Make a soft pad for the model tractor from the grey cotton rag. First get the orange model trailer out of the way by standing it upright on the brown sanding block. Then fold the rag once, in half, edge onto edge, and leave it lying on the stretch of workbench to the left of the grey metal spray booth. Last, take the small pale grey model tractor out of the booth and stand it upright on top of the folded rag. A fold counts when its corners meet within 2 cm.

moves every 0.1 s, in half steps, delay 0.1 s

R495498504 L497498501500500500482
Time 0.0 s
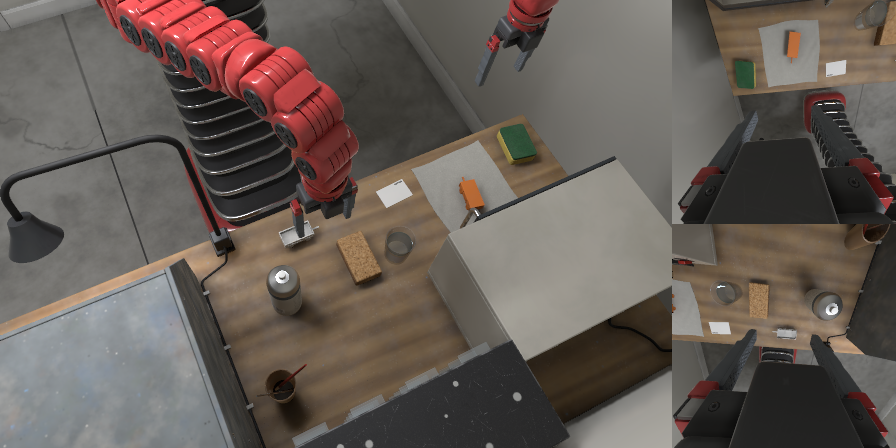C565 R509719352500600500410500457080e472647386 L595707429500600500410500457080e568644470

R496496503e504504500 L509514482493502496500e504520488
Re504502500 L533538454484506492500e509540480
Re503502499 L552564428474508489500e512560477
Re502500501 L563580416469512486500e515578476
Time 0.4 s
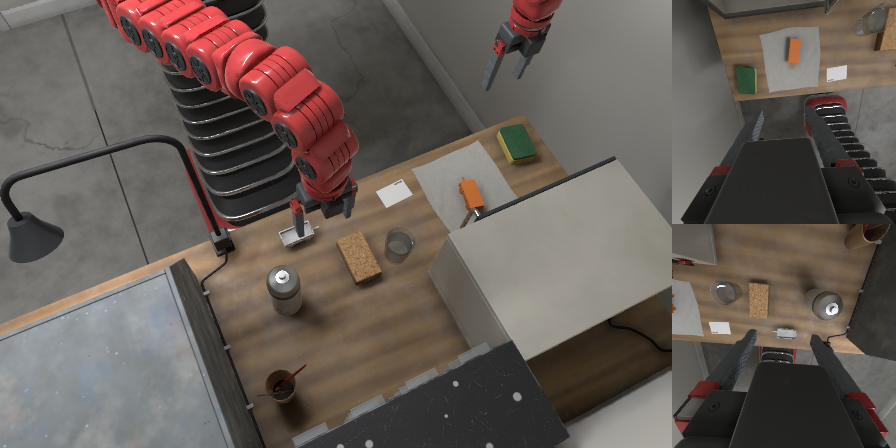C565 R509719352500600500410500457080e472647386 L599711424502600494409499459062e569649468

Re502500501 L562590413466512484500e513584484
L555596414461516484500
L544602422458516485500
L530610430455518487500
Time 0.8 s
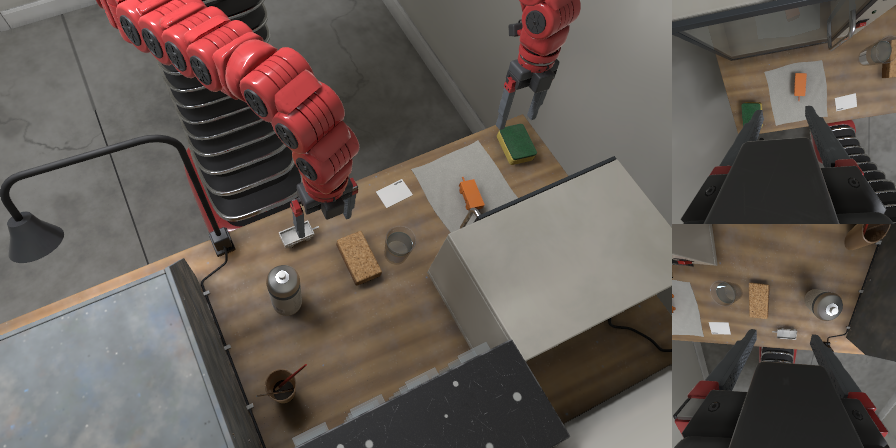C565 R509719352500600500410500457080e472647386 L609727410507597475406499467062e572662466

L509616446454520489500
L483620464455518492500
L465596472461518493500e466620543
L463560480472514494500e451612519
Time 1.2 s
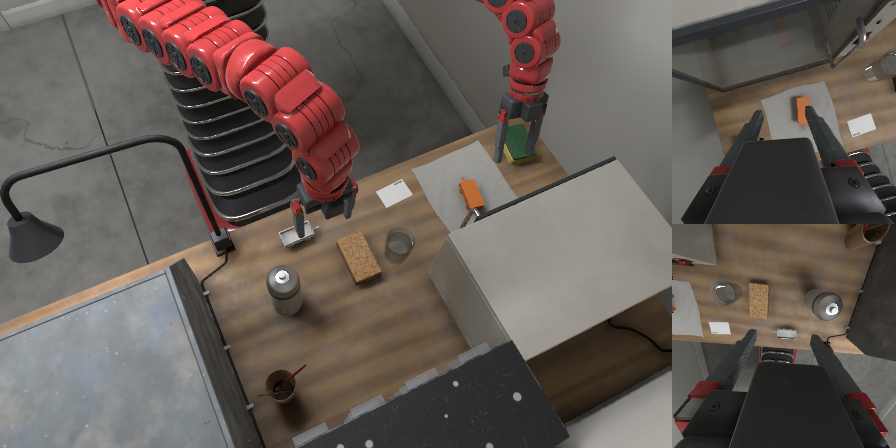C565 R509719352499600500410500457080e472647386 L608746402507588453403496477062e570680472

L475534496482506495500e445604493
L482526508e445586480
L485528515496496500500e447570476
L483528511496498500500e458554477
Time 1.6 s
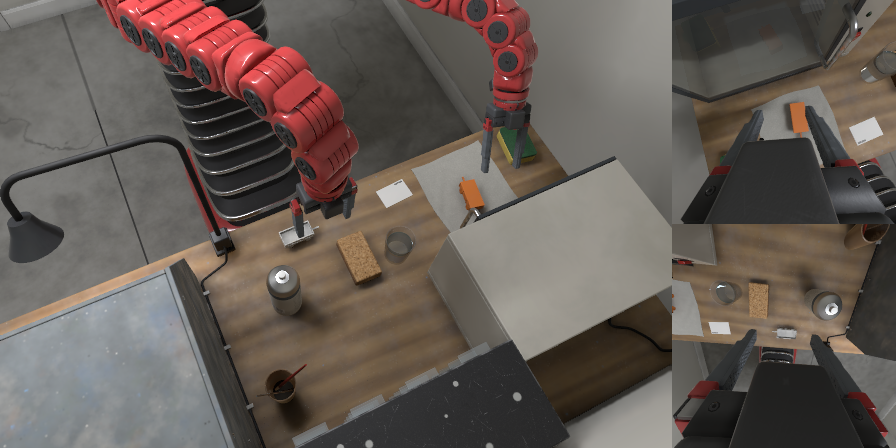C565 R509719352500600500410500457080e472647386 L605750401507584446402496480062e563691471

L481524506e461544475
L481522506496500498500e466538475
L479520505496500498500e467532478
L479520505496500498500e469528481
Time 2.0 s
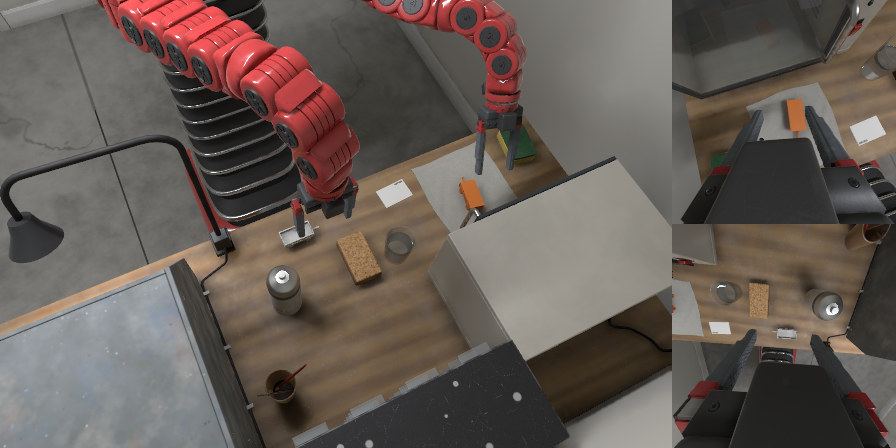C565 R509719352499600500410500457080e473648386 L603754402508583445402496480062e556699468

L477530501496498495500e457538470
L469552499495494493500e427562454
Re502502501 L458572498494490490500e407580448
L462564500e419568461
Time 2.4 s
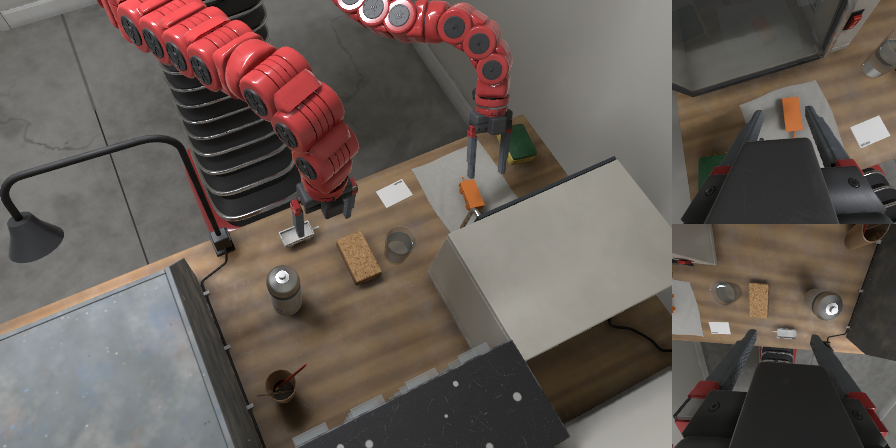C565 R509719352499600500410500457080e473648386 L600760402510581442402497479062e549705463

Re503502499 L474540502499494493500e452542479
hold
L495500502
L498498504
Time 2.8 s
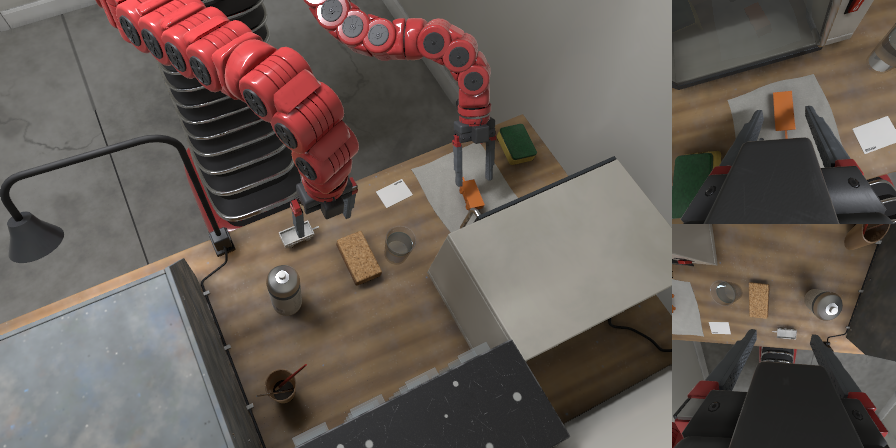C565 R509719352500600500410500457080e473647386 L596767402515580441403500476062e539714459

hold
hold
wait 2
L496494503
hold
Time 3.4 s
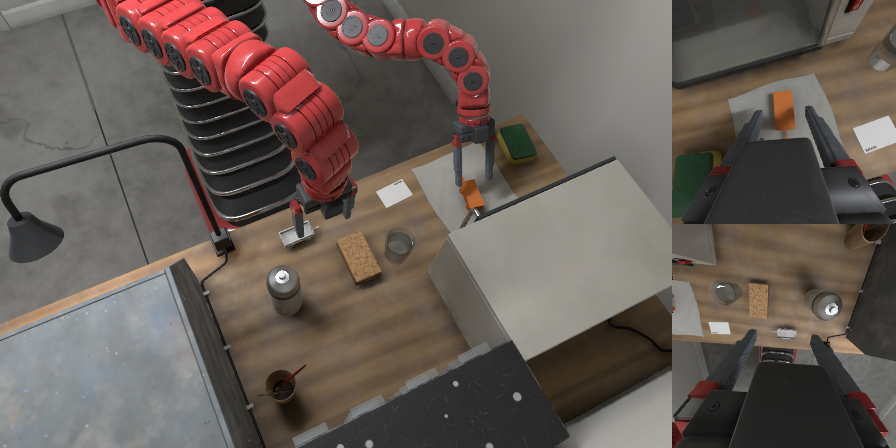C565 R509719352500600500410500457080e472647386 L596767402515580442403500476062e538714458

L496494503
hold
hold
L502514488
Re503504499 L506530476e524522506
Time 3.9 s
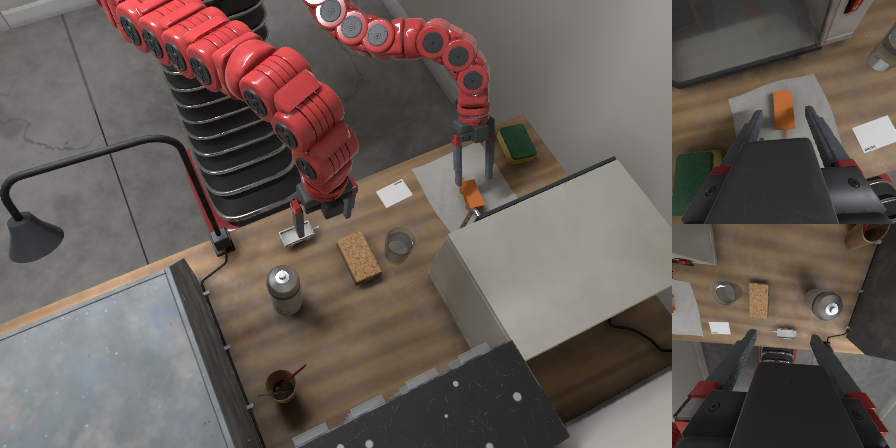C565 R509719352500600500410500457080e473647386 L596767402515580442403500476062e538714458

L508546472
L505550478
L502550488
L499548493
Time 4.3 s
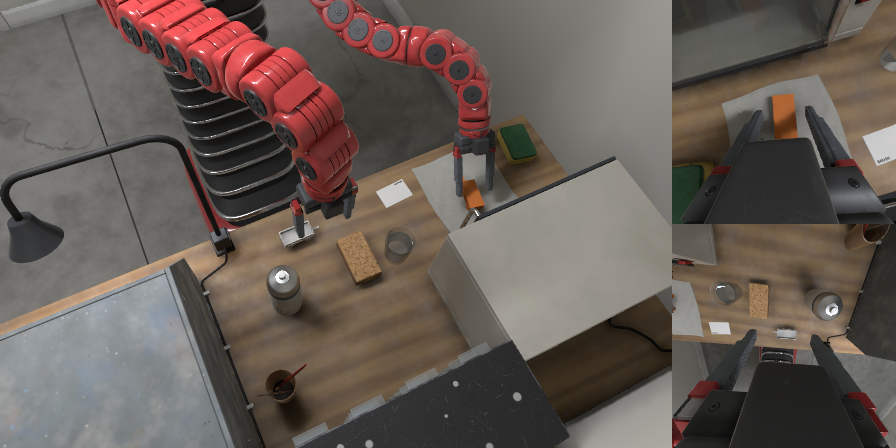C565 R509719352500600500410500457080e473648386 L598775398515580442403500476062e542718460

L495532497
L496516500
hold
L497500501500500500494
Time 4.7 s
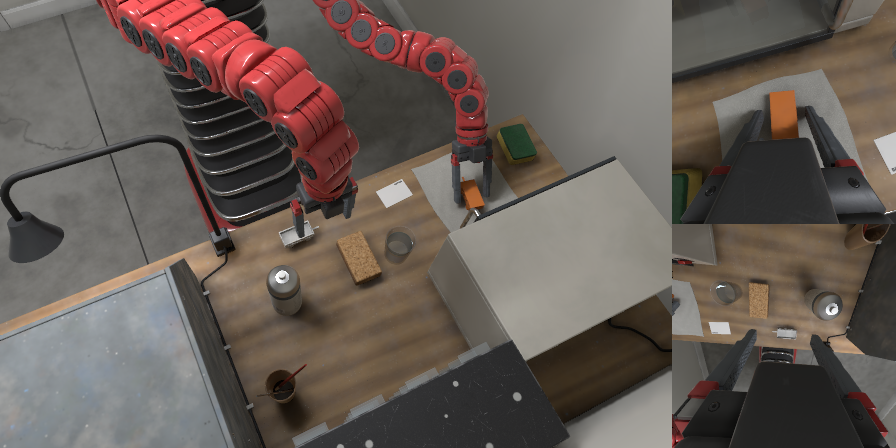C565 R509719352500600500410500457080e472648386 L597779398515580442403500476062e543720461

hold
hold
L496498503500500500494
hold
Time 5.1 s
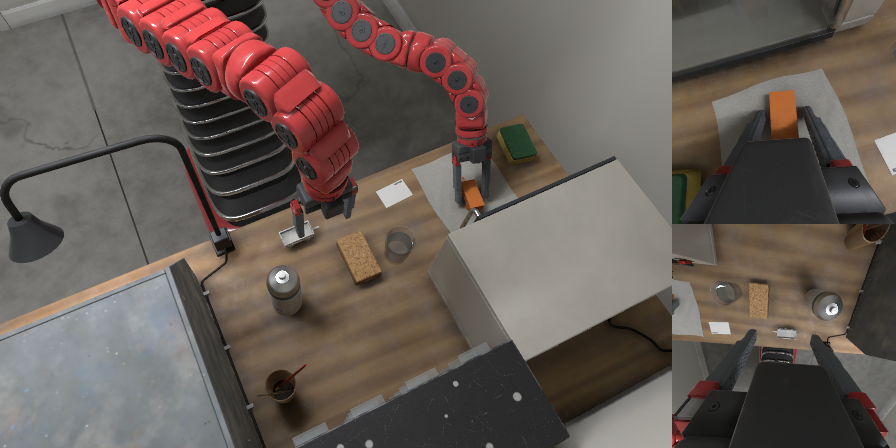C565 R509719352500600500410500457080e473648386 L597779397515580442403500476052e543720461

L496496503500500500494
L497496501
L497496501500500500494
hold
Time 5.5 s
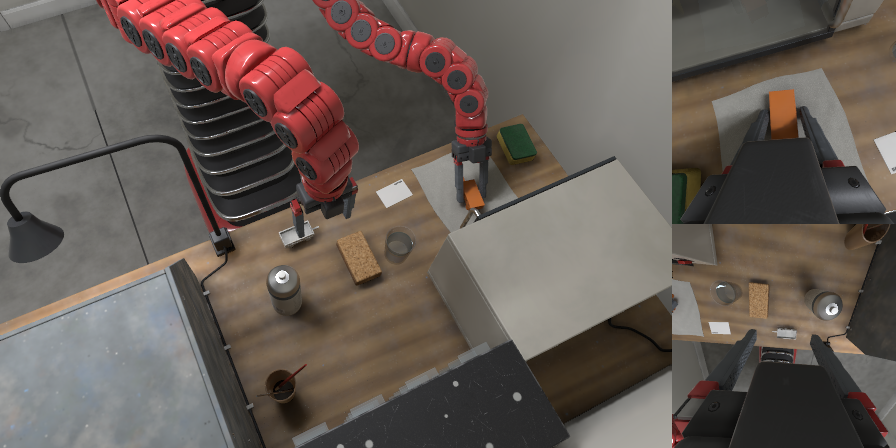C565 R509719352500600500410500457080e473648386 L597779398515580442403500476040e543720461

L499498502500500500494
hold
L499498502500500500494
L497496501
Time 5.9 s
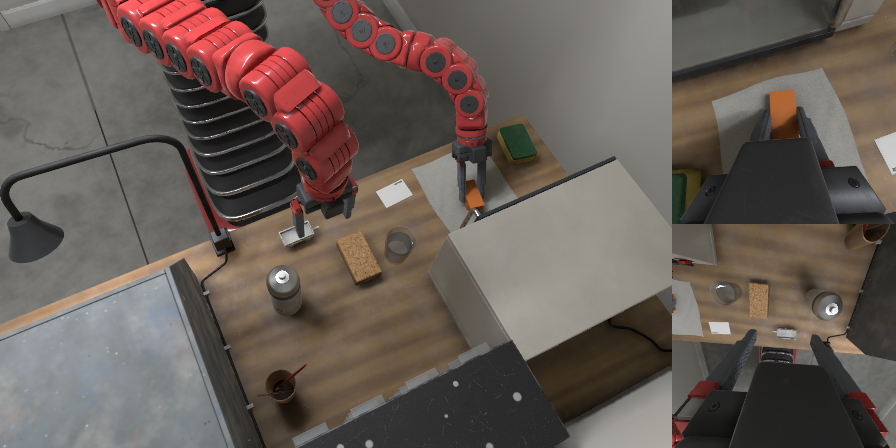C565 R509719352500600500410500457080e473648386 L597779398515580442403500476034e543720461

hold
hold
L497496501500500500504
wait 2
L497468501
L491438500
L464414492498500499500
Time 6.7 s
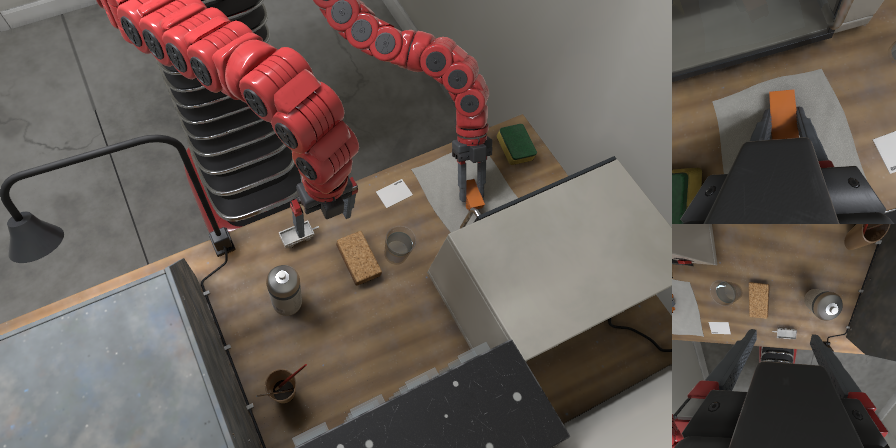C565 R509719352499600500410500457080e473648386 L597776398515580442403500475033e542719460

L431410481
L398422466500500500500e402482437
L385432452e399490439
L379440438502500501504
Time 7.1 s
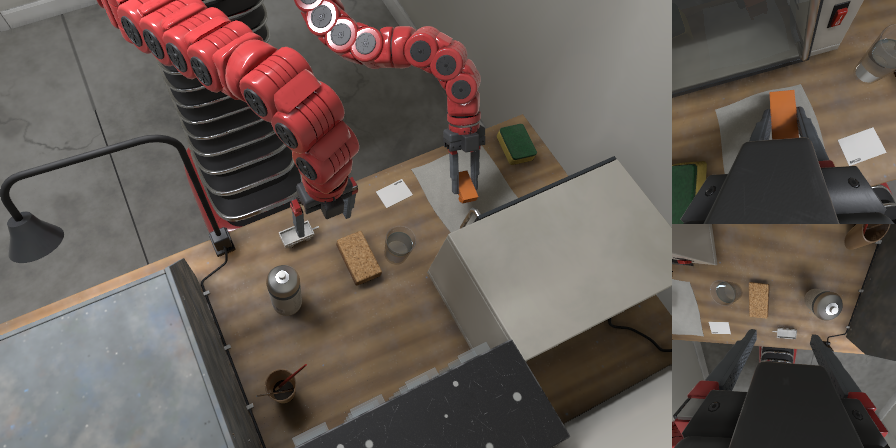C565 R509719352500600500410500457080e473648386 L585763394515579441403500475035e528715451

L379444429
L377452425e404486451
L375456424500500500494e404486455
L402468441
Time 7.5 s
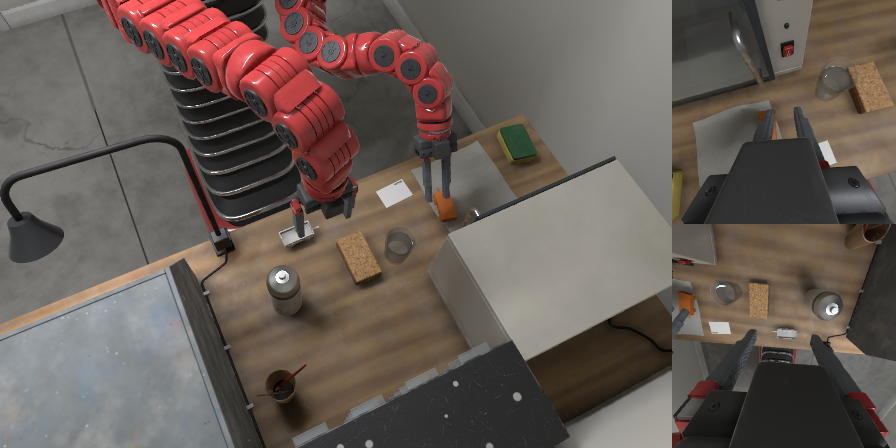C565 R509719352499600500410500457080e473648386 L569756384515580442403500475028e516713445

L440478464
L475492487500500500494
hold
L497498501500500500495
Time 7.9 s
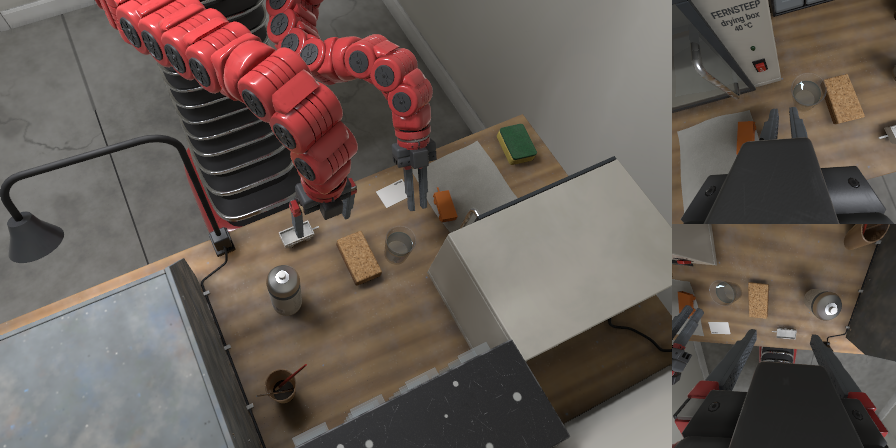C565 R509719352500600500410500457080e473648386 L559753378515580442403500475016e507712441

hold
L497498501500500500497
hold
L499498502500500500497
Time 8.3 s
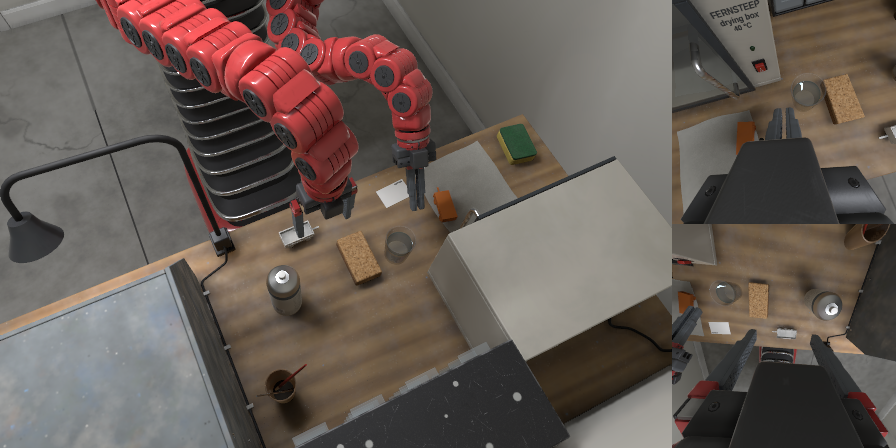C565 R509719352500600500410500457080e473648386 L559753378515580442403500475005e507712441

L512504511500500500540
L537520529498502499540
L562538549498502499540
L579550560498504499540
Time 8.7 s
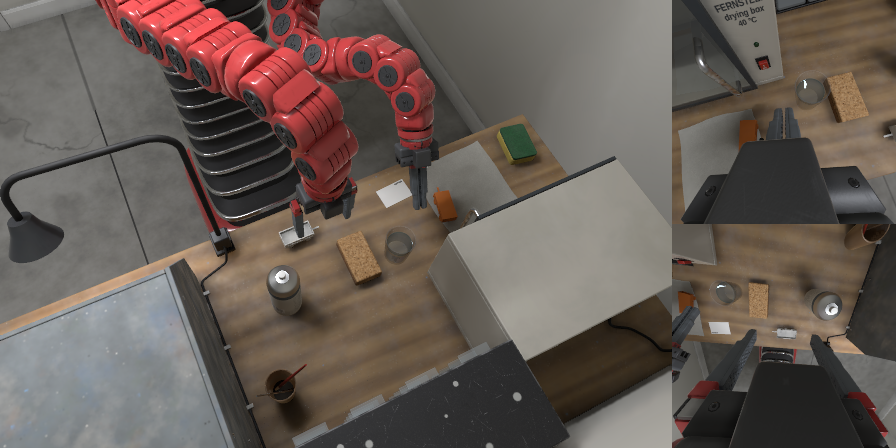C565 R509719352500600500410500457080e473648386 L563756381515580441403500475018e510714443

L587552567500504500540
L588552569500504500530
L574542560
L547528543
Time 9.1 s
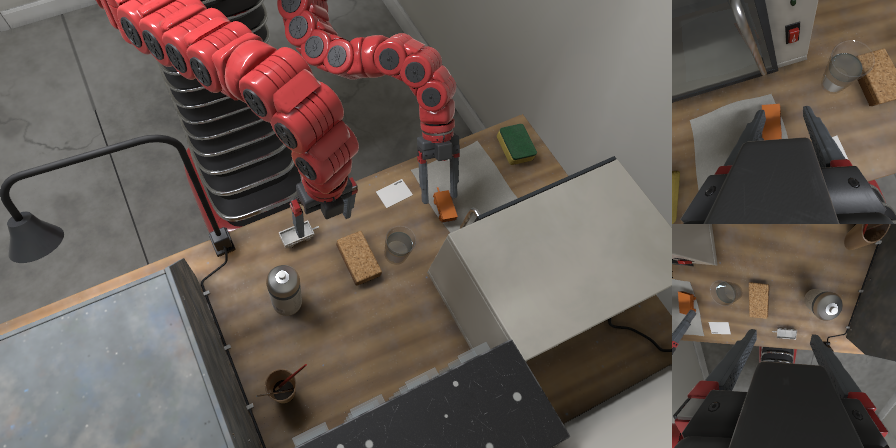C565 R509719352500600500410500457080e473648386 L576764390514580441403500477062e520718449

L520510522500500500500
L505500507
hold
hold
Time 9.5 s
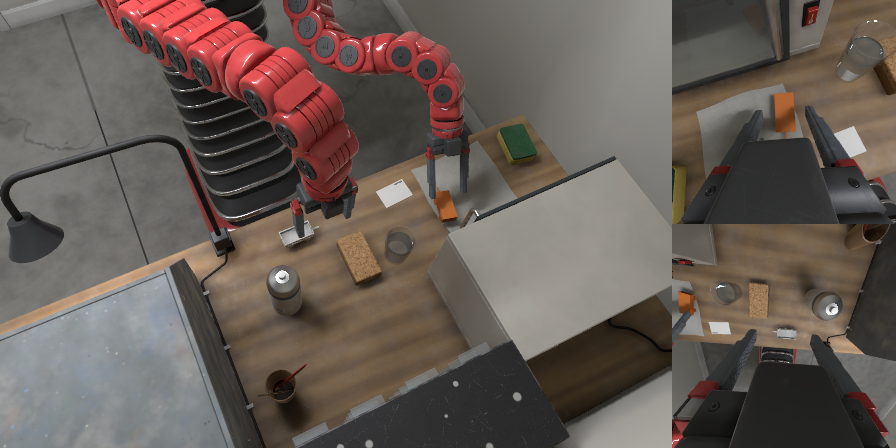C565 R509719352500600500410500457080e473648386 L580767394514580441403500478063e525721452

hold
hold
L500514491500502500500
L502532483
L502546479
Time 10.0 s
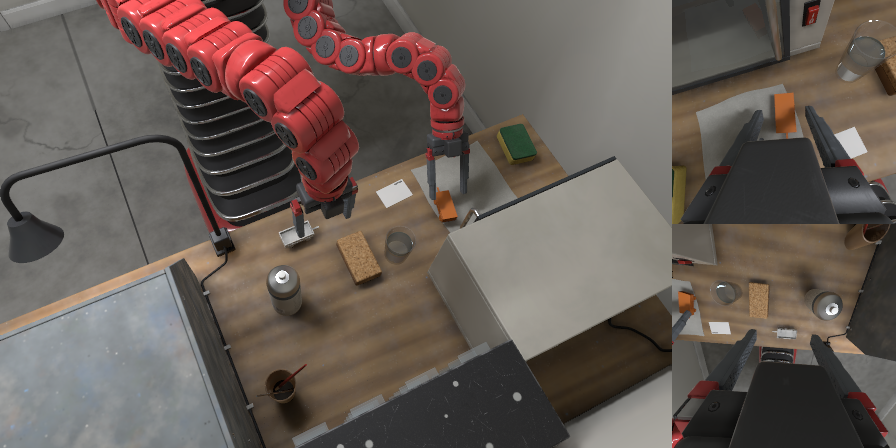C565 R509719352500600500410500457080e473648386 L580768393514580441403500478063e525721452

L502550483500502500500
L500548491
L497546496
L498532499
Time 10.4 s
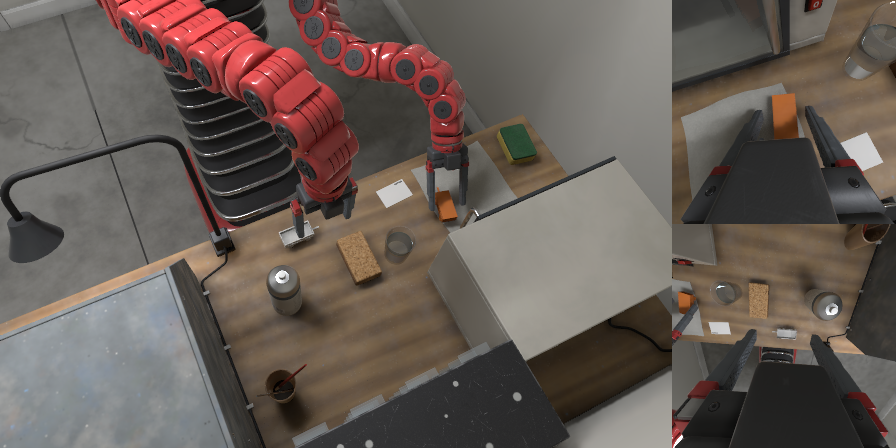C565 R509719352500600500410500457080e473648386 L581776390512580441402500479063e528724453

hold
L497504501
L497500501500500500494
L497498501
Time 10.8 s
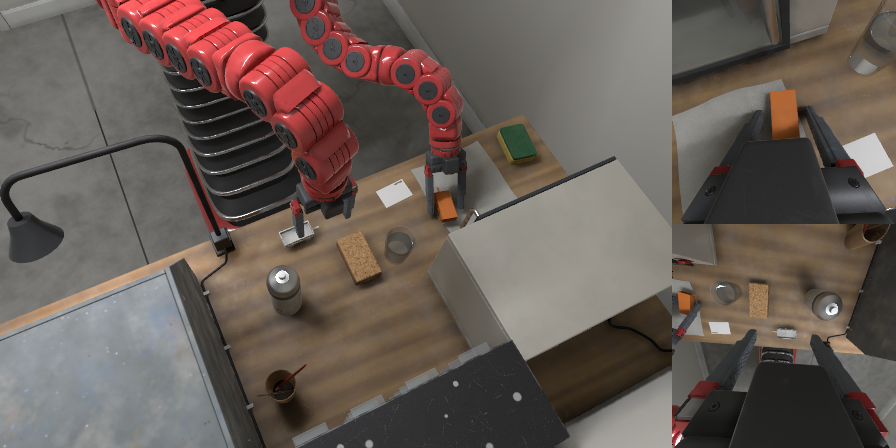C565 R509719352500600500410500457080e473648386 L581779390513580441402500479058e528726454

L497498501500500500494
hold
L497496501500500500494
L497496501
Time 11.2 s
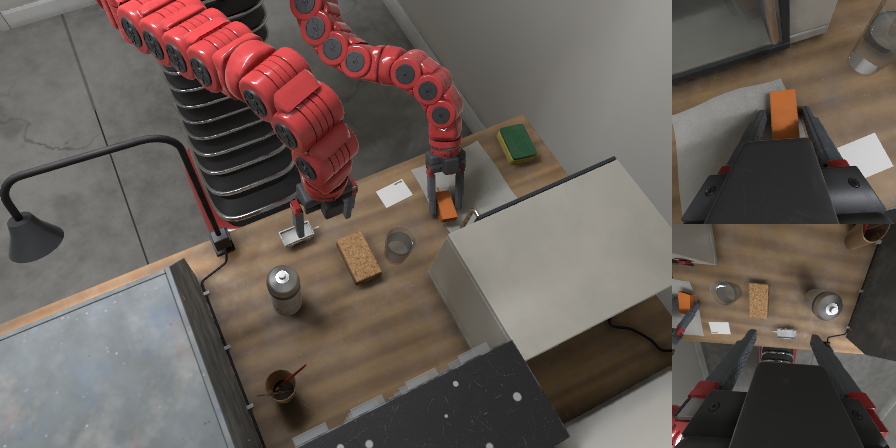C565 R509719352500600500410500457080e473648386 L581779390513580441402500479047e528726454

L497496501500500500494
hold
L497498501500500500494
hold
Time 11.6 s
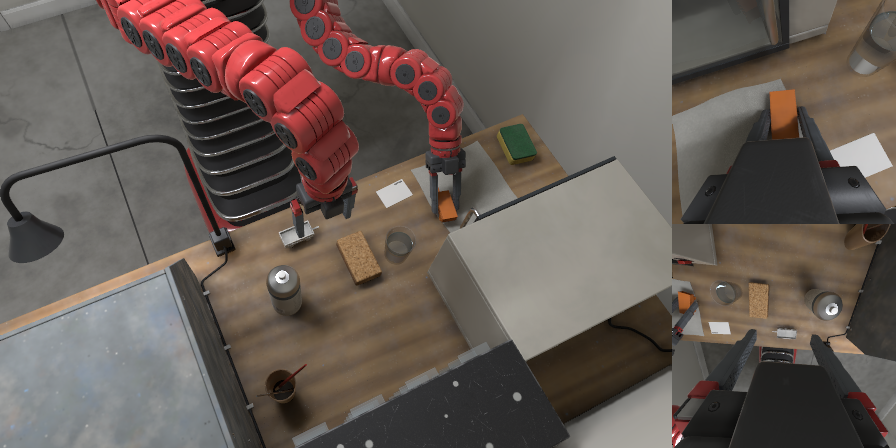C565 R509719352500600500410500457080e473648386 L581779390512580441402500479035e528726454

L499498502500500500494
hold
L499496502498500499494
hold
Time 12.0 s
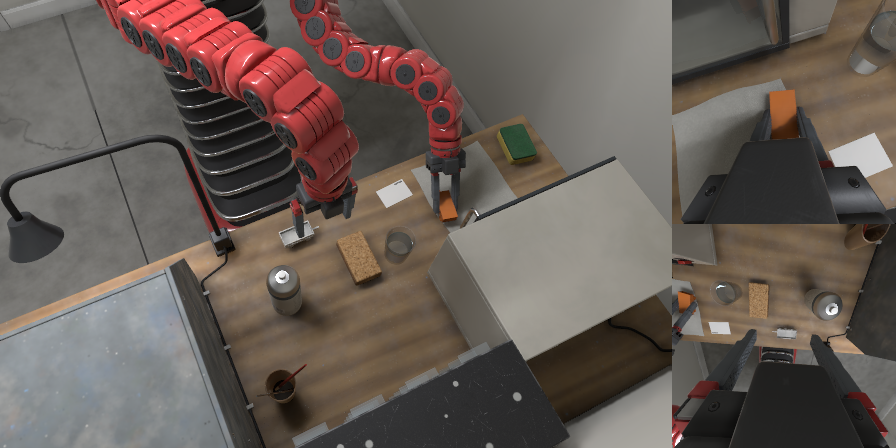C565 R509719352500600500410500457080e473648386 L581779390512580442402500479033e528726454

hold
L497498501500500500500
hold
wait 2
L499468502
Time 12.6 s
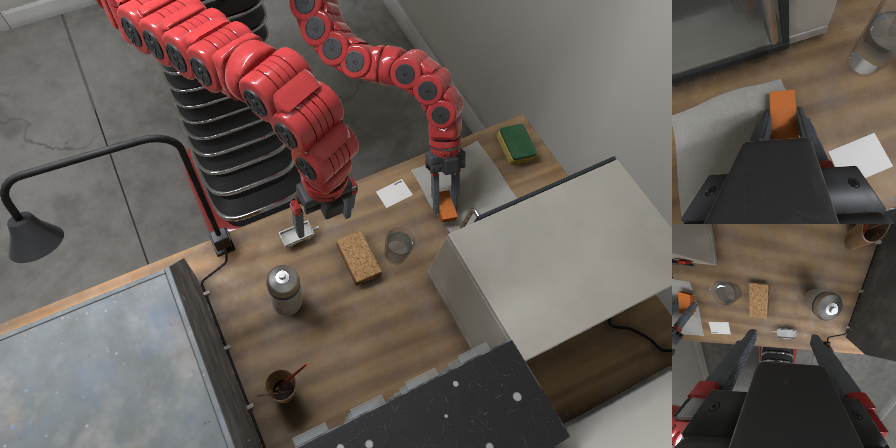C565 R509719352500600500410500457080e473648386 L581779390512580441402500479033e528726454

L495438502e493466483
L478406499500498500500
L455392494500494500500
L430398478
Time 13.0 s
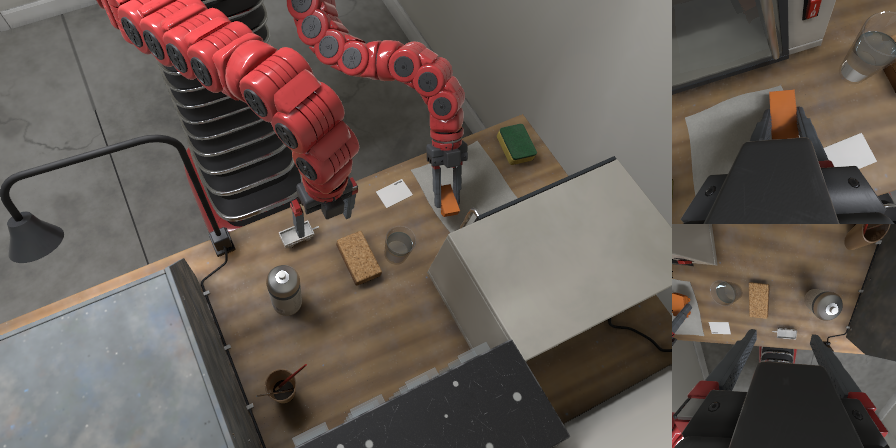C565 R509719352499600500410500457080e473648386 L580770390513580441402500478033e527722452

L410410461502494501500
L397428443
R496498503 L387442431
L386456425500500500500
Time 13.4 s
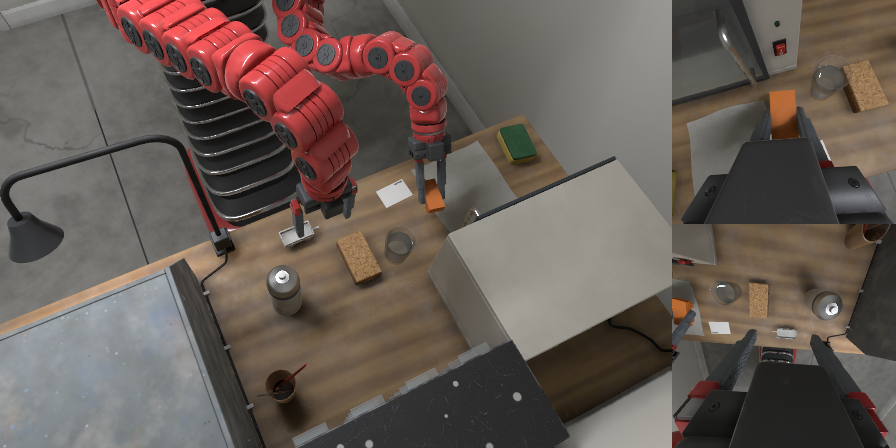C565 R509719352500600500410500457080e473648386 L564756383515580442403500475033e511714443

L383468422
L381482421
L381492421500498500500e426500474
L385512423500496500500e429508480
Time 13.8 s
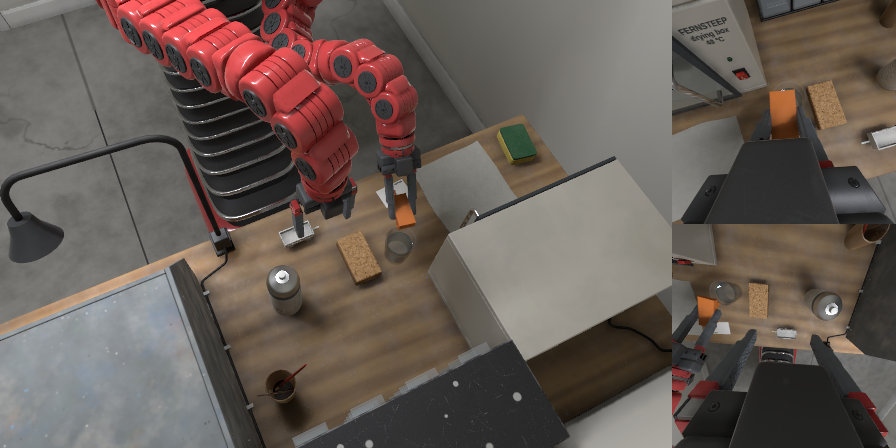C565 R509719352500600500410500457080e473648386 L546752370515580442403500475033e498711438

L393530429498492499500e432516487
L413562447498484499500
L434584471498480499500
L461572488496482498500
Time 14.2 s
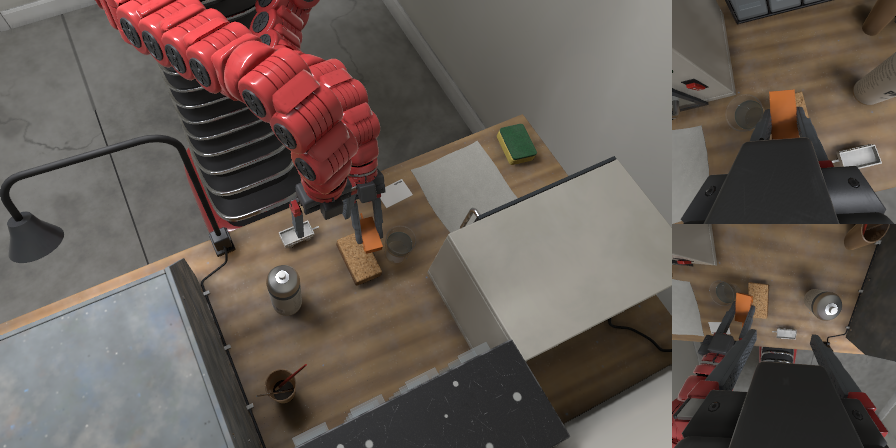C565 R509719352500600500410500457080e472648386 L531760360519581444405500469033e488715437

hold
L494516503497496501500
hold
hold
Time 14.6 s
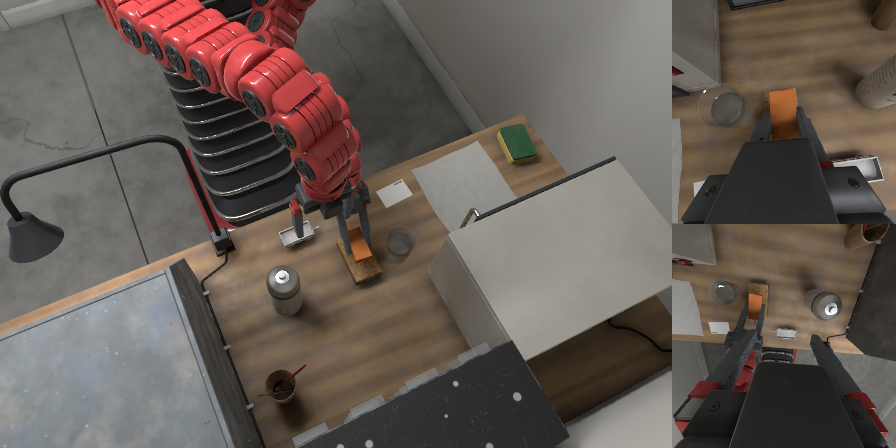C565 R509719352500600500410500457080e472648386 L528766359521580444406500465033e485718438

hold
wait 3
L502498501
hold
hold
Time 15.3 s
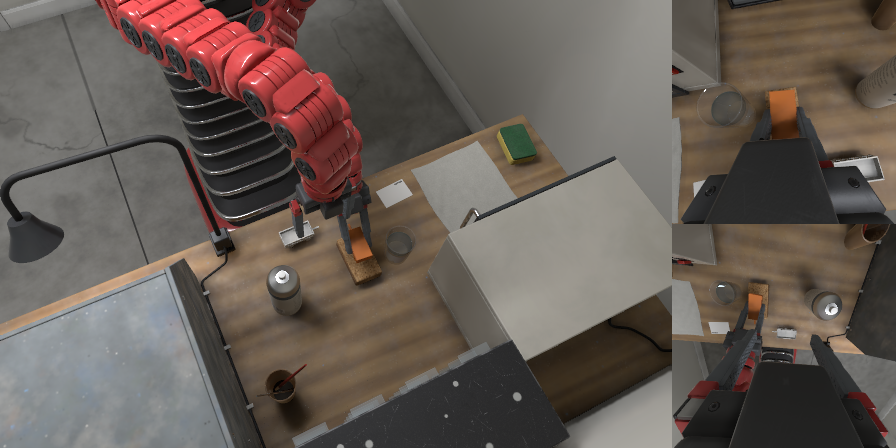C565 R509719352500600500410500457080e473648386 L529766359521580444406500465033e485718438

L499496502
hold
hold
L502512501
L504524500499498497500
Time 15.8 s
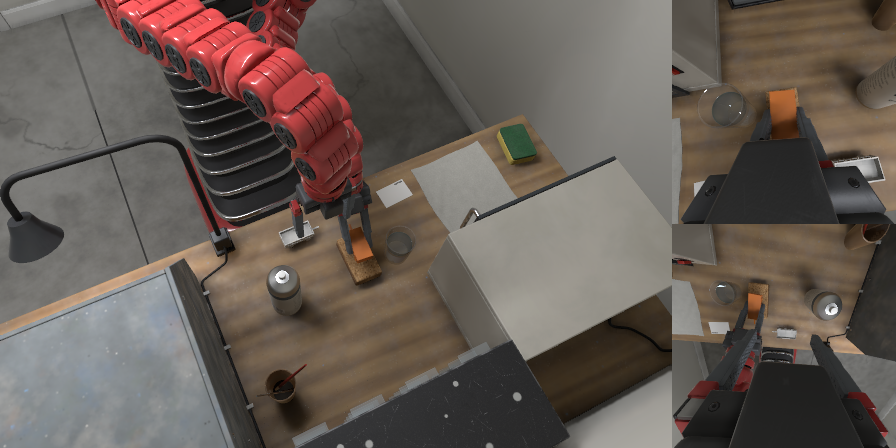C565 R509719352500600500410500457080e473648386 L529766359521580444406500465033e485718438

L504534500
L501530503
L499520502500500500500
L499508502499500502521
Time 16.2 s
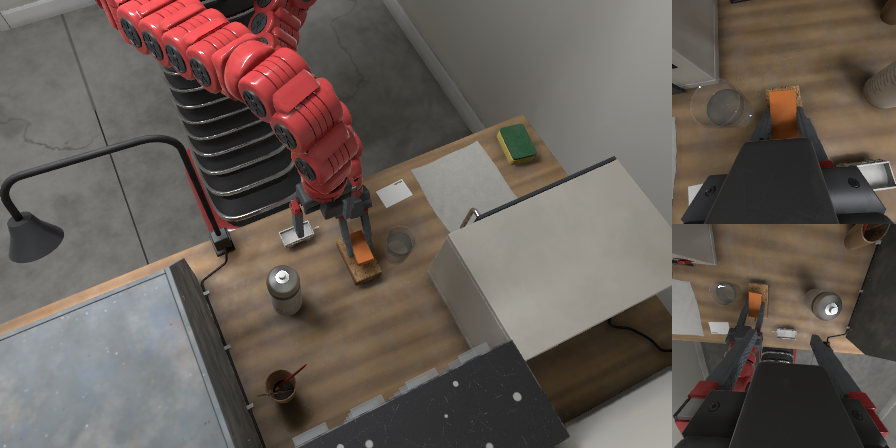C565 R509719352500600500410500457080e473648386 L530771359522580444407501464033e486721439

L499500502
hold
hold
hold
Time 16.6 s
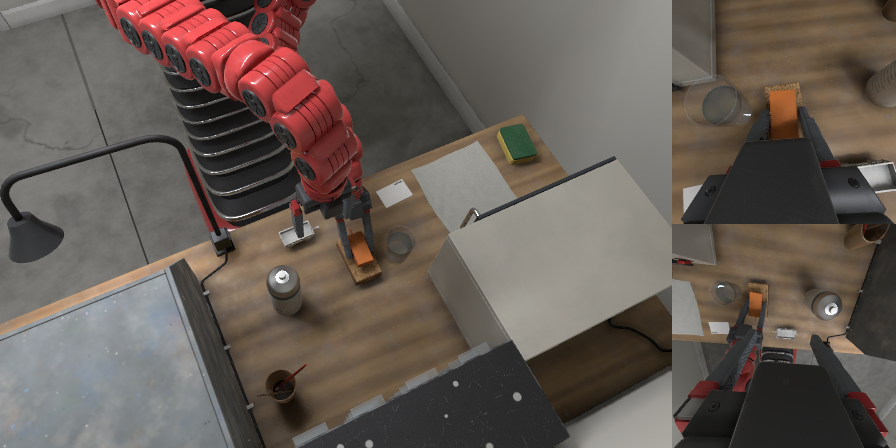C565 R509719352500600500410500457080e473648386 L530772359522580444407500464054e487721439

hold
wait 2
R498498504498500499500 L495466509
L495434518
L504406534506496501500
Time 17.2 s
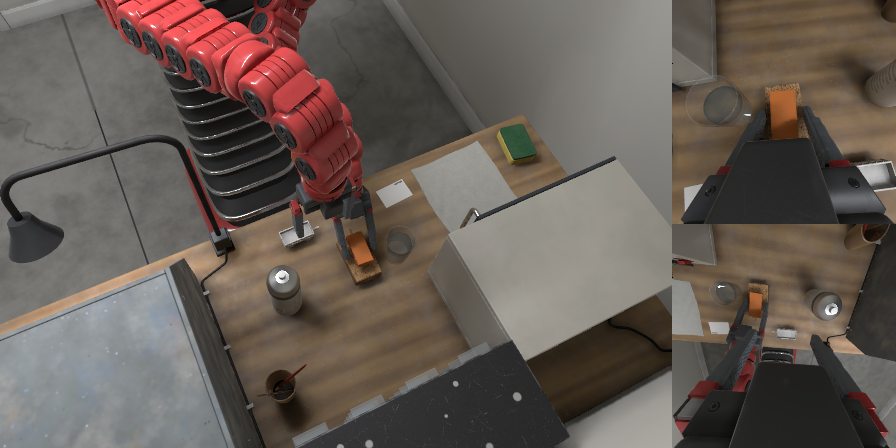C565 R509719352500600500410500457080e472648386 L529770360522580444407500464054e486721439

R499498506496498498494 L519400544512490504500
R508506511491492495500 L541422547515486506500
R520518522484484492500 L556450544514486508500
R531526530481478490494 L567476540512486507500
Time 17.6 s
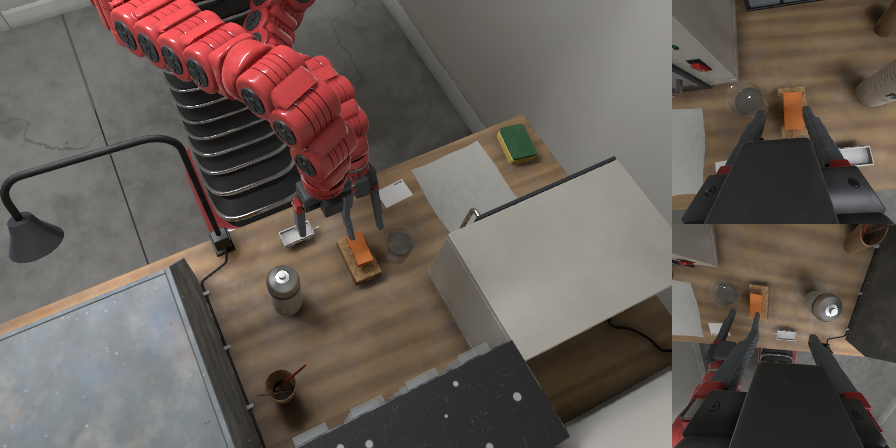C565 R510720353501600496411499454074e470651387 L534756366523583449409500459054e486712436

R539528537478476486500 L572484539511486506494
R542526540481476485494 L572490536507488504500
R542526540481478485500e483548541 L567496536504488505500e552492496
R541526542482476486494e488546539 L563500536504490505494e548494499
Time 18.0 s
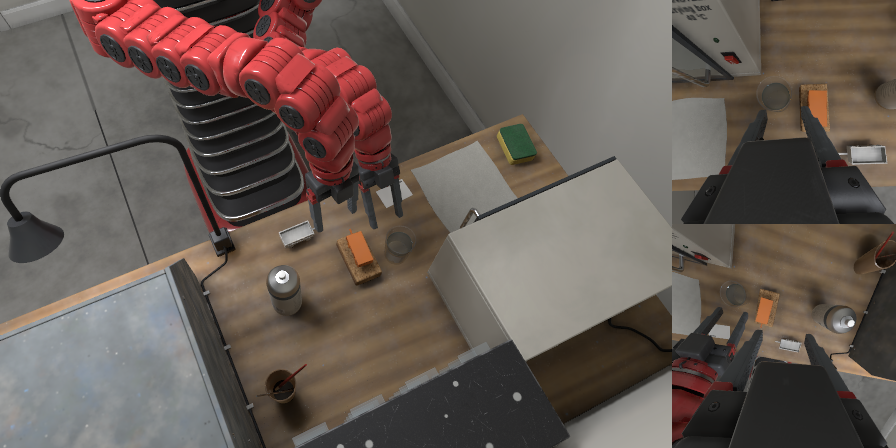C565 R516724358508599486417499445062e467656392 L544754371524586454412499453048e492711435

R544526541485476485500e498568546 L559500534503490504500e548494499
R547516534485476485494e516586556 L552500530504492502494
R536516530490482488500e530600566 L543500525502492501500
R525518525491488491494e538592568 L538502522502494501494
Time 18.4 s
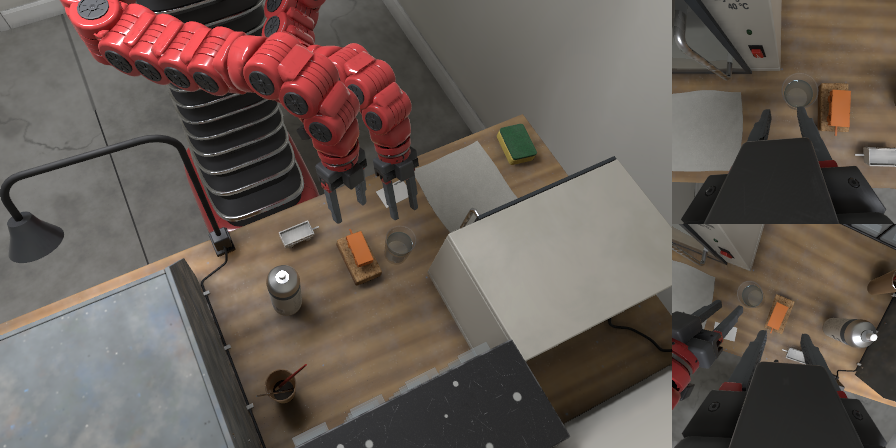C565 R524728364519596479426500433050e468670402 L554754377524587457414499448038e501710435

R514524525494492494500e538576565 L533502522500494500500
R515524524494490494494e533560556 L532502521500494500494
R516522525493490496500e530546550 L530500520
R517518523494488494494e526540545 L532500521501494503500
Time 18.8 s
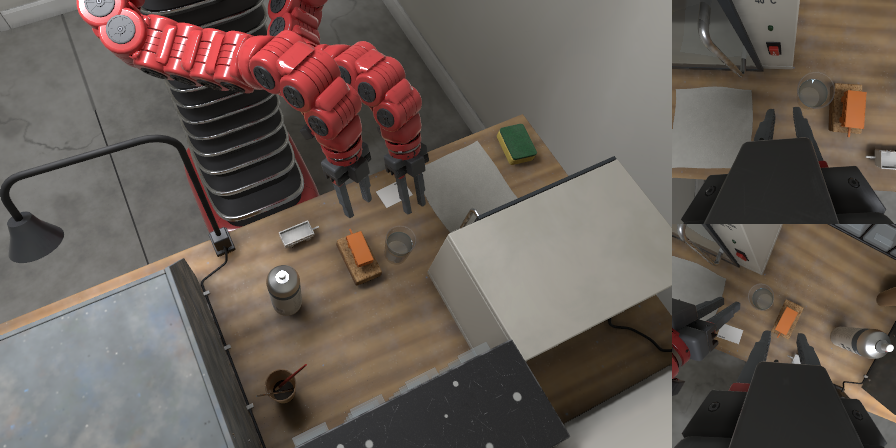C565 R527731368524594478429501429038e473680412 L559755380525587458416498446026e504711436

R520518526493488496500e525536547 L533502522501494503500
R539528541490480490496e530550568 L555506536501490503500
R559546563486470484500e535570591 L584512556499486502500
R577562582484462480500e533586608 L607516575497480501500
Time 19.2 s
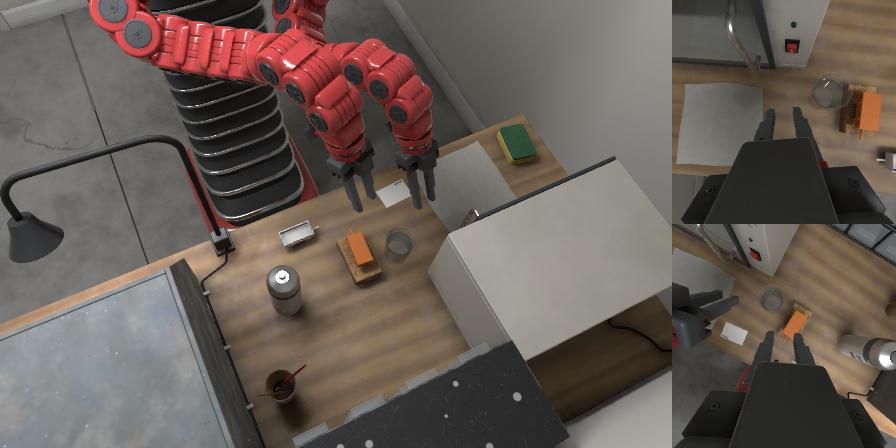C565 R531734372529593476435501424028e476685419 L566756383526588460418498443026e508711437

R583570592483458477500e528598605 L617520587497476501500
R584574597483458477500 L616524596496474498500
R584572597485458476500 L612526600497474496500
R583572599487458477500 L604528607494472494500
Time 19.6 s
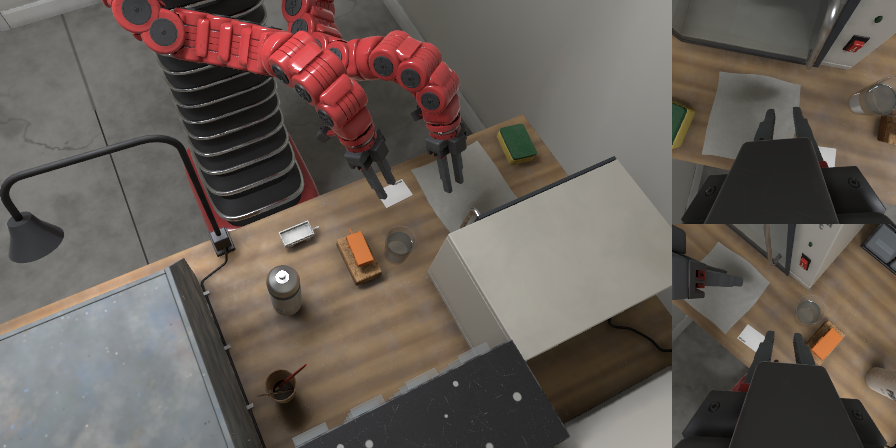C565 R544746386545586477454501411028e480699435 L584760397530587462426496433026e519714443

R581574600491460479500 L596528613493470492500
R581572600492460480500e491564534 L584530624492466489500
R577574602495462479500 L573530632492464485500
R574578603496464482500 L548530639492462477500
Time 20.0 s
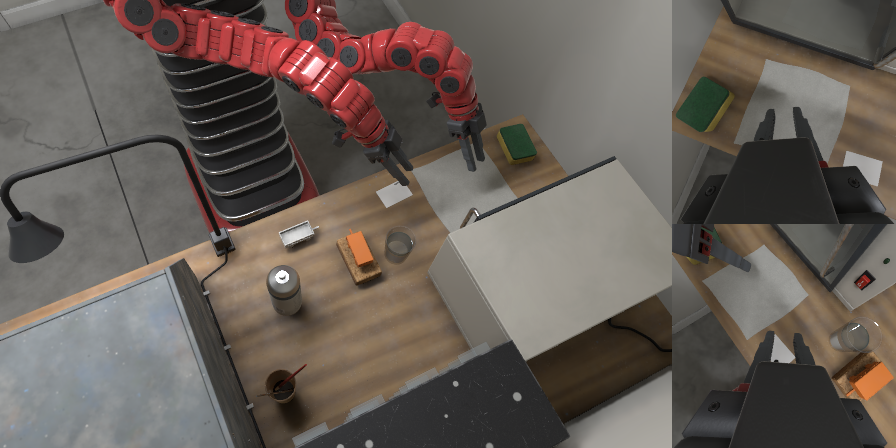C565 R557758401558580485475500403028e480708443 L600765415540585465438496422026e526720452

R571576601498466483500 L526530643492460473500
R550556576499474486500 L508522613496468478500
R526532548
L497502528
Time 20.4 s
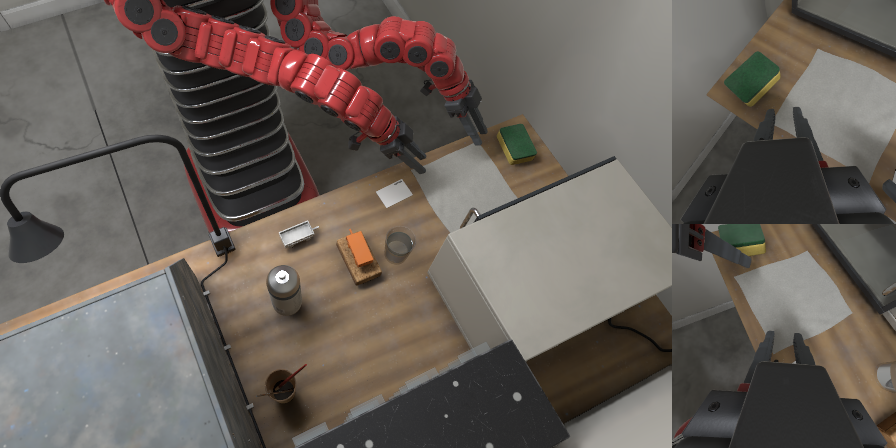C565 R568770416565575494492499400028e479716444 L604769436556577470454499411026e519728462

L499498506
L497496501501498498500
hold
hold
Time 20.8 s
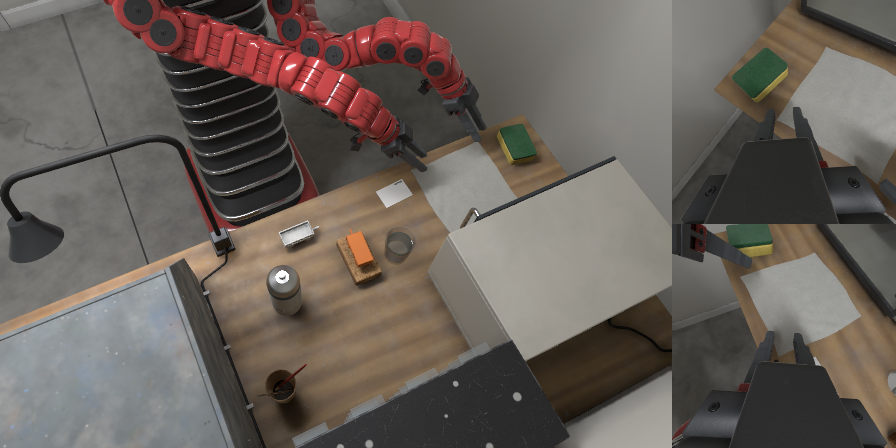C565 R569771417567574495494500400028e479717444 L605770437558577472456500410026e517730463

hold
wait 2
R497494501 L497498501
R496494503 L496498500
hold
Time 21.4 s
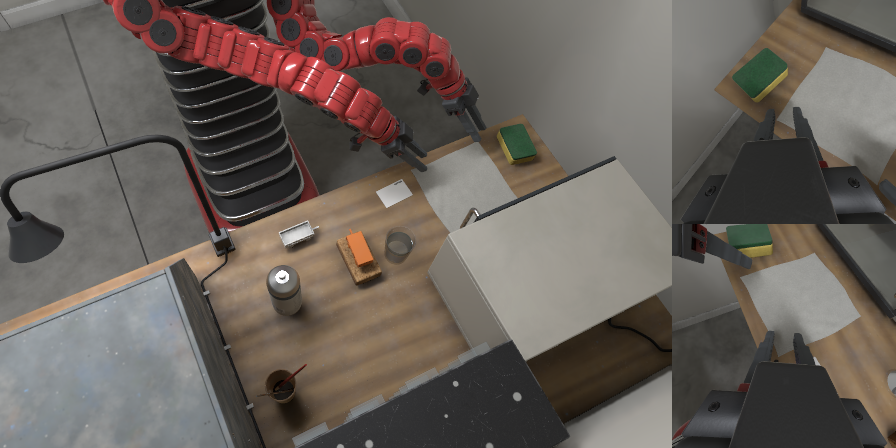C565 R569770417567574496494500400028e479717444 L604770437558577473457501410026e517730462

hold
hold
R507526499 L504518497498500499500e502506496
R515554497 L507540495
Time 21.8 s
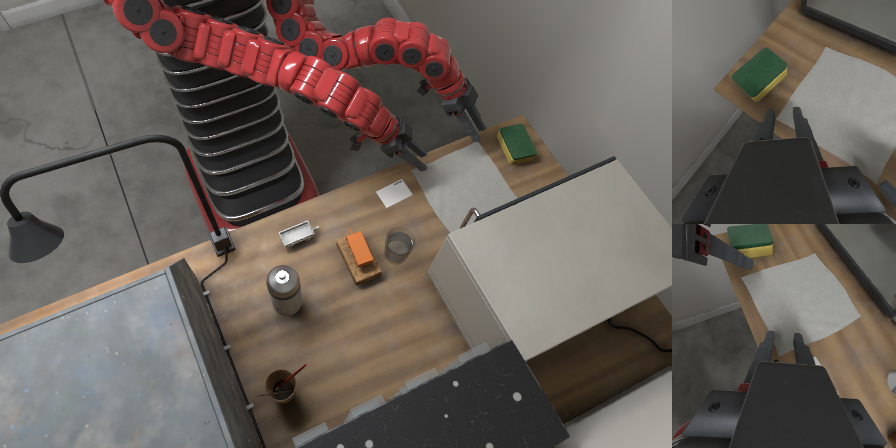C565 R569771417567574495494500400028e479717444 L604770437558576472457501410026e516730462

R514572496 L510554494497500501500
R505566498502500501500 L507552495
R497542501 L504542497
L497536501
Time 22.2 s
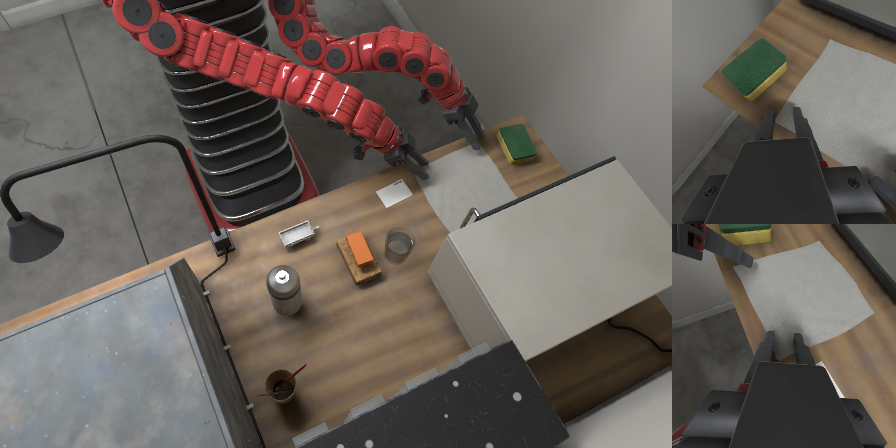C565 R572780416567574495494499400028e480719439 L606778436558577472457500410026e517732463

L497522501
hold
L499506502500500500497
hold
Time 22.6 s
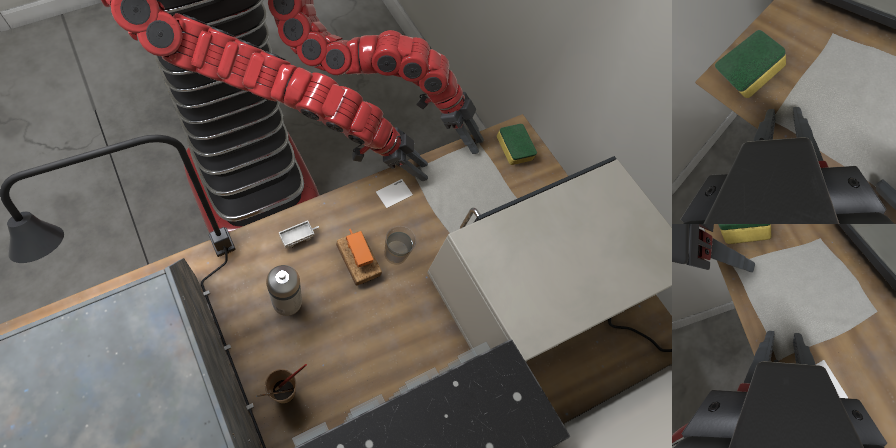C565 R571781417567574495493500400028e479720437 L606781436558576471457499410026e517734464

hold
hold
L497506501
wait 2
R498504512501500503497 L493504492501500503497
R498502521 L490502485502500501496
R498500524 L489502483502500501508
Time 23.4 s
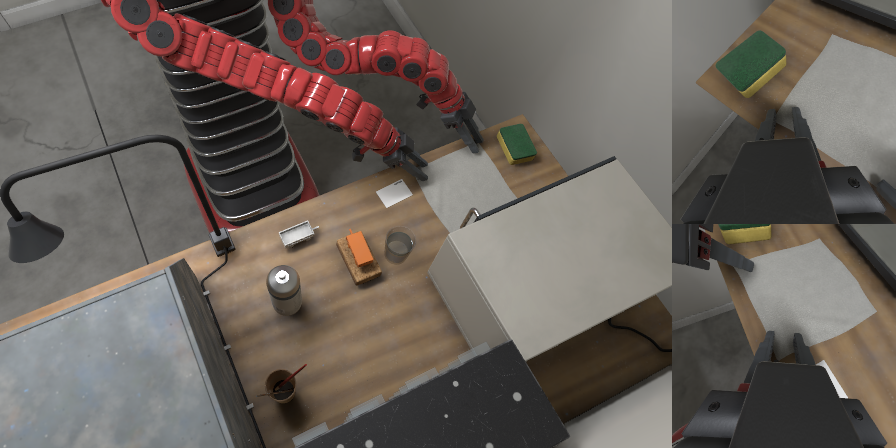C565 R571781417567574495493500400027e479720437 L606781436559576471457499410024e517734464

R497500519499500502497 L492502489502500501497
hold
R497502505500500500497 L496502500
L496502500499502502497
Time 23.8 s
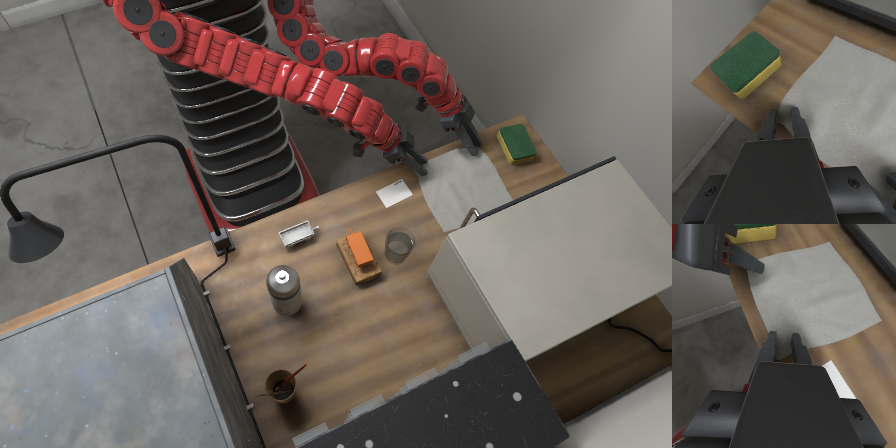C565 R571781420567574495493500400022e479721441 L605781434559576472457500410017e516734463

R498500499500500500497
L497502501499500502497
R497500501499500502497
L497502501502500501497
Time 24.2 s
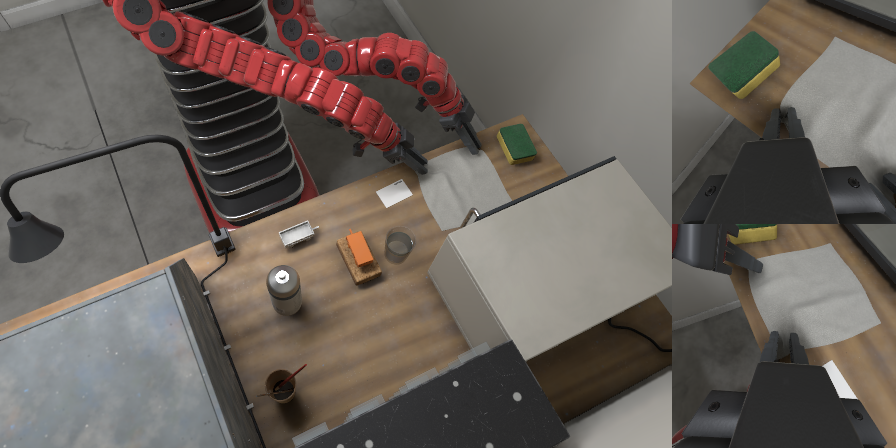C565 R571781420567574495493500400014e479721441 L605781433558576471457499410011e516734463

R497500501502500501497
L496502503502500501497
R498500499500500500497
hold
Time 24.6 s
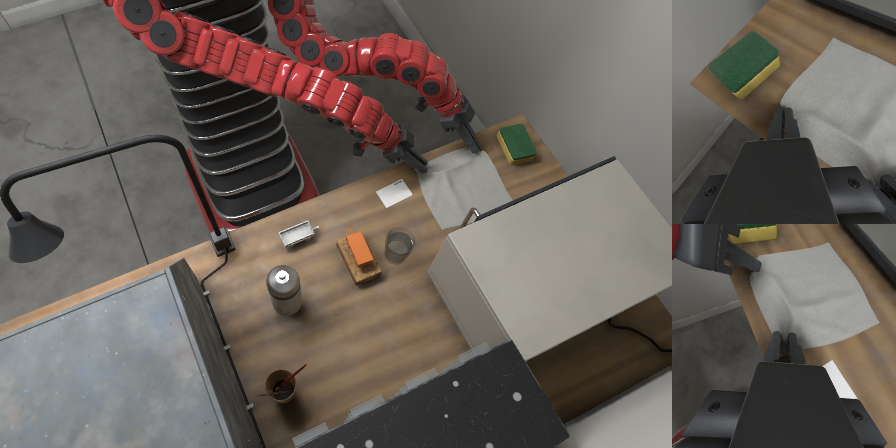C565 R571781420567574496493500400011e480721441 L605781433558576472457500410002e516734463

R497500501500500500497
hold
R497494501 L497496501500500500508
R497486501 L497488501
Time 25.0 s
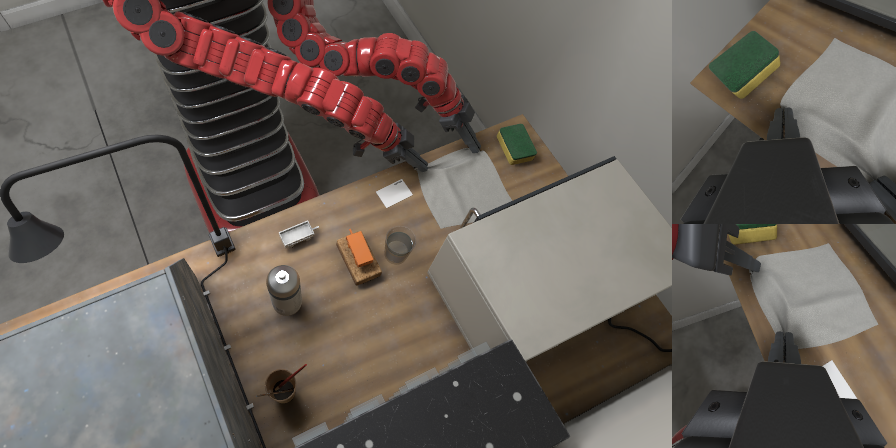C565 R571781420567574496493500400002e479721441 L605781433558576472457500410002e516734463

R497464501500498504500 L499466502502500501500
R497440501499498506508 L499440502
R497414501500500509500 L498414504502500501500
R495400504501500512500 L498398504501500503500
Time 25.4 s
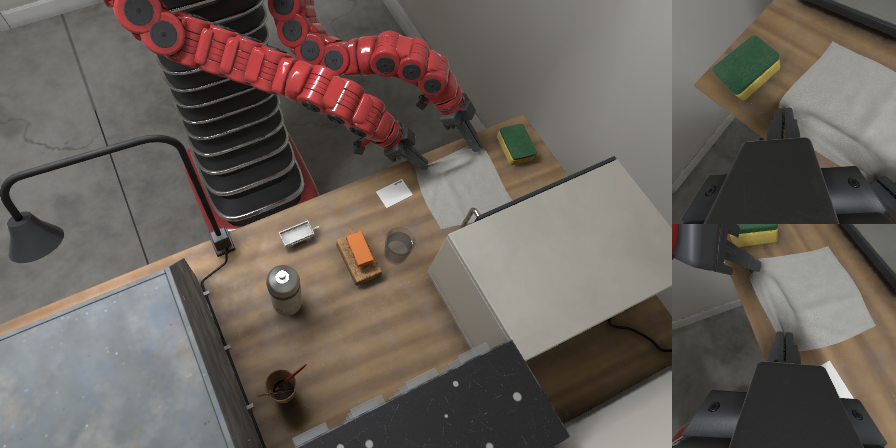C565 R571777420566575496494500400002e480719442 L605778433558576472457500410002e516732462

R496386507500500513500 L496384507e521444473
R494374511500500516500e535428512 L496374512e526438473
R493368517500500516500e538420509 L492370514501500503500e528434472
R492366519500500516500 L492366516e532428470
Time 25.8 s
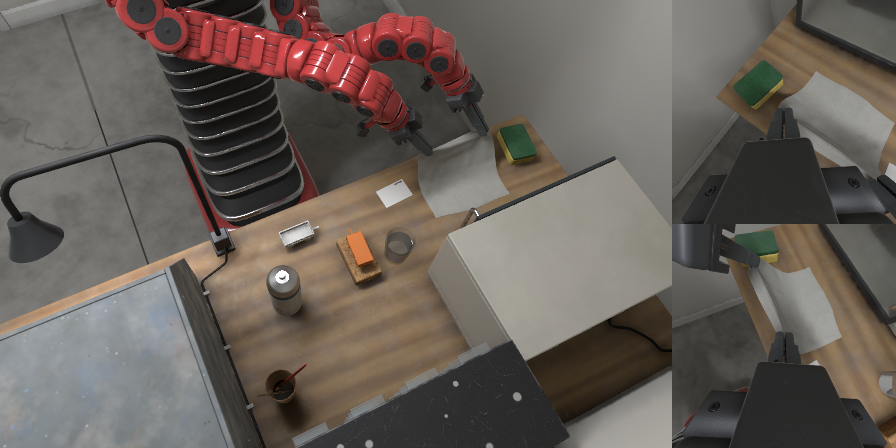C565 R571761420561579496494500400002e484710445 L605761434557577472456500410002e519725458

R496372512501500514500 L496372507e532416458
R501390498500500513500 L501392494503500504500e525412450
R511444472501500507500 L512442468e519436456
R522500446499500502500 L524500447e514472469
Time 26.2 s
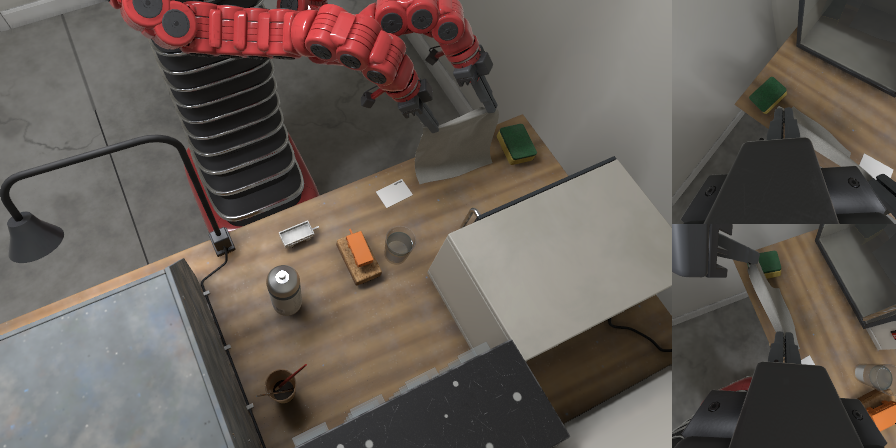C565 R570741422555583496494500400002e489697445 L604741436557578472456499410002e523713453

R528550431500500496500 L531548433
R530572427500500491500 L531572428499500497500
R528582431500500487500 L527582433
R523588440500500484500 L520588441496500495500
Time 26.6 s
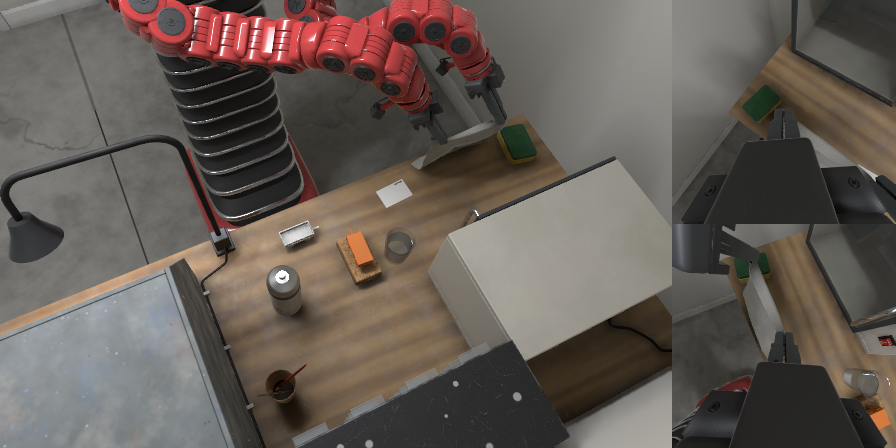C565 R575744413554584496494499400002e491694432 L609744427556579474457501410002e526710449

R514594457500500484500 L514594457
R503596472500500484500 L506598476
R493594496498500483500 L494598499
R486590513498500483500 L486590518
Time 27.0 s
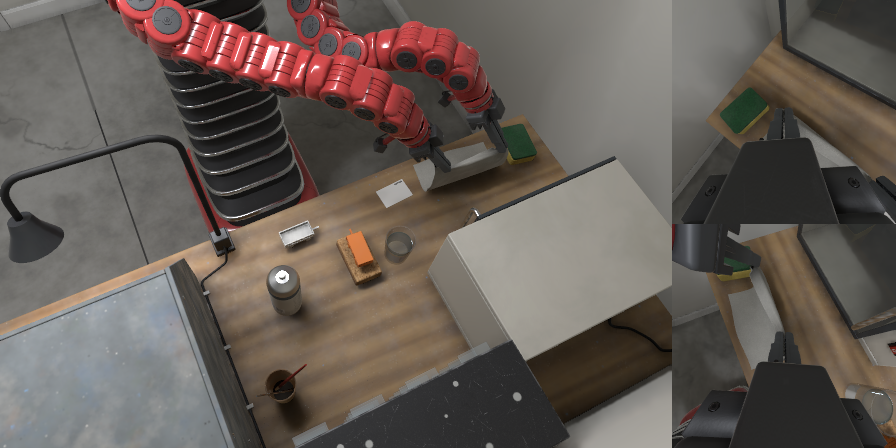C565 R579759405560580496494500400002e490699423 L613759418557578474457501410002e527717450

R487564520499502486500 L485566519
hold
L496510507499500497500
hold
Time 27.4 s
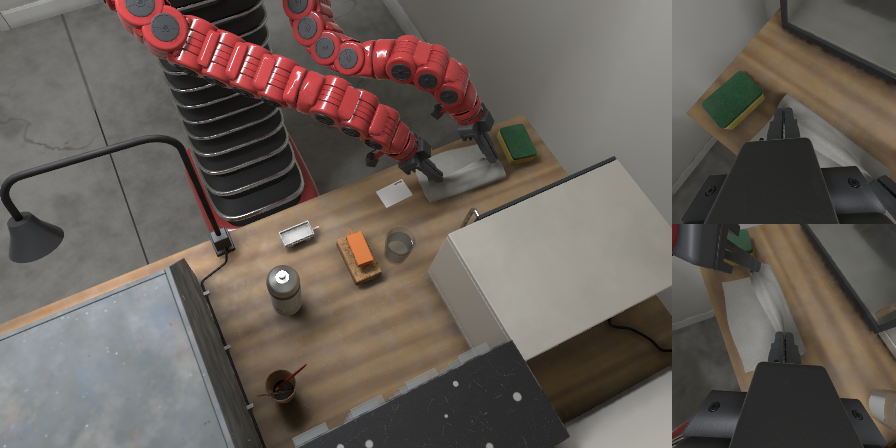C565 R577771407566575496494500400002e485710426 L611771421557578473457500410002e524724454

hold
L497498501
R496498503
hold
hold
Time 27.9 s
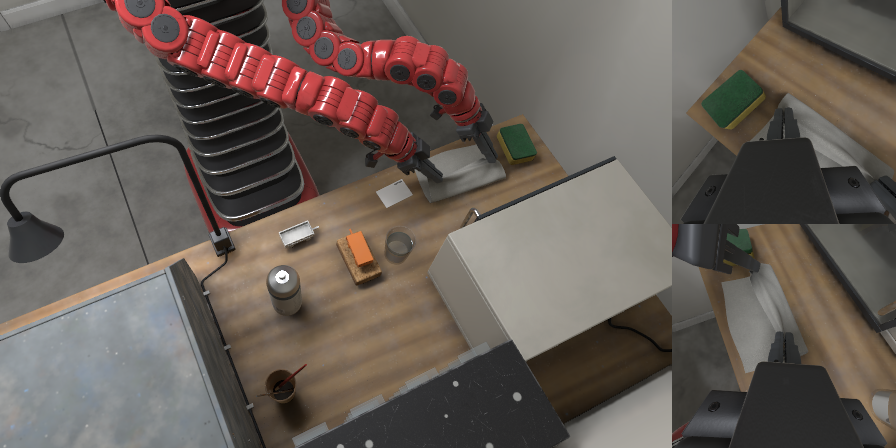C565 R577772407567575495493500400002e485711426 L611772421557577473457500410002e524725454

R496498503
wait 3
R490502519 L497500519500502500500
R483506536500504500500 L495506536500506500500
R474514554500506500500 L493512555498508499500e493512526
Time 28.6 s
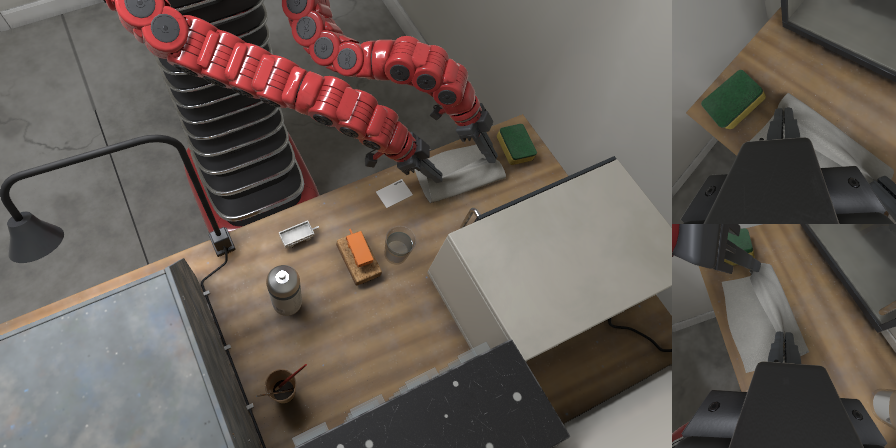C565 R577772408566575496494500400002e484713429 L611772422557577472456500410002e524725455

R470520561498510499500 L494520562499510497500
R470530561498510499500 L496526563499508497500
R470536552498510499500 L498528558501506498500
R476530532 L501522541501504498500
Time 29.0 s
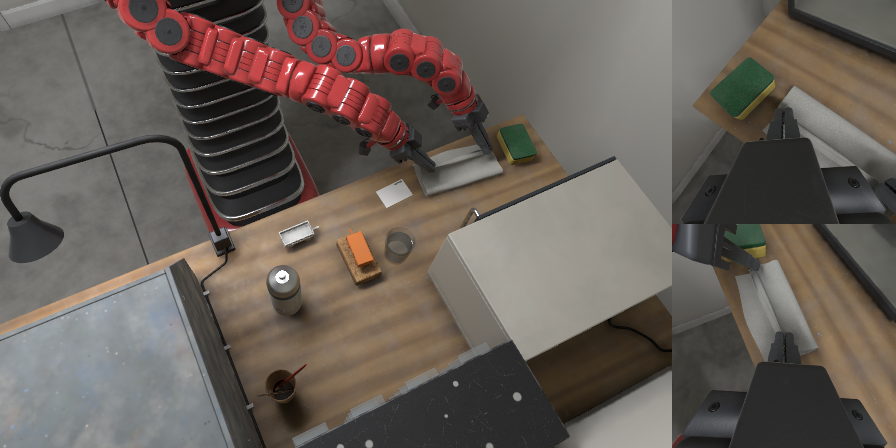C565 R574774417567574494490500400002e482719441 L610775430556577469452499412003e522727459

L502512526
hold
hold
hold
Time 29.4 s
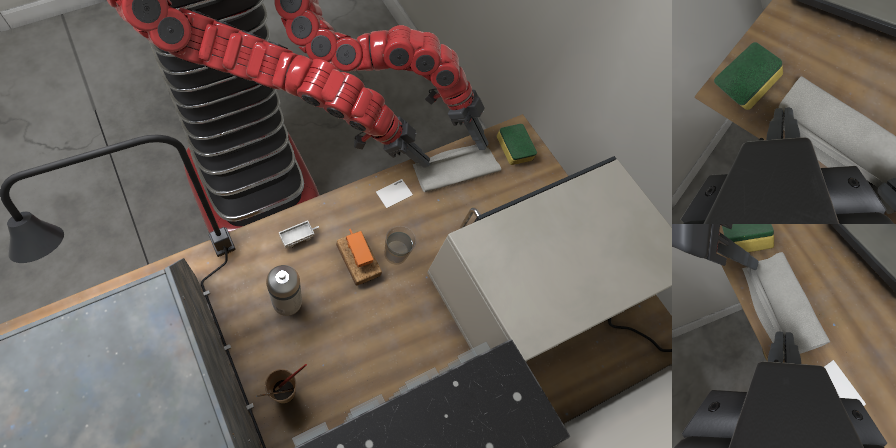C565 R572778421568573492488500401002e480723447 L609779434554577467450499414003e522730462

R492500494498502504505 L506492510500498496505
R495500493 L506490514
R496500491 L506488514
R493500492499500502528 L507490513502498496528
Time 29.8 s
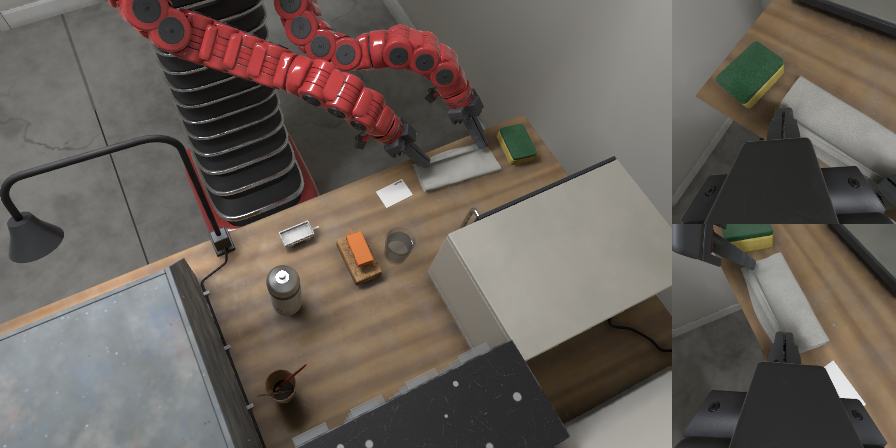C565 R572778421567574491487500401002e480723447 L609778435555577467450499414002e522730462

L507492508
hold
hold
hold
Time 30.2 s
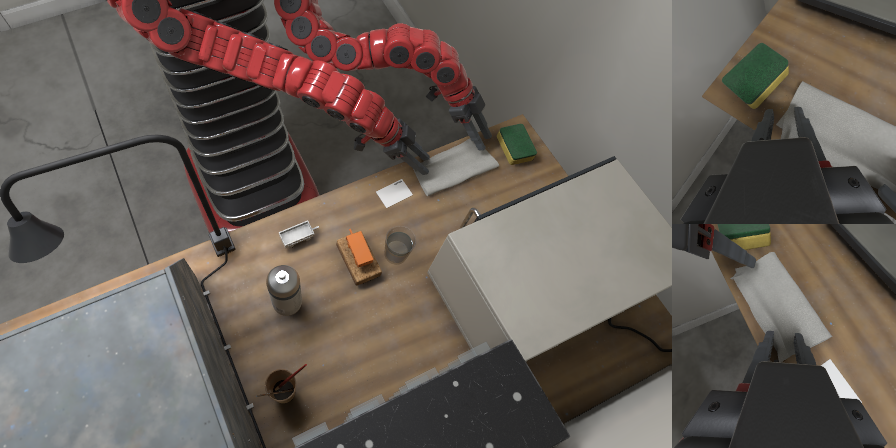C565 R572778420567574491487500401030e480723446 L610778436556577468450500413030e522730463

hold
R496494503 L497492501
R496478503 L497478501
R494458503 L494458503
R484436505 L485436508
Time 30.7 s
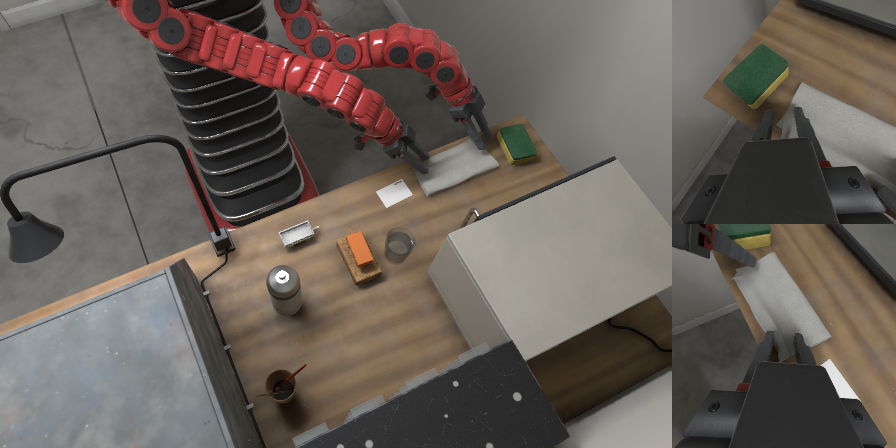C565 R572777420567574491487500401030e480722447 L610777436556577468451500413030e522730463

R476424503 L476424512
R476440503 L476440510
R487460500
hold
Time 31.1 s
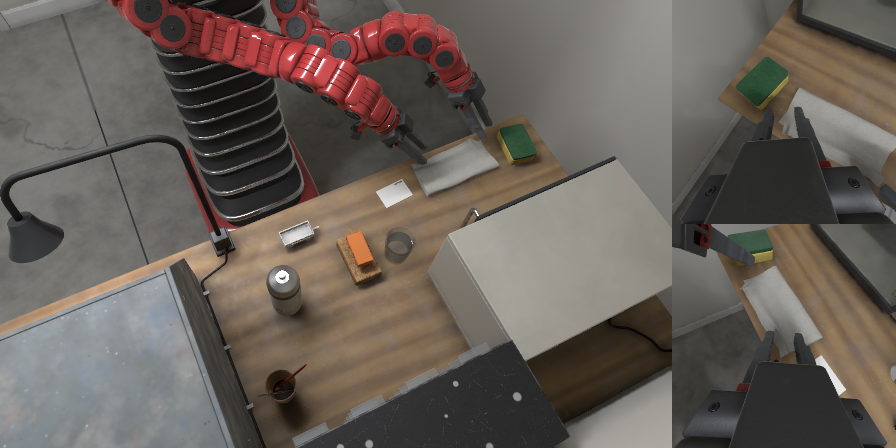C565 R568767421567574492487500401030e480719453 L606766438556576468451500413030e520725461

L499496502
R498496499
L496496503
hold
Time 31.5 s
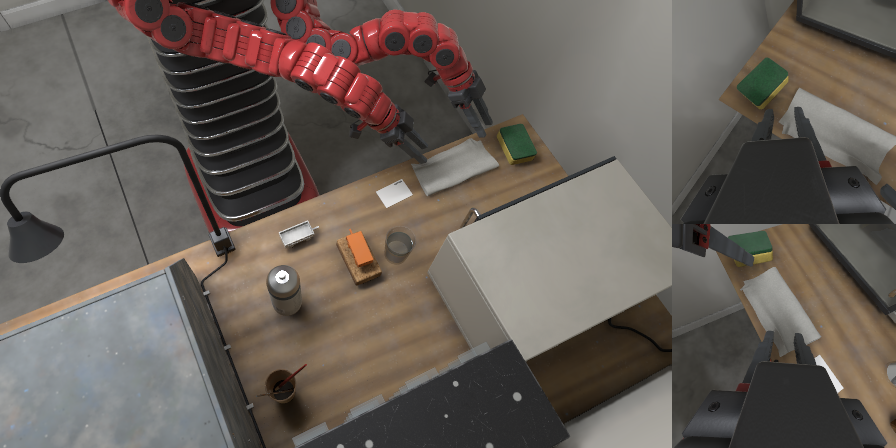C565 R568767421567574491487500401030e480719452 L607766438556577468451500413030e520725461

hold
R497494501 L495496502
hold
hold
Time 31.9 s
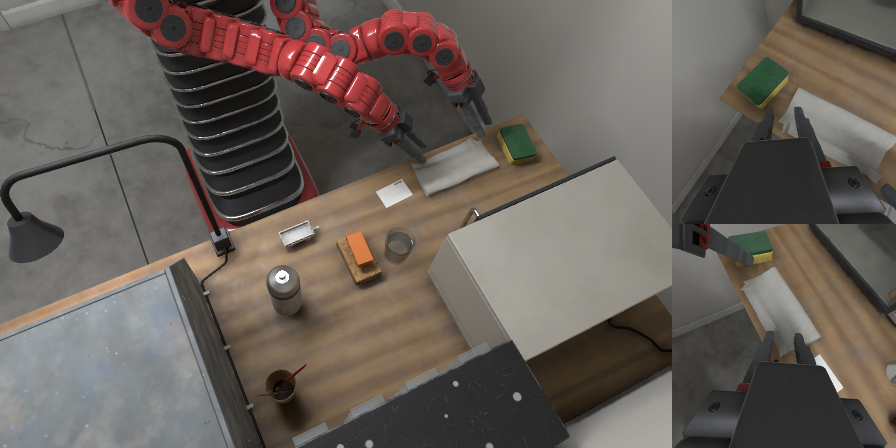C565 R568766421567574491487500401030e480719453 L606766438556577468451500413030e520725461

hold
hold
L486522504501512503497
L477546506503520504500
L473564508503526504500
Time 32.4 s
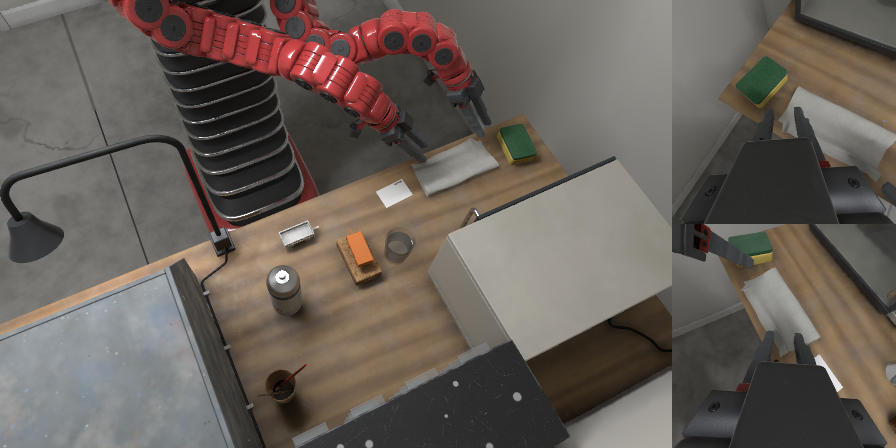C565 R568766421567574491487500401030e480719453 L606767438555577467448500414027e520725461

L476562507503522504497e498526524
L482554504
L487546502
L493530501
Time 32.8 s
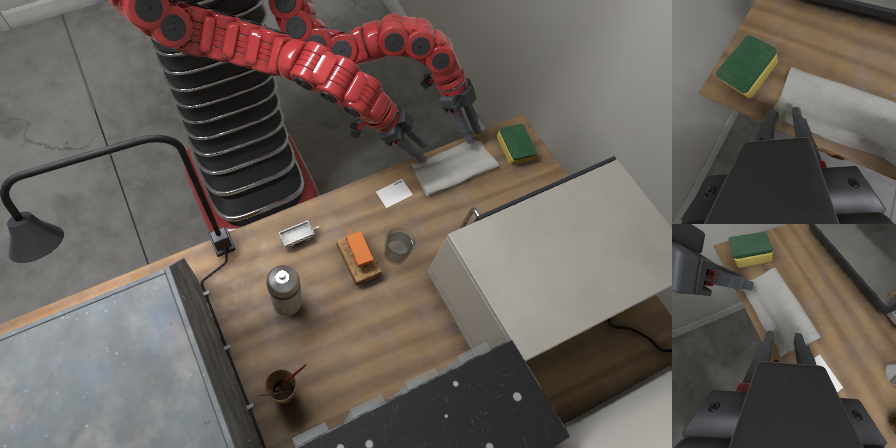C565 R568766421567574491487500401030e480719453 L602777439549579462439500421024e520730465

hold
hold
L496498503500500500497
hold
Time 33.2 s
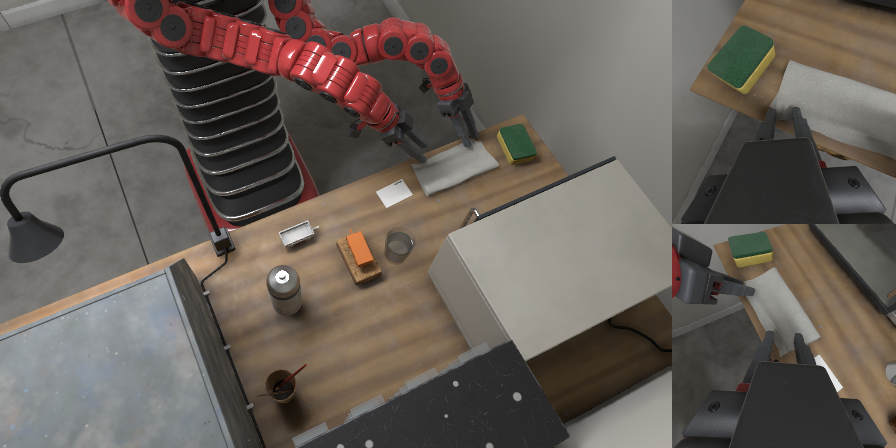C565 R568766421567574491487500401030e480719453 L602780439549579462439500421024e519732466

hold
L497496501500500500497
hold
L497496501500500500497
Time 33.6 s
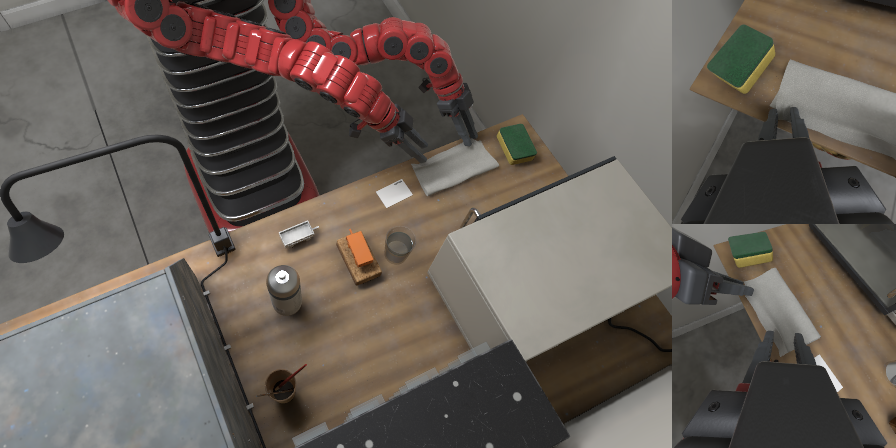C565 R568766421567574491487500401030e480719453 L602780439549579462439500421018e519732466

hold
L497498501500500500497
hold
L497496501500500500497
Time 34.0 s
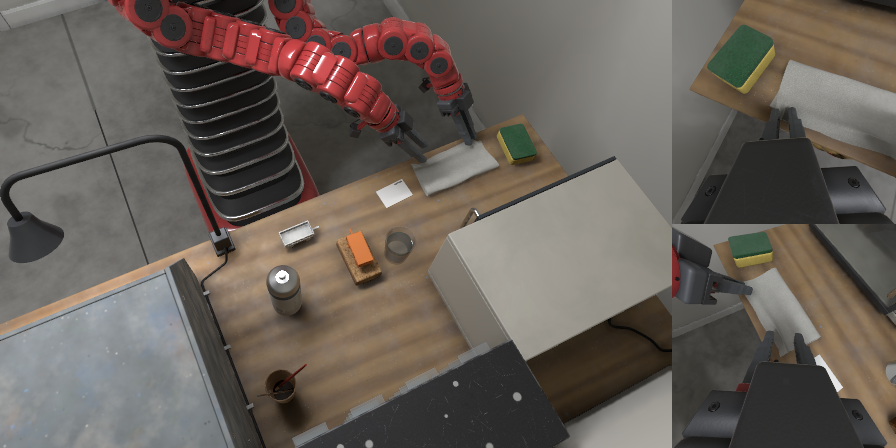C565 R568766421567574491487500401030e480719453 L602780439549579462439500421012e519732466

hold
L497496501500500500497
hold
hold
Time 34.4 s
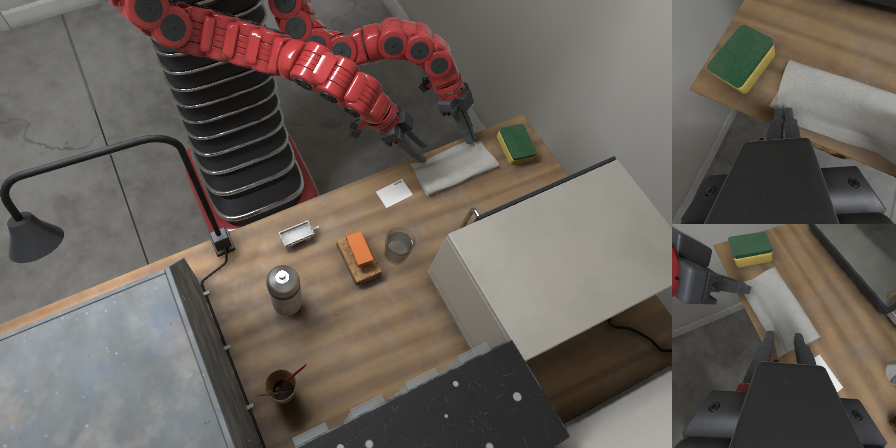C565 R568766421567574491487500401030e480719453 L602780439549579462439500421003e519732466

L500496500
L503486499
L507476495
L514476491
L520482488
L516490491
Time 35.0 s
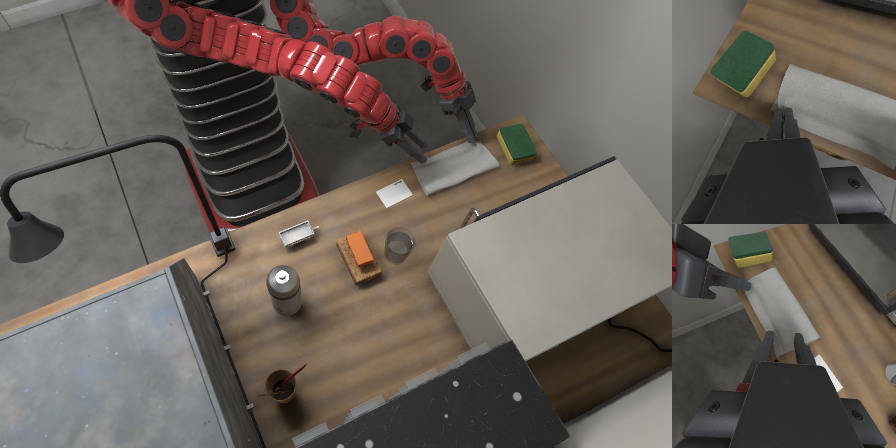C565 R568766421567574491487500401030e480719453 L603778438548579462439500421003e520730465

L510492494
hold
hold
hold
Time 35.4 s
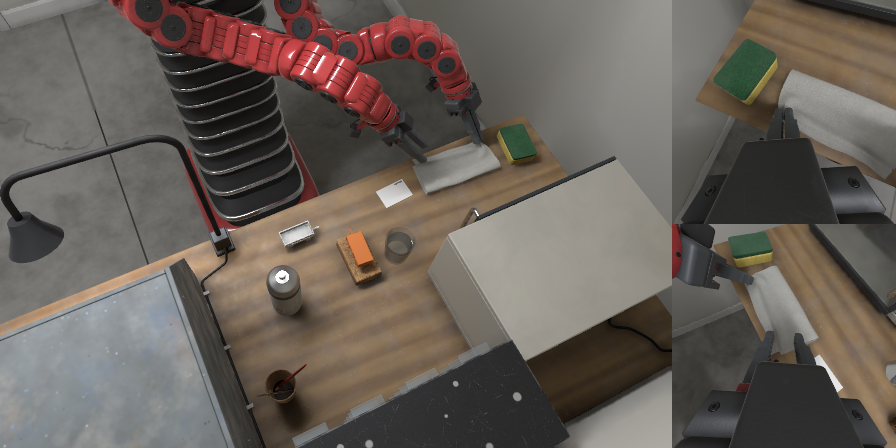C565 R568766421567574491487500401030e480719453 L606777437548579463439500421003e523730465

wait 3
L500498500
L501498498
hold
hold
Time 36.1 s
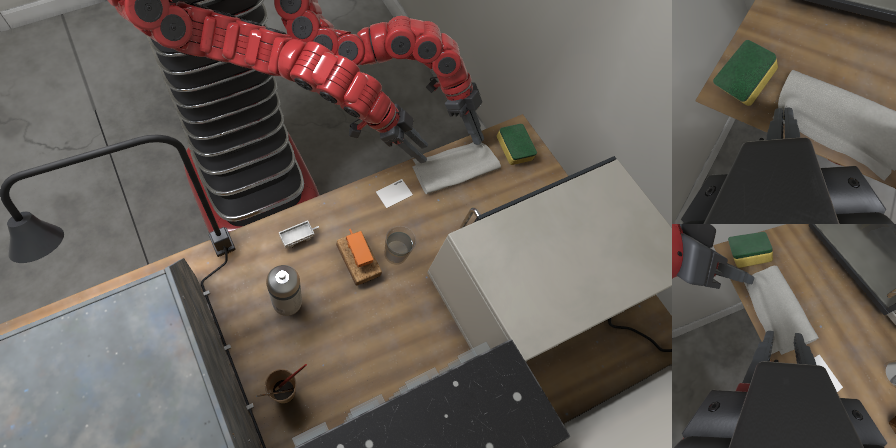C565 R568766421567574491487500401030e480719453 L606777437549579462439500421003e523730465

hold
L496498495
L497500489
L496504486
L494508490
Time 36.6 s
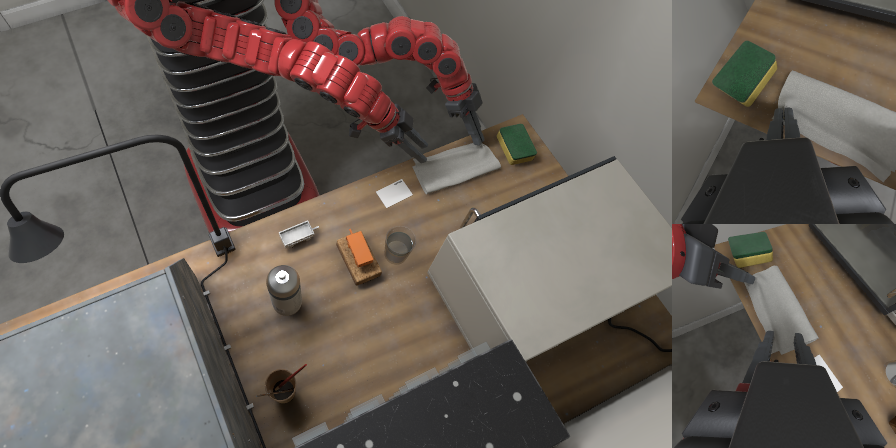C565 R568766421567574491487500401030e480719453 L606777436549579462439500421003e523730464

L494512494
L494512499
hold
hold
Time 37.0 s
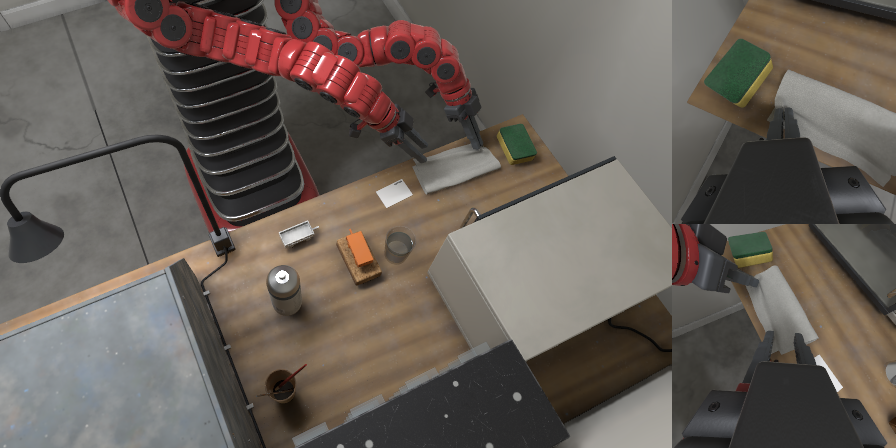C565 R568766421567574491487500401030e480719453 L605779435548579462439500421003e523730464

L497498501
hold
hold
R498512504496486498497
R501526507492470498500
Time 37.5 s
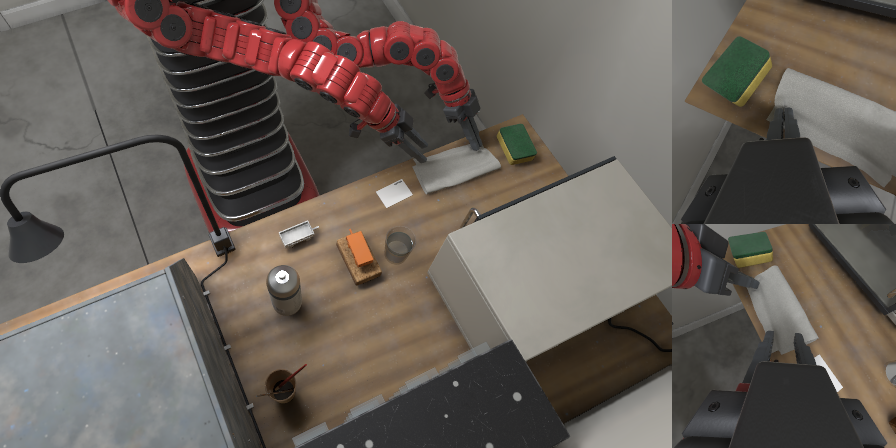C565 R568766421567574491487500401030e480719453 L605780435548579462439500421003e522731465

R502538508488458496500
R502540510487452495497
R501542512487450495500
R501542512487454495500
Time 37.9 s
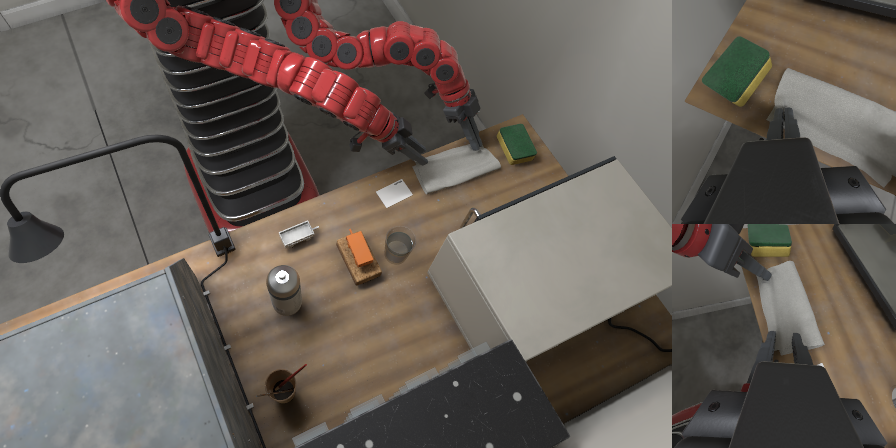C565 R569773422569573503512492401024e478721445 L605780435549579462439500421003e522731465

R498542508491466495500
R495542504
R494532503
hold
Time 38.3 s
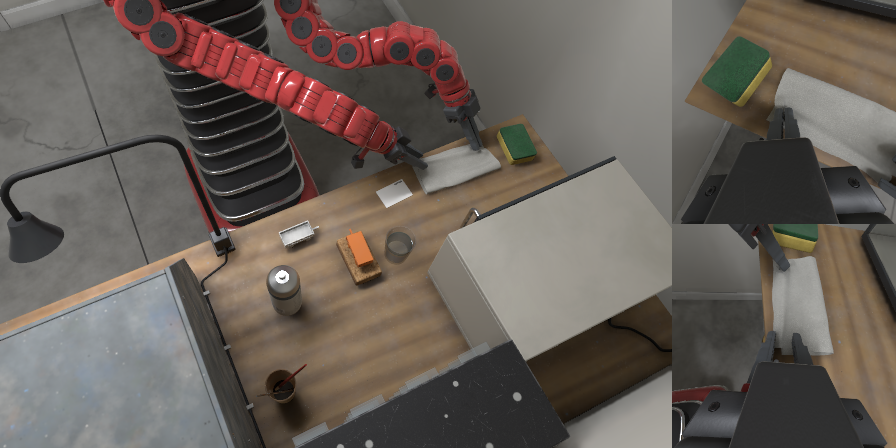C565 R570779423569572510526488404024e477722438 L605780435549579462439500421003e522731465

R497504501
hold
hold
R496502498
R498502495499500502497
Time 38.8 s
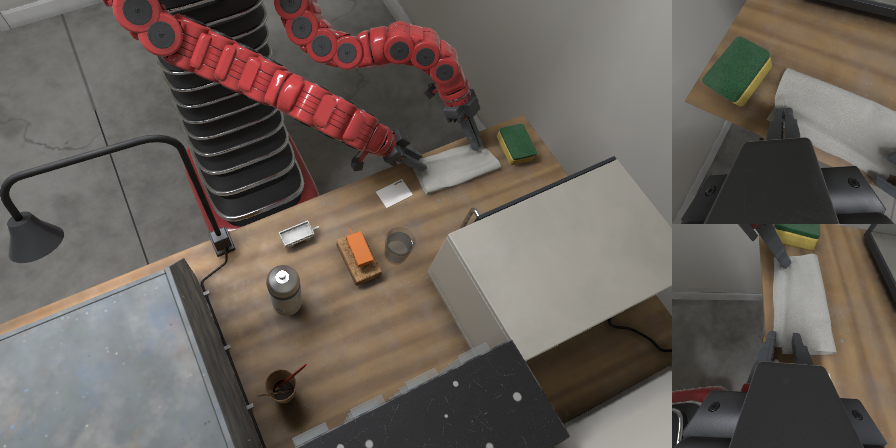C565 R569780423570571510526488404024e477723437 L605780435549579462439500421003e522731465

hold
hold
R498502499500500500508
R497502501500500500497
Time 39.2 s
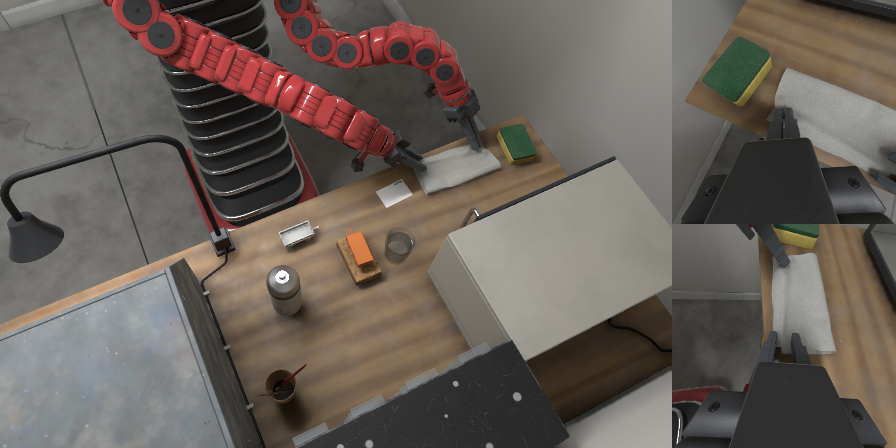C565 R570780422569571510526488404021e477722436 L605780435549579462439500421003e522731465

hold
hold
R497502501499500502497
hold
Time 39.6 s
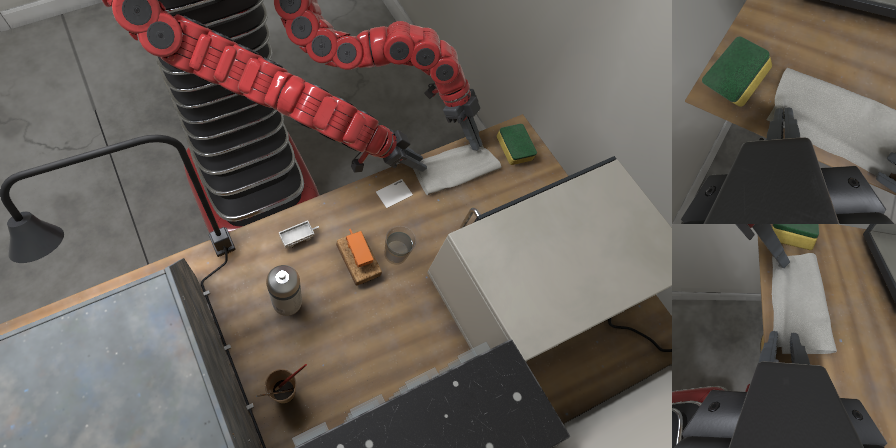C565 R570780422570571510526489404018e477723436 L605780435549579462439500421003e522731465

R497500501499500502497
hold
R497500501
hold
R498498499
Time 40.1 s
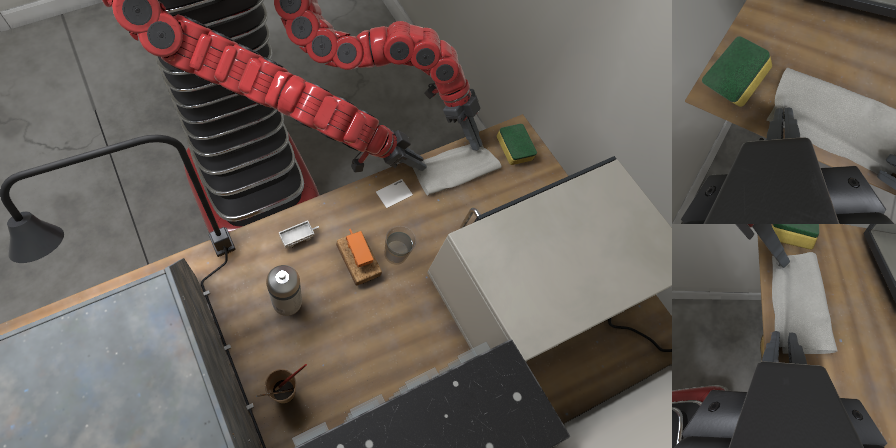C565 R570781422569572510526489404012e477722436 L605780435549579462439500421003e522731465

R499496497500500500497
hold
R498496499500500500497
hold
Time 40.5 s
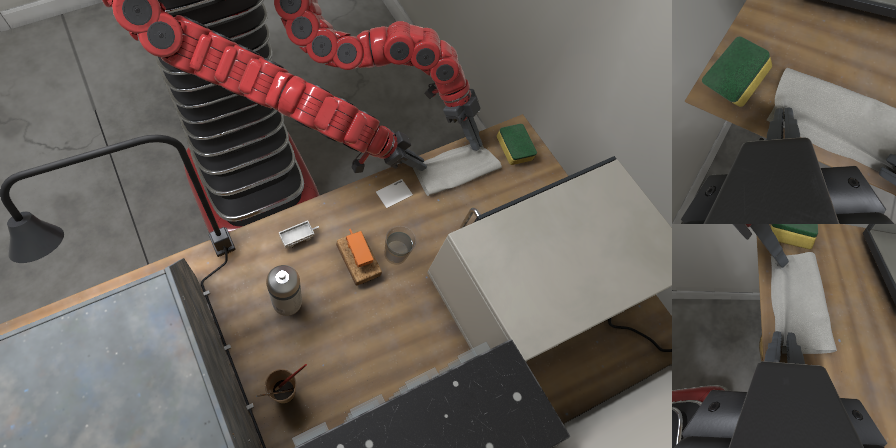C565 R570780422569572510526489404003e477722435 L605780435548579462439500421003e522731465

R496496503
R497488501506500501500
R497482496512500502500
R498482490514500503500
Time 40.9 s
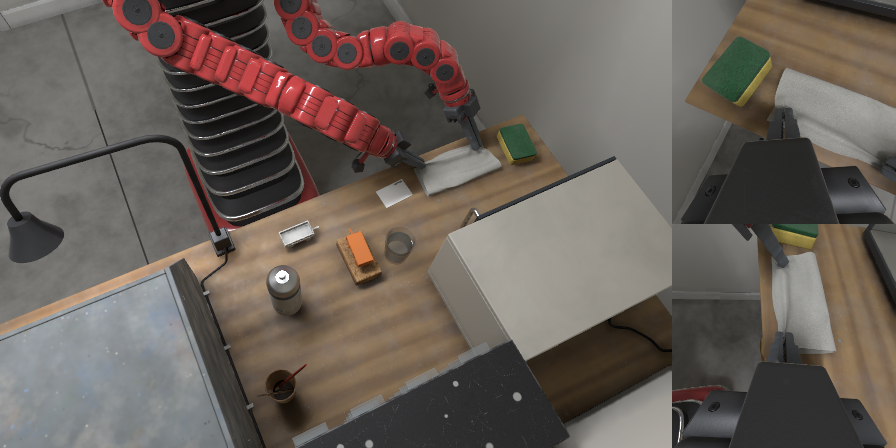C565 R570779422569572512526491404003e478721434 L605780435549579462439500421003e522731465

R497486485514500503500
R496492482512498504500
R494492481512498504500
R494494486
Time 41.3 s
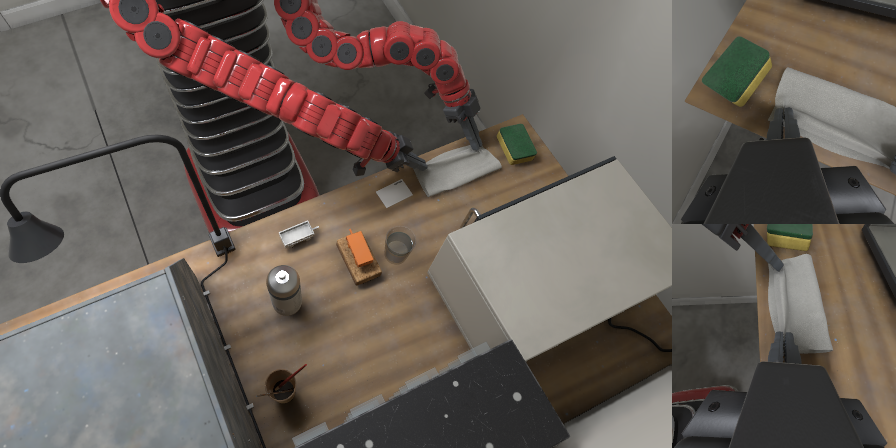C565 R570778419567572517526498404003e478717425 L605780435549579462439500421003e522731465

hold
hold
hold
hold
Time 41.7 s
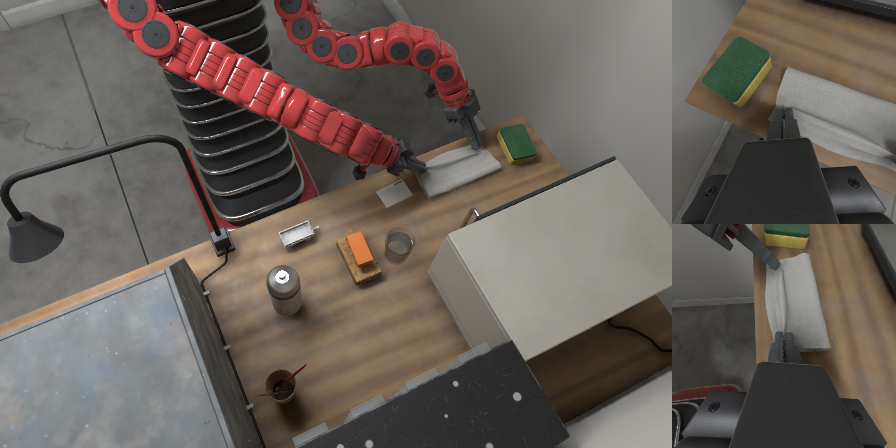C565 R570778418567572519527500404003e479715422 L605780435549579462439500421003e522731465

R497496501500500500497 L497496501500500500520
hold
hold
R496498503500500500505
hold
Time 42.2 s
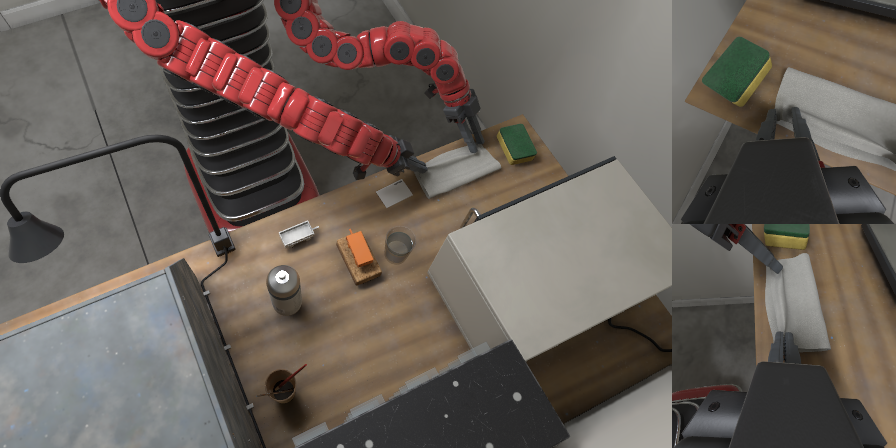C565 R570778418567572519527501404002e479715422 L605780435548579462439500421023e522731465

hold
L499498502
L499500502
L502502505
L504502509
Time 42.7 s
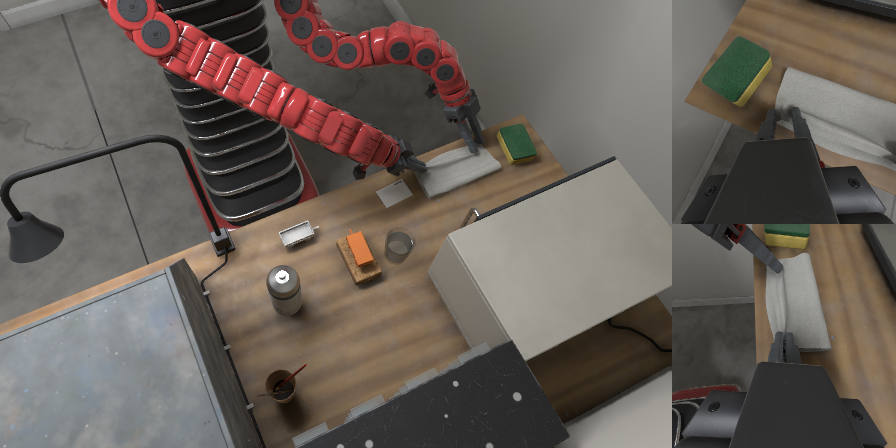C565 R570778418567572519527501404002e479715422 L605780435548579462439500421023e523731465

L509500516
L512498520
L514496521
R497498501 L514496521
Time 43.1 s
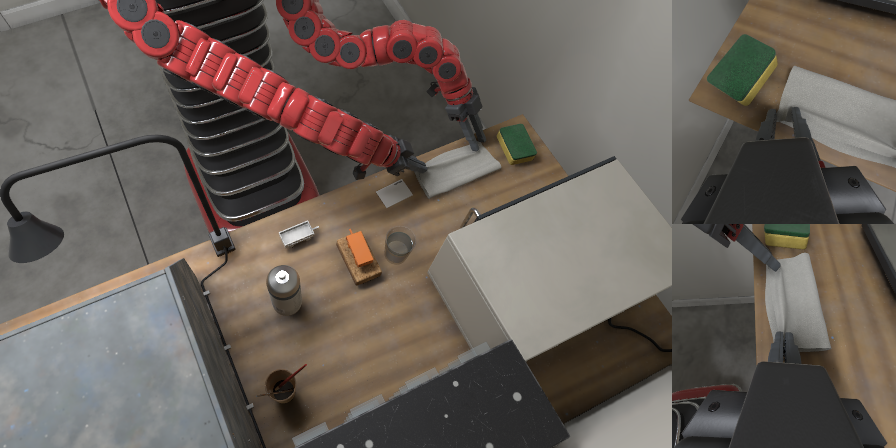C565 R570778418567572519527501404002e479715422 L607781437548579462439500421023e525731466

R497502501500500500526 L512494520
L508480515
R495498502 L503460511
R495476502 L492432511
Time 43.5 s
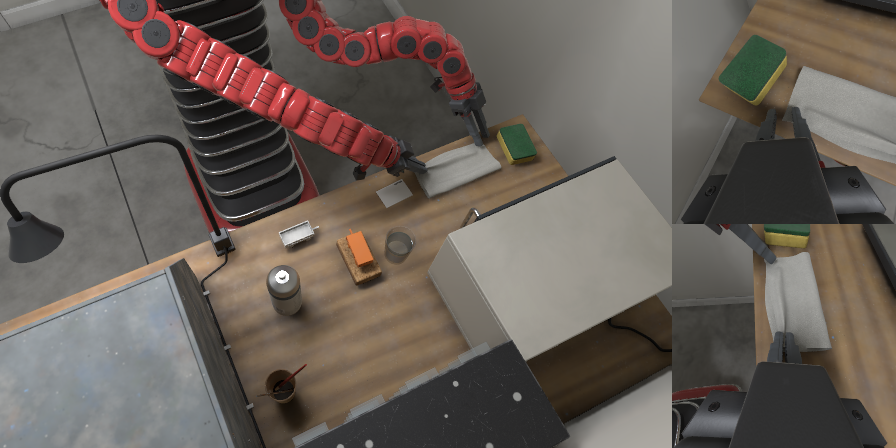C565 R570779418566572519527501404011e479715422 L609779440548579462439500421023e526731468

R490452502501502498500 L483414516
R487434500499512497500e489496546 L480426512e494468486
R482426495499524497500
R479436489500528500500 L492484502500502500500
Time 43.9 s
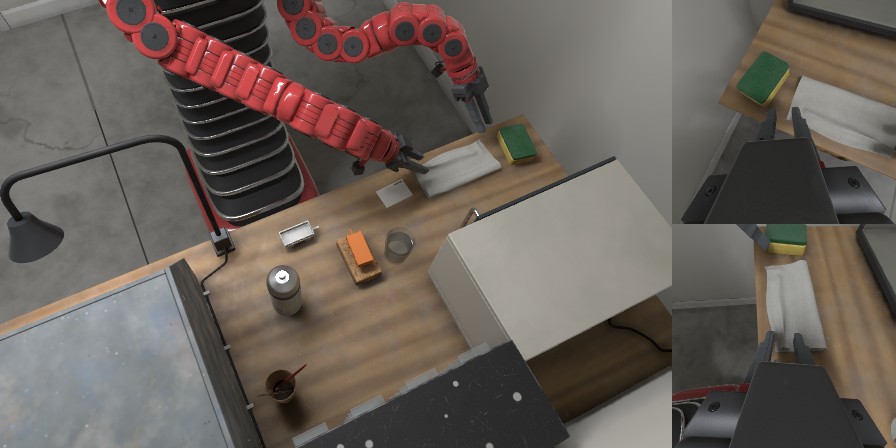C565 R568771418568572516522500403028e477716429 L607767442549579462439500421023e526726466

R483460489500522500500 L496496503
hold
L497496501500500500500
R497496501500502500500
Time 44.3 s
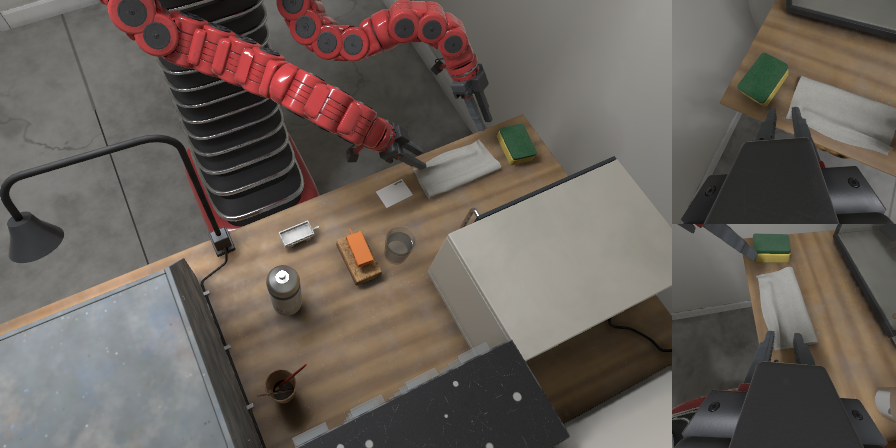C565 R566766416569572509513500401028e477716436 L607767442549579462438500421023e526726466

L497496501
hold
hold
R497498501
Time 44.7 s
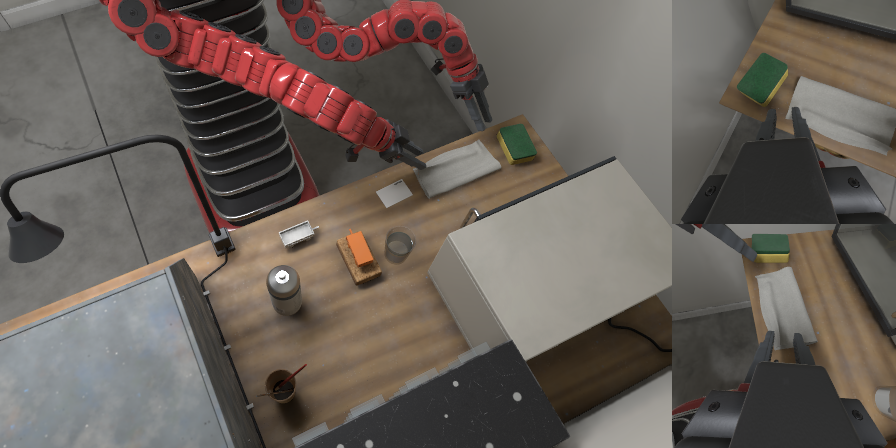C565 R566766416569572509513500401028e477716437 L607767442549579462439500421023e526726466

hold
R498500499
L498496504
hold
hold
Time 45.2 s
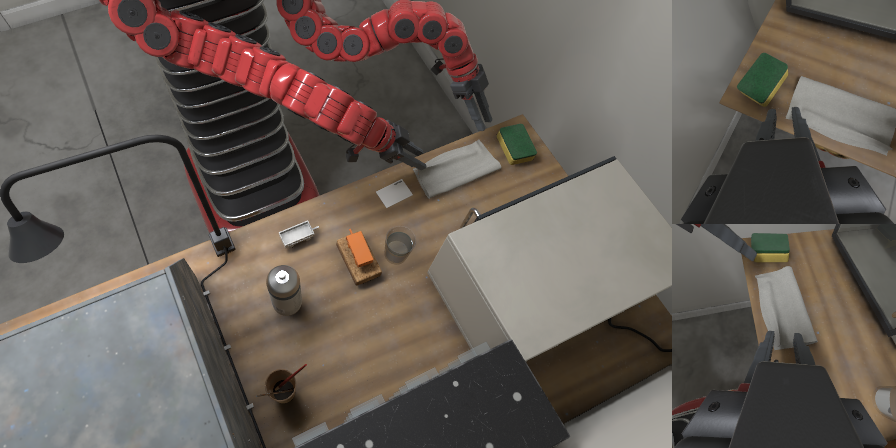C565 R567766416569572509513500401028e477716437 L607767442549579462439500421023e526726466

R497496501
hold
R496492495499502502500
R489468465501516512500
R478442431501532523500
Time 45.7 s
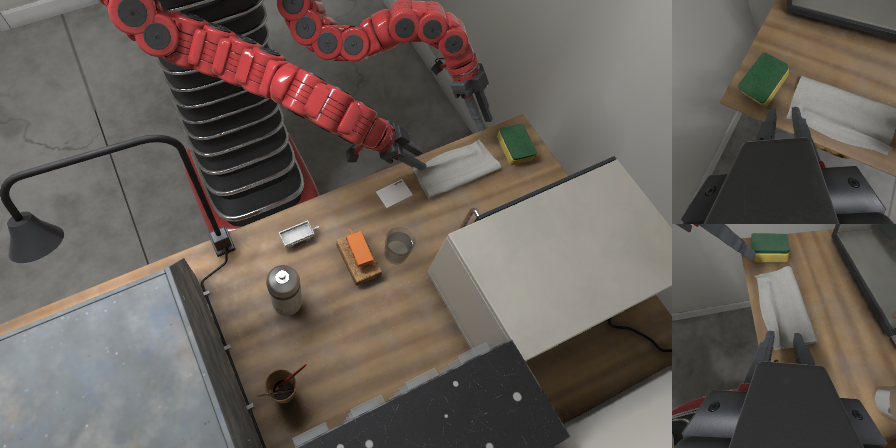C565 R567766416569572509512500401028e477715437 L607767442549579462439500421023e526726466

R456426404503550529500
R435426393503560529500
R412434392504566522500
R399440396506568519500
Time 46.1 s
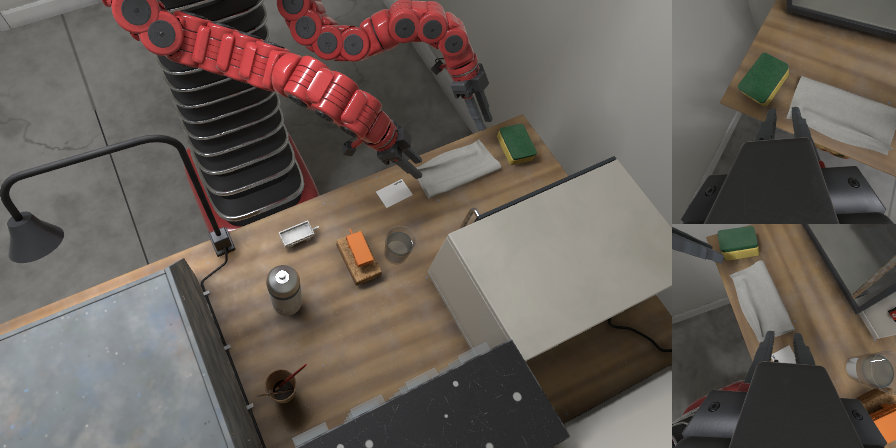C565 R562757403560580496491502400028e480708435 L607767442549579462439500421023e526726466

R387442401505570516500
R382446407504572514500
R375448415505572512500
R372448421503572511520
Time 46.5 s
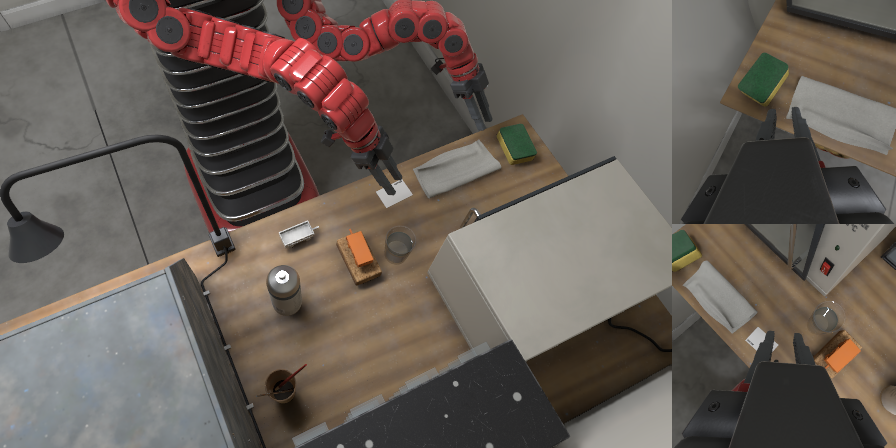C565 R545748387548585479455502410028e481705437 L607767442549579462438500421023e526726466

R367446427503572511500e501466503 Le501500498
R362448440503570511500e504458509
R356446448502570510500e502450517
R352446462500568509500e502454517 L497496501e500500500
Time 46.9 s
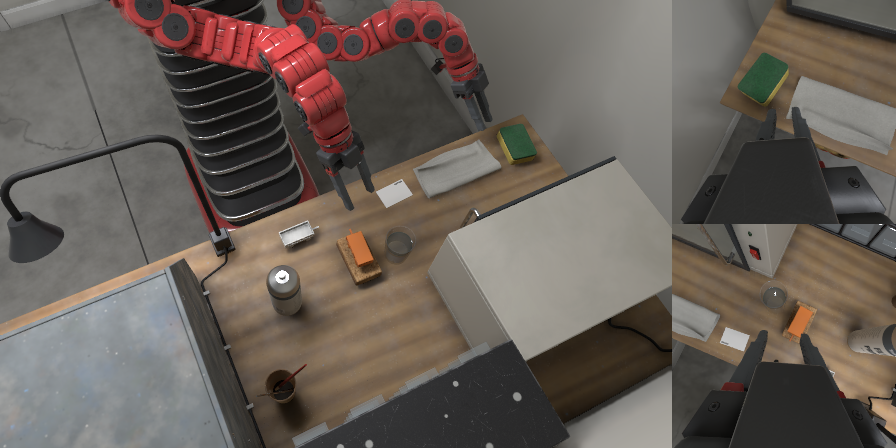C565 R523739374531588463422501437048e481699439 L607767442549579462439500421023e526726466

R349444476500566509500e504454522 Le501500498
R346442491499564511500e507460522 Le502500496
R348444505499560511500e508460527 Le498498495
R347444516498558512500e508462527 Le500498496
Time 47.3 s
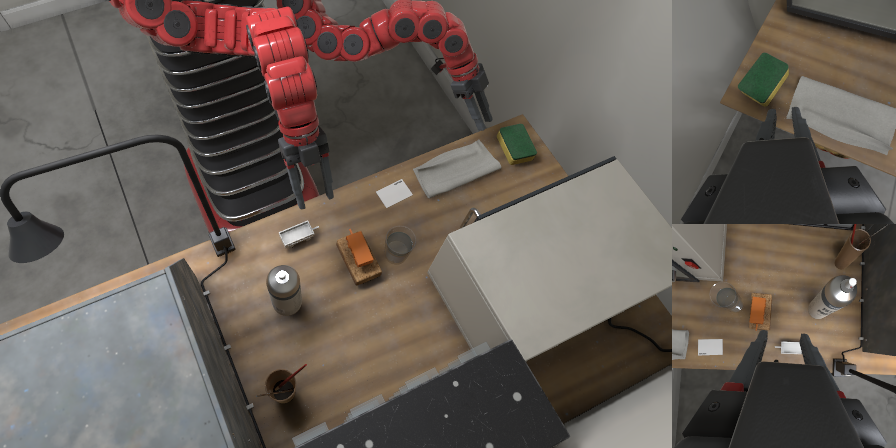C565 R503731370515589456407499464048e481693442 L607767442549579462439500421023e526726466

R347448527500554513500e508464527 Le497498496
R347452536499552515500e507464524
R347460541500550516500e504472518 Le499498497
R346470542503548515500e499470515 Le501500498
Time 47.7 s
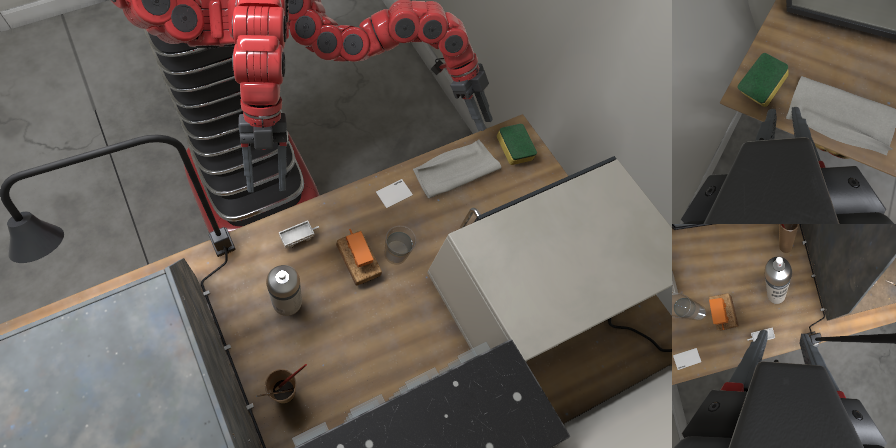C565 R476722374495588454400493497048e482686449 L607767442549579462439500421023e526725466

R342482541506544514500e492480498 Le501500498
R342494536507542513500e487490482 Le503500499
R345512524509538509500
R348528509509538505500e467510444 Le498500499
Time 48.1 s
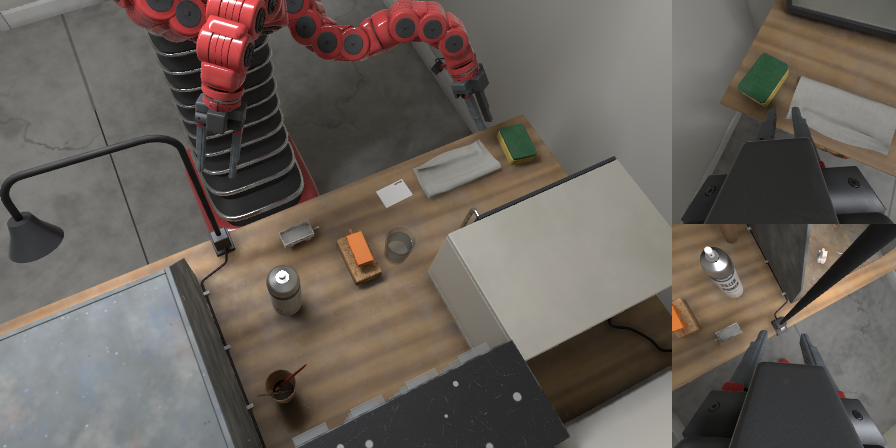C565 R455720379481589458402487517048e481683449 L607767442549579462439500421023e526725466

R357544487509534500500e454516425 Le498500499
R366558467509530496500
R378570448507526495500e428548396 Le503500499
R390576434506522494500e419562393
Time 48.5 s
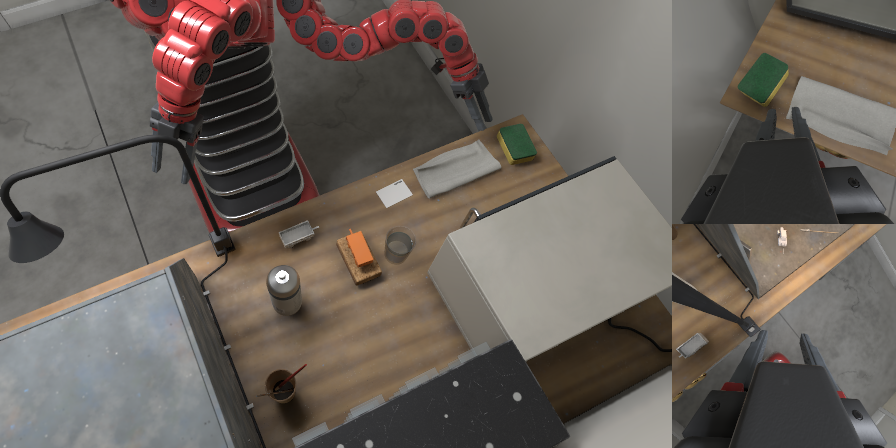C565 R433726379473590467407485534048e474685439 L607767442549579462439500421023e526725466

R401580422502516492500e415566400
R413584413499512493500e410570409
R423584402495506493500e411570421
R434582394491502495500e414568432
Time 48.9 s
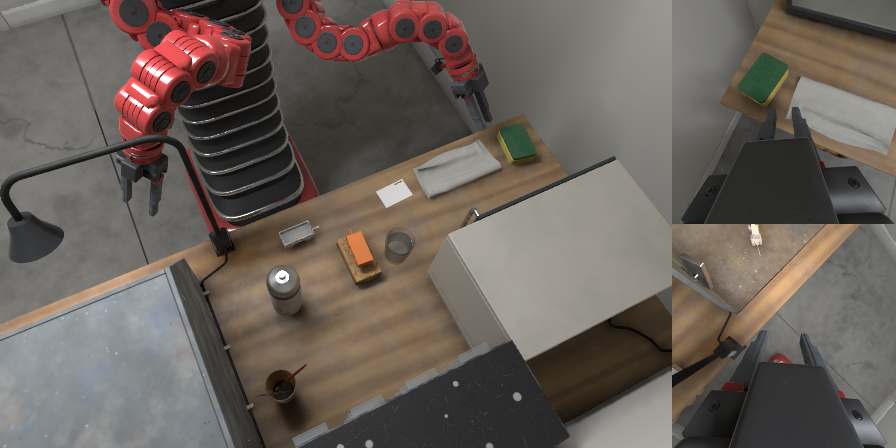C565 R416740365473592473411487544048e458697419 L607767442549579462439500421023e526725466

R443580386486496497500e413574442
R454576378480490499500 L499498502
R466574373474484502500
R476566367467476503500
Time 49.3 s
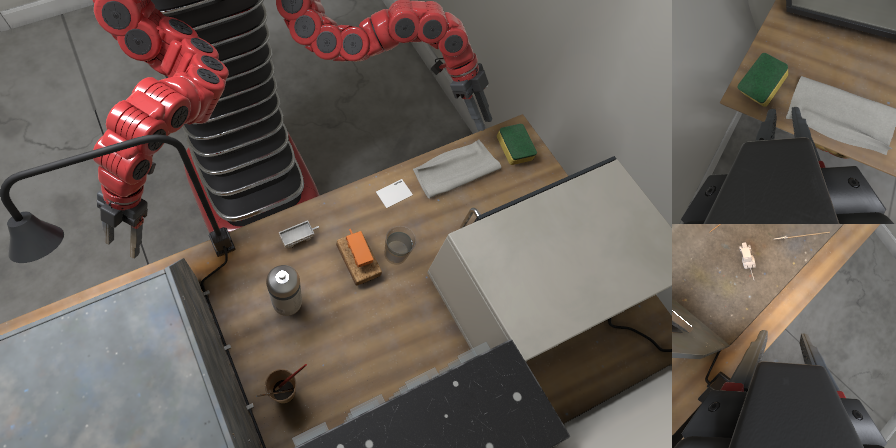C565 R407753347474591467411490544048e445708410 L607767442549579462439500421023e526725465

R492556362457470504500
R505544360451462503500
R518532364444458502500
R525522377444458502500
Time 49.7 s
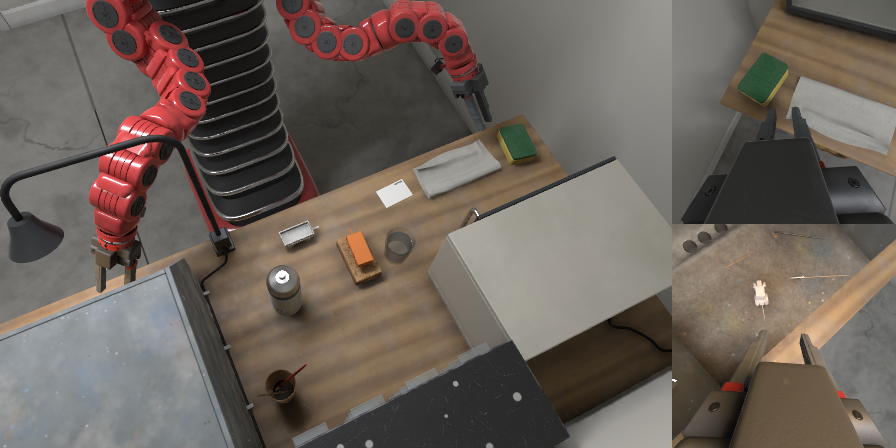C565 R405762328477583450406494534048e438715408 L607767442549579462439500421023e526725465

R520510416457468500500
R513502455471482498500
hold
hold
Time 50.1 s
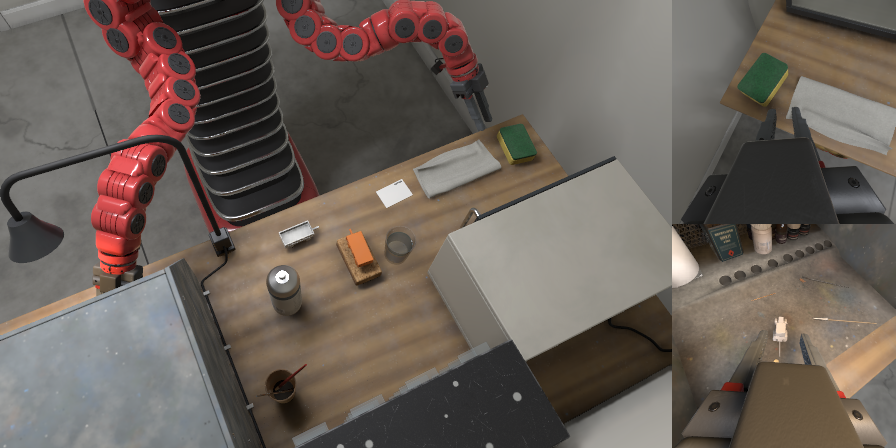C565 R408765311488568428401500516048e432722409 L607767442549579462439500421023e526725465

hold
hold
hold
R499510486500498500500
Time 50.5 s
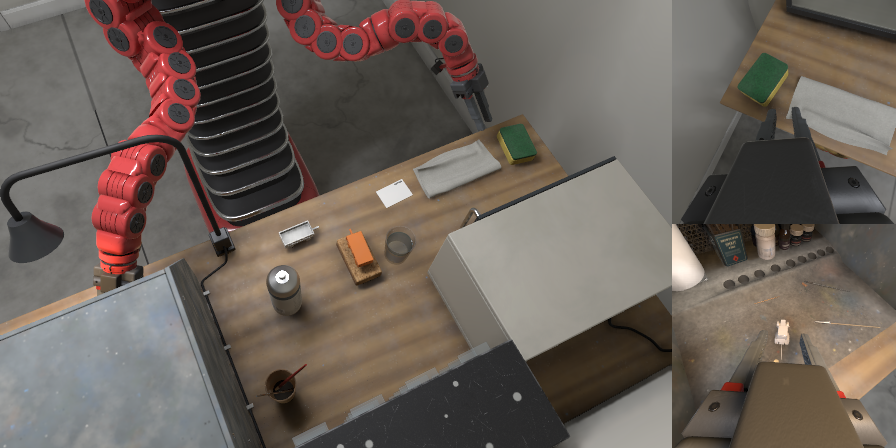C565 R408765311489567427401500516048e432723409 L607767442549579462439500421023e526725465

R497524471
R496536466499498502500
R494540472
R498540483
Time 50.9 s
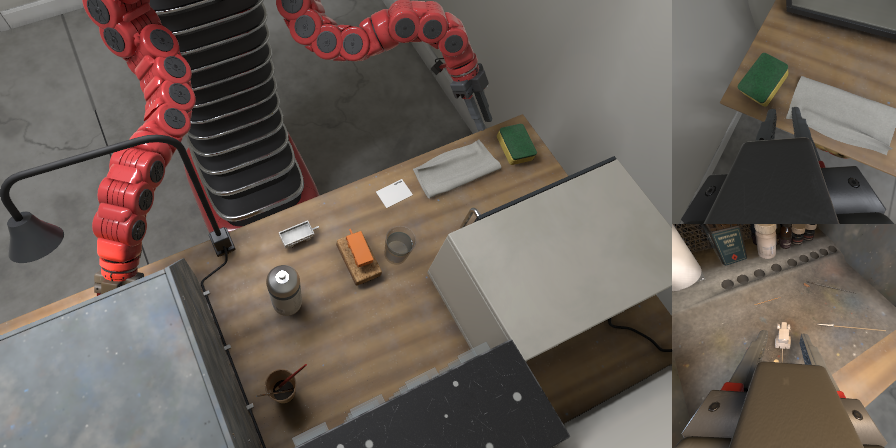C565 R408769307489567427401500515048e427725406 L607767442549579462439500421023e526725465

R495536488
R497526494
R498514499
hold
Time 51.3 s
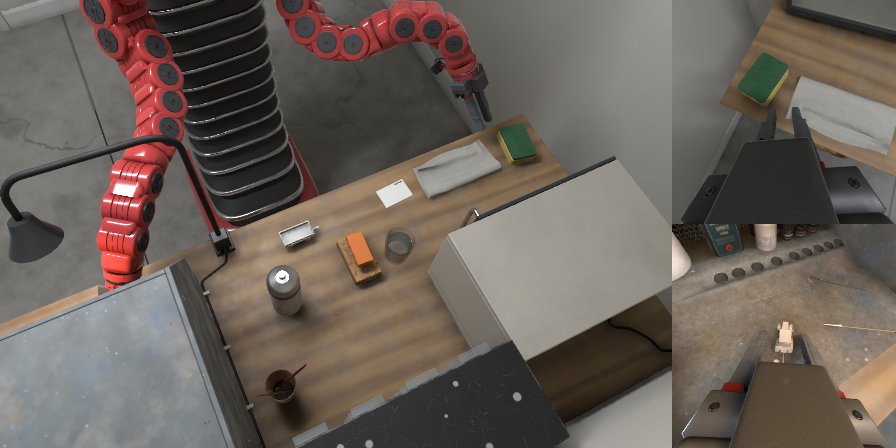C565 R408775305489567426401499515048e425727405 L607767442549579462439500421023e526725465

R498500504501500498495
R499498502
hold
R499498502500500500495
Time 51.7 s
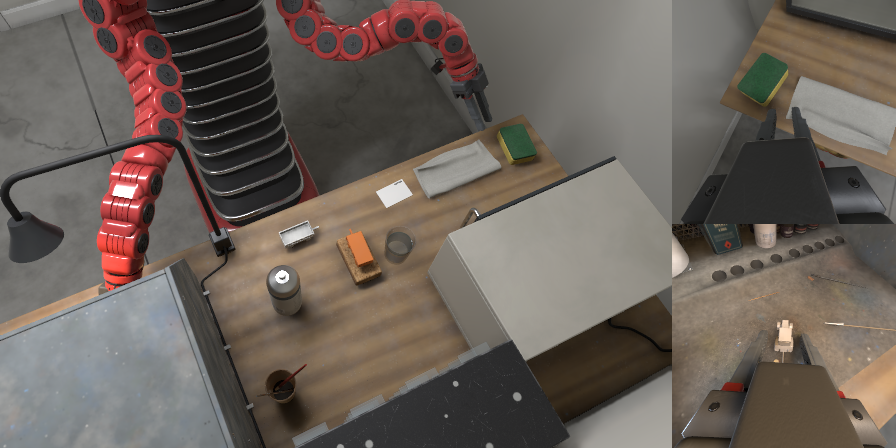C565 R408776305489567426401500515043e424727405 L607767442549579462439500421023e526725465

R499498502
R499498502500500500495
hold
R499496502500500500495
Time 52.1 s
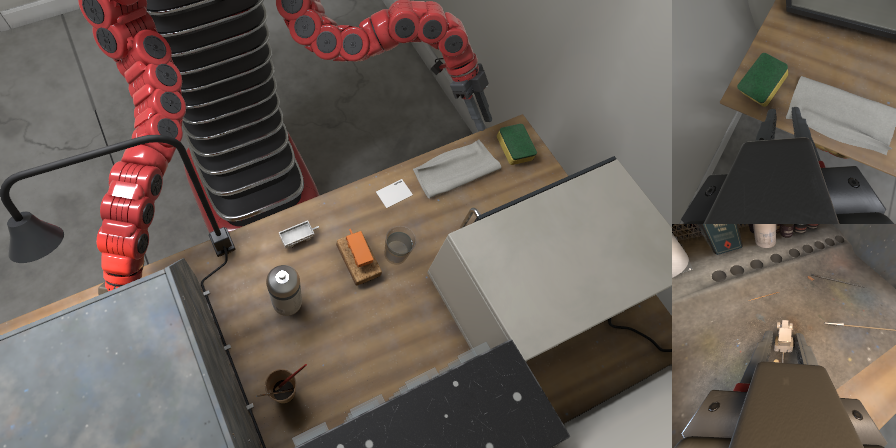C565 R408776305489567427401500515033e424727404 L607767442549579462439500421023e526725465

hold
R499498502500498500495
hold
hold
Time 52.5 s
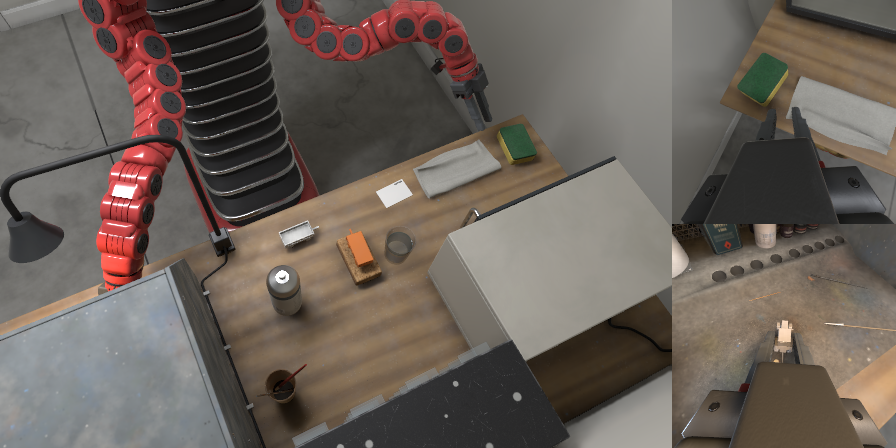C565 R408776305489567427401500514027e424727404 L607767442549579462439500421023e526725465

hold
R499498502500500500495
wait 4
R501498503
hold
hold
R498468512500504500500
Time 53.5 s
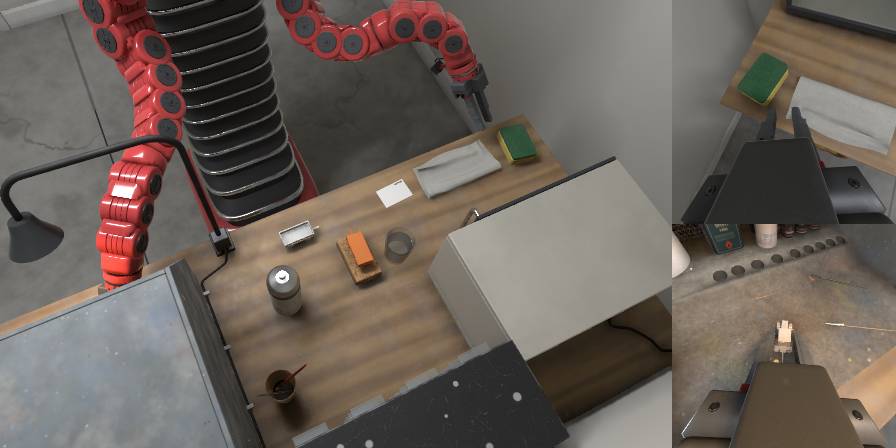C565 R408776305489567427401500514026e424727405 L607767442549579462439500421023e526725465

R491438525500510500500e536470513
R472406548498526499500e559456525
R453394570499544502500
R445388591499556502500
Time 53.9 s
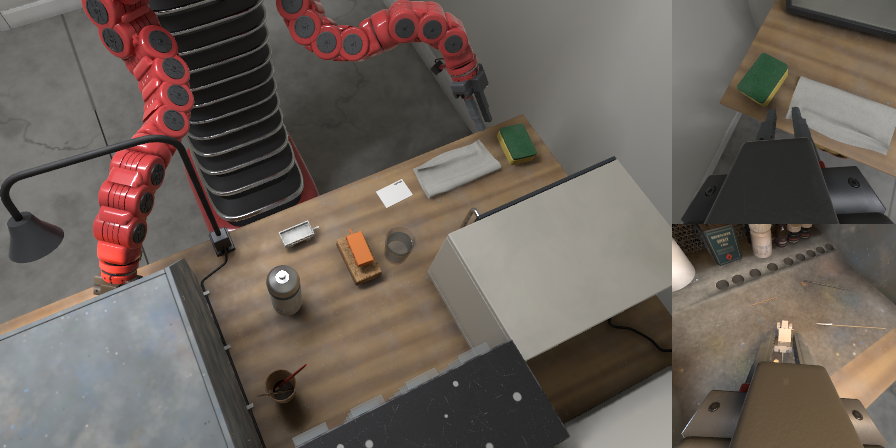C565 R405764311483567427403501523026e432722408 L607767442549579462439500421023e526725465

R448390606502562501500
R462390614502560501500
R475390618502558501500
R491394622501554503500
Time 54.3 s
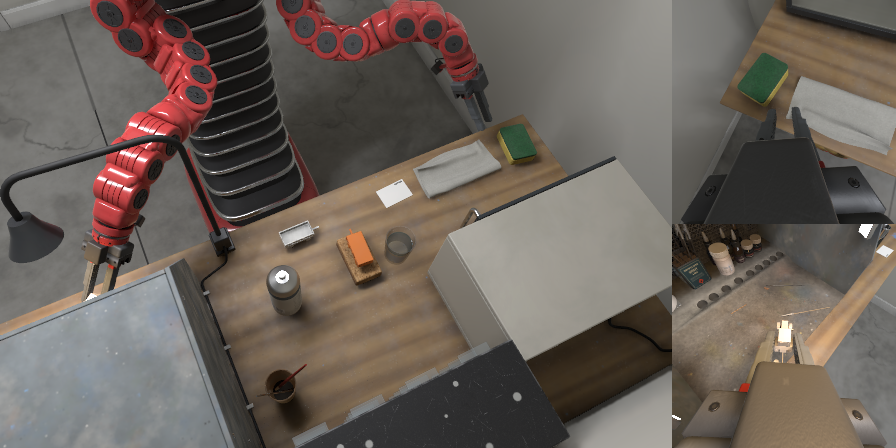C565 R398748328462567436414501551026e444714415 L607767442549579462439500421023e526725465

R507396624499550502500
R521398622499546502500e576464540
R532402623500542500500
R543408623502538501500
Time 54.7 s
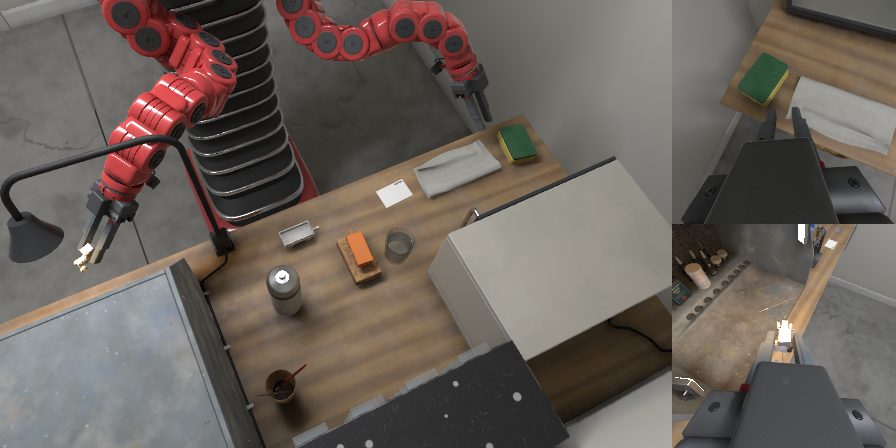C565 R401732347448566446429501570026e456709423 L607767442549579462439500421023e526725465

R555412622502532501500e576462545
R567418617502528501500e582452555
R578426614501524498500e586438573
R592436608503520499500e586434585
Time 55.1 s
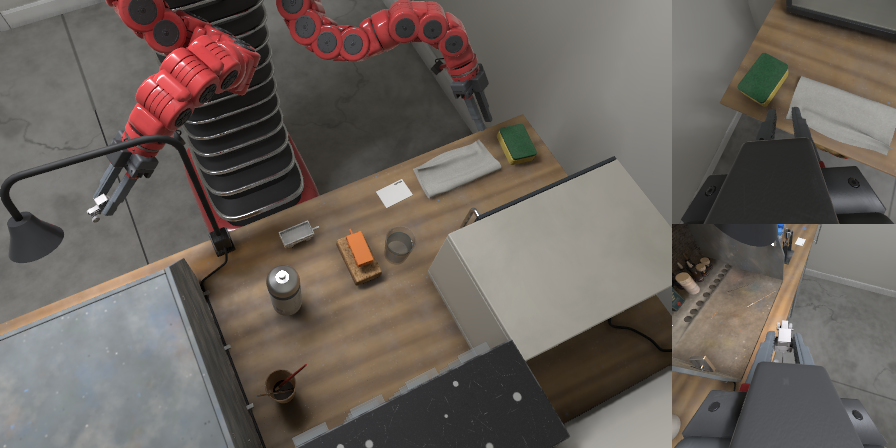C565 R410719365440567455441501580026e469702432 L607767442549579462439500421023e526725465

R604442598502516501500e577436593
R615452586e566452592 Le502506505
R627462572499504502500e555472579
R637480553500496500500e546488563
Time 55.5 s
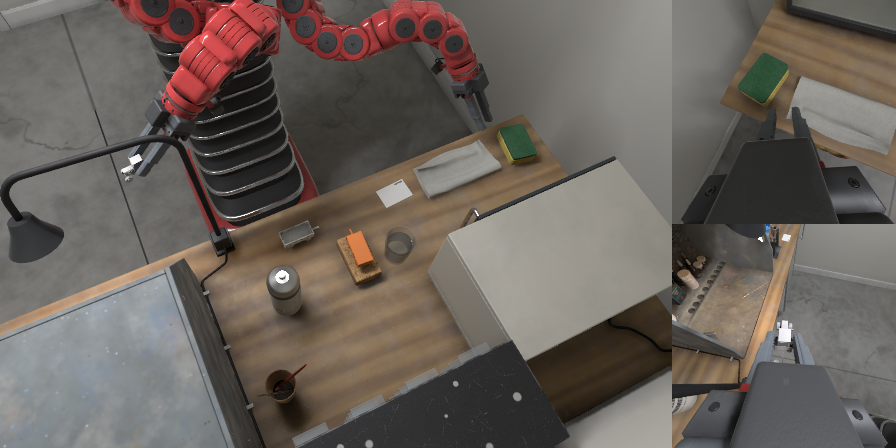C565 R426712379438567459446500584026e478695444 L607767442549579462439500421023e526725465

R645494534500490500500e541494551
R649510514501482498500e532500538
R650520499501476498500e525502525 Le501498498
R651532485501470498500e518504512
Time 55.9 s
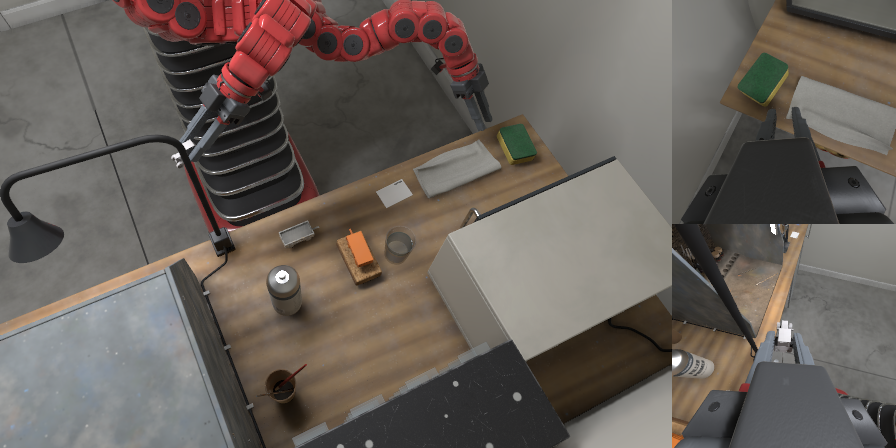C565 R452712384440566455440500580026e485694455 L607767442549579462439500421023e526726466

R651540476501466498500
R648548470500462496500
R648552465500458496500
R647556463500454496500e512526486
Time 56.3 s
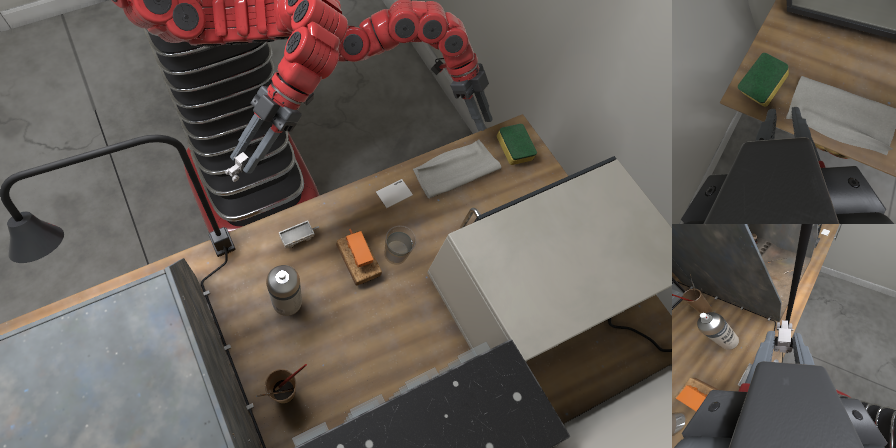C565 R476719380449566445426499568026e488696455 L607767442549579462439500421023e526726466

R647558463502450496500e508522481
R649560464502444496500
R651560467501440498500
R653560473499434497500
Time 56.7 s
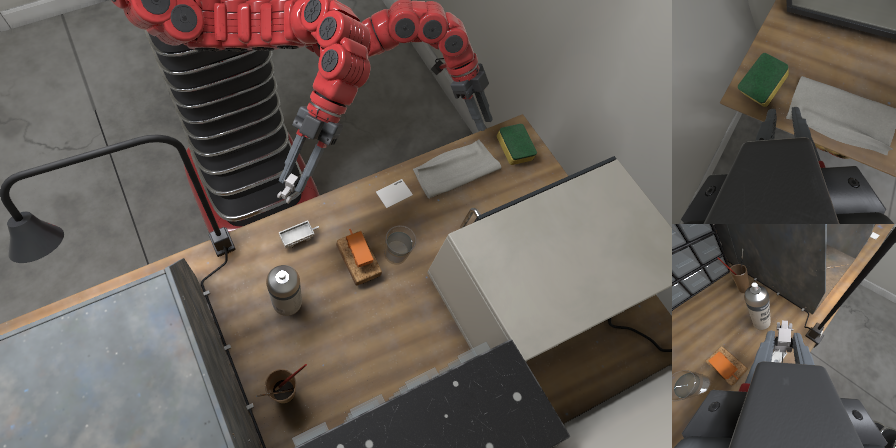C565 R499728374465566434411498546026e489699452 L607767442549579462439500421023e526726466

R654558483500430496500
R656554492500424496500
R655550503500422496500e489528499
R651546515500420496500e488530501
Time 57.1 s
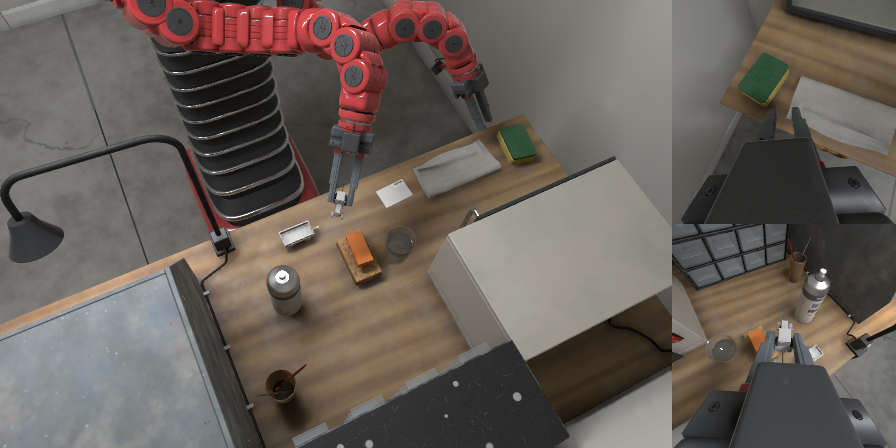C565 R523738372491567426400498510026e489702450 L607767442549579462439500421023e526726466

R643544524500420496500e489532499
R637540537500418496500e485528499
R630538545499418497500e480524494
R625534555499418497500e481524492
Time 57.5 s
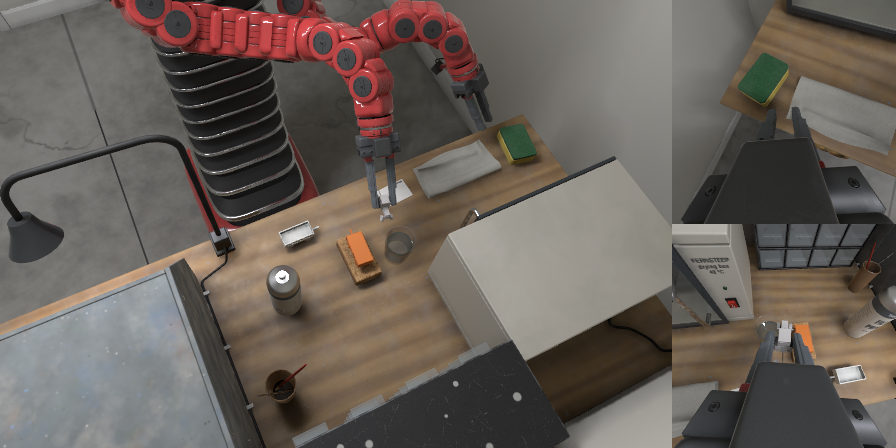C565 R543744375519567428404499473026e488706450 L607767442549579462439500421023e526726466

R619532561499418497500e484518480
R613532569500418496500e486516470
R607534575501420498500e485514465
R601536583502420496500
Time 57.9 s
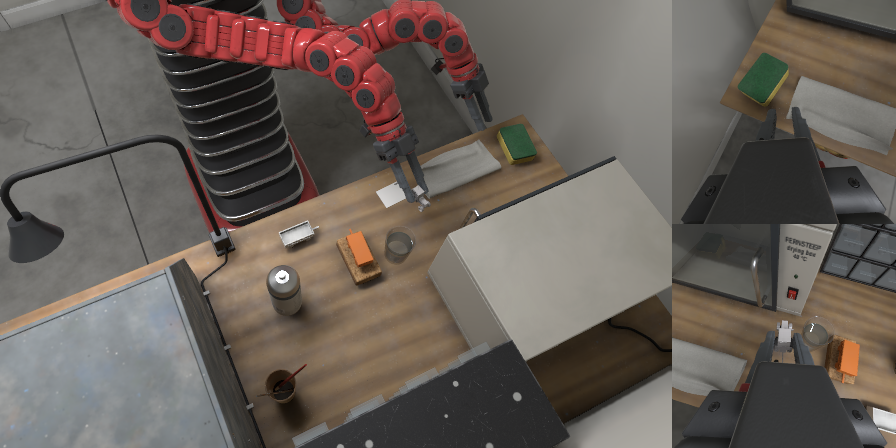C565 R564751386550567446427499431026e485709447 L607767442549579462439500421023e526726466

R592540590501420498500e490502438
R582550601501418498500e490500429
R572556611502418496500e494496422
R554572620502422496500e499498425
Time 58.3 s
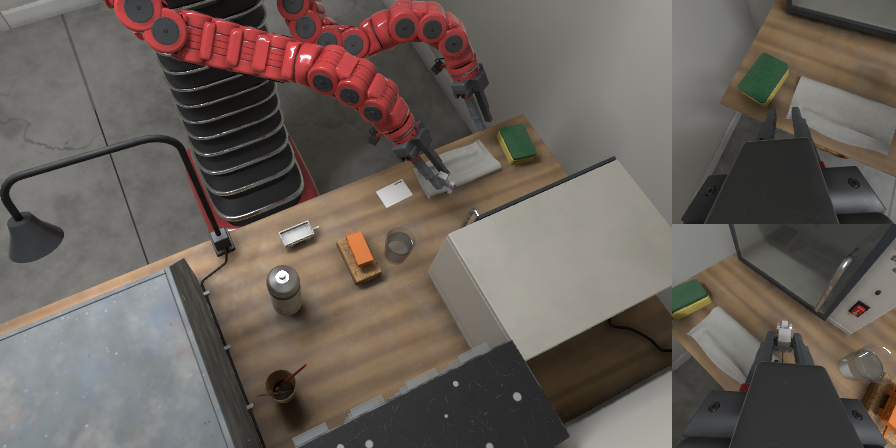C565 R579759401568567471463498407026e485710438 L607767442549579462439500421023e526726466

R537578617504430497500e508492430
R517562584503452499500e511486445
Re508486464
hold
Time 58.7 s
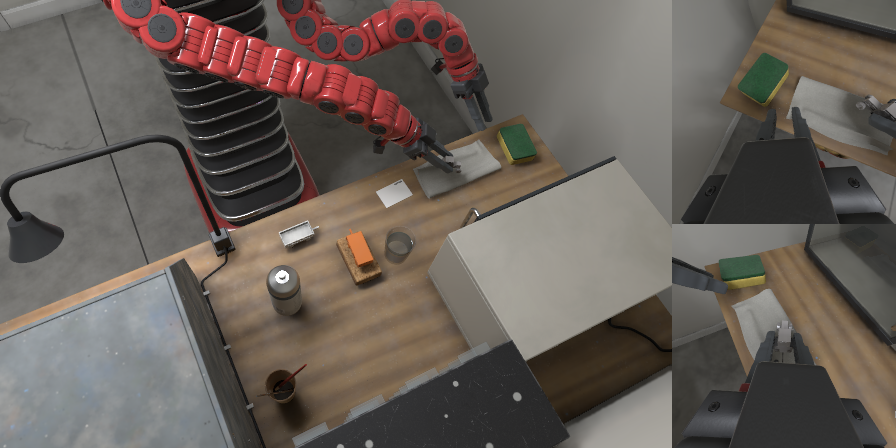C565 R584769416574567493491499400026e486710431 L607767442549579462439500421023e526726466

hold
hold
R497496501
hold
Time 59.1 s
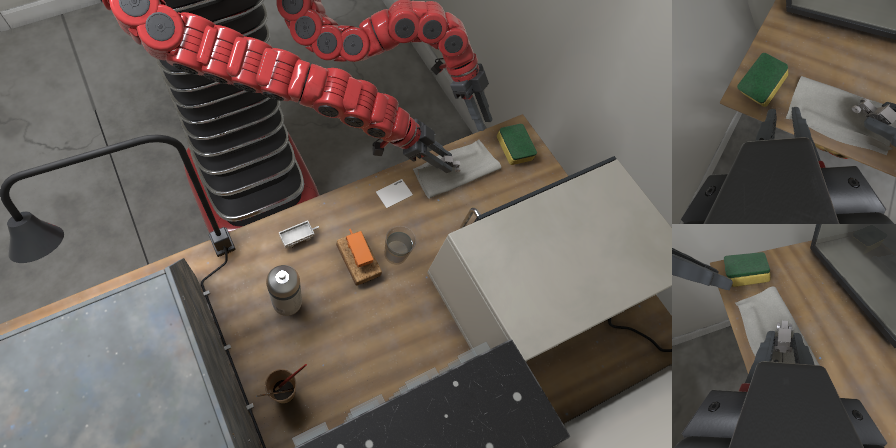C565 R584770416574567495493500400026e486708429 L607767442549579462439500421023e526726466

R499506502
R504520502
R505532503
R506534501
R503530499
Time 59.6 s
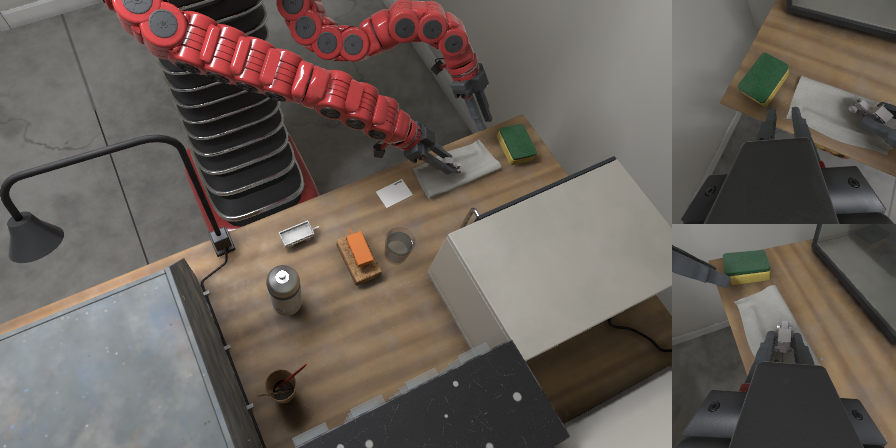C565 R584774417574567495494500400026e489708428 L607767442549579462439500421023e526726466

R499524497
R495520502
hold
R495504502500500500520
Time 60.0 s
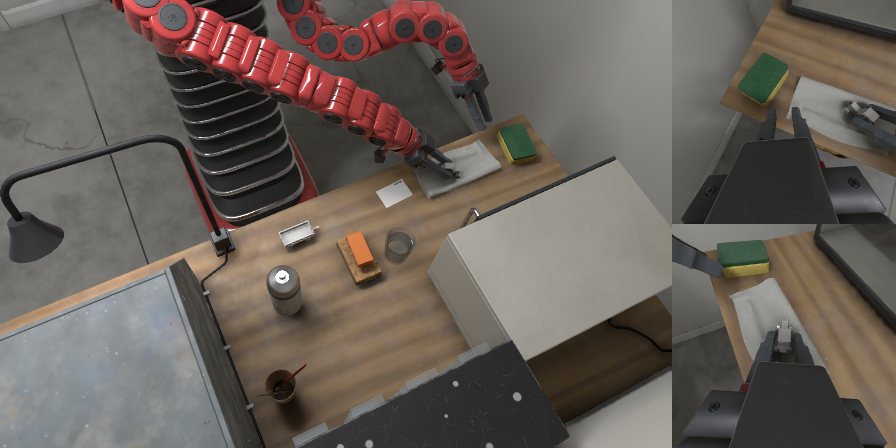C565 R585778416574567495493500400026e490710428 L607767442549579462439500421023e526726466

hold
hold
R497496501
hold
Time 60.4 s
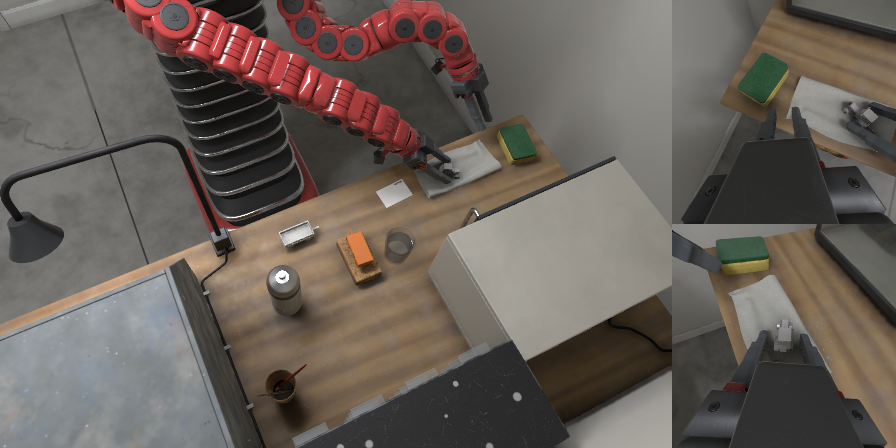C565 R585779416574567495493500400046e490711428 L607767442549579462439500421023e526726466

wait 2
R496496503
hold
Re497512505
Re493522512
Re492532519
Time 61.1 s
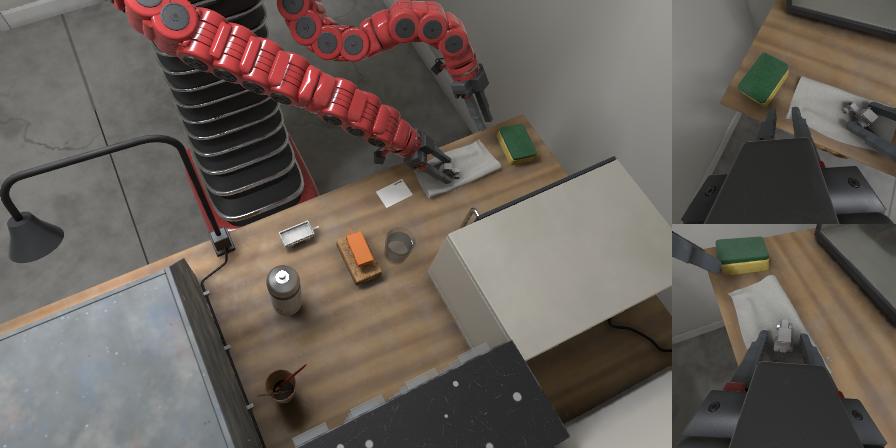C565 R585779416574567495493500400046e490711428 L607767442549579462439500421023e526726466

Re493532521
Re496530520
Re498526517
hold
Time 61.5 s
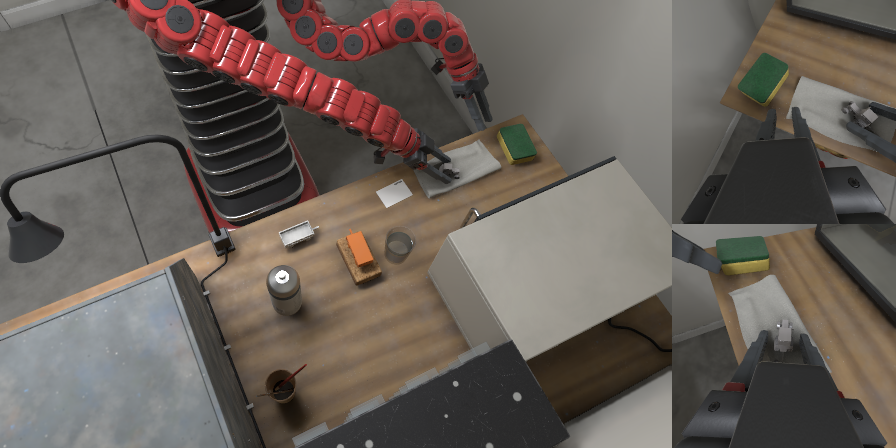C565 R585778416574567495494500400046e488717433 L607767442549579462439500421023e526726466

R495496502e497520514 L499494502500500500528
R488474505e487518520 L500482509502500501500
R475448505 L504466518503500504500
R453428507497500496500 L506452526504500505500
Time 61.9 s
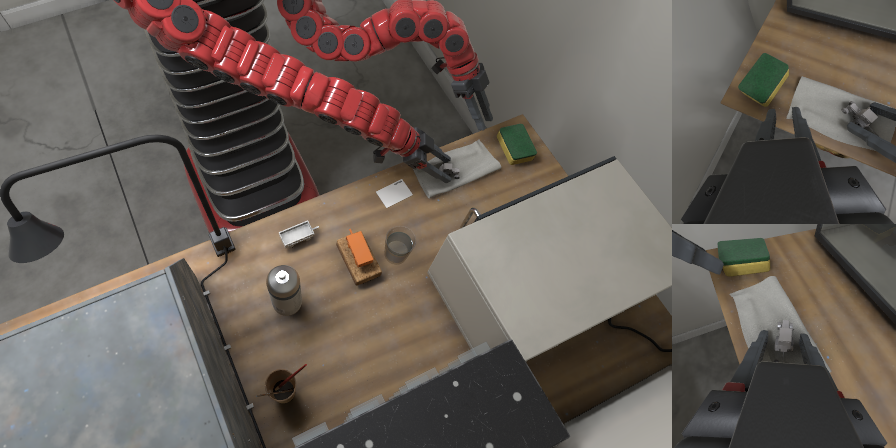C565 R584777417574567495494500400046e487720435 L608766443548579462438500421031e526725466

R433418507499500493500 L507446529505500507500
R415412507499500488500e440514574 L508446527505500507500
R405414504499500488500e442502578 L508448527505500507500
R424436498500502491500e459494560 L506462519
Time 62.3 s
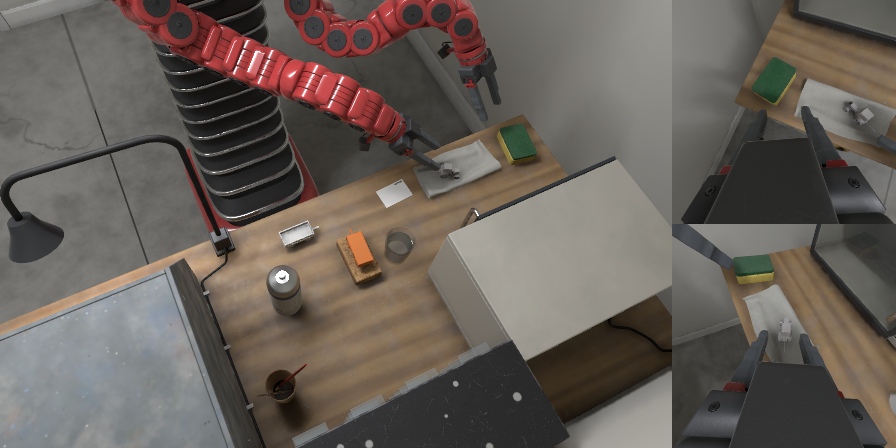C565 R574764418576565495494499400046e479725444 L609758447546582464439500421051e532721467

R454462496e479496532
R484486496499500497500e494496508
hold
R497498501 L499496502
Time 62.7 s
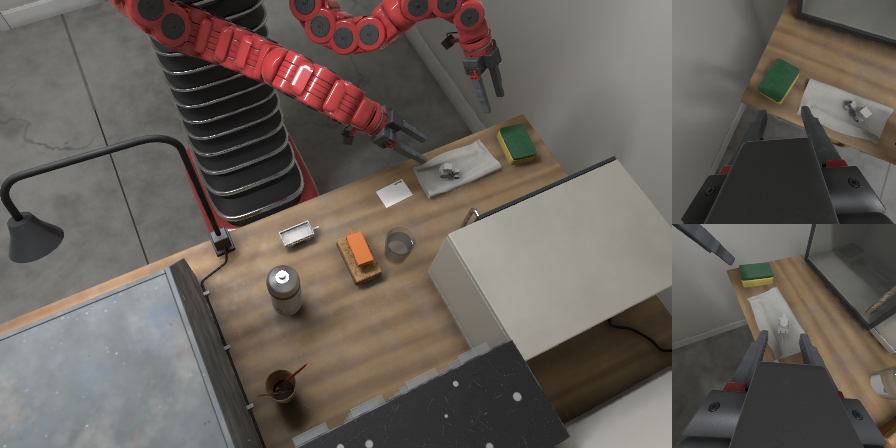C565 R567758418578562494493499400046e474724452 L610755449544583465439500421051e535719467

hold
L496496503
hold
hold
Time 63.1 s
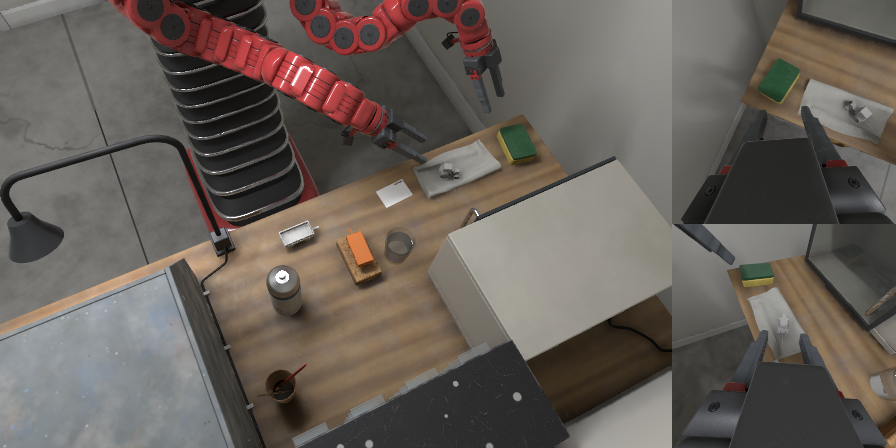C565 R567758418579562495494499400046e474724452 L610755449544583465439500421051e535718467

hold
R495498502
hold
hold
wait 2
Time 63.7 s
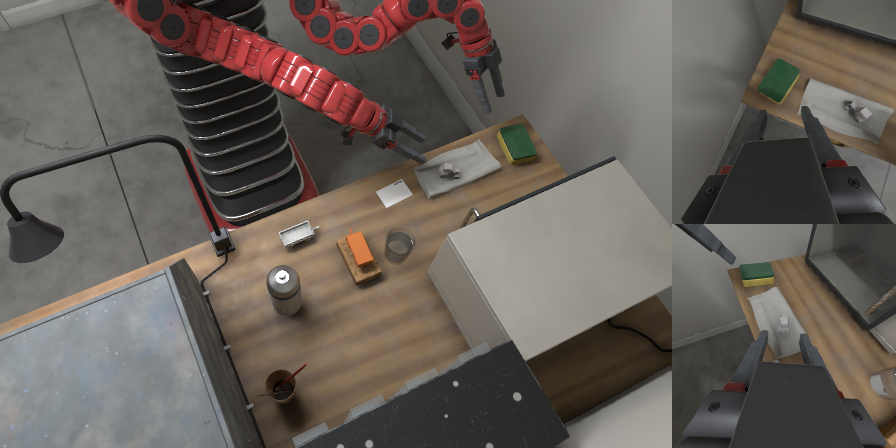C565 R566758418579562495494499400046e474724453 L610755449544583465439500421051e535718467

hold
hold
R497496501
hold
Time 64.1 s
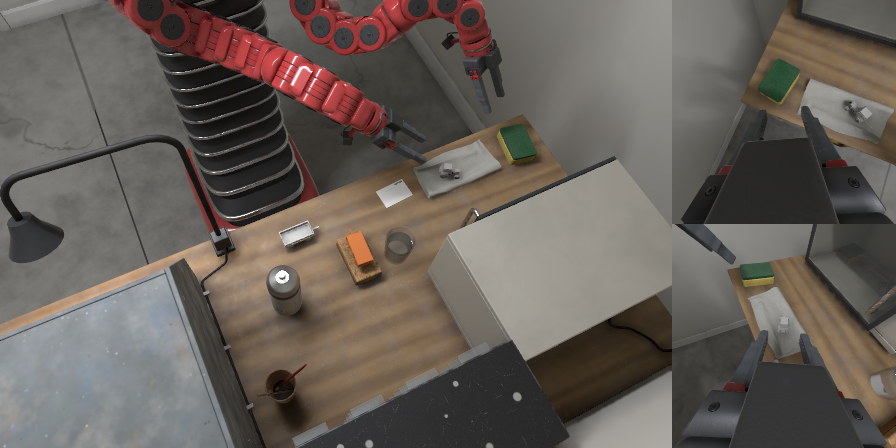C565 R566758418579562495494499400046e474724453 L610755449544583466439500421051e535718467

hold
hold
hold
hold
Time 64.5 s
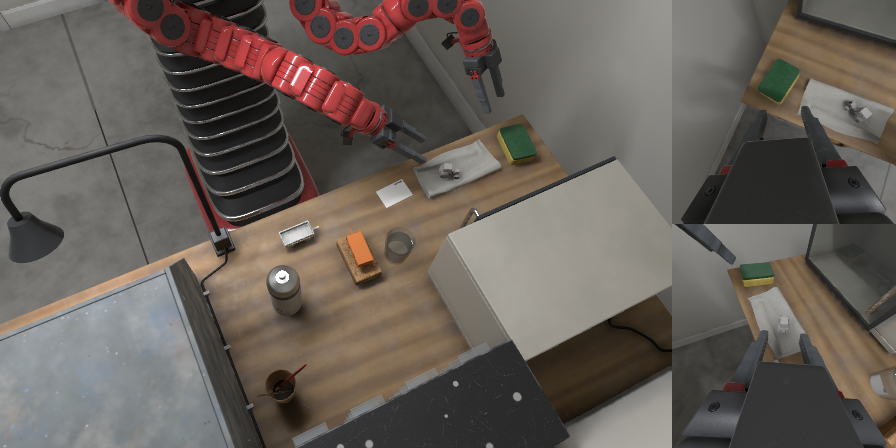C565 R566758418579562495494499400046e474724453 L610755449544583465439500421051e535718467

done
